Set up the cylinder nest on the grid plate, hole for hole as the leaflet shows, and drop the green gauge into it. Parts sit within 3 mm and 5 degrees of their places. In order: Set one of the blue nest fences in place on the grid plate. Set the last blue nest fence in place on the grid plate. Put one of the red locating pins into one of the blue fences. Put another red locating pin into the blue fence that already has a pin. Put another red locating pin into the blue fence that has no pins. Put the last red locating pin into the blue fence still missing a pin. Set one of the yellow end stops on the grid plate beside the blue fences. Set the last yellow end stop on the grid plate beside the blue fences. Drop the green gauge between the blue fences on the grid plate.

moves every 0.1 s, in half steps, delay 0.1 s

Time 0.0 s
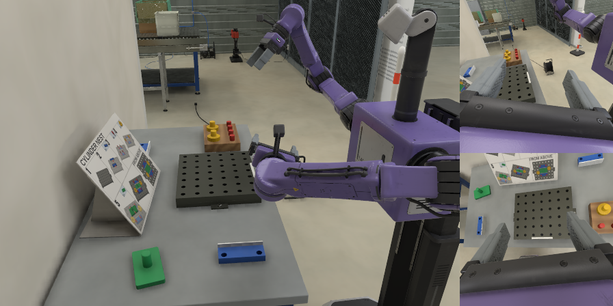C526 R520570581435573478479510597094e594596628 L528601475512506599595529486094e594578382

hold
B500500495
B500500483
B500500466
R502500503 L500500504 B500500450
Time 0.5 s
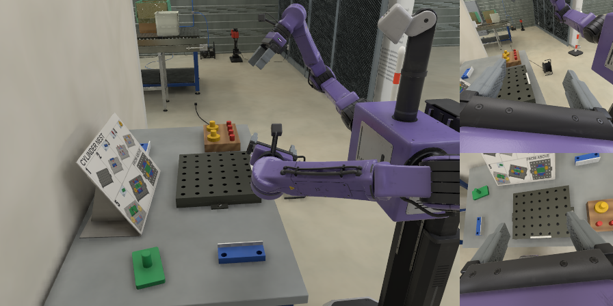C526 R523570586435573482484510598094e601596630 L527601480517506598594530482094e588578384

R502500506 B500500439
R503500505 B500500432
B500500431
B500500434
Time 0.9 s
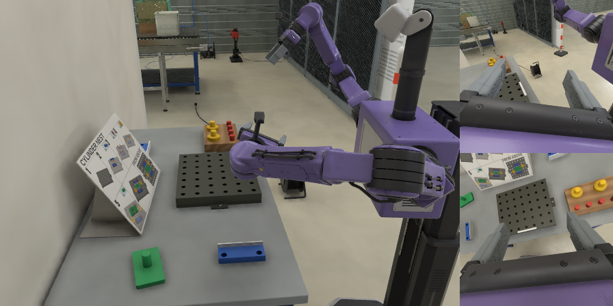C526 R543570607432573494503510599094e626596634 L525601502536506593589529464094e567578396

B500500441
B500500452
B500500468
B500500485
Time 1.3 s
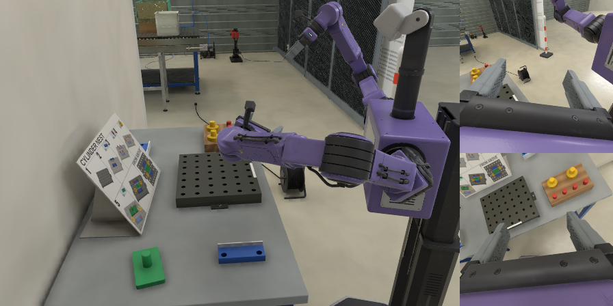C526 R560570621432573504518511598094e646596635 L527601519549507587582529451094e552578408

R498500497 B505500490
R495500496 L498500494 B515500480
L496500500 B528499462
R491504508 B538498446
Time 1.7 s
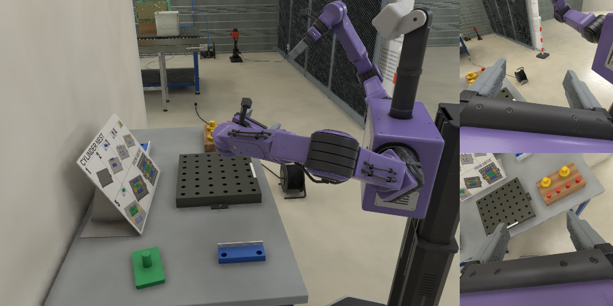C526 R563570627432573510526510596094e649596636 L522600529556506583578530445094e541578415

R493506511 L493504511 B546497437
B549497434
B547497436
R505498497 B542498442
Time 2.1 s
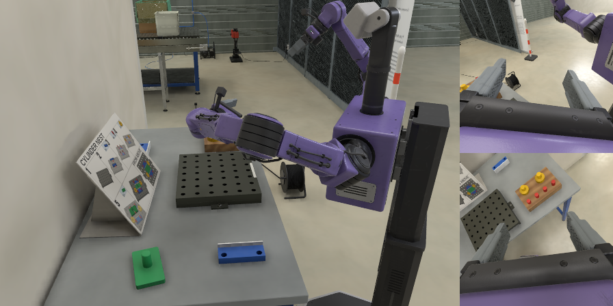C526 R568571646435573521542510590094e656596638 L511601556569506572567529432094e508578443

B534498453
B524499468
R502498496 B511500486
R500496493 L502496492 B508500506
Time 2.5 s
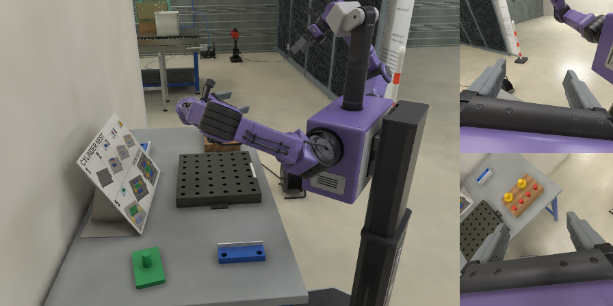C526 R573571657438573528550511586094e660596639 L507601573576506564560529426094e492578460

L503496489 B516500524
B529501541
R483506506 L486506504 B539502556
R479508508 B546502564
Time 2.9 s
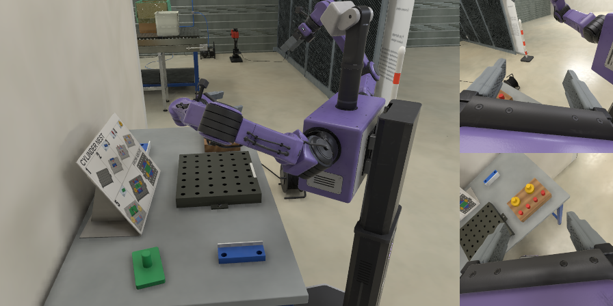C526 R550570657435573521541510591094e637596650 L494600567569507572568530433094e490578453

L492502498 B549503567
B548503566
B542502558
B533501544
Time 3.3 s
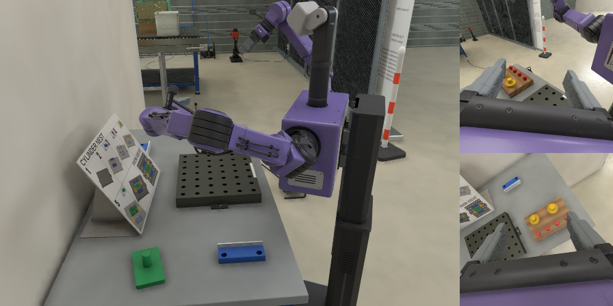C526 R505570654433573508523510597094e594596664 L467601554554506584579529447094e487578443

B521501529
R511498503 L509498504 B509500514
R514496500 L511496503 B501500510
B499500520
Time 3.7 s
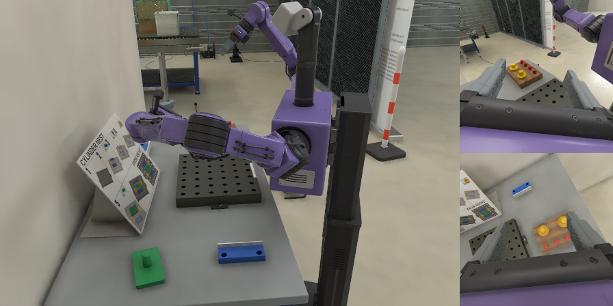C526 R493570651432573504517510598094e580596666 L461601549549506587582529452094e487578439

R503498498 B499500536
L493502497 B500500549
B500500560
L498500494 B500500569
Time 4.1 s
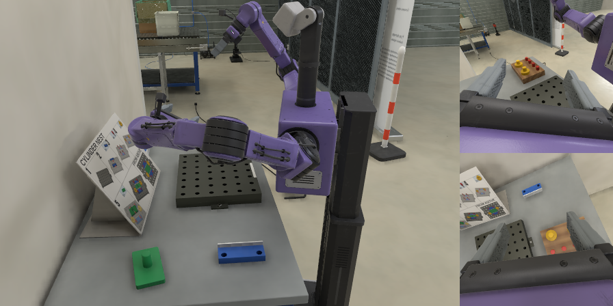C526 R477570639432573495504510599094e562596666 L460601534536506593588529463094e500578428

R502498496 B500500574
B500500575
R499500498 B500500572
B500500567
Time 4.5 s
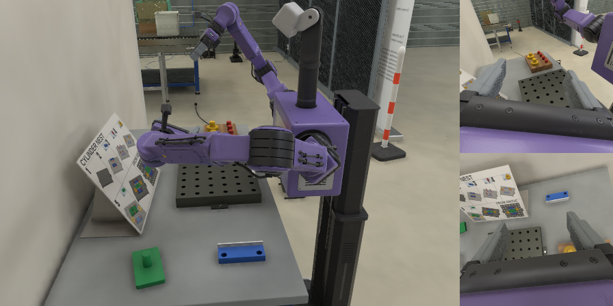C526 R454570612435573479479510597094e533596660 L463601506513506599595529486094e525578415

B500500560
B500500549
R502498503 B500500536
L500500504 B500500522
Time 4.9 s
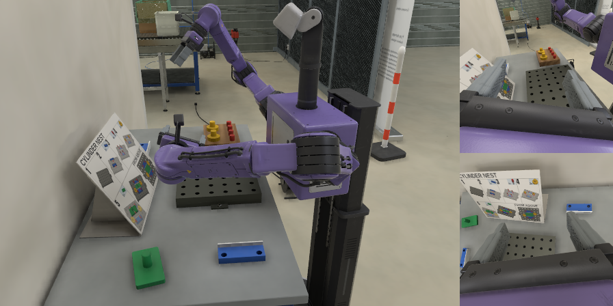C526 R445570597439573471467510594094e514596653 L467601493500506600596530498094e543578409

R502500506
L499500506
hold
hold
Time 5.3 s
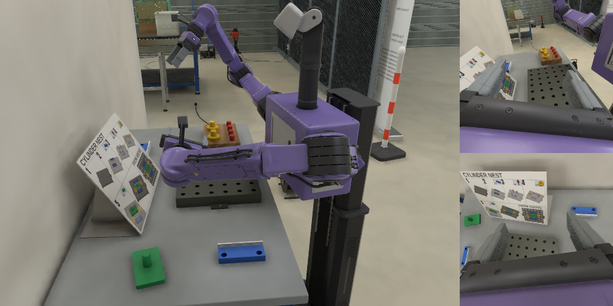C526 R444570596439573470466510593094e512596652 L467601492499506600596530499094e545578409

hold
hold
hold
hold
R491514508501508497490 L502500499502500506490
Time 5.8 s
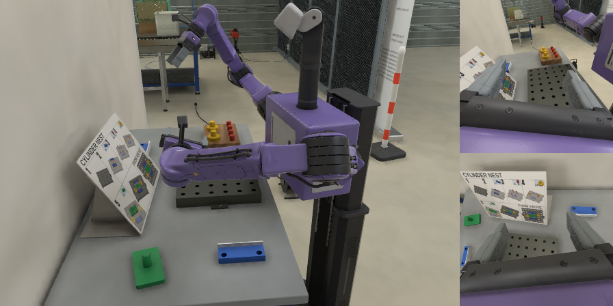C526 R444570596439573470466510593094e512596652 L467601492499506600596529499094e545578409

R479532516502518496500 L501500497503500517500
R462560529505534492500 L503500493508500531500
R446584541505550490500 L504500491511500543500
R435604550505562485500 L505502485512500556500
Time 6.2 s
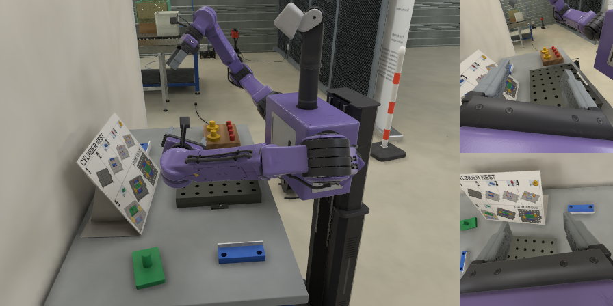C526 R441576599438575477477510597084e512598653 L468601491498504600592539500084e545580407

R431616555505568482500 L505502482513498565500
R429622556504572481500 L507504477513496570500
R429626556503574482500 L509504473511496571500
R429626556500574481500 L511506469508494573500
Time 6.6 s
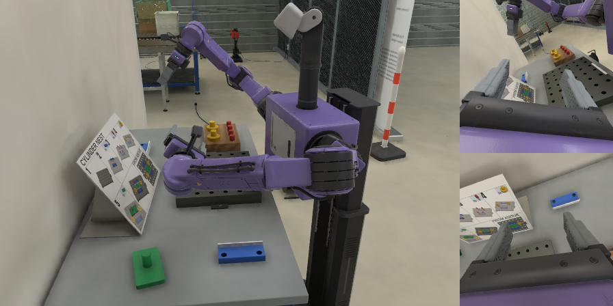C526 R430594607442581501513508599084e510600652 L468601489497496600573568505084e547586404

R432628557498574482500 L512510466506492577500
R432626557495574482500 L513510461502490582500
R434626556495576482500 L516512457499488585500
R433626554494576483500 L517514452495488590500
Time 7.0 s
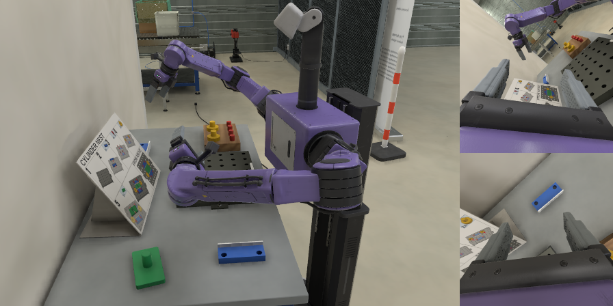C526 R419613616455587521552506585084e505599649 L470603483495492600539592509084e552591401

R433628552492576484500 L519518448492488592500
R435630550490574485500 L520522445485488597500
R438632548487574487500 L520522442480488600500
R444634542485574488500 L521524440475488603500
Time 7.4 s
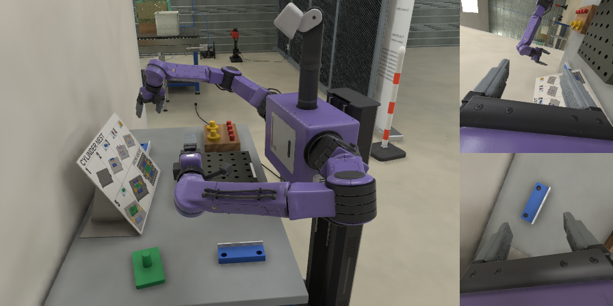C526 R409633624475592531582503558084e495598642 L473605475492494599489599505084e559596397

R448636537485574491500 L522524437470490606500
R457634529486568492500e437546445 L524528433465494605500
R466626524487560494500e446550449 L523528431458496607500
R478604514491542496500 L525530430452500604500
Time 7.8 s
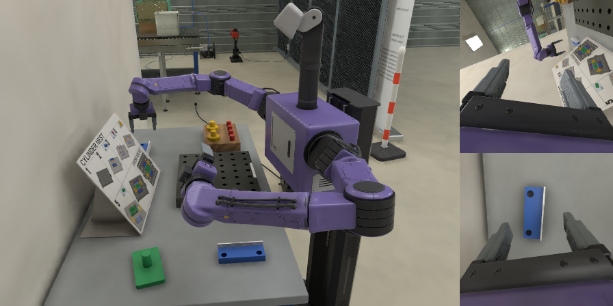C526 R401654629493595530597500522084e485603634 L476609465487504599437577489084e568601396

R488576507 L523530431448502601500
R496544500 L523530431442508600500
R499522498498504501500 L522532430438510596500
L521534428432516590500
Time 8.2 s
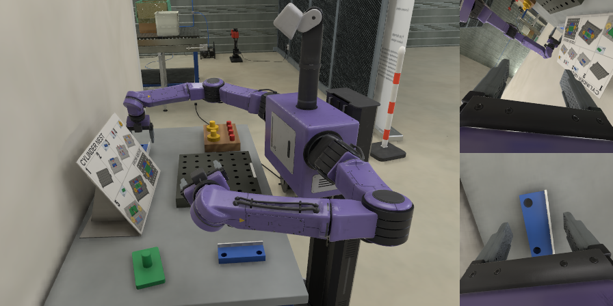C526 R399666631498596528600499508084e482607631 L480614454481523595407526475084e576606395

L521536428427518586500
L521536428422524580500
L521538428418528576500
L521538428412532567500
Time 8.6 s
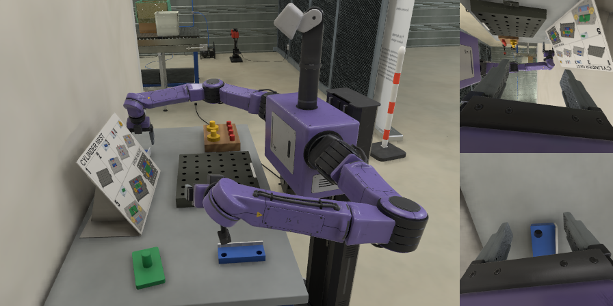C526 R399667631498596527600500508084e482607631 L484620442472551581406467489084e582609396

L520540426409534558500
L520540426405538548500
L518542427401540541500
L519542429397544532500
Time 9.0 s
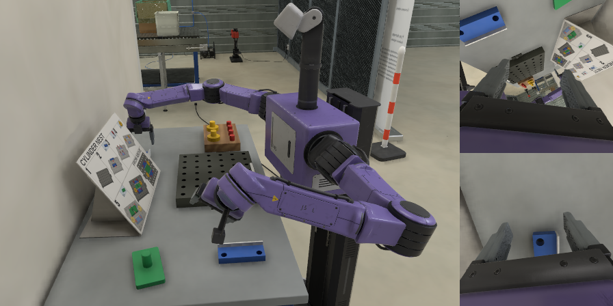C526 R399667631498596527600500508084e482607631 L487627430467577555422445530084e585612396

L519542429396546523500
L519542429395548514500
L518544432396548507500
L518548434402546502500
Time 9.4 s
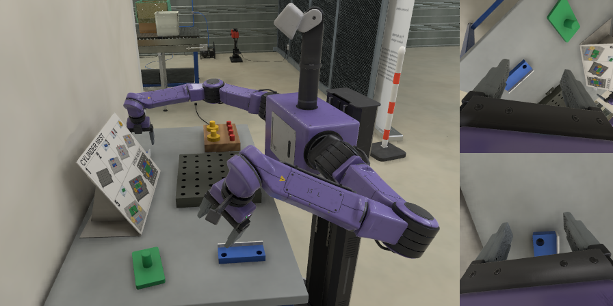C526 R399667631498596527600500508084e482607631 L490633420466592520438462569084e586613396

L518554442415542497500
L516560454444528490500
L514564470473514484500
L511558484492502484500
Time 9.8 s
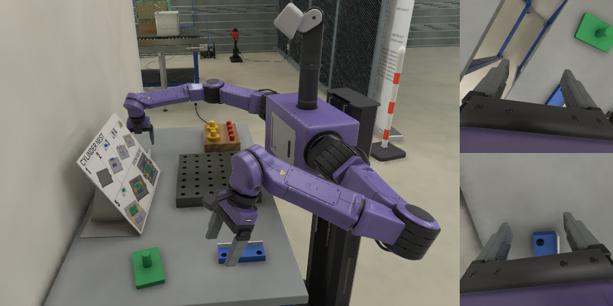C526 R399667631498596527600500508084e482607631 L492641412468594487455497589084e587614397

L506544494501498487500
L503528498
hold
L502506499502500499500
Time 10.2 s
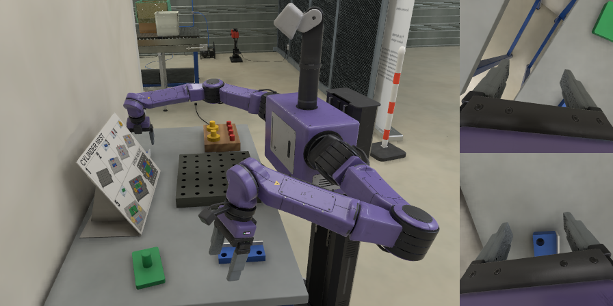C526 R399667631498596527600500508084e482607631 L493648410475596486455501589084e586614396

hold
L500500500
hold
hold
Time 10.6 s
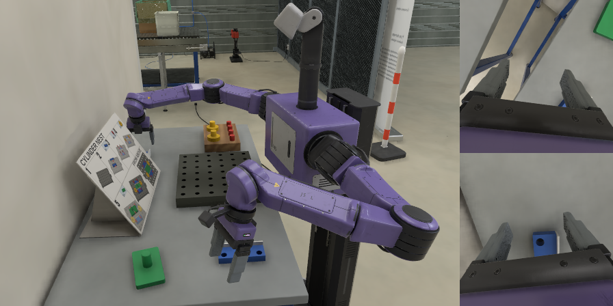C526 R399667631498596527600500508084e482607631 L493649410475596487455500589084e587614396

R501494487500502500500
R502492470500504500500
R506490442500508500500
R511492420500510500500
R514496406500512500500
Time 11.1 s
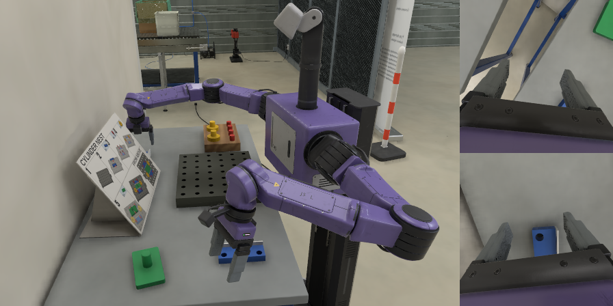C526 R400666625499596527600500505084e481607629 L493648410475596487455500589084e586614396

R513500404500512500500
R511506420500512500500
R508508441
R505506464500506500500
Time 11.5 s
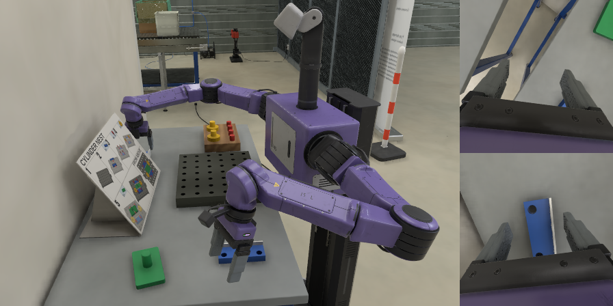C526 R402666611500596528600500499084e479606626 L493649410475596487455500589084e586614396

R503504482 L501500502
hold
hold
hold
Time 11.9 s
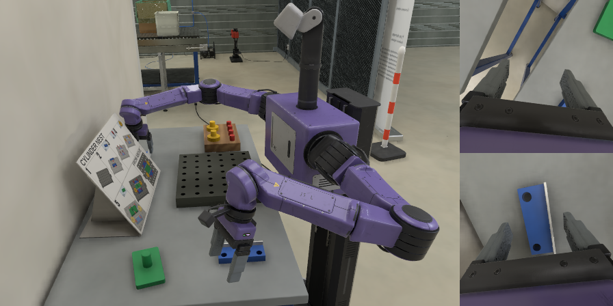C526 R402666608501596528600500497084e478606625 L494649410475596487455500589084e587614396

hold
R499514498
R501528497
R501544497
R501552497
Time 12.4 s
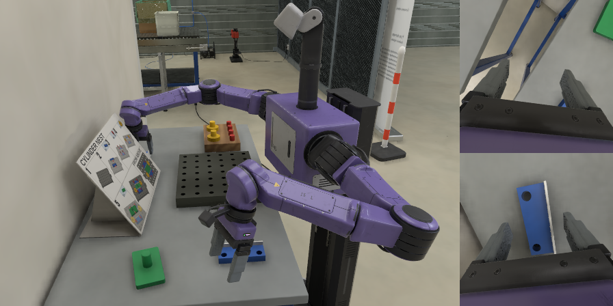C526 R402669608501596528600500497084e478608625 L494649410475596487455500589084e587614396

R499550498
R500540500
hold
R500512500
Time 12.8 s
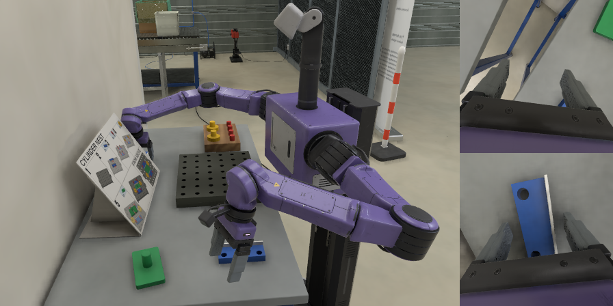C526 R402676607501596528600500497084e477611624 L494649410475596487455500589084e587614396

hold
hold
hold
R500500500500500500460
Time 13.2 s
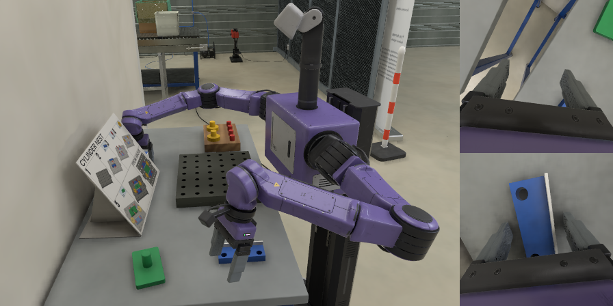C526 R402677607501596528600500497084e477611624 L494649410475596487455500589084e587614396

R500500500500500500460
R500500500500500500460
R500500500500500500490
R500496500500500500490
R501482502500500500490
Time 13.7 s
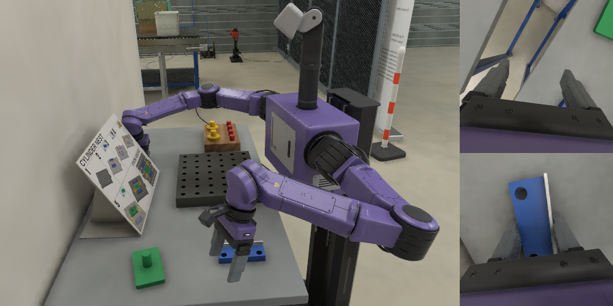C526 R402677607501596528600500497052e477611624 L494649410475596487455500589084e587614396

R504462500
R519438497500498500500
R542422495
R576424490500496500500
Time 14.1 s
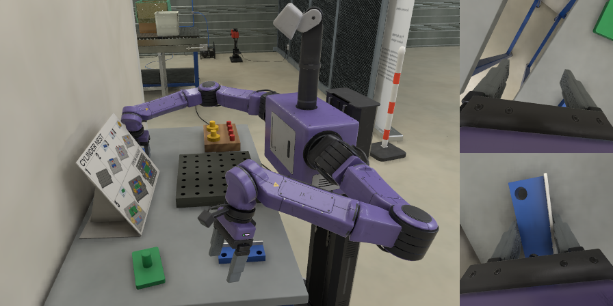C526 R404670607500596528600500498052e479607627 L493649410475596487455500589084e587614396

R606438485500496500500
R630458477499494498500
R641474465
R642484448501496497500
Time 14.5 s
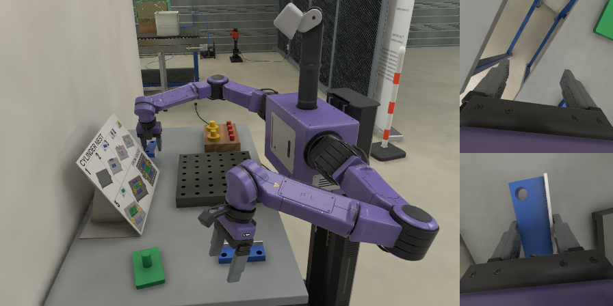C526 R422662604499596527600501501052e489604638 L493649410475596487455500589084e587614396

R637488433501496497500
R630490418501494497500
R621492407
R615492397500494500500e489500490
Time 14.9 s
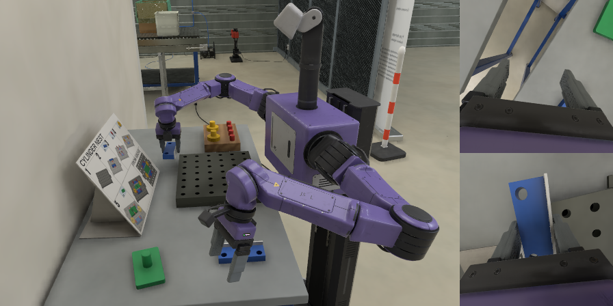C526 R442661593499596528600500503052e494604643 L494649410475596487455500589084e587614396

R609494391500494500500e472498475
R603496386e458502463
R598498386499494498500e448498448
R589504394
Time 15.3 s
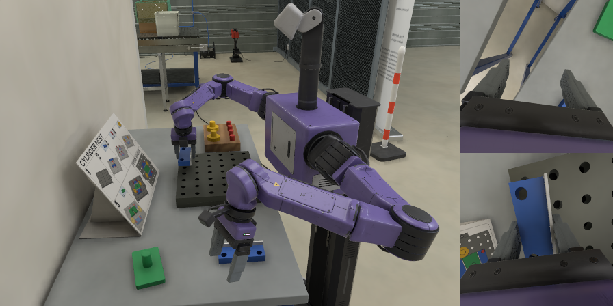C526 R458660576497596528600501506052e489604638 L493648410475596487455500589084e587614396

R577510409499496498500
R556520434
R537526458
R518520477
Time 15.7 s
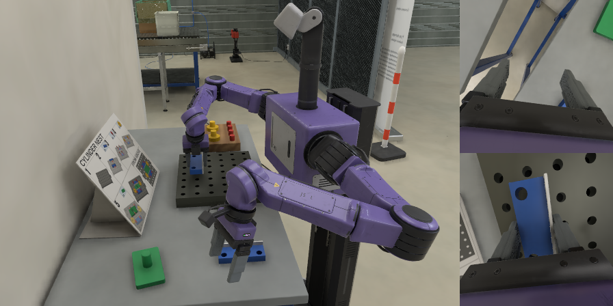C526 R468663564497596528600501508052e483605631 L494649410475596487455500589084e587614396

R510512489
hold
hold
hold
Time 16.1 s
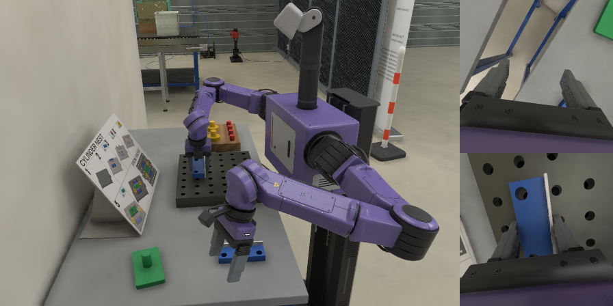C526 R469664563498596527600500508052e482606630 L494649410475596487455500589084e587614396

hold
R502504499502498499500
R502508499503496501500
R502512499
R501512497
R502510499
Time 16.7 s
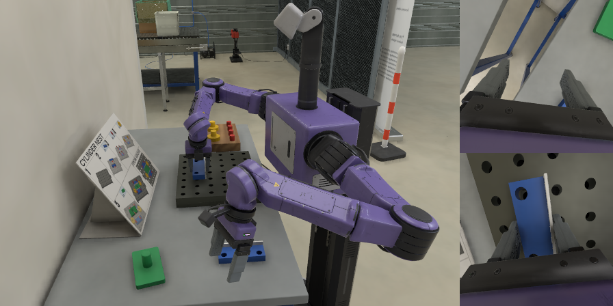C526 R469666563497596528600500509052e481606629 L494649410475596487455500589084e587614396

R502506499
hold
R500500500
hold
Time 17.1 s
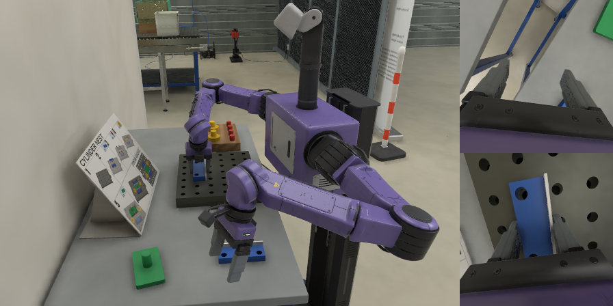C526 R469667562497596528600500510052e481607629 L494649410475596487455500589084e587614396

R500500500
hold
hold
R500502500500500500518
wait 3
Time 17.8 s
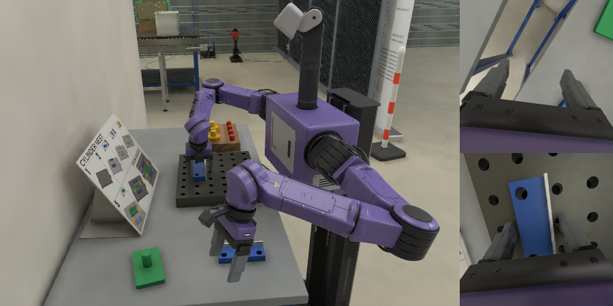C526 R469667562497596528600500510070e481607629 L494649410475596487455500589084e587614396

R501490502
R501472502
R499452503500498500500
R493440504500496500500
R479440508500484500476
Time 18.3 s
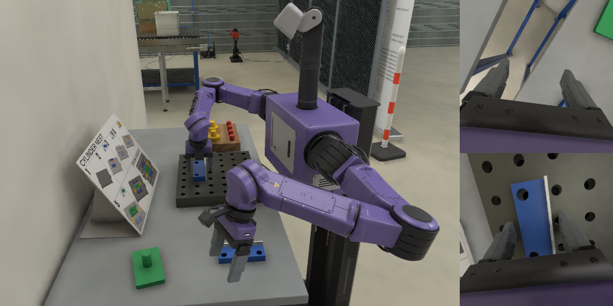C526 R469662563497596528599501510070e482604630 L494649410475596487455500589084e587614396

R459452517502470499500
R441466523503452501500
R429476526504438500500
R423480527504428502500
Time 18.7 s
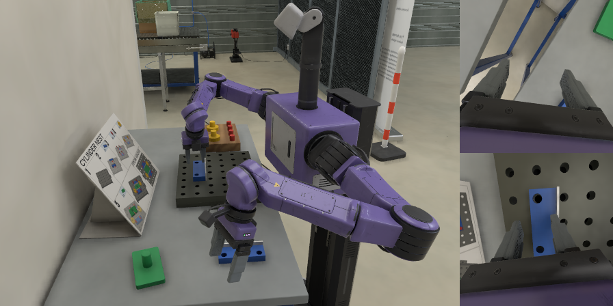C526 R463655565492596528596500527046e484600632 L494649410475596487455500589084e587614396

R418482528504424502500
R418484528504422502500
R418486528505422504500
R416486527503422505500
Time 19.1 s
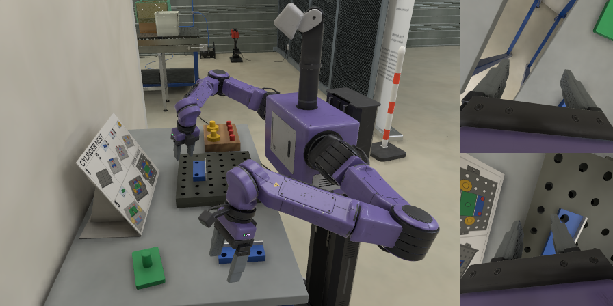C526 R448653570479595523574500567046e488598636 L494649410475596487455500589084e587614396

R417486526503422505500
R417486526503422505500
R420488527502422503500
R420488527500422504500
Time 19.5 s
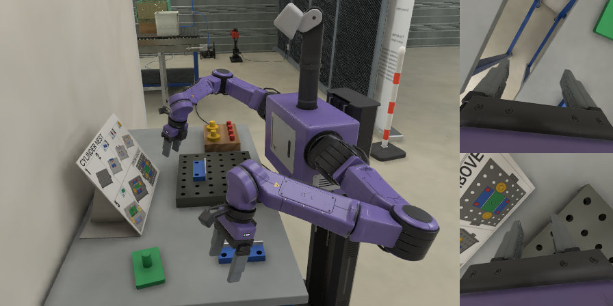C526 R437651574471594515545500589046e492599640 L494649410475596487455500589084e587614396

R419486525500422504500
R423486525500426507500
R428486521500430507500
R439488519499440506500
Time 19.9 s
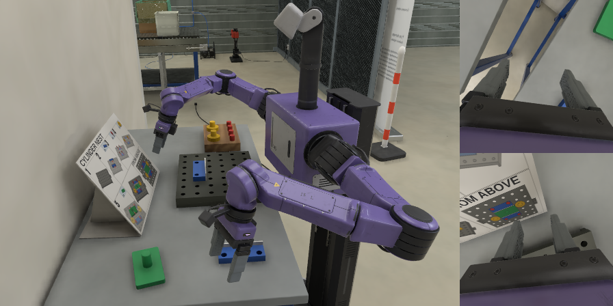C526 R424649577465594502505500600046e495601643 L494649410475596487455500589084e587614396

R453490515499452503500
R469494510499468503500
hold
hold
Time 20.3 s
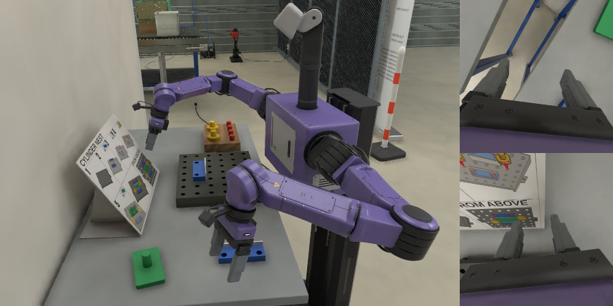C526 R417648580464593493480500598046e495601643 L494649410475596487455500589084e587614396

hold
hold
hold
B497500496
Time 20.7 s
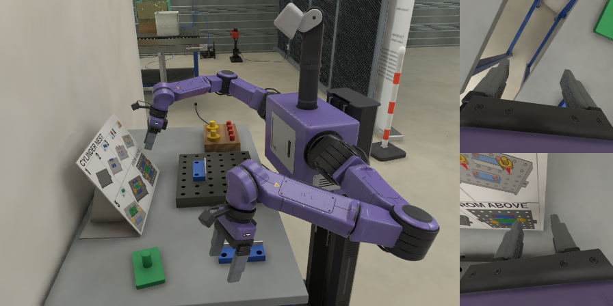C526 R416647580464593492478500598046e495601643 L494649410475596487455500589084e587614396

B487500485
B473501470
R507494507 L505496504 B459502455
B448503444
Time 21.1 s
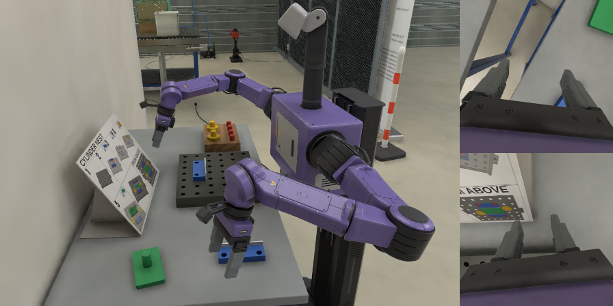C526 R430648594464593495486500599046e515601651 L493649419474596489462500593084e586614398

R509494506 L505496504 B442503437
B439504433
R502500499 B439504433
B444503439
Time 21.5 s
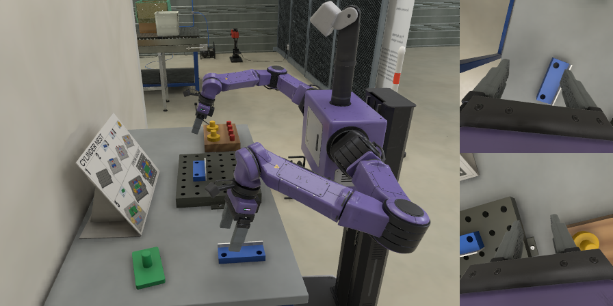C526 R476647629463593503508500600046e565602665 L499649444472596495483501599084e584614402

B452502449
R496500498 B463502460
R492502495 B477501474
L494504499 B491500491
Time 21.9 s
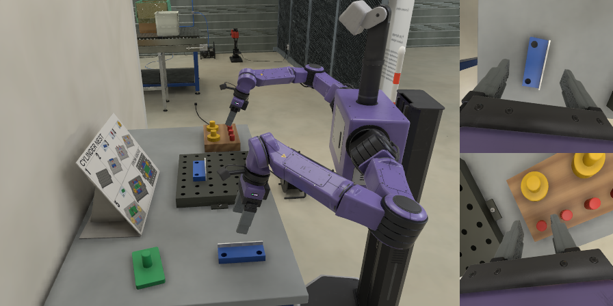C526 R501647641463593507519500598046e598602668 L505648455471596498494501600084e584614405

R488504496 L493504497
hold
hold
hold
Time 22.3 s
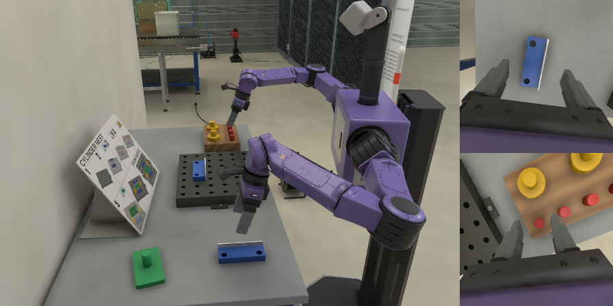C526 R499647640464593507518500598046e597601668 L504649454472596498493500600084e585614405

hold
hold
hold
hold
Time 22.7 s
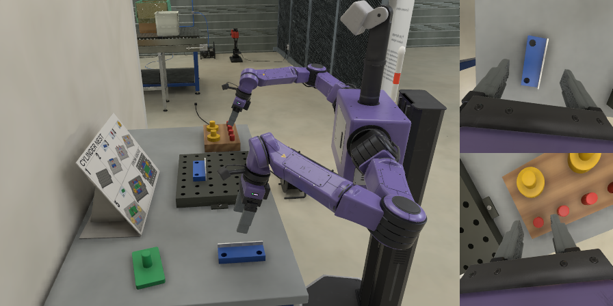C526 R499647640464593507518500598046e598601668 L504649454472596498493500600084e584614405

hold
L503502501
L500516500
L502534499
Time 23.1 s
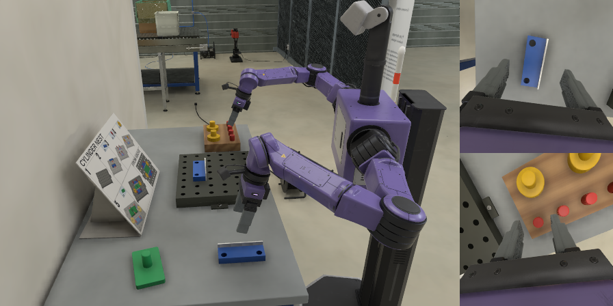C526 R500647640464593507518500598046e598601668 L504649454472596498493500600084e584614405

L502558499
L504580500
L504596500
L504602500
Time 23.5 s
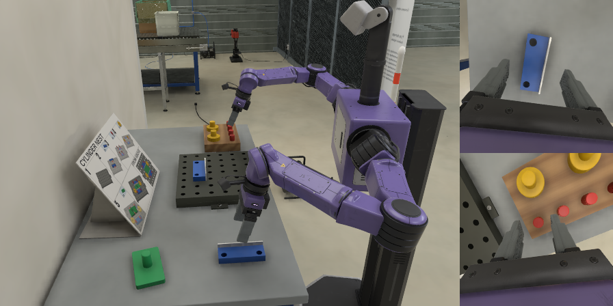C526 R500647640464593507518500598046e598601668 L505660454472596498493500600084e586617405

L502596499
L502586499
L502566499
L502548499
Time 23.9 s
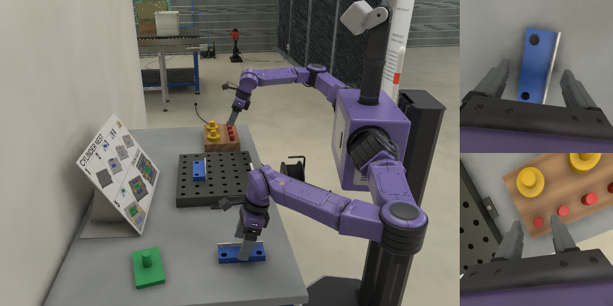C526 R500647640464593507518500598046e598601668 L505674454472596498493500600084e587618405

L503528501
hold
hold
hold
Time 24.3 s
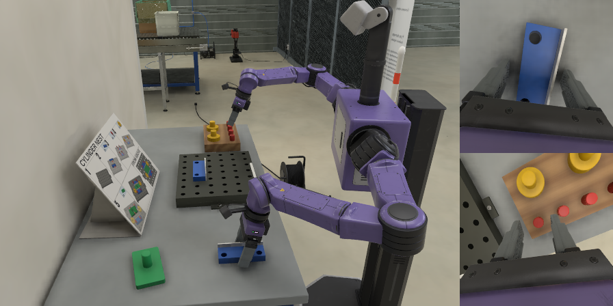C526 R500647640464593507518500598046e598601668 L505678454472596498493500600084e587618405

L500500500
hold
L500500500500500500460
L500500500500500500460
L500500500500500500460
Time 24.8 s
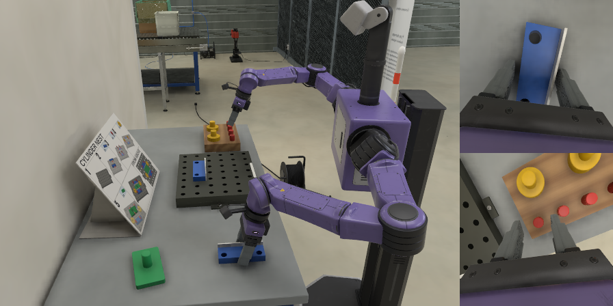C526 R500647640464593507518500598046e598601668 L505678454472596498493500600052e587618405

L500500500500500500490
L500496500500500500490
L500484500500498500490
L498466504500496500500
L497442521500488500500
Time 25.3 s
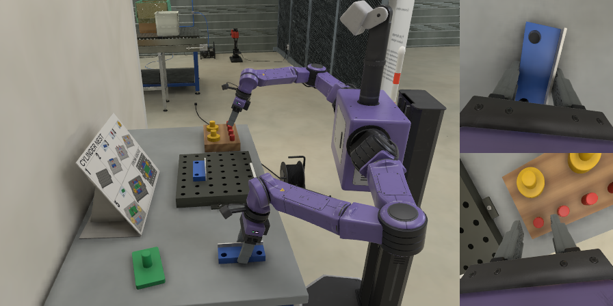C526 R500647640464593507518500598046e598601668 L505675454472596498492500600052e587618405

L497430544500476500500
L496432573500466500500
L494446596500458500500
L494464610500454500500
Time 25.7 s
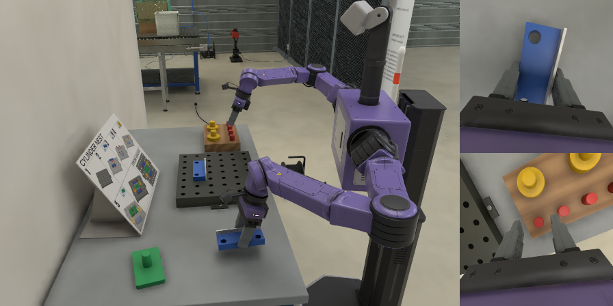C526 R500647640464593507518500598046e598601668 L504666463473596493477500597052e578610406

L495478616500450500500
L496486621500450500500
L497490623500450500500
L496492625500450500500e390414614
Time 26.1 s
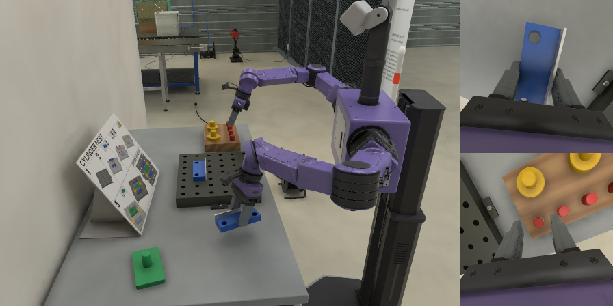C526 R500647640464593507518500598046e598601668 L503663481476596486452501588052e559593418

L496492625501450502500
L496492625501450502500
L496492625501450502500
L496492625501450502500e438456638
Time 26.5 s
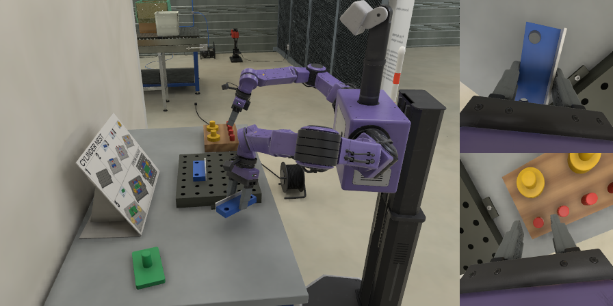C526 R500647640464593507518500598046e598601668 L502663500480596479430501572052e544581438

L496492625503450501500
L496492625503450501500
L496492625503450501500
L496492625501450502500e477490640
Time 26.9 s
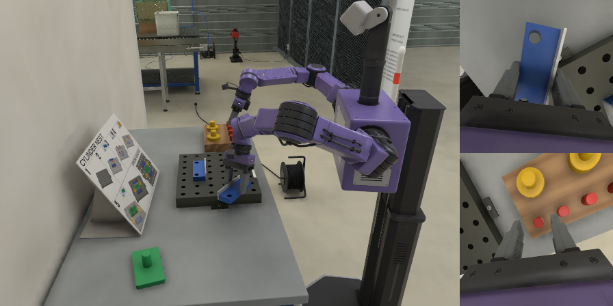C526 R500647640464593507518500598046e598601668 L501662520487596475413501550052e537576460

L497494627501450502500e483502638
L496494628501450502500e491510636
L494494626501450502500e499518633
L494496626501450502500
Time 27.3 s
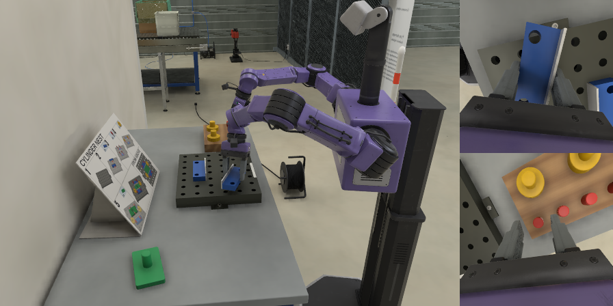C526 R500647640464593507518500598046e598601668 L501661542495596471402501521052e534577482

L493498625501452502500
L495502616503456501500
L496506602503462501500
L497516575503472501500
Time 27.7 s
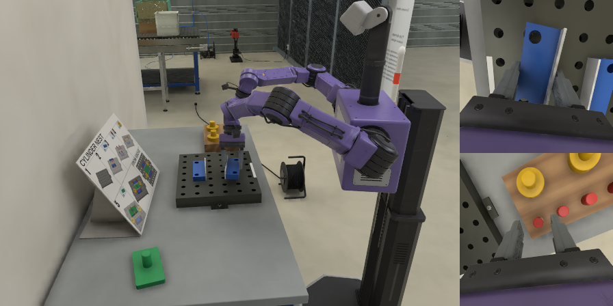C526 R500647641464593507518500598046e598601668 L500662558501596471400501500052e537583502

L497524547501482502500
L498520523
hold
hold
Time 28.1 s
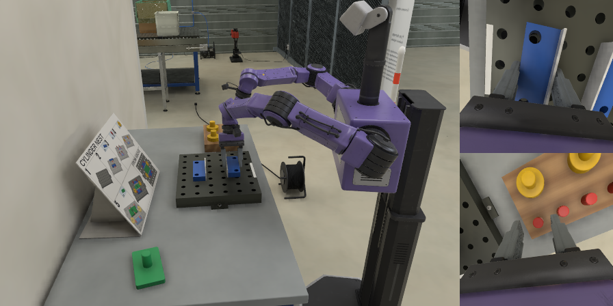C526 R500647641464593507518500598046e598601668 L500665564503596472400500492052e538588509

hold
L499498498
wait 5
L499496498
hold
hold
L503504501499498498500
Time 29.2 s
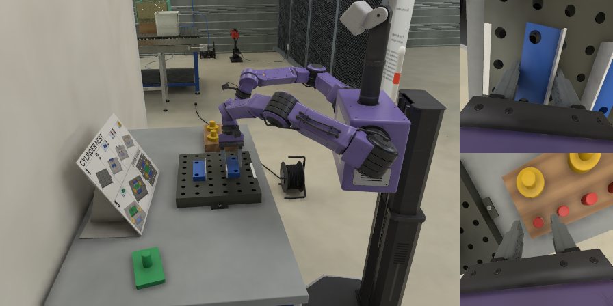C526 R500647640464593507518500598046e598601668 L499665564503596472400500492052e538588509

L506508501
L506512501
L506510501499498498500
L503508501
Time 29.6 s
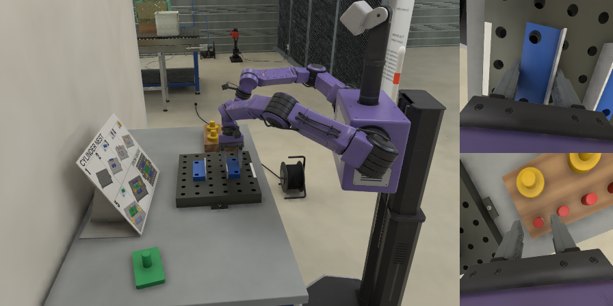C526 R500647641464593507518500598046e598601668 L500667564504596471400501491052e538589509

L503506501
hold
hold
hold
R500514500
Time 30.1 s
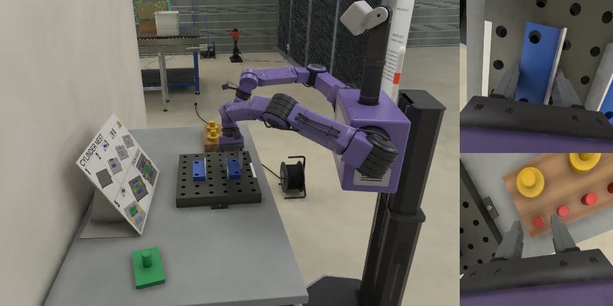C526 R500647640464593507518500598046e598601668 L500668564504596471400502491052e538590510

R500532500
R500558500
R500576500
R500580500
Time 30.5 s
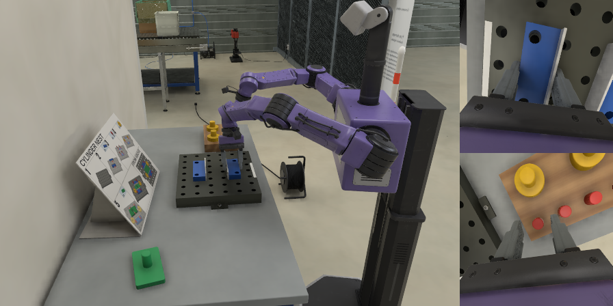C526 R499654641464593507518500598046e597603668 L500668564504596471400502491052e538590510

R501574497
R501558497
R501542497
R500526500
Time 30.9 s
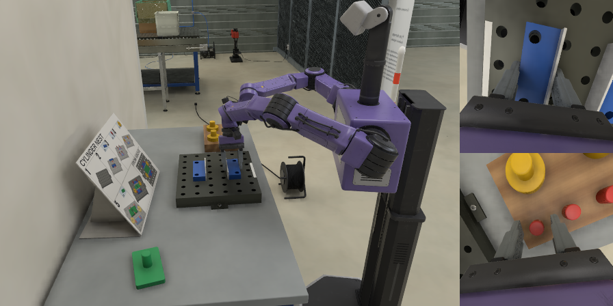C526 R499665640464593507518500598046e597605668 L500668564504596471400502491052e538590510

hold
hold
R500502500500500500460 L500502500500500500518
R500500500500500500460
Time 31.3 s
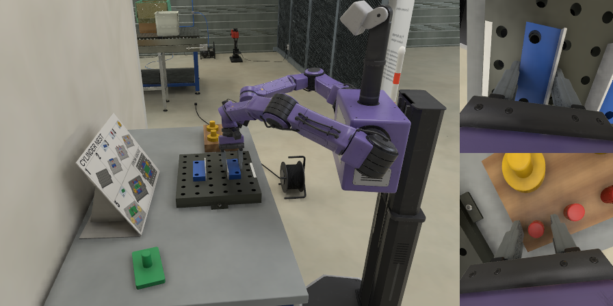C526 R499666640464593507518500598023e597606668 L500668564504596471400502491070e538590510

R500500500500500500471
hold
R499496498 L499498498
R500482500 L499484498
R500464500 L499466498e501486490
R501436497 L497446492e503474482
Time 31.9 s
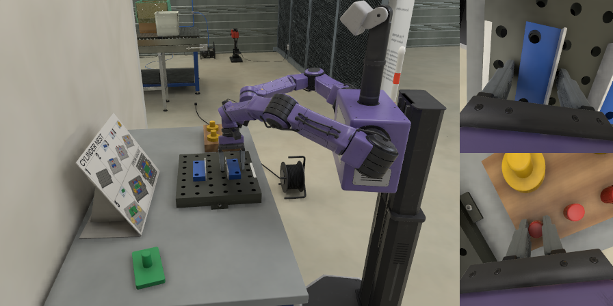C526 R499665640464593507518500598023e597605668 L500667564504596471400502491070e538589509

R498412494500498500500 L492438479500504500490e500468474
R491406475500494500500 L480448453498512501500e494464457
R482414452500490500500 L463462426498522501500e486466436
R469434420502486499500 L450480402498534501500e479470414
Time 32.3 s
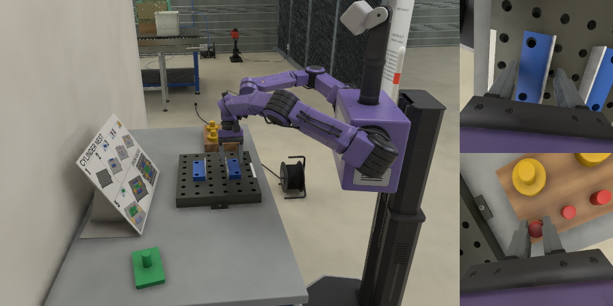C526 R499653639463593506517500599023e596602667 L498658560503596471400501494060e537584504

R458452392502482499500 L439490385500542500500e477478399
R451470370500480500500 L436496375497548499500e478486391
R449484359500478500500 L435498371497550499500e481494384
R450492357498476501500 L435498371498550501500
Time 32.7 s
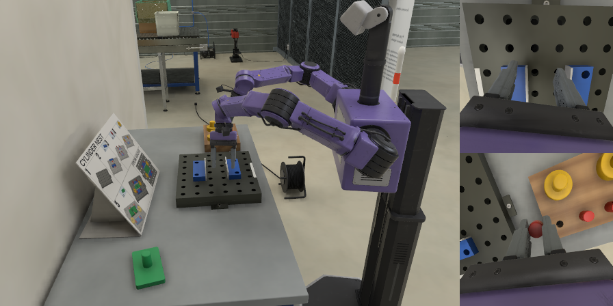C526 R492646623464593503508500600023e584596661 L489657543496595470401501516060e533581487

R450496357498476501500 L435498371498550501500
R449498355498476501500 L435500371498550501500
R447498356501476502500 L435500371498550501500e501518386
R448500358501476502500 L432500370498550501500e507524387
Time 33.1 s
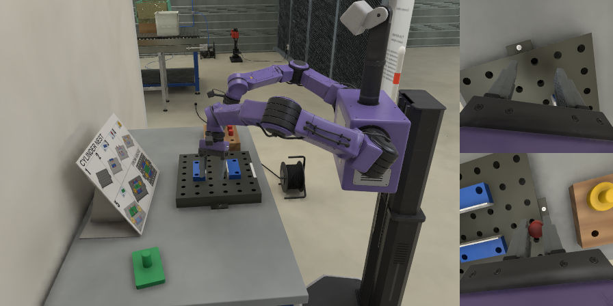C526 R484645600464593498495500600023e569594650 L479656523488595472409501542060e532582469

R448500358499476503500 L432500370497550502500e512530388
R448498358498476501500 L432498370497550502500e517532395
R448498358498476501500 L434498373497550502500e521534402
R447500359498478501500 L436498372498550501500e524538407
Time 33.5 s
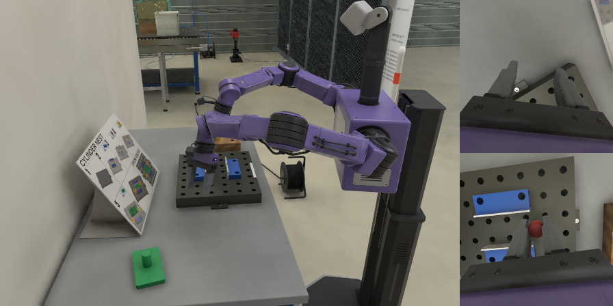C526 R476645578464593494482499598023e557593635 L468656502480595476424501565060e534587452

R448504360499478503500 L434500373498550501500
R453510373499480503500 L435502371499552503500
R461516392499482503500 L435502371498552504500
R471522424 L436500372498552504500
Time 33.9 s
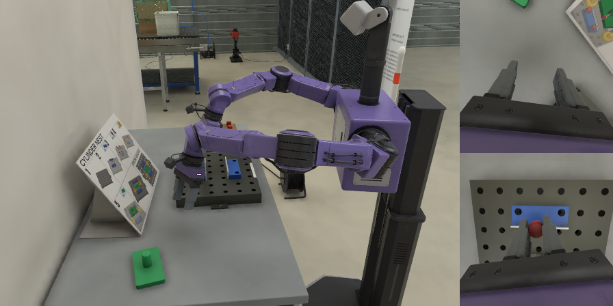C526 R468646557465593490471499596023e548595618 L458656482474595482445501584060e539592439

R483526454498492501500 L439500373498550504500e523538450
R490522480 L437498374499550503500e518540461
L438500376499550503500
R499506498500500500500 L442500381499548503500
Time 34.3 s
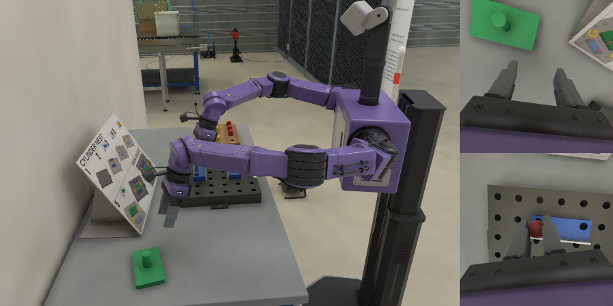C526 R465649549465593488467500594023e546597612 L448656463469594490470501595060e541598433

L448500391499544503500
L458500415499534503500
L469502439499524503500
L481500467499514503500
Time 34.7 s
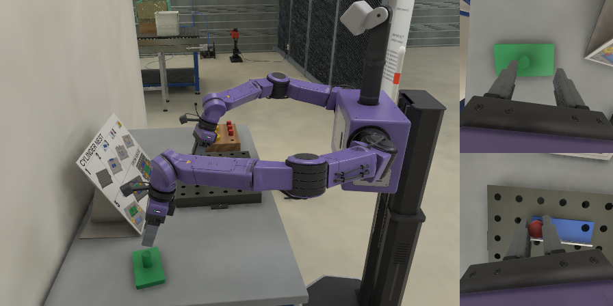C526 R465650549465593488467500594023e546598612 L440657446466594497492500600060e541602433

L490500485
hold
hold
hold
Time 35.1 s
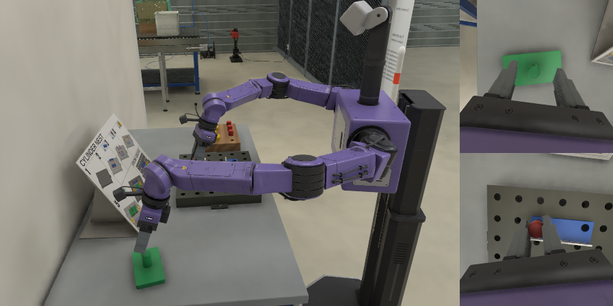C526 R465650549465593488467500594023e546598612 L439657443465594498496501600060e540602433

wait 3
L501500502
hold
hold
R500502500
R500506500 L501498502
R502510499
R502514499
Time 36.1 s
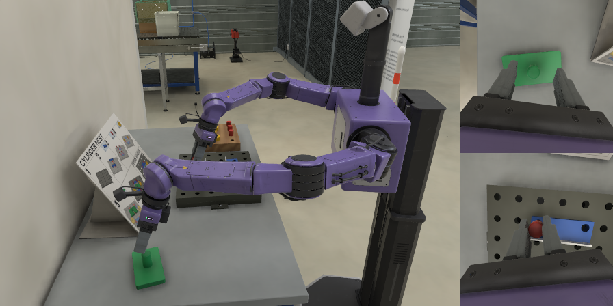C526 R465650549465593488467500594023e546598612 L439657443465594498496501600060e540602433

R502514499
R500514500
R500514500
R502514499
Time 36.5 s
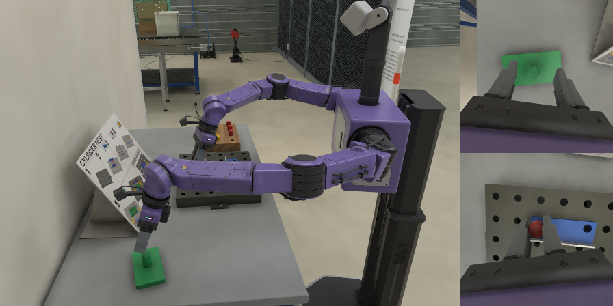C526 R465653549465593488467500594023e546599612 L439657444465594498496501600060e540602433

R502516499
R503516501
R503516501
R503516501
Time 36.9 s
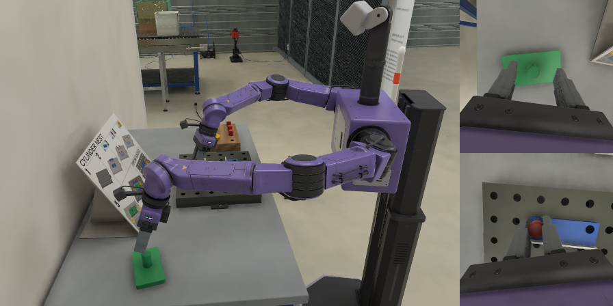C526 R465655549465593488467500594023e546600613 L439657444465594498496501600060e540602433

R501514502
R500514500
R500514500
R500516500
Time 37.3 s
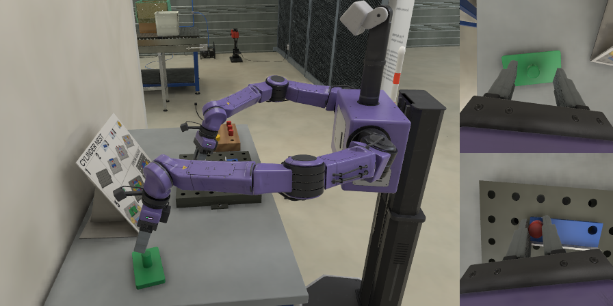C526 R465658549465593488467500594023e546601613 L439657444465594498496501600060e540602433

R500516500
R500516500
R500514500
R500514500
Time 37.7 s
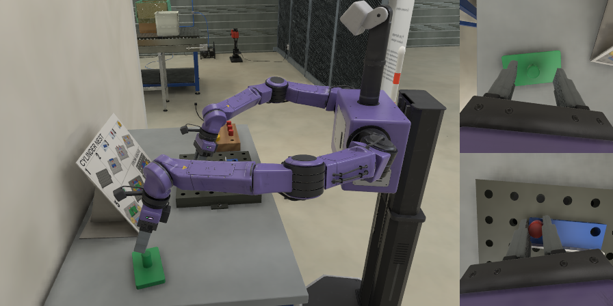C526 R465660549465593488467500594023e546603613 L439657444465594498496501600060e540602433

R501512502
hold
hold
hold
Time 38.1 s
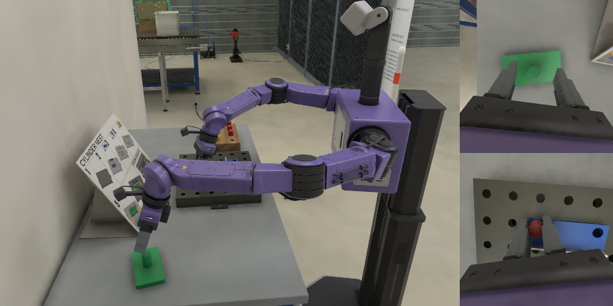C526 R465661549465593488467500594023e546603613 L439657443465594498496501600060e540602433

R500500500500500500500
hold
hold
L500500500
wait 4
R500500500500500500514
R500500500500500500512
hold
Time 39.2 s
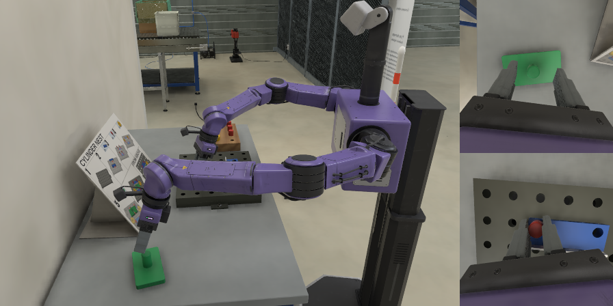C526 R465661549465593488467500594035e546603613 L439657443465594498496501600060e540602433

hold
R500496500
R500484500
R502468503502500499500
R506456513
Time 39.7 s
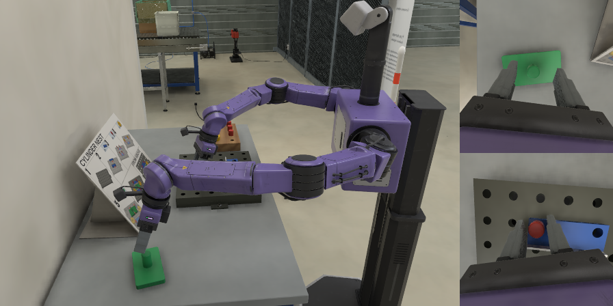C526 R465660549465593488467500594035e546602613 L439657443465594498496501600060e540602433

R511452533500504500511
R522462564500508500500
R530472597500514500500
R540486624499520498500
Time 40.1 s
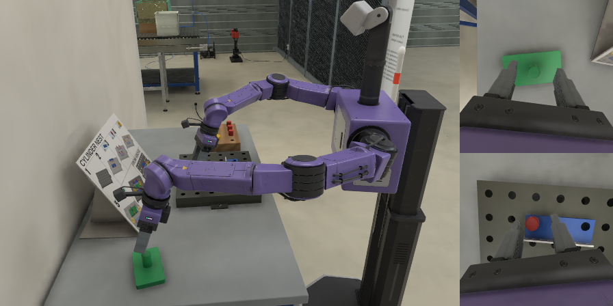C526 R467654554465593489469499595046e548598620 L439657443465594498496501600060e540602433

R545492639499524498500
R548496647499526498500
R547496650500526500500
R545498651502526499500
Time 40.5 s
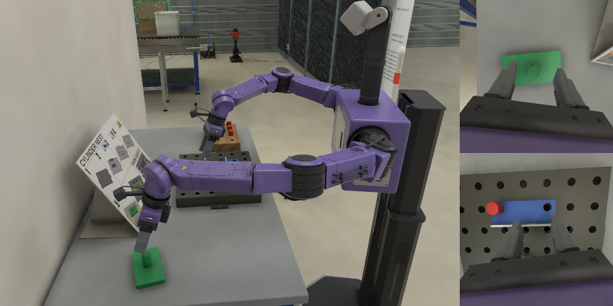C526 R474652576463593493481500598046e557596638 L439657444465594498496501600060e540602433

R547500650502526499500
R547500650501526497500
R548500652499526498500
R548500652499528498500
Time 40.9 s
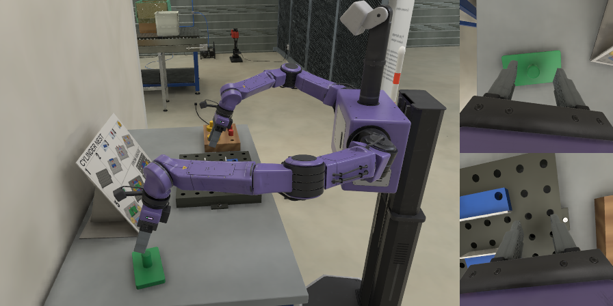C526 R481652599463593498495500600046e570596652 L439657443465594498496501600060e540602433

R547502653500528500500
R547502653502528499500
R547502653502526499500
R548504652502526499500
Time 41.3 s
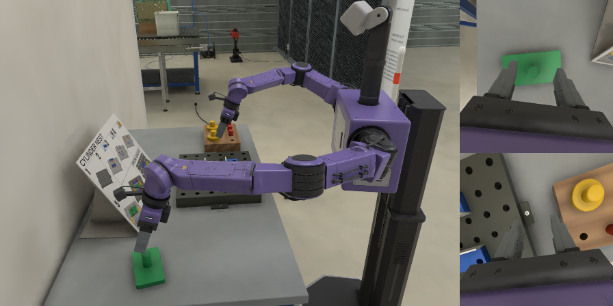C526 R488652623463593503509500600046e584598662 L439657444465594498496501600060e540602433

R547506650500526500500
R546514641500526500500
R540524624500522500500
R531532591502518499500
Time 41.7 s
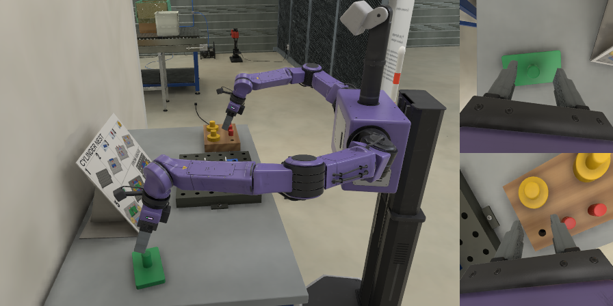C526 R495653646463593508523501597046e596602667 L439657444465594498496501600060e540602433

R518532559502512499500
R509524530502508499500
hold
R502506503
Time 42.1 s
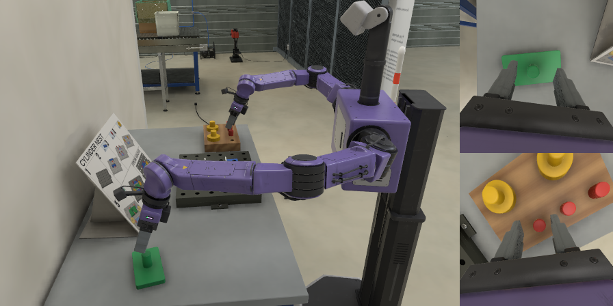C526 R498658655464593511530500596046e599603668 L439657444465594498496501600060e540602433

hold
hold
R500502500
R502512499
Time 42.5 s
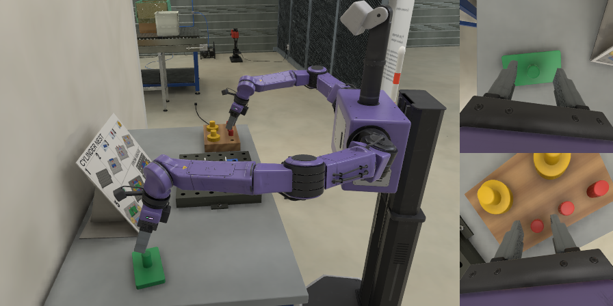C526 R498658656465593511530500595046e600604668 L439657444465594498496501600060e540602433

R502524499
R502536499
R500540500
R500538500
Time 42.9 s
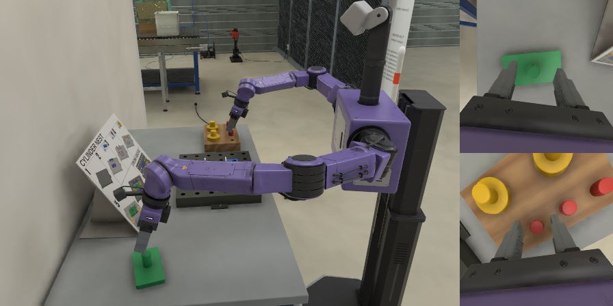C526 R498663655465593511530500595046e599605668 L439657444465594498496501600060e540602433

R500532500
R502520499
hold
R502504499
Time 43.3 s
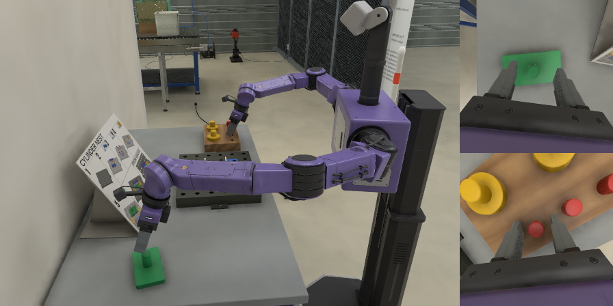C526 R498667655465593511530500595046e599605668 L439657444465594498496501600060e540602433

R500502500500500500460
R500500500500500500460
R500500500500500500460
R500500500500500500490
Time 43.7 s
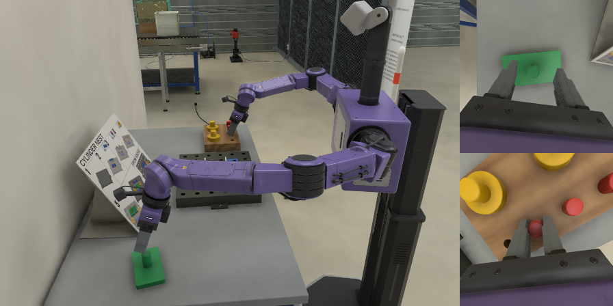C526 R499667655465593511530500595023e599605668 L439657444465594498496501600060e540602433

R500496500500500500490
R500482500500500500490
R500462500e503500501
R499432498
R497410495
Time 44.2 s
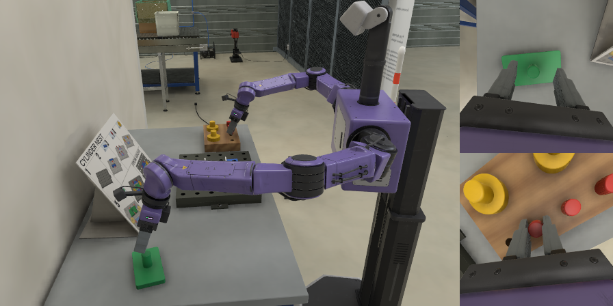C526 R498662655465593511530500595023e599605668 L439657444465594498496501600060e540602433

R490404476500496500500
R479412452500492500500
R464436416500488500500
R451454389500484500500
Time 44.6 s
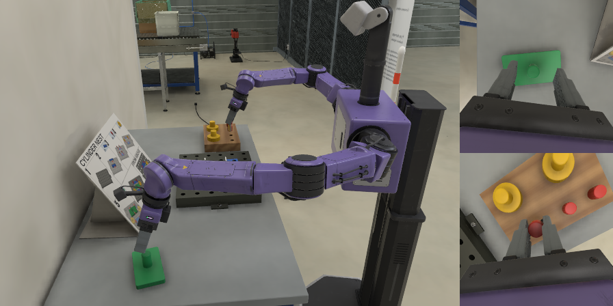C526 R496649650464593510527500596023e596601667 L439657444465594498496501600060e540602433

R444474370500482500500
R440486363500482500500
R439496359500482500500
R438498357498480501500
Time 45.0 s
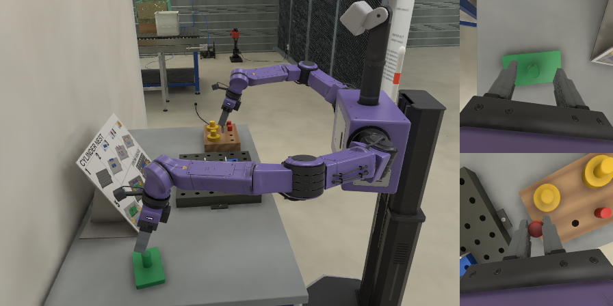C526 R487645629464593507518499598023e583596660 L439657443465594498496501600060e541602433

R438498357498480501500
R438498357498480501500e406494427
R438496357498480501500
R438498357498480501500
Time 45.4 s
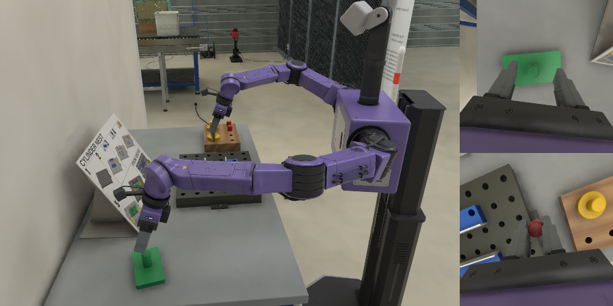C526 R477645607464593503507500600023e568594649 L439657444465594498496501600060e541602433

R438500357498480501500
R440504360501482502500
R445508371501484502500
R453514388499486503500
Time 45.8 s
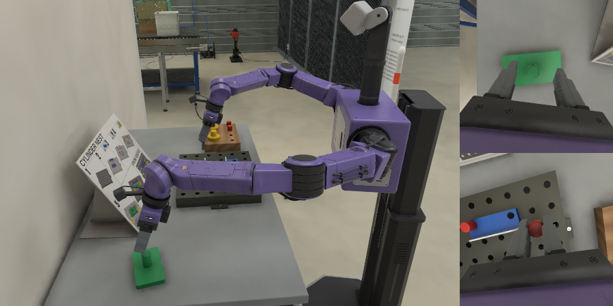C526 R467646585464593500497499600023e556594634 L439657443465594498496501600060e541602433

R466522420
R481528451498492501500
R491522478
R496514493
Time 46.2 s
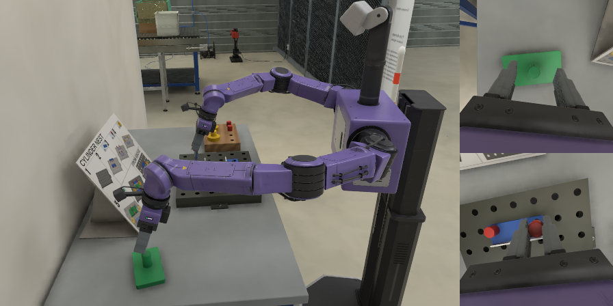C526 R463649574464593497492500600023e551596626 L439657443465594498496501600060e541602433

hold
hold
hold
hold
R503504501
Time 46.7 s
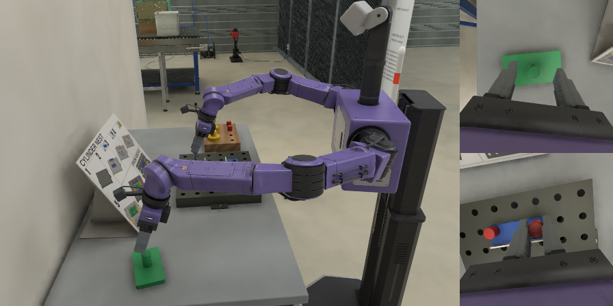C526 R463650574463593497492500600023e551597625 L439657443465594498496501600060e540602433

R504508500
R504512500
R503512501
R503514501
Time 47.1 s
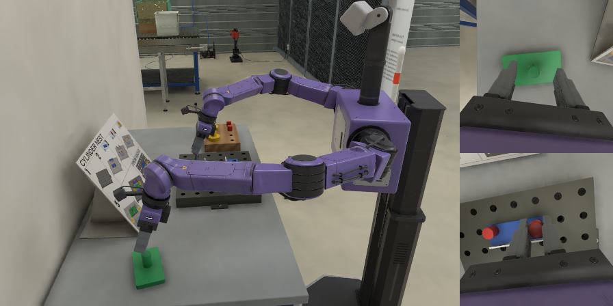C526 R463652574463593497492500600023e551597626 L439657443465594498496501600060e540602433

R501514502
R501516502
R500516500
R502516499
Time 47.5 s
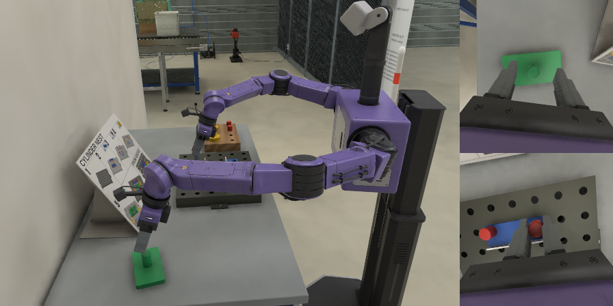C526 R463654574463593497492500600023e551598626 L439657444465594498496501600060e540602433

R502514499
R502514499
R502514499
R500514500
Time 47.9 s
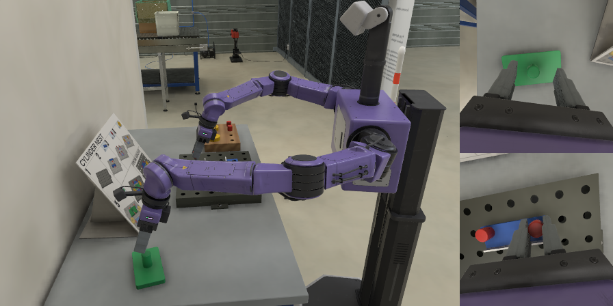C526 R463656574463593497492500600023e550599626 L439657444465594498496501600060e540602433

R500514500
R500514500
R502516499
R502516499
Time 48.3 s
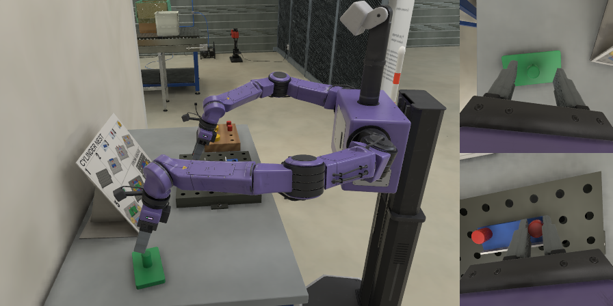C526 R463659574463593497492500600023e550601626 L439657444465594498496501600060e540602433

R502516499
R500514500
R500514500
hold
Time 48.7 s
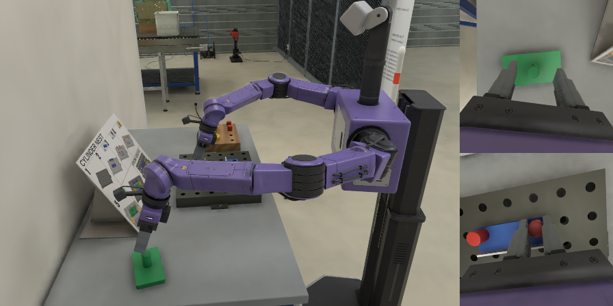C526 R463662574463593497492500600023e550602626 L439657444465594498496501600060e540602433

hold
hold
R500502500502500499514
R500502500502500499512
hold
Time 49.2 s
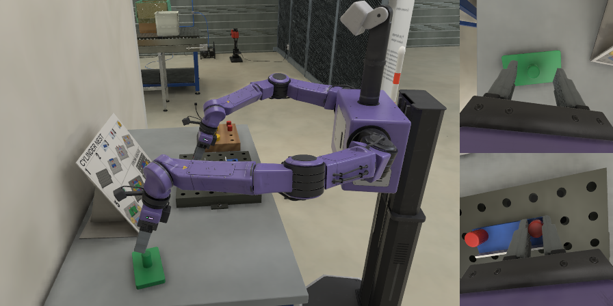C526 R463662574463593498492499600037e550602626 L439657443465594498496501600060e540602433

hold
R502496499
R503482501
R503464501
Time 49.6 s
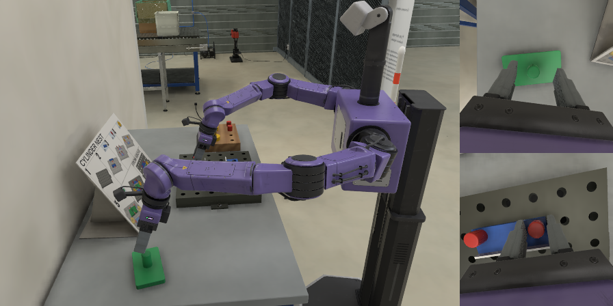C526 R463662574464593498492499600035e550602626 L439657443465594498496501600060e540602433

R506450513
R510448531500502500511
R522458564500506500500
R532470596499510498500
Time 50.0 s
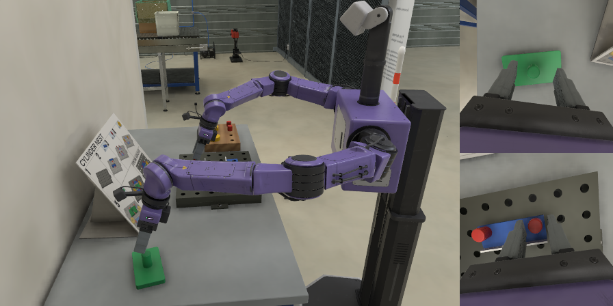C526 R464655577463593498492499600046e552598629 L439657443465594498496501600060e540602433

R545484623499514498500
R550490639499516498500
R554496646500518500500
R554500650500518500500
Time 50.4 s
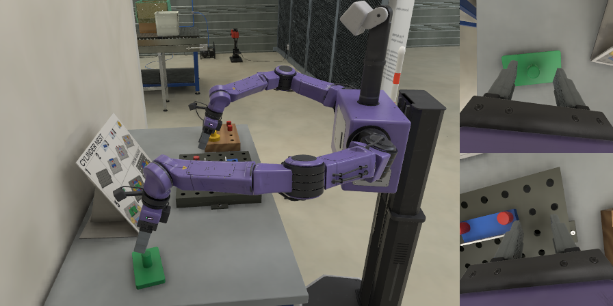C526 R471652595463593500499500600046e562596644 L439657444465594498496501600060e540602433

R554502650499518498500
R554502650499518498500
R554500653501518497500
R554500653501518497500
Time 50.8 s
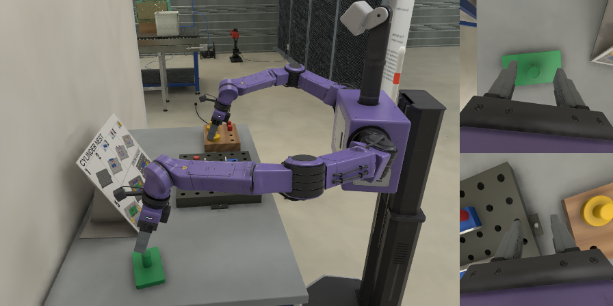C526 R479652619463593503509500600046e575597656 L439657443465594498496501600060e540602433

R556500654501520497500e586524554
R557502651501520497500e584522547
R555504652500518500500e582522540
R554506650500518500500e575522533
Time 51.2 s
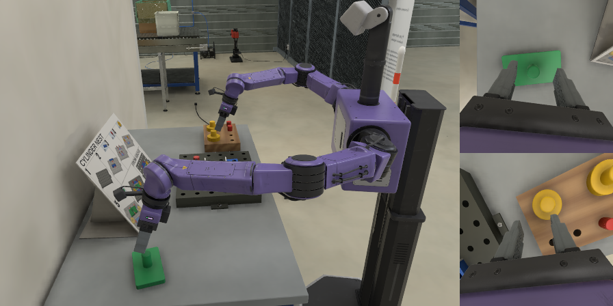C526 R487652642465593507519500598046e589600664 L439657444465594498496501600060e540602433

R550512643500518500500
R546520629502516499500
R536530598502514499500
R524534565
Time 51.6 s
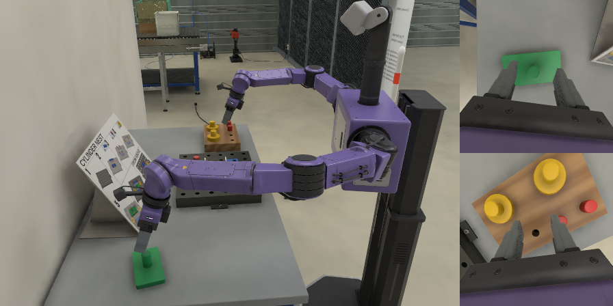C526 R495654664465593510528500596046e598604668 L439657444465594498496501600060e540602433

R512526535
hold
R503506505500502500500
hold
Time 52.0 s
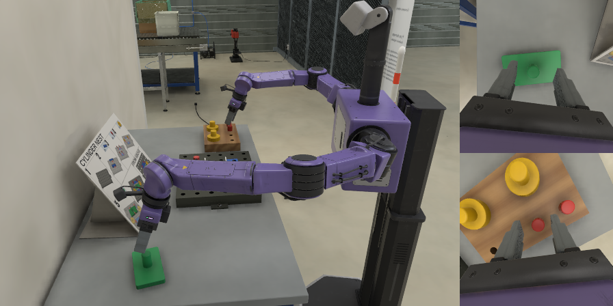C526 R497658670466593511531500595046e600605669 L439657444465594498496501600060e540602433

hold
R500500500
R499502498
R497512499
R497524499
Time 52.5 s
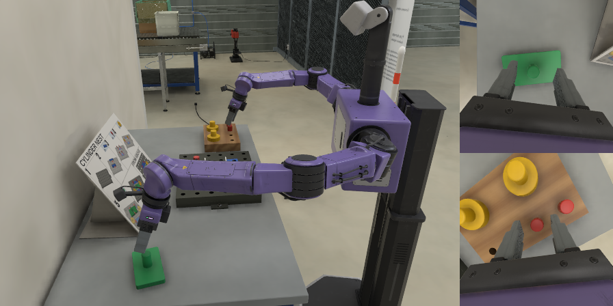C526 R497658670466593511531500595046e600605669 L439657444465594498496501600060e540602433

R497534499
R498540501
R498536501
R500530500
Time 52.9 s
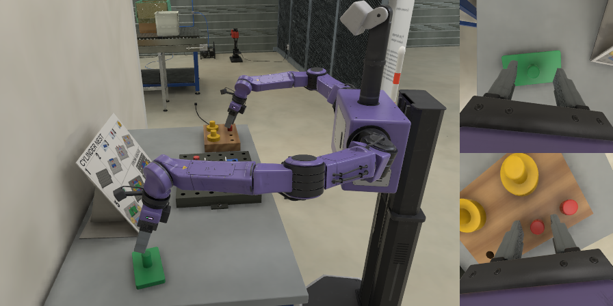C526 R497663670466593511531500595046e599606669 L439657444465594498496501600060e540602433

R500520500
hold
hold
R500500500500500500460
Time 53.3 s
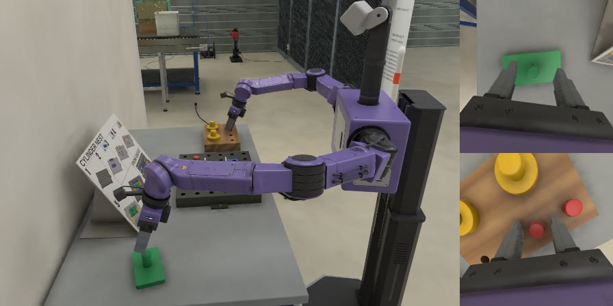C526 R497666670466593511531500595046e599607668 L439657444465594498496501600060e540602433

R500500500500500500460
R500500500500500500460
R500500500500500500490
R500496500500500500490
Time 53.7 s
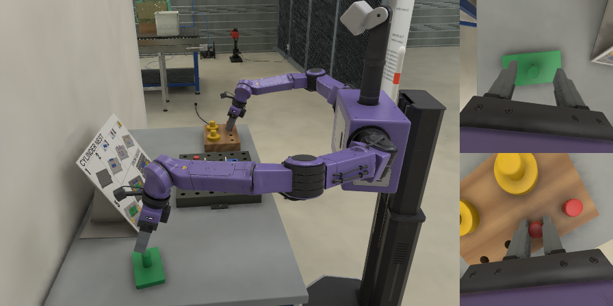C526 R497666670466593511531500595023e599607668 L439657444465594498496501600060e540602433

R500482500500500500490
R500462500
R501430497
R500408493500498500500
R503404467500494500500
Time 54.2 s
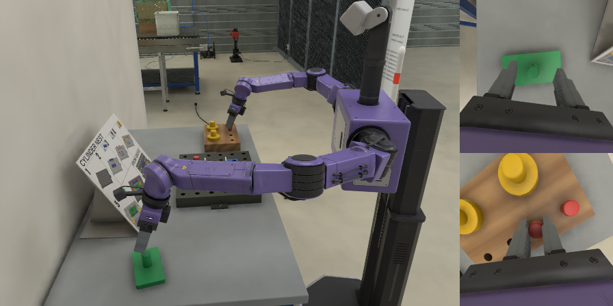C526 R497660670466593511531500595023e600605668 L439657444465594498496501600060e540602433

R503416437500490500500
R503438399502486499500
R503460370501482497500
R506478352499478498500
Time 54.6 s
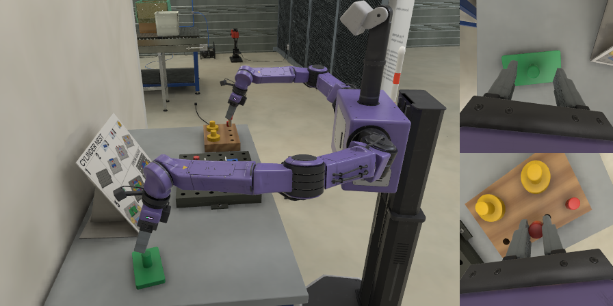C526 R497647658465593509525499597023e599601668 L439657444465594498496501600060e540602433

R507488342499478498500
R509494341498478501500
R509496338500478500500e456484483
R510498340500478500500e448484478
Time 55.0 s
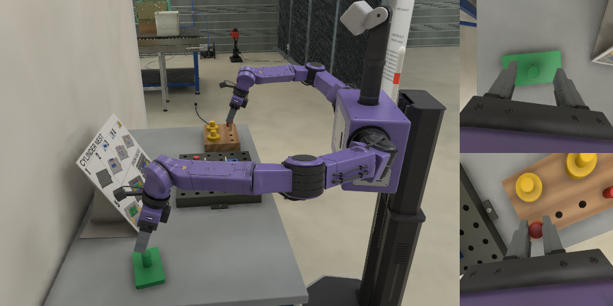C526 R498645636465593506515499599023e593598666 L439657444465594498496501600060e540602433

R511498337499478498500e441484473
R509498338497476499500
R509500338497476499500
R508500339498476501500
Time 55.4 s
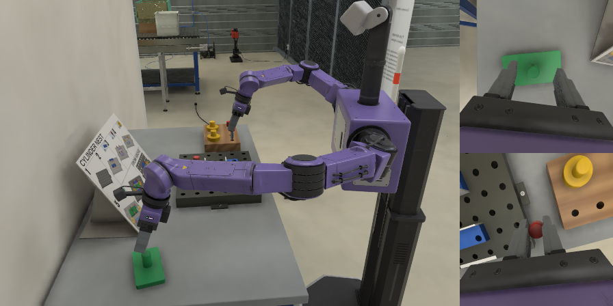C526 R499645611465594502503499600023e583595661 L439657444465594498496501600060e540602433

R508500339500478500500
R509500338500478500500
R509500338500478500500
R510498340498478501500
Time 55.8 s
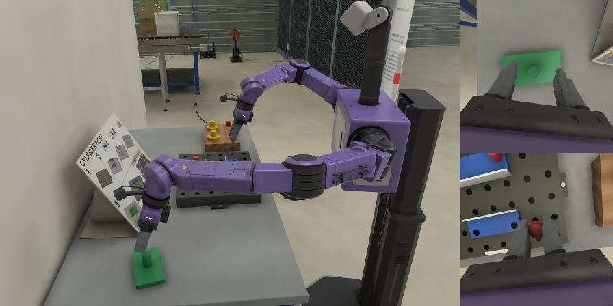C526 R500645586465594498491499600023e570591651 L439657444465594498496501600060e540602433

R511500344498478501500
R509506357498480501500
R508514374498482501500
R505524410
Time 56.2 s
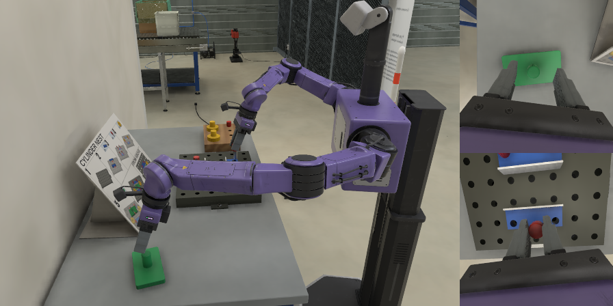C526 R502646559466594493478499598023e559590638 L439657443465594498496501600060e540602433

R503528441498492501500
R501522471
hold
hold
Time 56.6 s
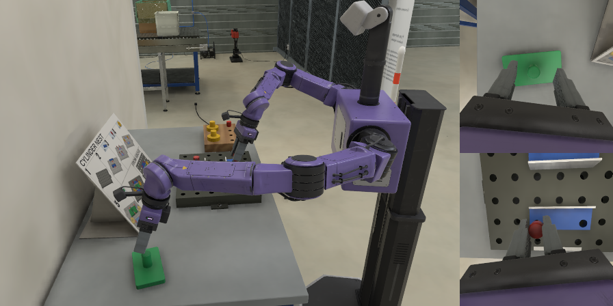C526 R502650552465593491475500597023e556591633 L439657443465594498496501600060e540602433

hold
R500500500
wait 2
R503504501
R503508501
R503514501
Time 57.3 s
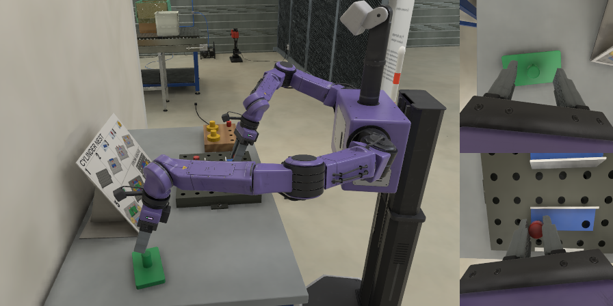C526 R502650552465593491475500597023e556591633 L439657444465594498496501600060e540602433

R502516499
R502516499
R502516499
R500514500
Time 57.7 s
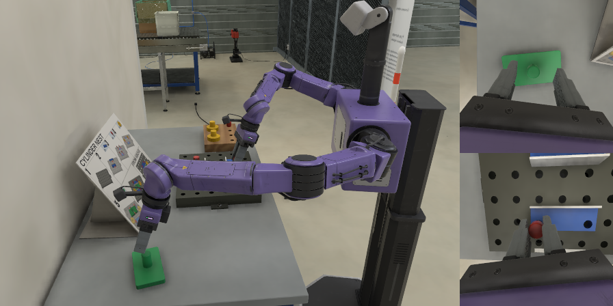C526 R503653552465593491475500597023e555592633 L439657444465594498496501600060e540602433

R500514500
R498514501499500498500
R498514501
R498514501
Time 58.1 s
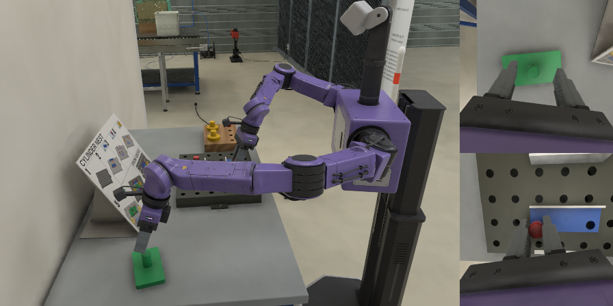C526 R502655552466594491475500597023e555594633 L439657443465594498496501600060e540602433

R500514500
R500516500
R500516500
R500516500
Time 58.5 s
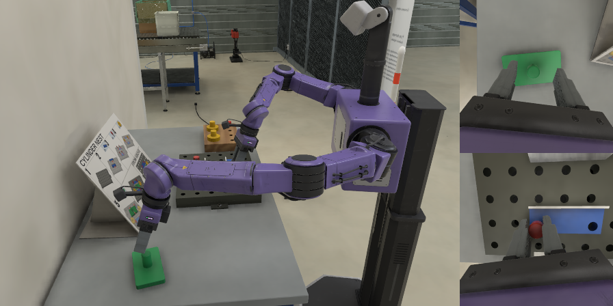C526 R502658552466594491475500597023e555595633 L439657443465594498496501600060e540602433

R500516500
R500516500
R500516500
R500516500
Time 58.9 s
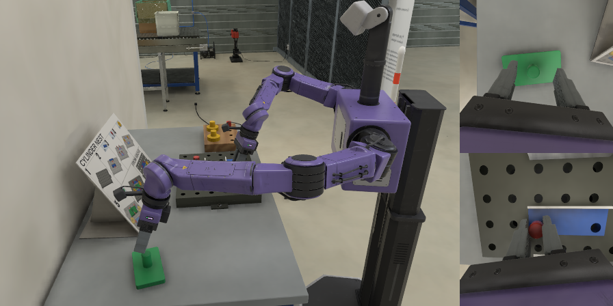C526 R502660552466594491475500597023e554596633 L439657444465594498496501600060e540602433

R500514500
R500510500
hold
hold
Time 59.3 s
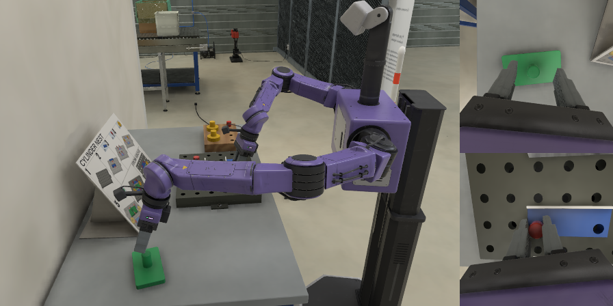C526 R502662552466593491475500597023e554597633 L439657444465594498496501600060e540602433

hold
R500500500500500500500
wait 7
R500500500500500500515
R500500500500500500512
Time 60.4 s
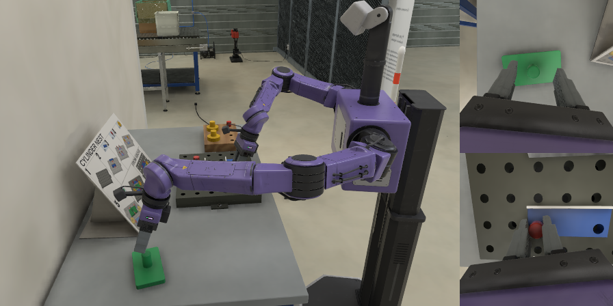C526 R502662552466593491475500597023e554596633 L439657443465594498496501600060e540602433

hold
hold
R500496500
R500486500
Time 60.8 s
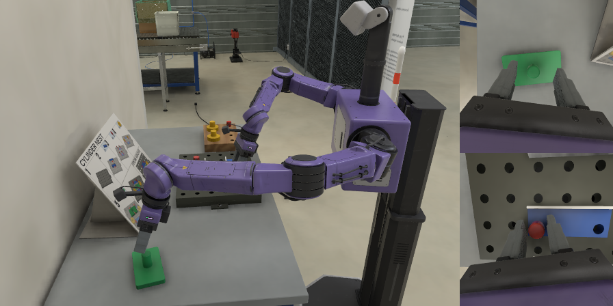C526 R502662552466593491475500597035e554596633 L439657443465594498496501600060e540602433

R501472502
R501458513502502499500
R500452533502504499511
R498458568500508500500
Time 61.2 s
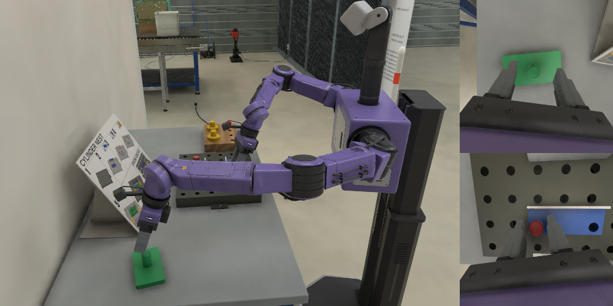C526 R502655555466594492476500597046e556594634 L439657443465594498496501600060e540602433

R496472599500512500500
R494484626500516500500
R495492642500520500500
R493496651500522500500
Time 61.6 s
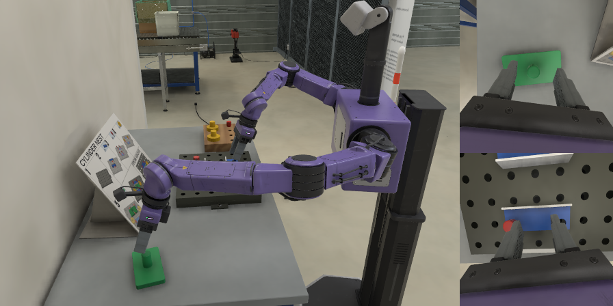C526 R501653571465593494483500599046e564593645 L439657444465594498496501600060e540602433

R493498654500524500500
R494500655502524499500
R492500656502524499500
R494500655502522499500
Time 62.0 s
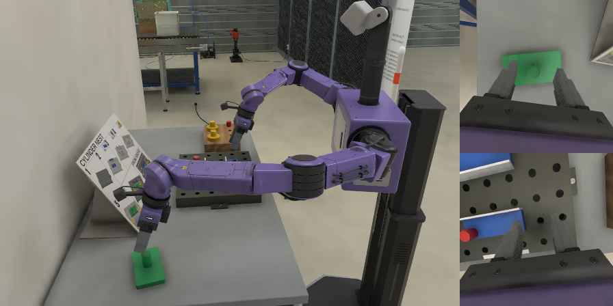C526 R500652595464593498496500600046e577595657 L439657443465594498496501600060e540602433

R493500654500522500500
R493500654500522500500
R492498656500524500500
R494500655502524499500
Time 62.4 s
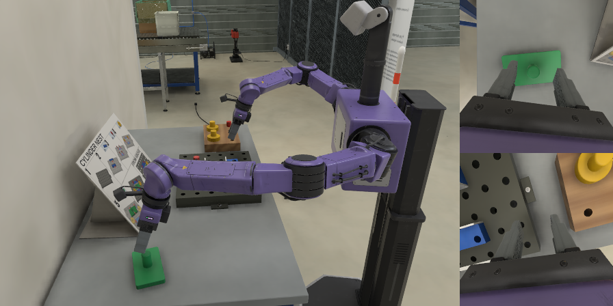C526 R499652619464593502507500600046e588598664 L439657444465594498496501600060e540602433

R493498658502524499500
R494500655502524499500
R494500655500524500500
R494500655501524502500
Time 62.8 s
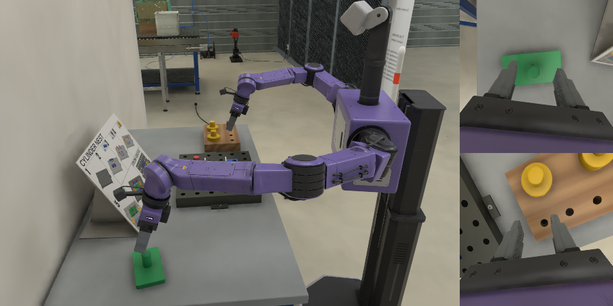C526 R498652643466594507520500598046e596600667 L439657444465594498496501600060e540602433

R495502657501522502500
R495504657503522501500e513516506
R494506652503522501500
R494514641502522499500
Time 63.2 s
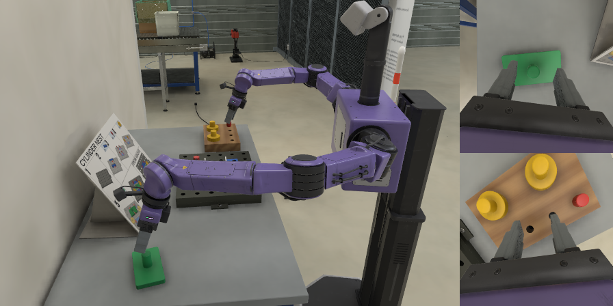C526 R497653668466594511532500595046e599603668 L439657444465594498496501600060e540602433

R493522625500520500500
R495528590501516502500
R498528558501512502500
R499522529
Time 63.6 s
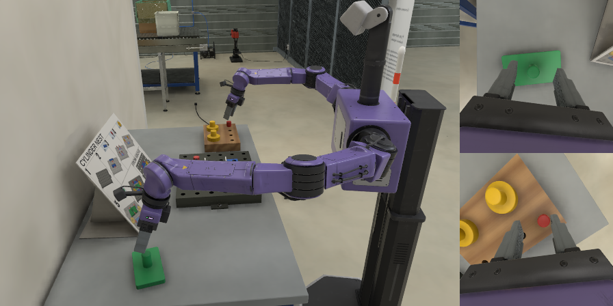C526 R496657685468594514541500591046e598604668 L439657444465594498496501600060e540602433

hold
hold
hold
hold
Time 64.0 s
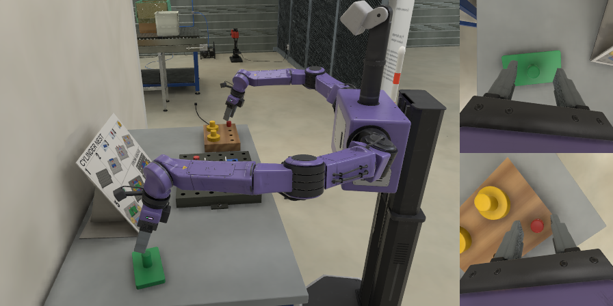C526 R496658686467593515542500591046e597604668 L439657444465594498496501600060e540602433

R502512499
R501524497
R501536497
R499540498
R500538500
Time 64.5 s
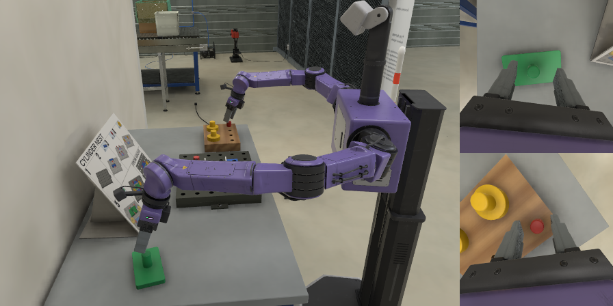C526 R496662685468593515542500591046e597605668 L439657444465594498496501600060e540602433

R500530500
R502520499
hold
hold
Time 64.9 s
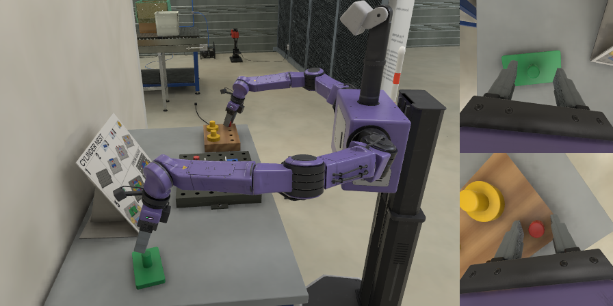C526 R496666685467593515542500591046e597606668 L439657444465594498496501600060e540602433

R500502500500500500460
R500500500500500500460
R500500500500500500460
R500500500500500500477
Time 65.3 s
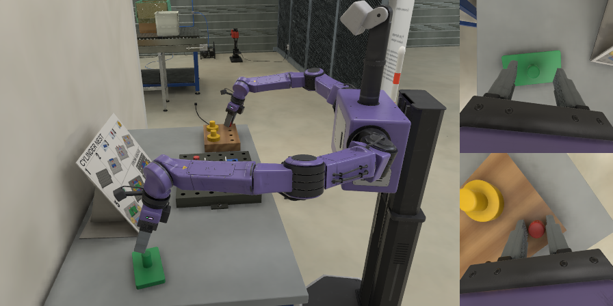C526 R496667685467593515542500591023e597606668 L439657444465594498496501600060e540602433

R500496500
R500484500
R500464500
R499436498
R500412496500498500500
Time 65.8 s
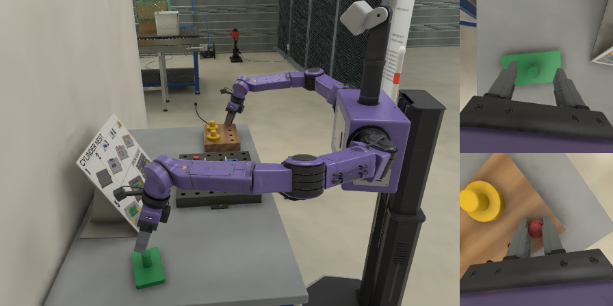C526 R496664685467593515542500591023e597605668 L439657444465594498496501600060e540602433

R501406476502496499500
R502414451502494499500
R505434414500490500500
R506454385500488500500
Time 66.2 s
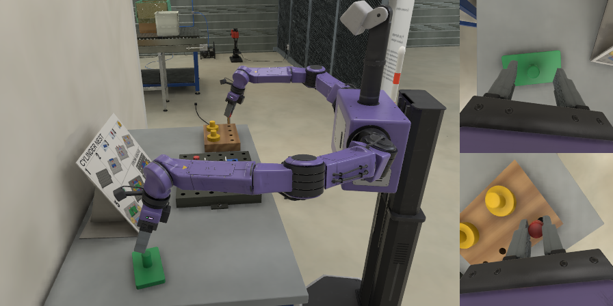C526 R496650681467593515540500592023e598602668 L439657444465594498496501600060e540602433

R507472365499484498500
R507486356499484498500
R506494352499482498500
R505496350500482500500
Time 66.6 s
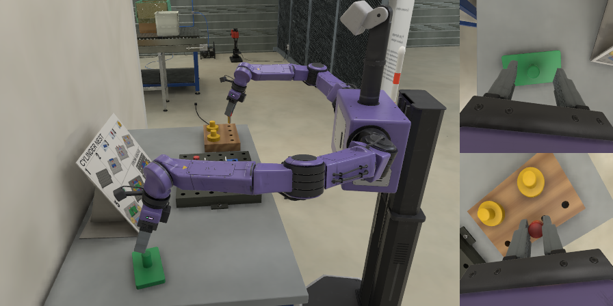C526 R497646661466593512533499594023e598600667 L439657444465594498496501600060e540602433

R506498348500482500500e470494490
R506498348498482501500e463490486
R507500349497484499500e456488483
R508498351497484499500
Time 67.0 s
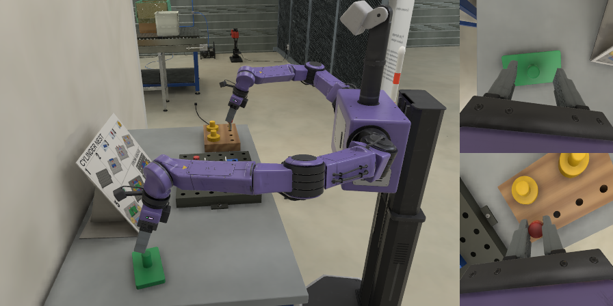C526 R497645637465593509524499597023e593598665 L439657444465594498496501600060e540602433

R511498352499484498500
R511498352500482500500
R509498350500482500500
R508498351500482500500
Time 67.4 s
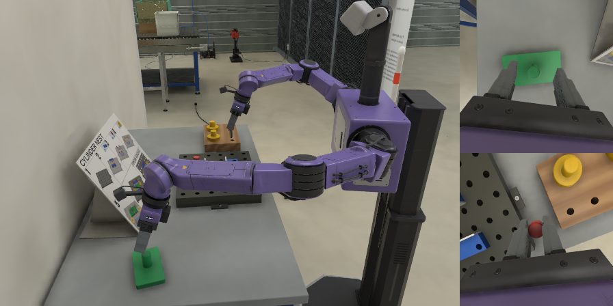C526 R499645614465593506515499599023e584594661 L439657444465594498496501600060e540602433

R508500351498482501500
R509504353498484501500
R507510365498486501500
R505514384500488500500
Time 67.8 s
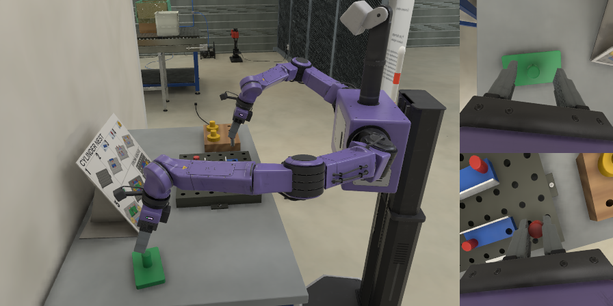C526 R500645591464593503506499600023e572591652 L439657444465594498496501600060e540602433

R503522418500490500500
R501528450
R501524476
hold
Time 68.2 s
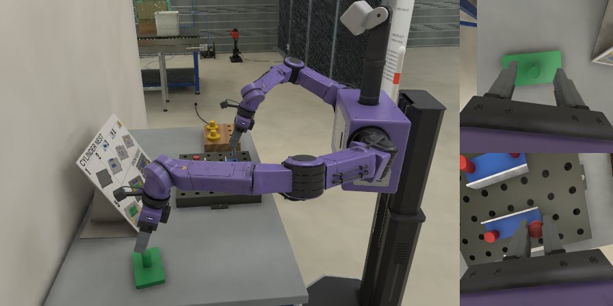C526 R500649578464593501501499600023e566591646 L439657443465594498496501600060e540602433

hold
hold
hold
hold
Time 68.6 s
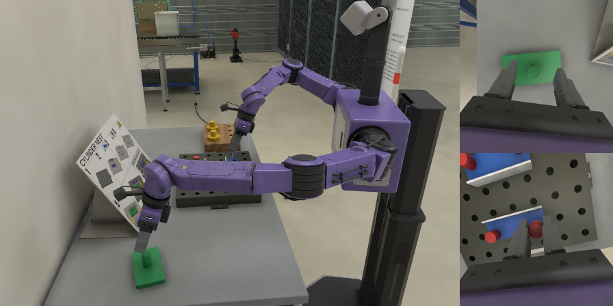C526 R500650577464593501501499600023e566591646 L439657443465594498496501600060e540602433

hold
R503504501499500498500
R504508500
R503512501
R503514501
R501516502
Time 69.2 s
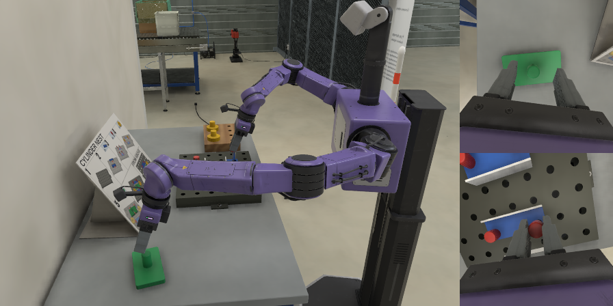C526 R501651577465594501501500600023e566592646 L439657443465594498496501600060e540602433

R501516502
R500516500
R500516500
R500516500
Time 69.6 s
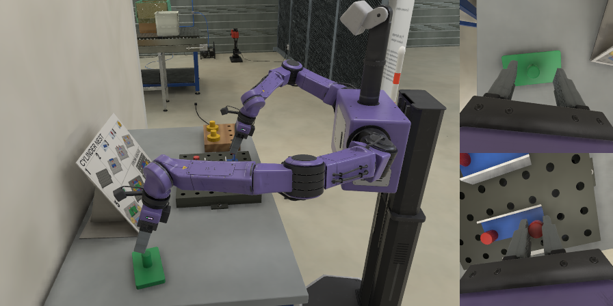C526 R501654577465594501501500600023e565593647 L439657444465594498496501600060e540602433

R500514500
R500514500
R500514500
R500516500
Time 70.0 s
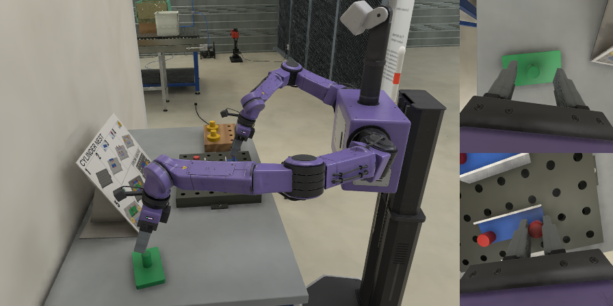C526 R501656577465594501501500600023e565594647 L439657444465594498496501600060e540602433

R500516500
R502516499
R502516499
R502516499
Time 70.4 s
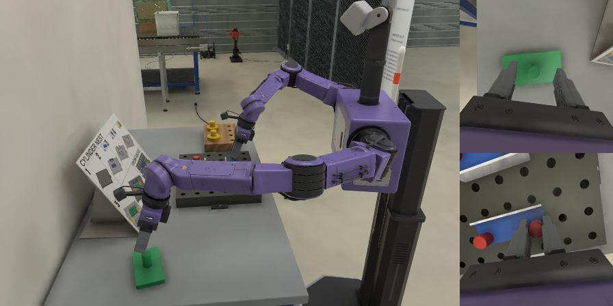C526 R501659577465594501501500600023e565595646 L439657444465594498496501600060e540602433

R500514500
R500514500
R500514500
hold
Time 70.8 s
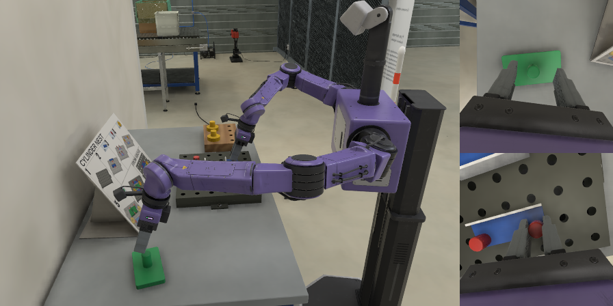C526 R501661577465594501501500600023e564596646 L439657444465594498496501600060e540602433

hold
hold
hold
R500500500500500500500
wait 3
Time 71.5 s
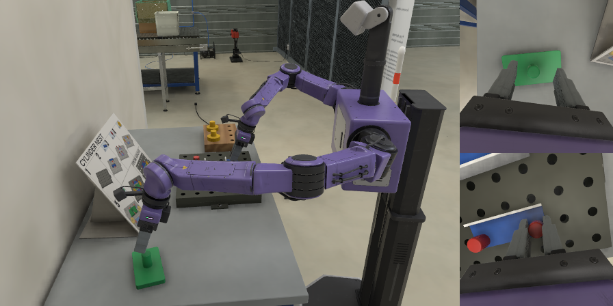C526 R501662577464593501501500600023e564596647 L439657443465594498496501600060e540602433

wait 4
R500500500500500500515
R500500500500500500512
hold
hold
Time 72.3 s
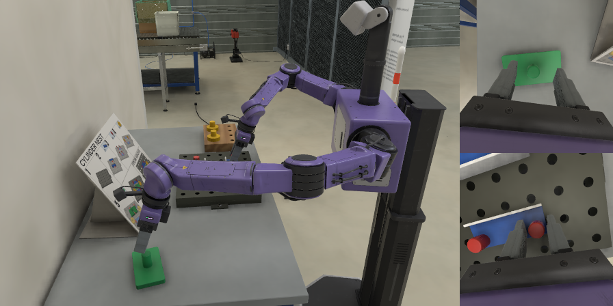C526 R501662577464593501501500600035e564596646 L439657443465594498496501600060e540602433

R500496500
R501486502
R499472503499500498500
R497458511
R493454523500500500517
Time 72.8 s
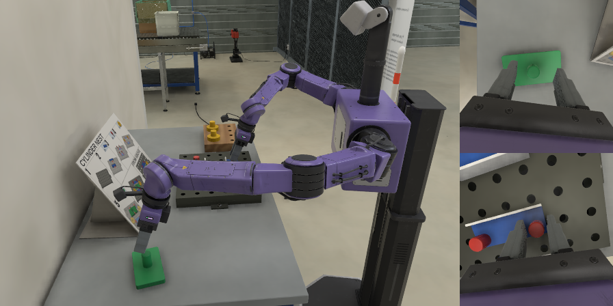C526 R500658578465594500501500600035e565595647 L439657443465594498496501600060e540602433

R483460548500502500500
R474470578500504500500
R463482606500506500500
R458492625500508500500
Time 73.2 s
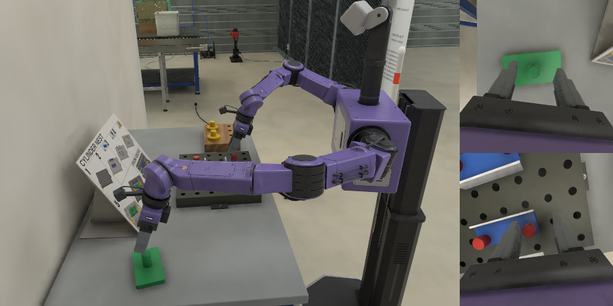C526 R498653585465594501502500600052e570594651 L439657443465594498496501600060e540602433

R455496635501508502500
R453498639501508502500
R454500640501508502500
R454500640501508502500
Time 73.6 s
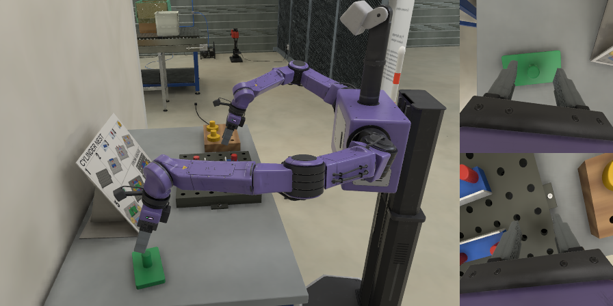C526 R491652606465593502506500600052e577596657 L439657444465594498496501600060e540602433

R453500639501508502500
R453500636501506502500
R454502630501506502500
R459502618501506502500
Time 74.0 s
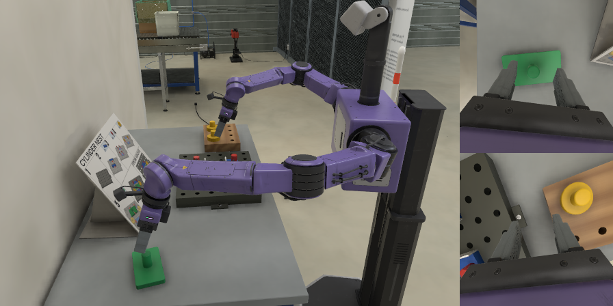C526 R483653627464593503510500600052e580597659 L439657444465594498496501600060e540602433

R467504594501506502500
R479506568
R487506539
hold
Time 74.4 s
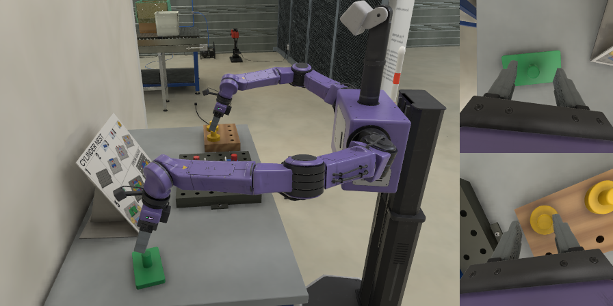C526 R478653642464593504512500599052e579599659 L439657444465594498496501600060e540602433

hold
hold
hold
R501510502
R501522502
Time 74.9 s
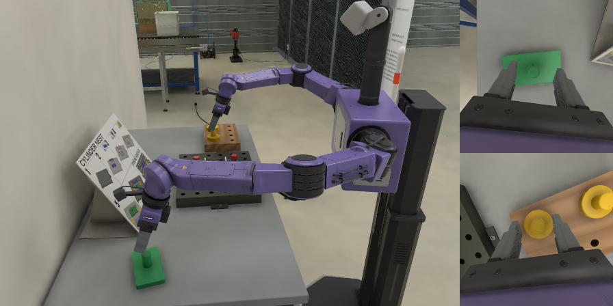C526 R477654643464593505513500599052e579599659 L439657443465594498496501600060e540602433

R501536502
R500540500
R500538500
R500530500
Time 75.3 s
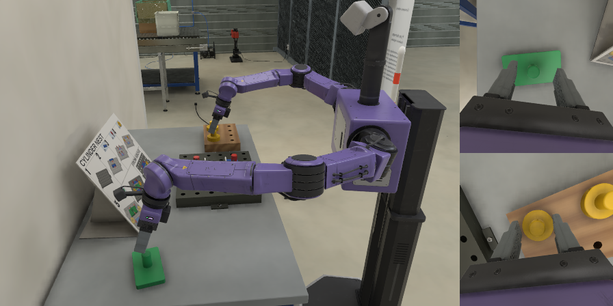C526 R477659644464593505513500599052e579601660 L439657444465594498496501600060e540602433

R500520500
hold
hold
R500500500500500500460
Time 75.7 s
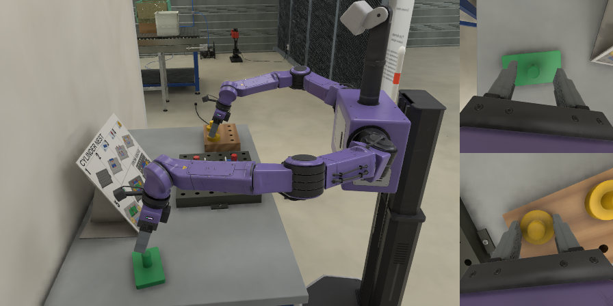C526 R477662644464593505513500599052e579602660 L439657444465594498496501600060e540602433

R500500500500500500460
R500498500500500500462
hold
R500496500
R500482500
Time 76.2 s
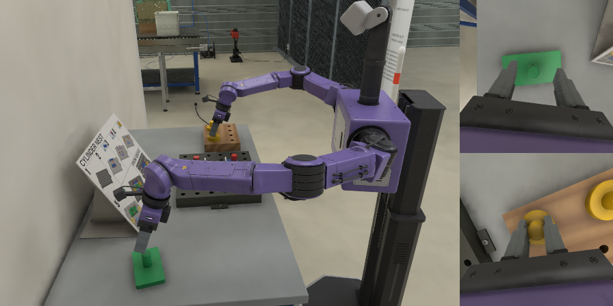C526 R477662644464593505513500599027e579602660 L439657444465594498496501600060e540602433

R501462497
R502432492
R503410479500496500500
R507404448500492500500e501474494
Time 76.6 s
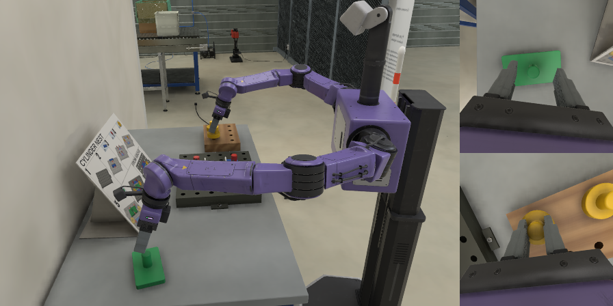C526 R477654643463593505512500599027e579599659 L439657444465594498496501600060e540602433

R511416415500486500500e493470488
R515440382500484500500e486476485
R517460362500482500500
R521480350500482500500
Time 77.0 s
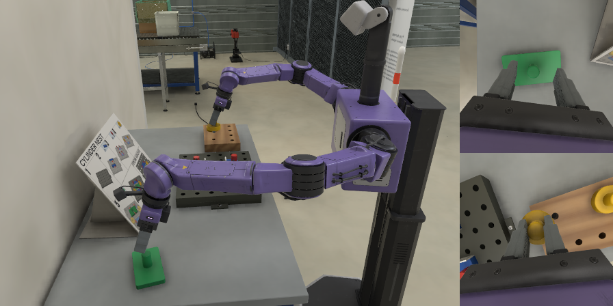C526 R479643627463593502504500600027e578595657 L439657444465594498496501600060e540602433

R521490345500480500500
R521496345500480500500
R521498345500480500500
R522498344498480501500
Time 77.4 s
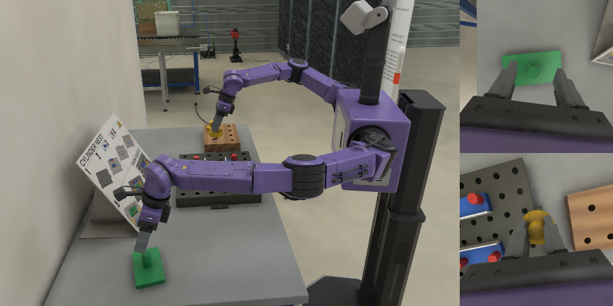C526 R482642603463593499494499600027e571592652 L439657444465594498496501600060e540602433

R521498342497480499500
R521498342497480499500
R521498342500480500500
R522498344500480500500
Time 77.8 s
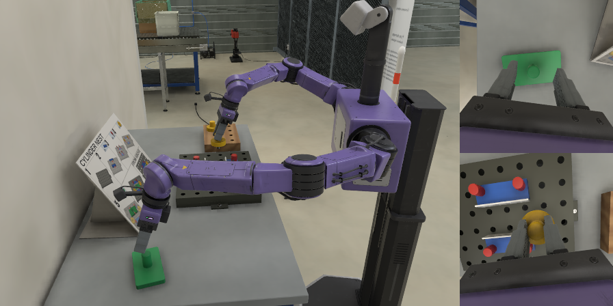C526 R485642578464593494483500599027e563589642 L439657444465594498496501600060e540602433

R524498343500480500500
R522502344500480500500
R522506347498480501500
R518512363498484501500
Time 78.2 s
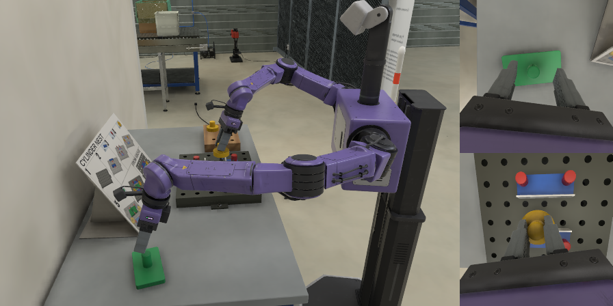C526 R489642554465593491473499596027e555587629 L439657443465594498496501600060e540602433

R515520384498486501500
R510542423
R506562456
R503568482
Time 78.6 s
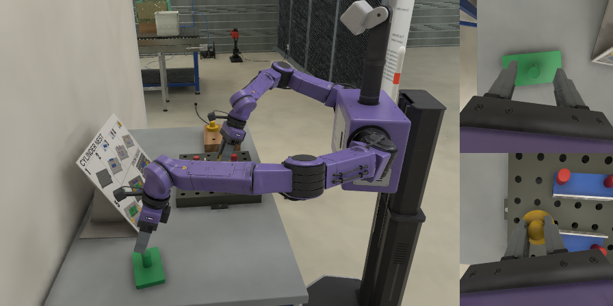C526 R490647539465593488467500595027e550590619 L439657443465594498496501600060e540602433

R501558494
R502538499
hold
hold
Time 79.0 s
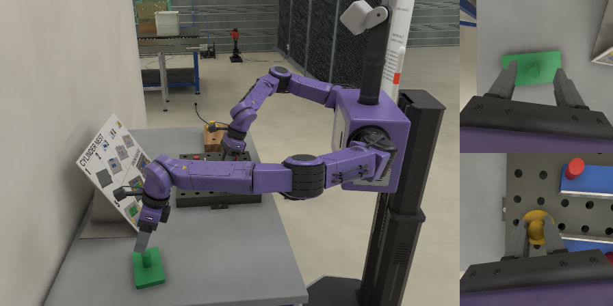C526 R490655538465593488467500594027e549593618 L439657444465594498496501600060e540602433

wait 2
R499500503
R501502502
R501506502
R503510501
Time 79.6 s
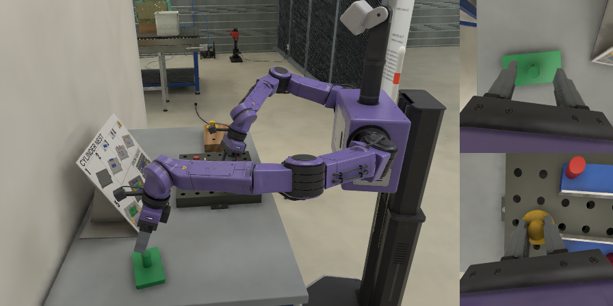C526 R490655538465593488467500594027e549594618 L439657443465594498496501600060e540602433

R501512502
R501512502
R501514502
R500514500
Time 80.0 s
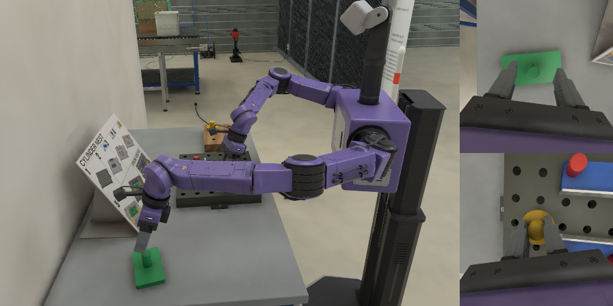C526 R491657538465593488467500594027e549595619 L439657443465594498496501600060e540602433

R502514499
R502514499
R500512500
R500512500
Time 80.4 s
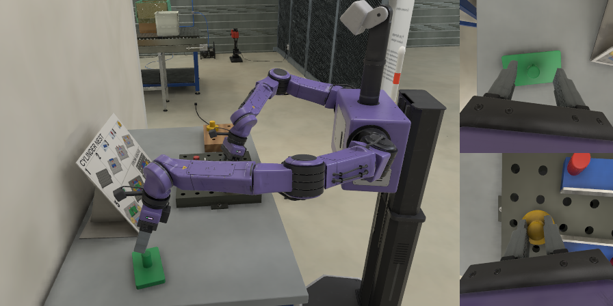C526 R491660538465593488467500594027e548596618 L439657443465594498496501600060e540602433

R501512502
R501514502
R501514502
hold
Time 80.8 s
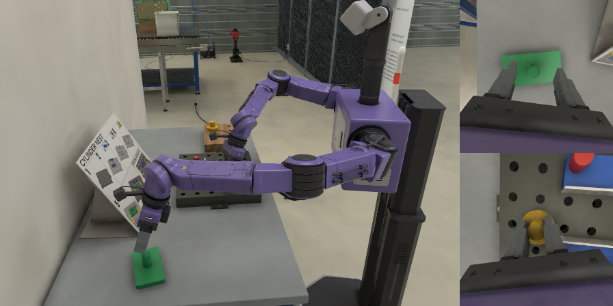C526 R491662538465593488467500594027e548597618 L439657443465594498496501600060e540602433

R502506499
hold
hold
R500500500
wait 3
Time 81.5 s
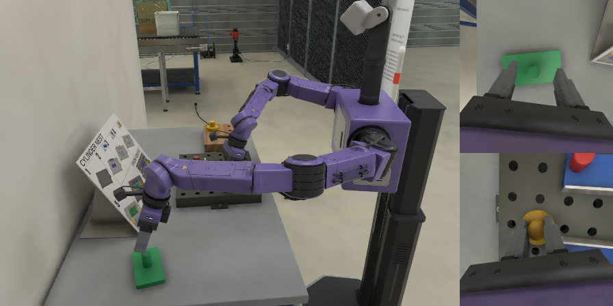C526 R491662538465593488467500594027e548597618 L439657443465594498496501600060e540602433

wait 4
R500500500500500500514
hold
hold
hold
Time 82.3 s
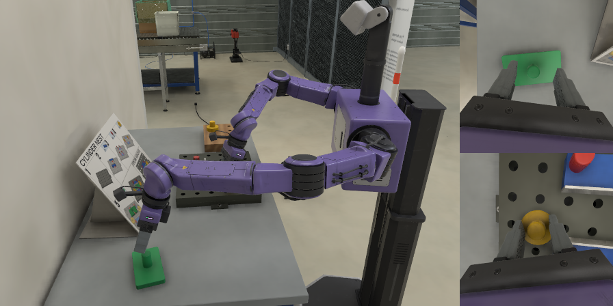C526 R491662538465593488467500594041e548597618 L439657443465594498496501600060e540602433

hold
R500490500
R500478500
R500462507
R499448517500500500511
R496448543500504500500
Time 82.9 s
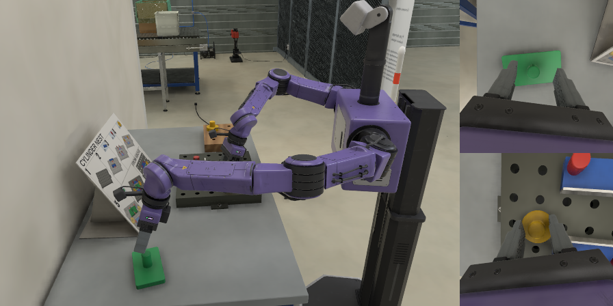C526 R490658539465593488467500594052e549594619 L439657443465594498496501600060e540602433

R490460575500508500500
R487474607500514500500
R484486633500518500500
R483492645500522500500
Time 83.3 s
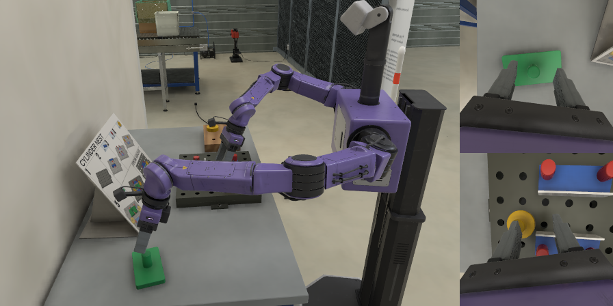C526 R489652553464593490473500596052e553592629 L439657443465594498496501600060e540602433

R483496653500522500500
R483498653500524500500
R484500654502524499500
R484500654502524499500
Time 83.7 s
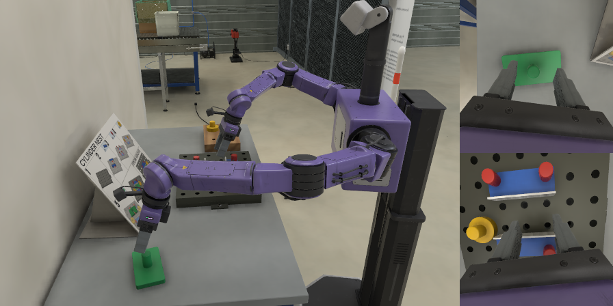C526 R486652577463593494485500599052e562593642 L439657443465594498496501600060e540602433

R484500654500524500500
R485502656500524500500
R483502657500524500500
R483502660502524499500
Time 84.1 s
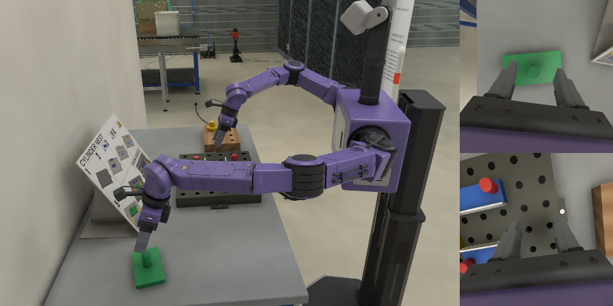C526 R483652604462593499499500600052e571594652 L439657444465594498496501600060e540602433

R481500658500524500500
R482500655500524500500
R484500654500522500500
R484500654501522502500
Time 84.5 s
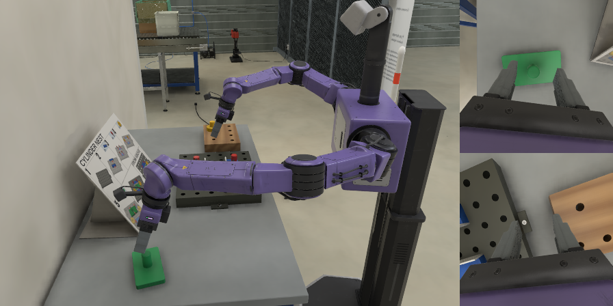C526 R480652626463593503510501599052e578596658 L439657444465594498496501600060e540602433

R484498654503524501500
R484500654503524501500
R484500654502524499500
R484502652500522500500
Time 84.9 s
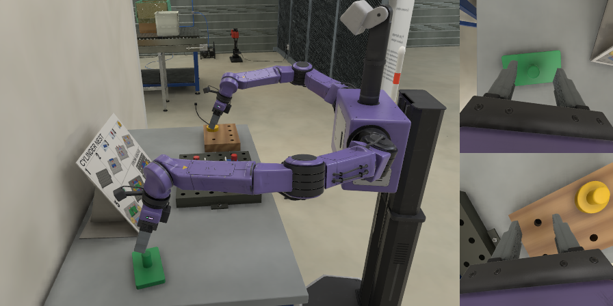C526 R478652650463593508523500597052e581598660 L439657444465594498496501600060e540602433

R485504642500522500500
R487506619501518502500
R492508588501514502500
R495508555
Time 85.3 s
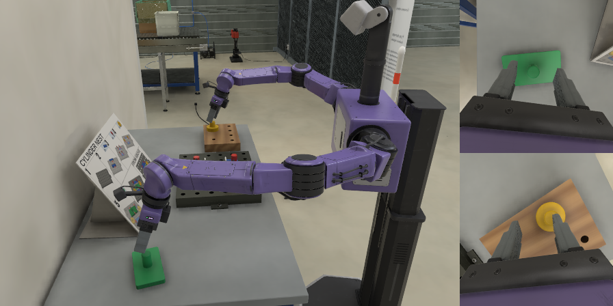C526 R475653670464593512532501595052e579599659 L439657444465594498496501600060e540602433

hold
hold
hold
hold
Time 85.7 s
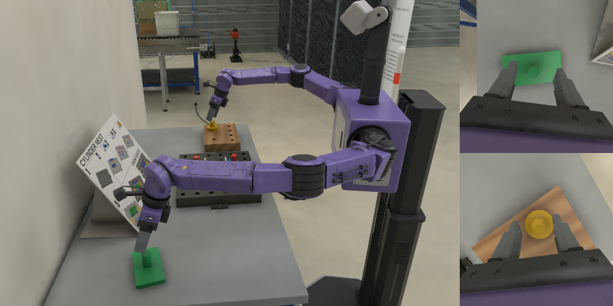C526 R475653674464592513534500594052e579600659 L439657444465594498496501600060e540602433

R500502500
R501512502
R501524502
R499534503
R499540503
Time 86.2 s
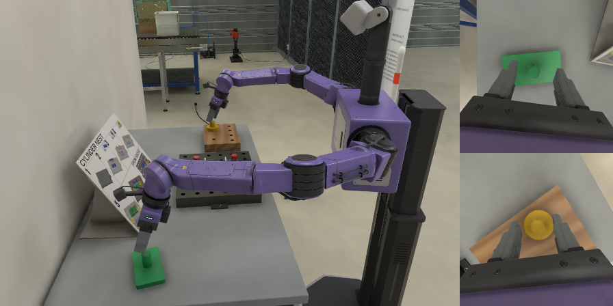C526 R475656674464592513534500594052e579601659 L439657444465594498496501600060e540602433

R501538502500502500500
R501532502
hold
R502510499
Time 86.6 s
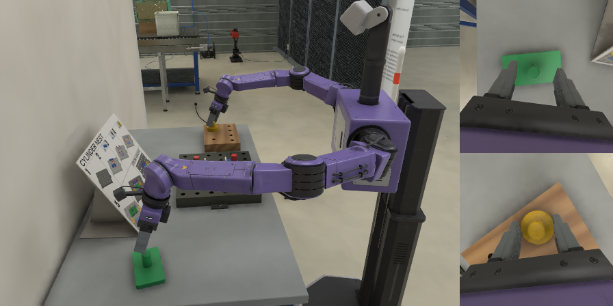C526 R475662674464592513535500594052e578603659 L439657444465594498496501600060e540602433

hold
R502502499500500500460
R500500500500500500460
R500500500500500500465
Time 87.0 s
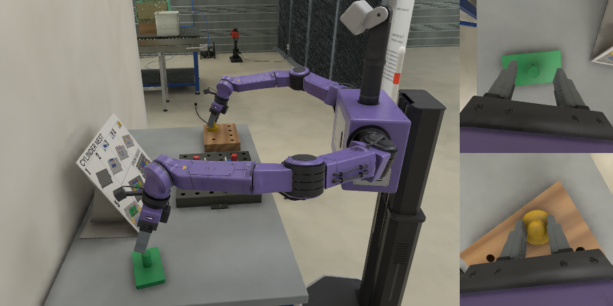C526 R475662674464592513535500594027e578603659 L439657444465594498496501600060e540602433

hold
R500496500
R500484500
R500466500
R500442493500498500500e500488500
R501426483
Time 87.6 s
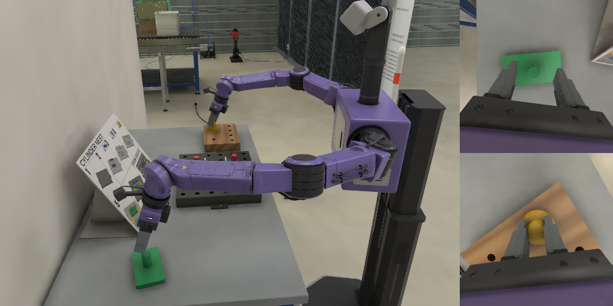C526 R475660674464593513535500594027e579601659 L438657444465594498496501600060e540602433

R500424455500494500500
R499434423500490500500
R499452390502486499500
R500468368500486500500
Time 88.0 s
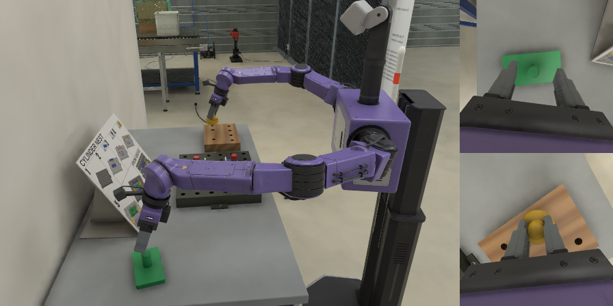C526 R475649667464592512531500595027e579598659 L439657444465594498496501600060e540602433

R500482358500484500500
R500492354500484500500
R500496354500484500500
R502500352500484500500
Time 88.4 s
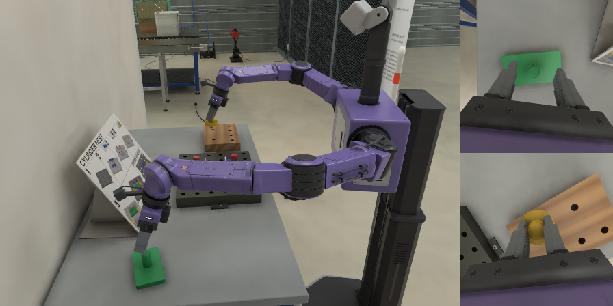C526 R475646645463592509524500597027e577595657 L439657444465594498496501600060e540602433

R499500352499484498500
R499500352499482498500
R500500354499482498500
R500500354500484500500
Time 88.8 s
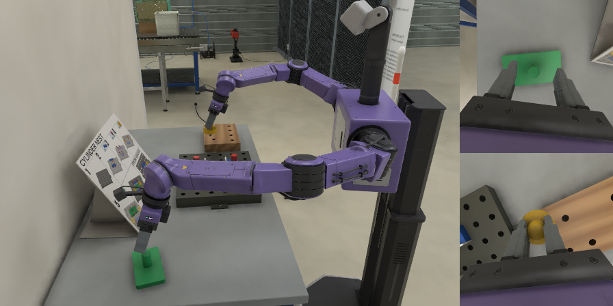C526 R474646622463593506515499599027e571593652 L439657444465594498496501600060e540602433

R499506356498484501500
R499514359498484501500
R500528372498484501500
R501540396500486500500
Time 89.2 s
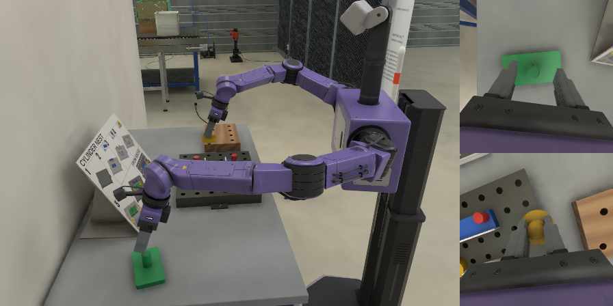C526 R474647599462593503506500600027e563592644 L439657443465594498496501600060e540602433

R501544431
R503544463
R502530485
hold
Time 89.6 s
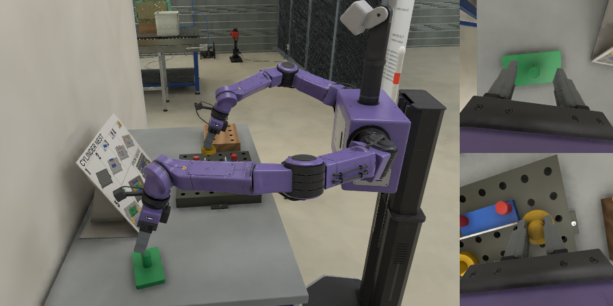C526 R474654588462593501501500600027e560594640 L439657443465594498496501600060e540602433

hold
hold
hold
hold
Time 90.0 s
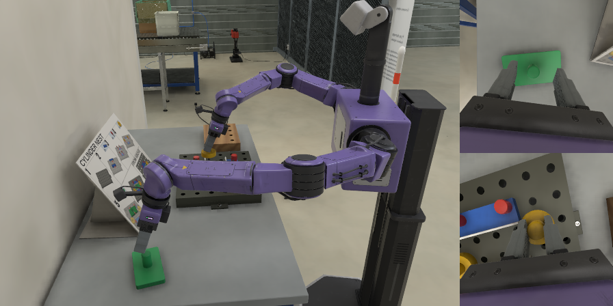C526 R474655588462593501501500600027e559594640 L439657443465594498496501600060e540602433

R500502500
R498506501499500503500
R498510501
R501512502
R501512502
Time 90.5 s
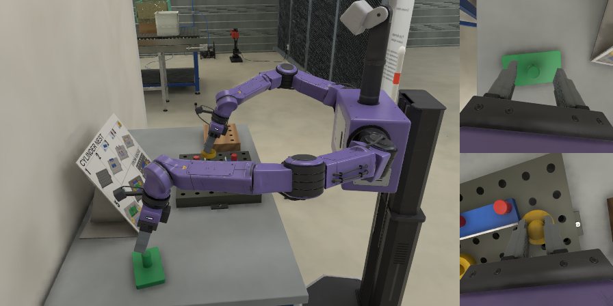C526 R474656588461592501501500600027e559595640 L439657443465594498496501600060e540602433

R503512501
R502512499
R500514500
R499516498
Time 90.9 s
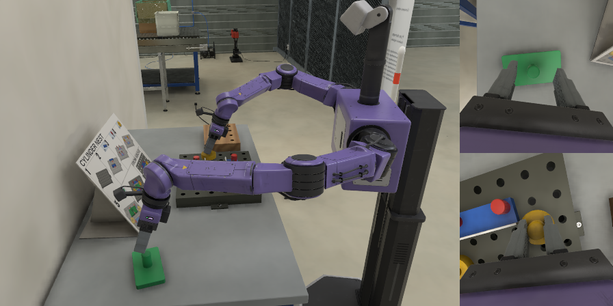C526 R474658588461592501501500600027e559596641 L439657444465594498496501600060e540602433

R500514500
R500512500
R500512500
R498514501
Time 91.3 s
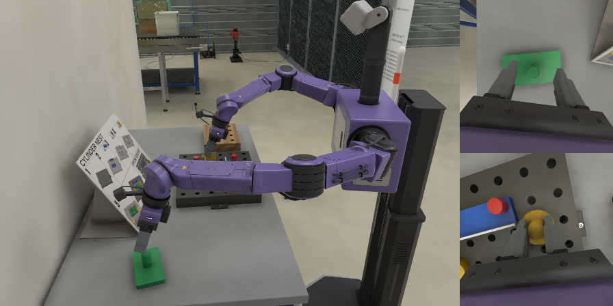C526 R474661588461592501501500600027e559597641 L439657444465594498496501600060e540602433

R498512501
R498510501
hold
hold
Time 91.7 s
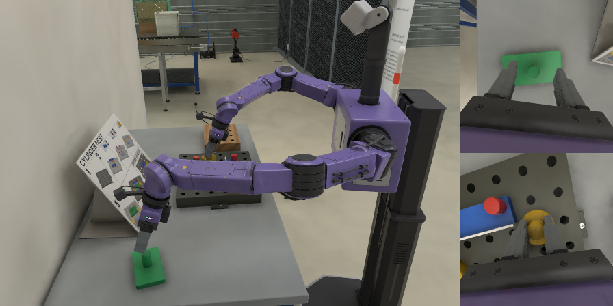C526 R474662588461592500501500600027e559598641 L439657444465594498496501600060e540602433

hold
L500520500
L502540499
L503564498
L501576497500498500500
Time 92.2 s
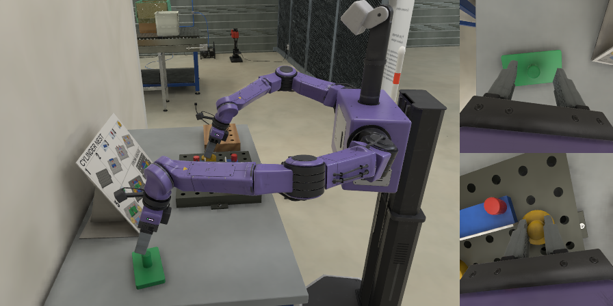C526 R474662588461592500501500600027e559598641 L439662443466594498496501600060e541604433

L499570498
L498556501
L498534501
hold
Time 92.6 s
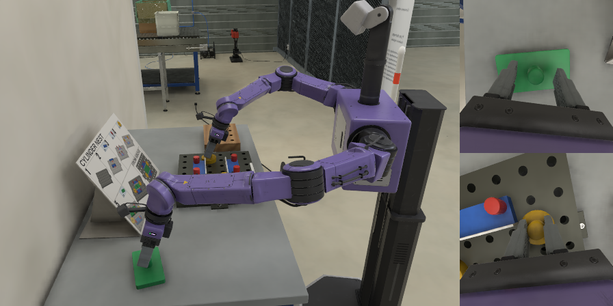C526 R474662588461592500501500600027e559598641 L439671443466594498495501600060e540607433

hold
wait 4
L497502499
hold
hold
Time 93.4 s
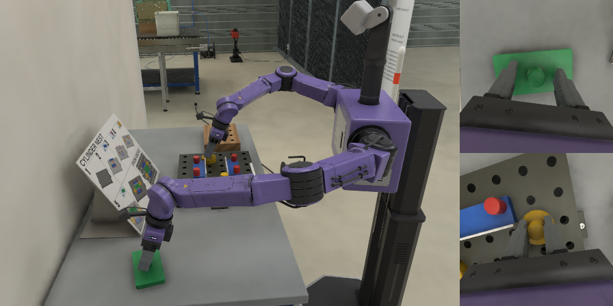C526 R474662588461592500501500600027e559598641 L439672443465594498495501600060e540607433

L498502501
hold
hold
R498500501
hold
hold
hold
R500500500
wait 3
R500500500500500500515 L500500500500500500460
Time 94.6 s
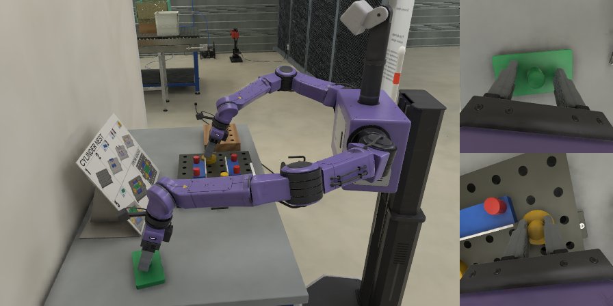C526 R474662588461592500501500600027e559598641 L439672443465594498495501600060e540607433

R500500500500500500513 L500500500500500500460
L500500500500500500460
L500500500500500500490
R500498500 L500496500500500500490
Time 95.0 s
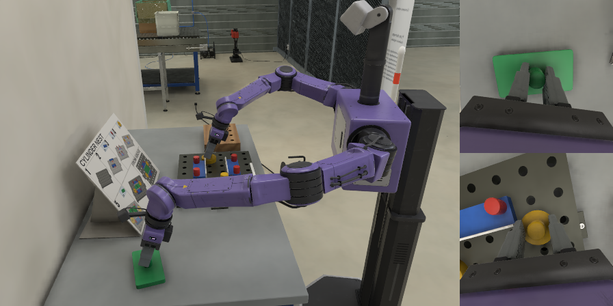C526 R474662588461592500501500600040e559598641 L439672443465594498495501600025e540607433

R500484500 L500482500500500500490
R501468502 L502460503
R503454508 L505426511500502500500
R508446521 L510398524500504500500
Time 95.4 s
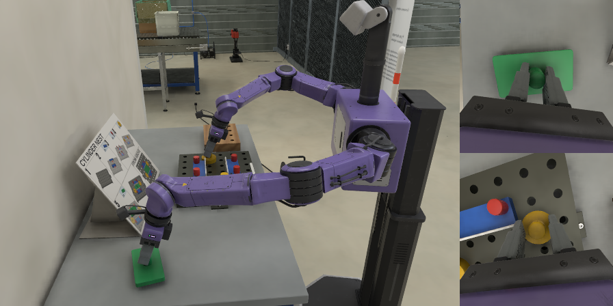C526 R474659588461592501501500600040e560596641 L439668444466594498495501600025e540605433

R519450549499504498500 L520384547500506500500
R530456578501506497500 L530388573500506500500
R539466608500508496500 L539410603500506500500e513462494
R547472624500510496500 L547438624500508500500
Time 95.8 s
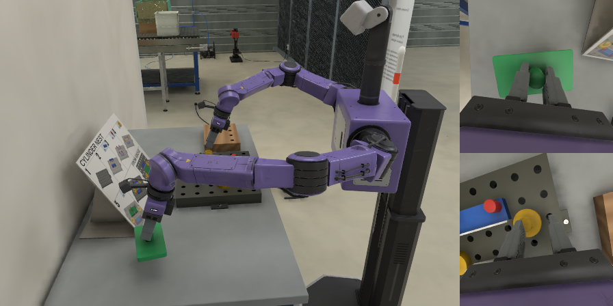C526 R478651598462593501504500600040e566593647 L442651453465594499498501600025e542598432

R551478633498512494500 L551464638500508500500
R554480634500512493500 L553482644500508500500
R550482629500512493500 L554492646500508500500
R545482616501510494500 L557496646500508500500e485480528
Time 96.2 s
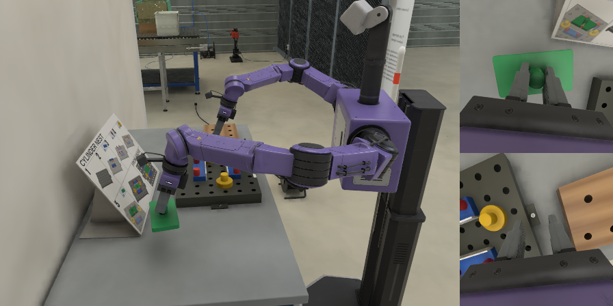C526 R485648619465594503510500600040e578593657 L450647475465594500503501600025e542593433

R536486595500508496500 L557496646500508500500e482482535
R527490568501506497500 L557498646502508499500
R517494541 L556498645502508499500
L556500645502508499500
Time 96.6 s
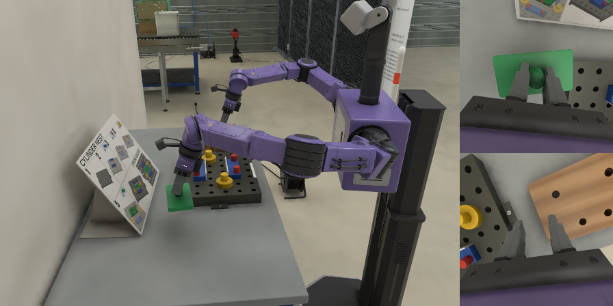C526 R490646631466594504513500599040e586594662 L459646498465594502507501600025e539590439

L556498645500508500500e473476566
L556498645500508500500e471480575
L555496647500508500500e472482584
L555498647500508500500e475480589
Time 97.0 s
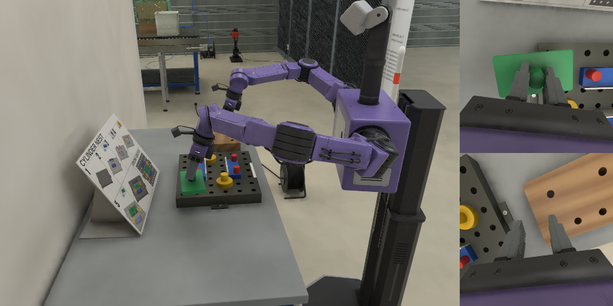C526 R491646632467594505514500599040e586594662 L468646523465594503511501599025e535586451

L557498646500508500500e478482597
L558498645500508500500e482486599
L557500644500508500500
L553504641
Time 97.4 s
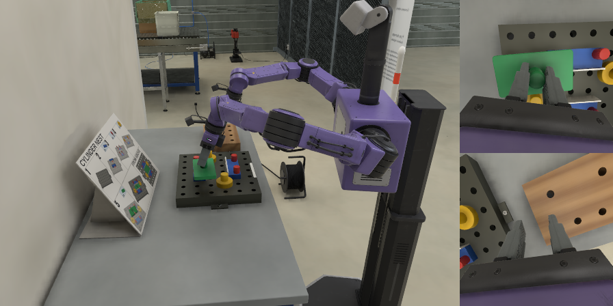C526 R491646632467594505514500599040e586594662 L475646543466594504515501599025e532584466

L548508628502506499500
L541514607
L529524572503504501500
L517528541e496516531
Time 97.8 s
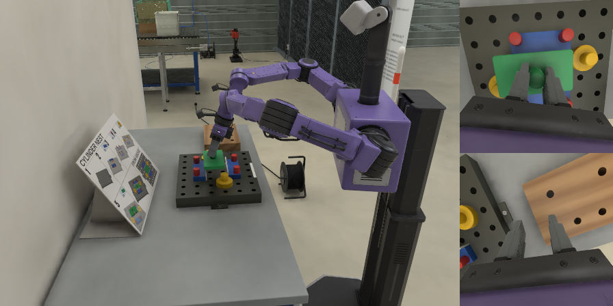C526 R491646633467594505514500599040e586594662 L482649561466594505517501598025e531584481

L508524516501502502500
hold
hold
hold
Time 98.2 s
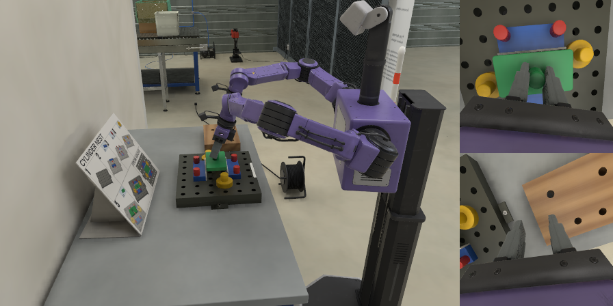C526 R490646632467594505514500599040e586594662 L483652563466594506518501598025e531585482

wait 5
L502496499
hold
hold
hold
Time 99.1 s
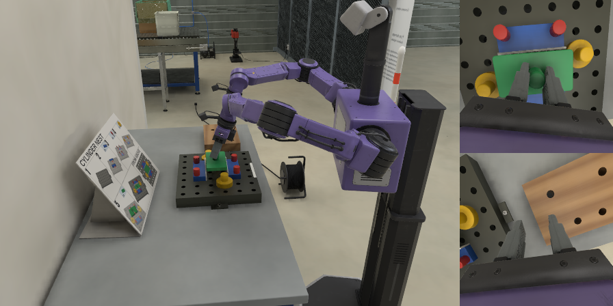C526 R491646632467594505514500599040e586594662 L483652563466594506518501598025e531585482

hold
L500502500
L500508500499500498500
L500512500
L502514499
L501514497
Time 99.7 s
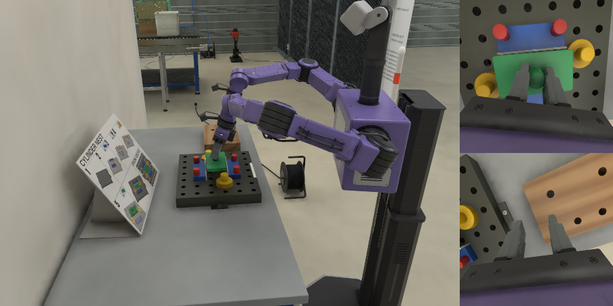C526 R491646632467594505514500599040e586594662 L483653563466594505518501598025e530586483

L501514497
L501512497
L500512500
L500514500
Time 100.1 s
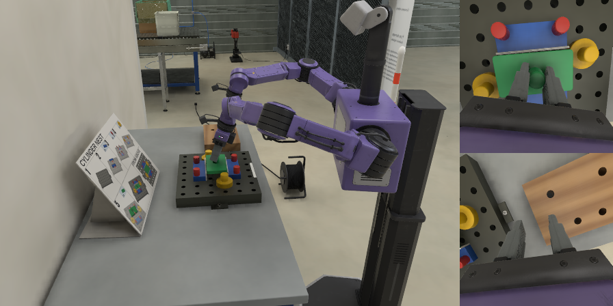C526 R491646632467594505514500599040e586594662 L483655563466594505518501598025e530587483

L501514502
L502514499
L502512499
L502512499
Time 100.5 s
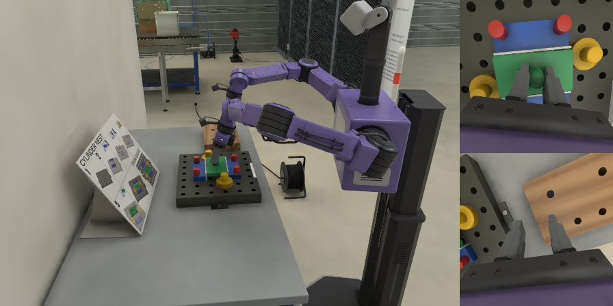C526 R491646632467594505514500599040e586594662 L483658563467594505518501598025e530588483

L502512499
L501514502
L501514502
L500514500
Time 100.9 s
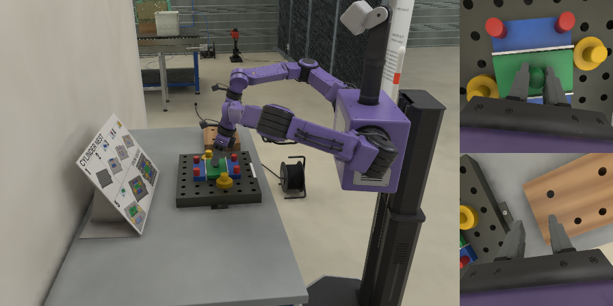C526 R491646632467594505514500599040e586594662 L483660563466594505518501598025e530589483

L502512499
L502508499
hold
hold
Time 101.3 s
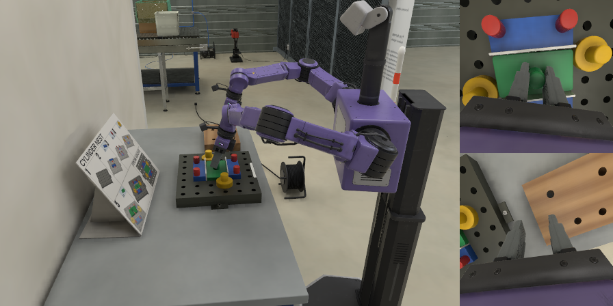C526 R491646632467594505514500599040e586594662 L483662563466594505518501598025e529589484

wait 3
L502502499
hold
hold
L500502500499500498515
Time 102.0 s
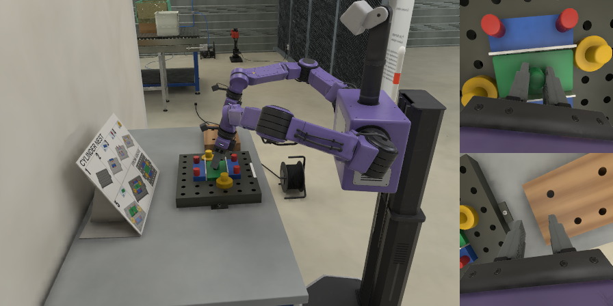C526 R491646632467594505514500599040e586594662 L483662563466594506518501598025e529589483

hold
L500502500
hold
L503496501
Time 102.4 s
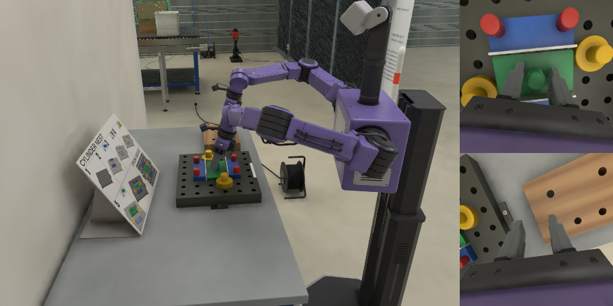C526 R491646632467594505514500599040e586594662 L483662563467594505518501598040e529589484

L503478501e501496497
L502458499e503486493
L503436493e508476486
L508424483500500500512e511464476
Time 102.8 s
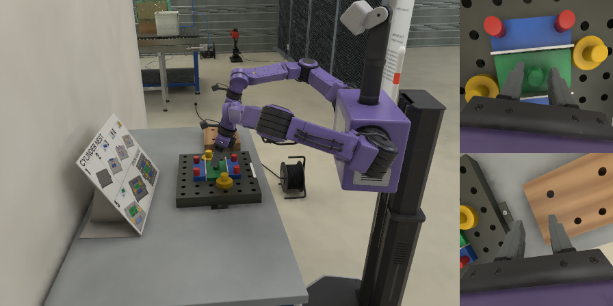C526 R491646632467594505514500599040e586594662 L483658563467594505518501598040e530588483

L521416458e516454450
L535414435e521446425
L545414417e527446407
L547420414
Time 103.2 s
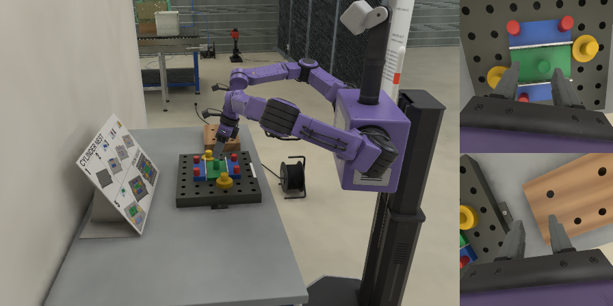C526 R491646632467594505514500599040e586594662 L488644555466594506518501598052e533580473

L542436424
L530452443
L519472467
hold
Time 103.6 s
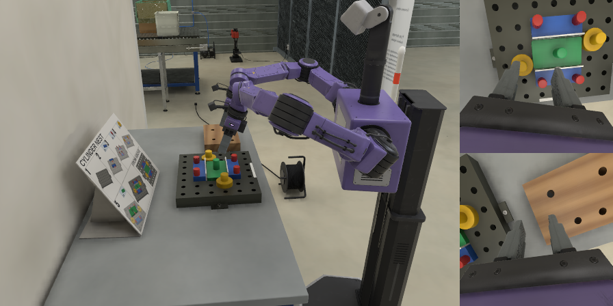C526 R491646632467594505514500599040e586594662 L493636545466594506518501598052e537575462

hold
hold
hold
hold
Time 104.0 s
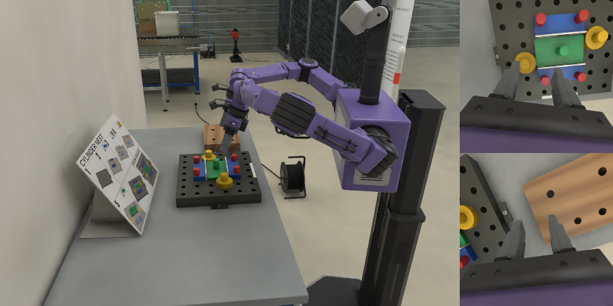C526 R491646632467594505514500599040e586594662 L494635545466594505518501598052e537574462

hold
hold
hold
hold
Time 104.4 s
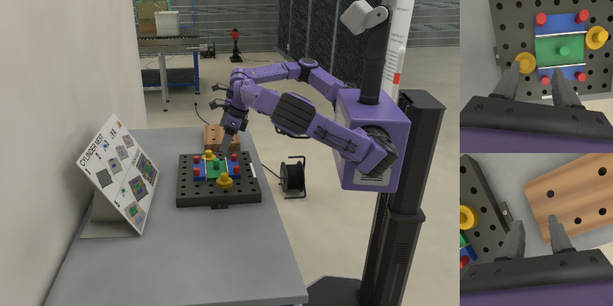C526 R491646632467594505514500599040e586594662 L493635545467594505518501598052e537574462

hold
hold
hold
hold
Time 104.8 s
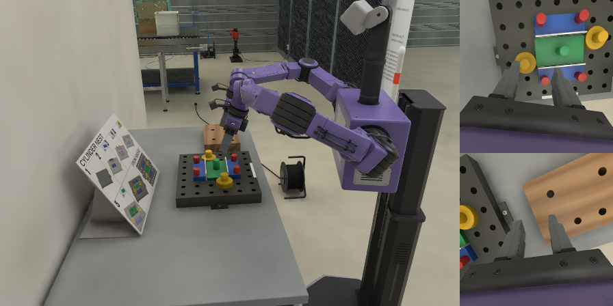C526 R491646632467594505514500599040e586594662 L494635545467594505518501598052e537574462

done
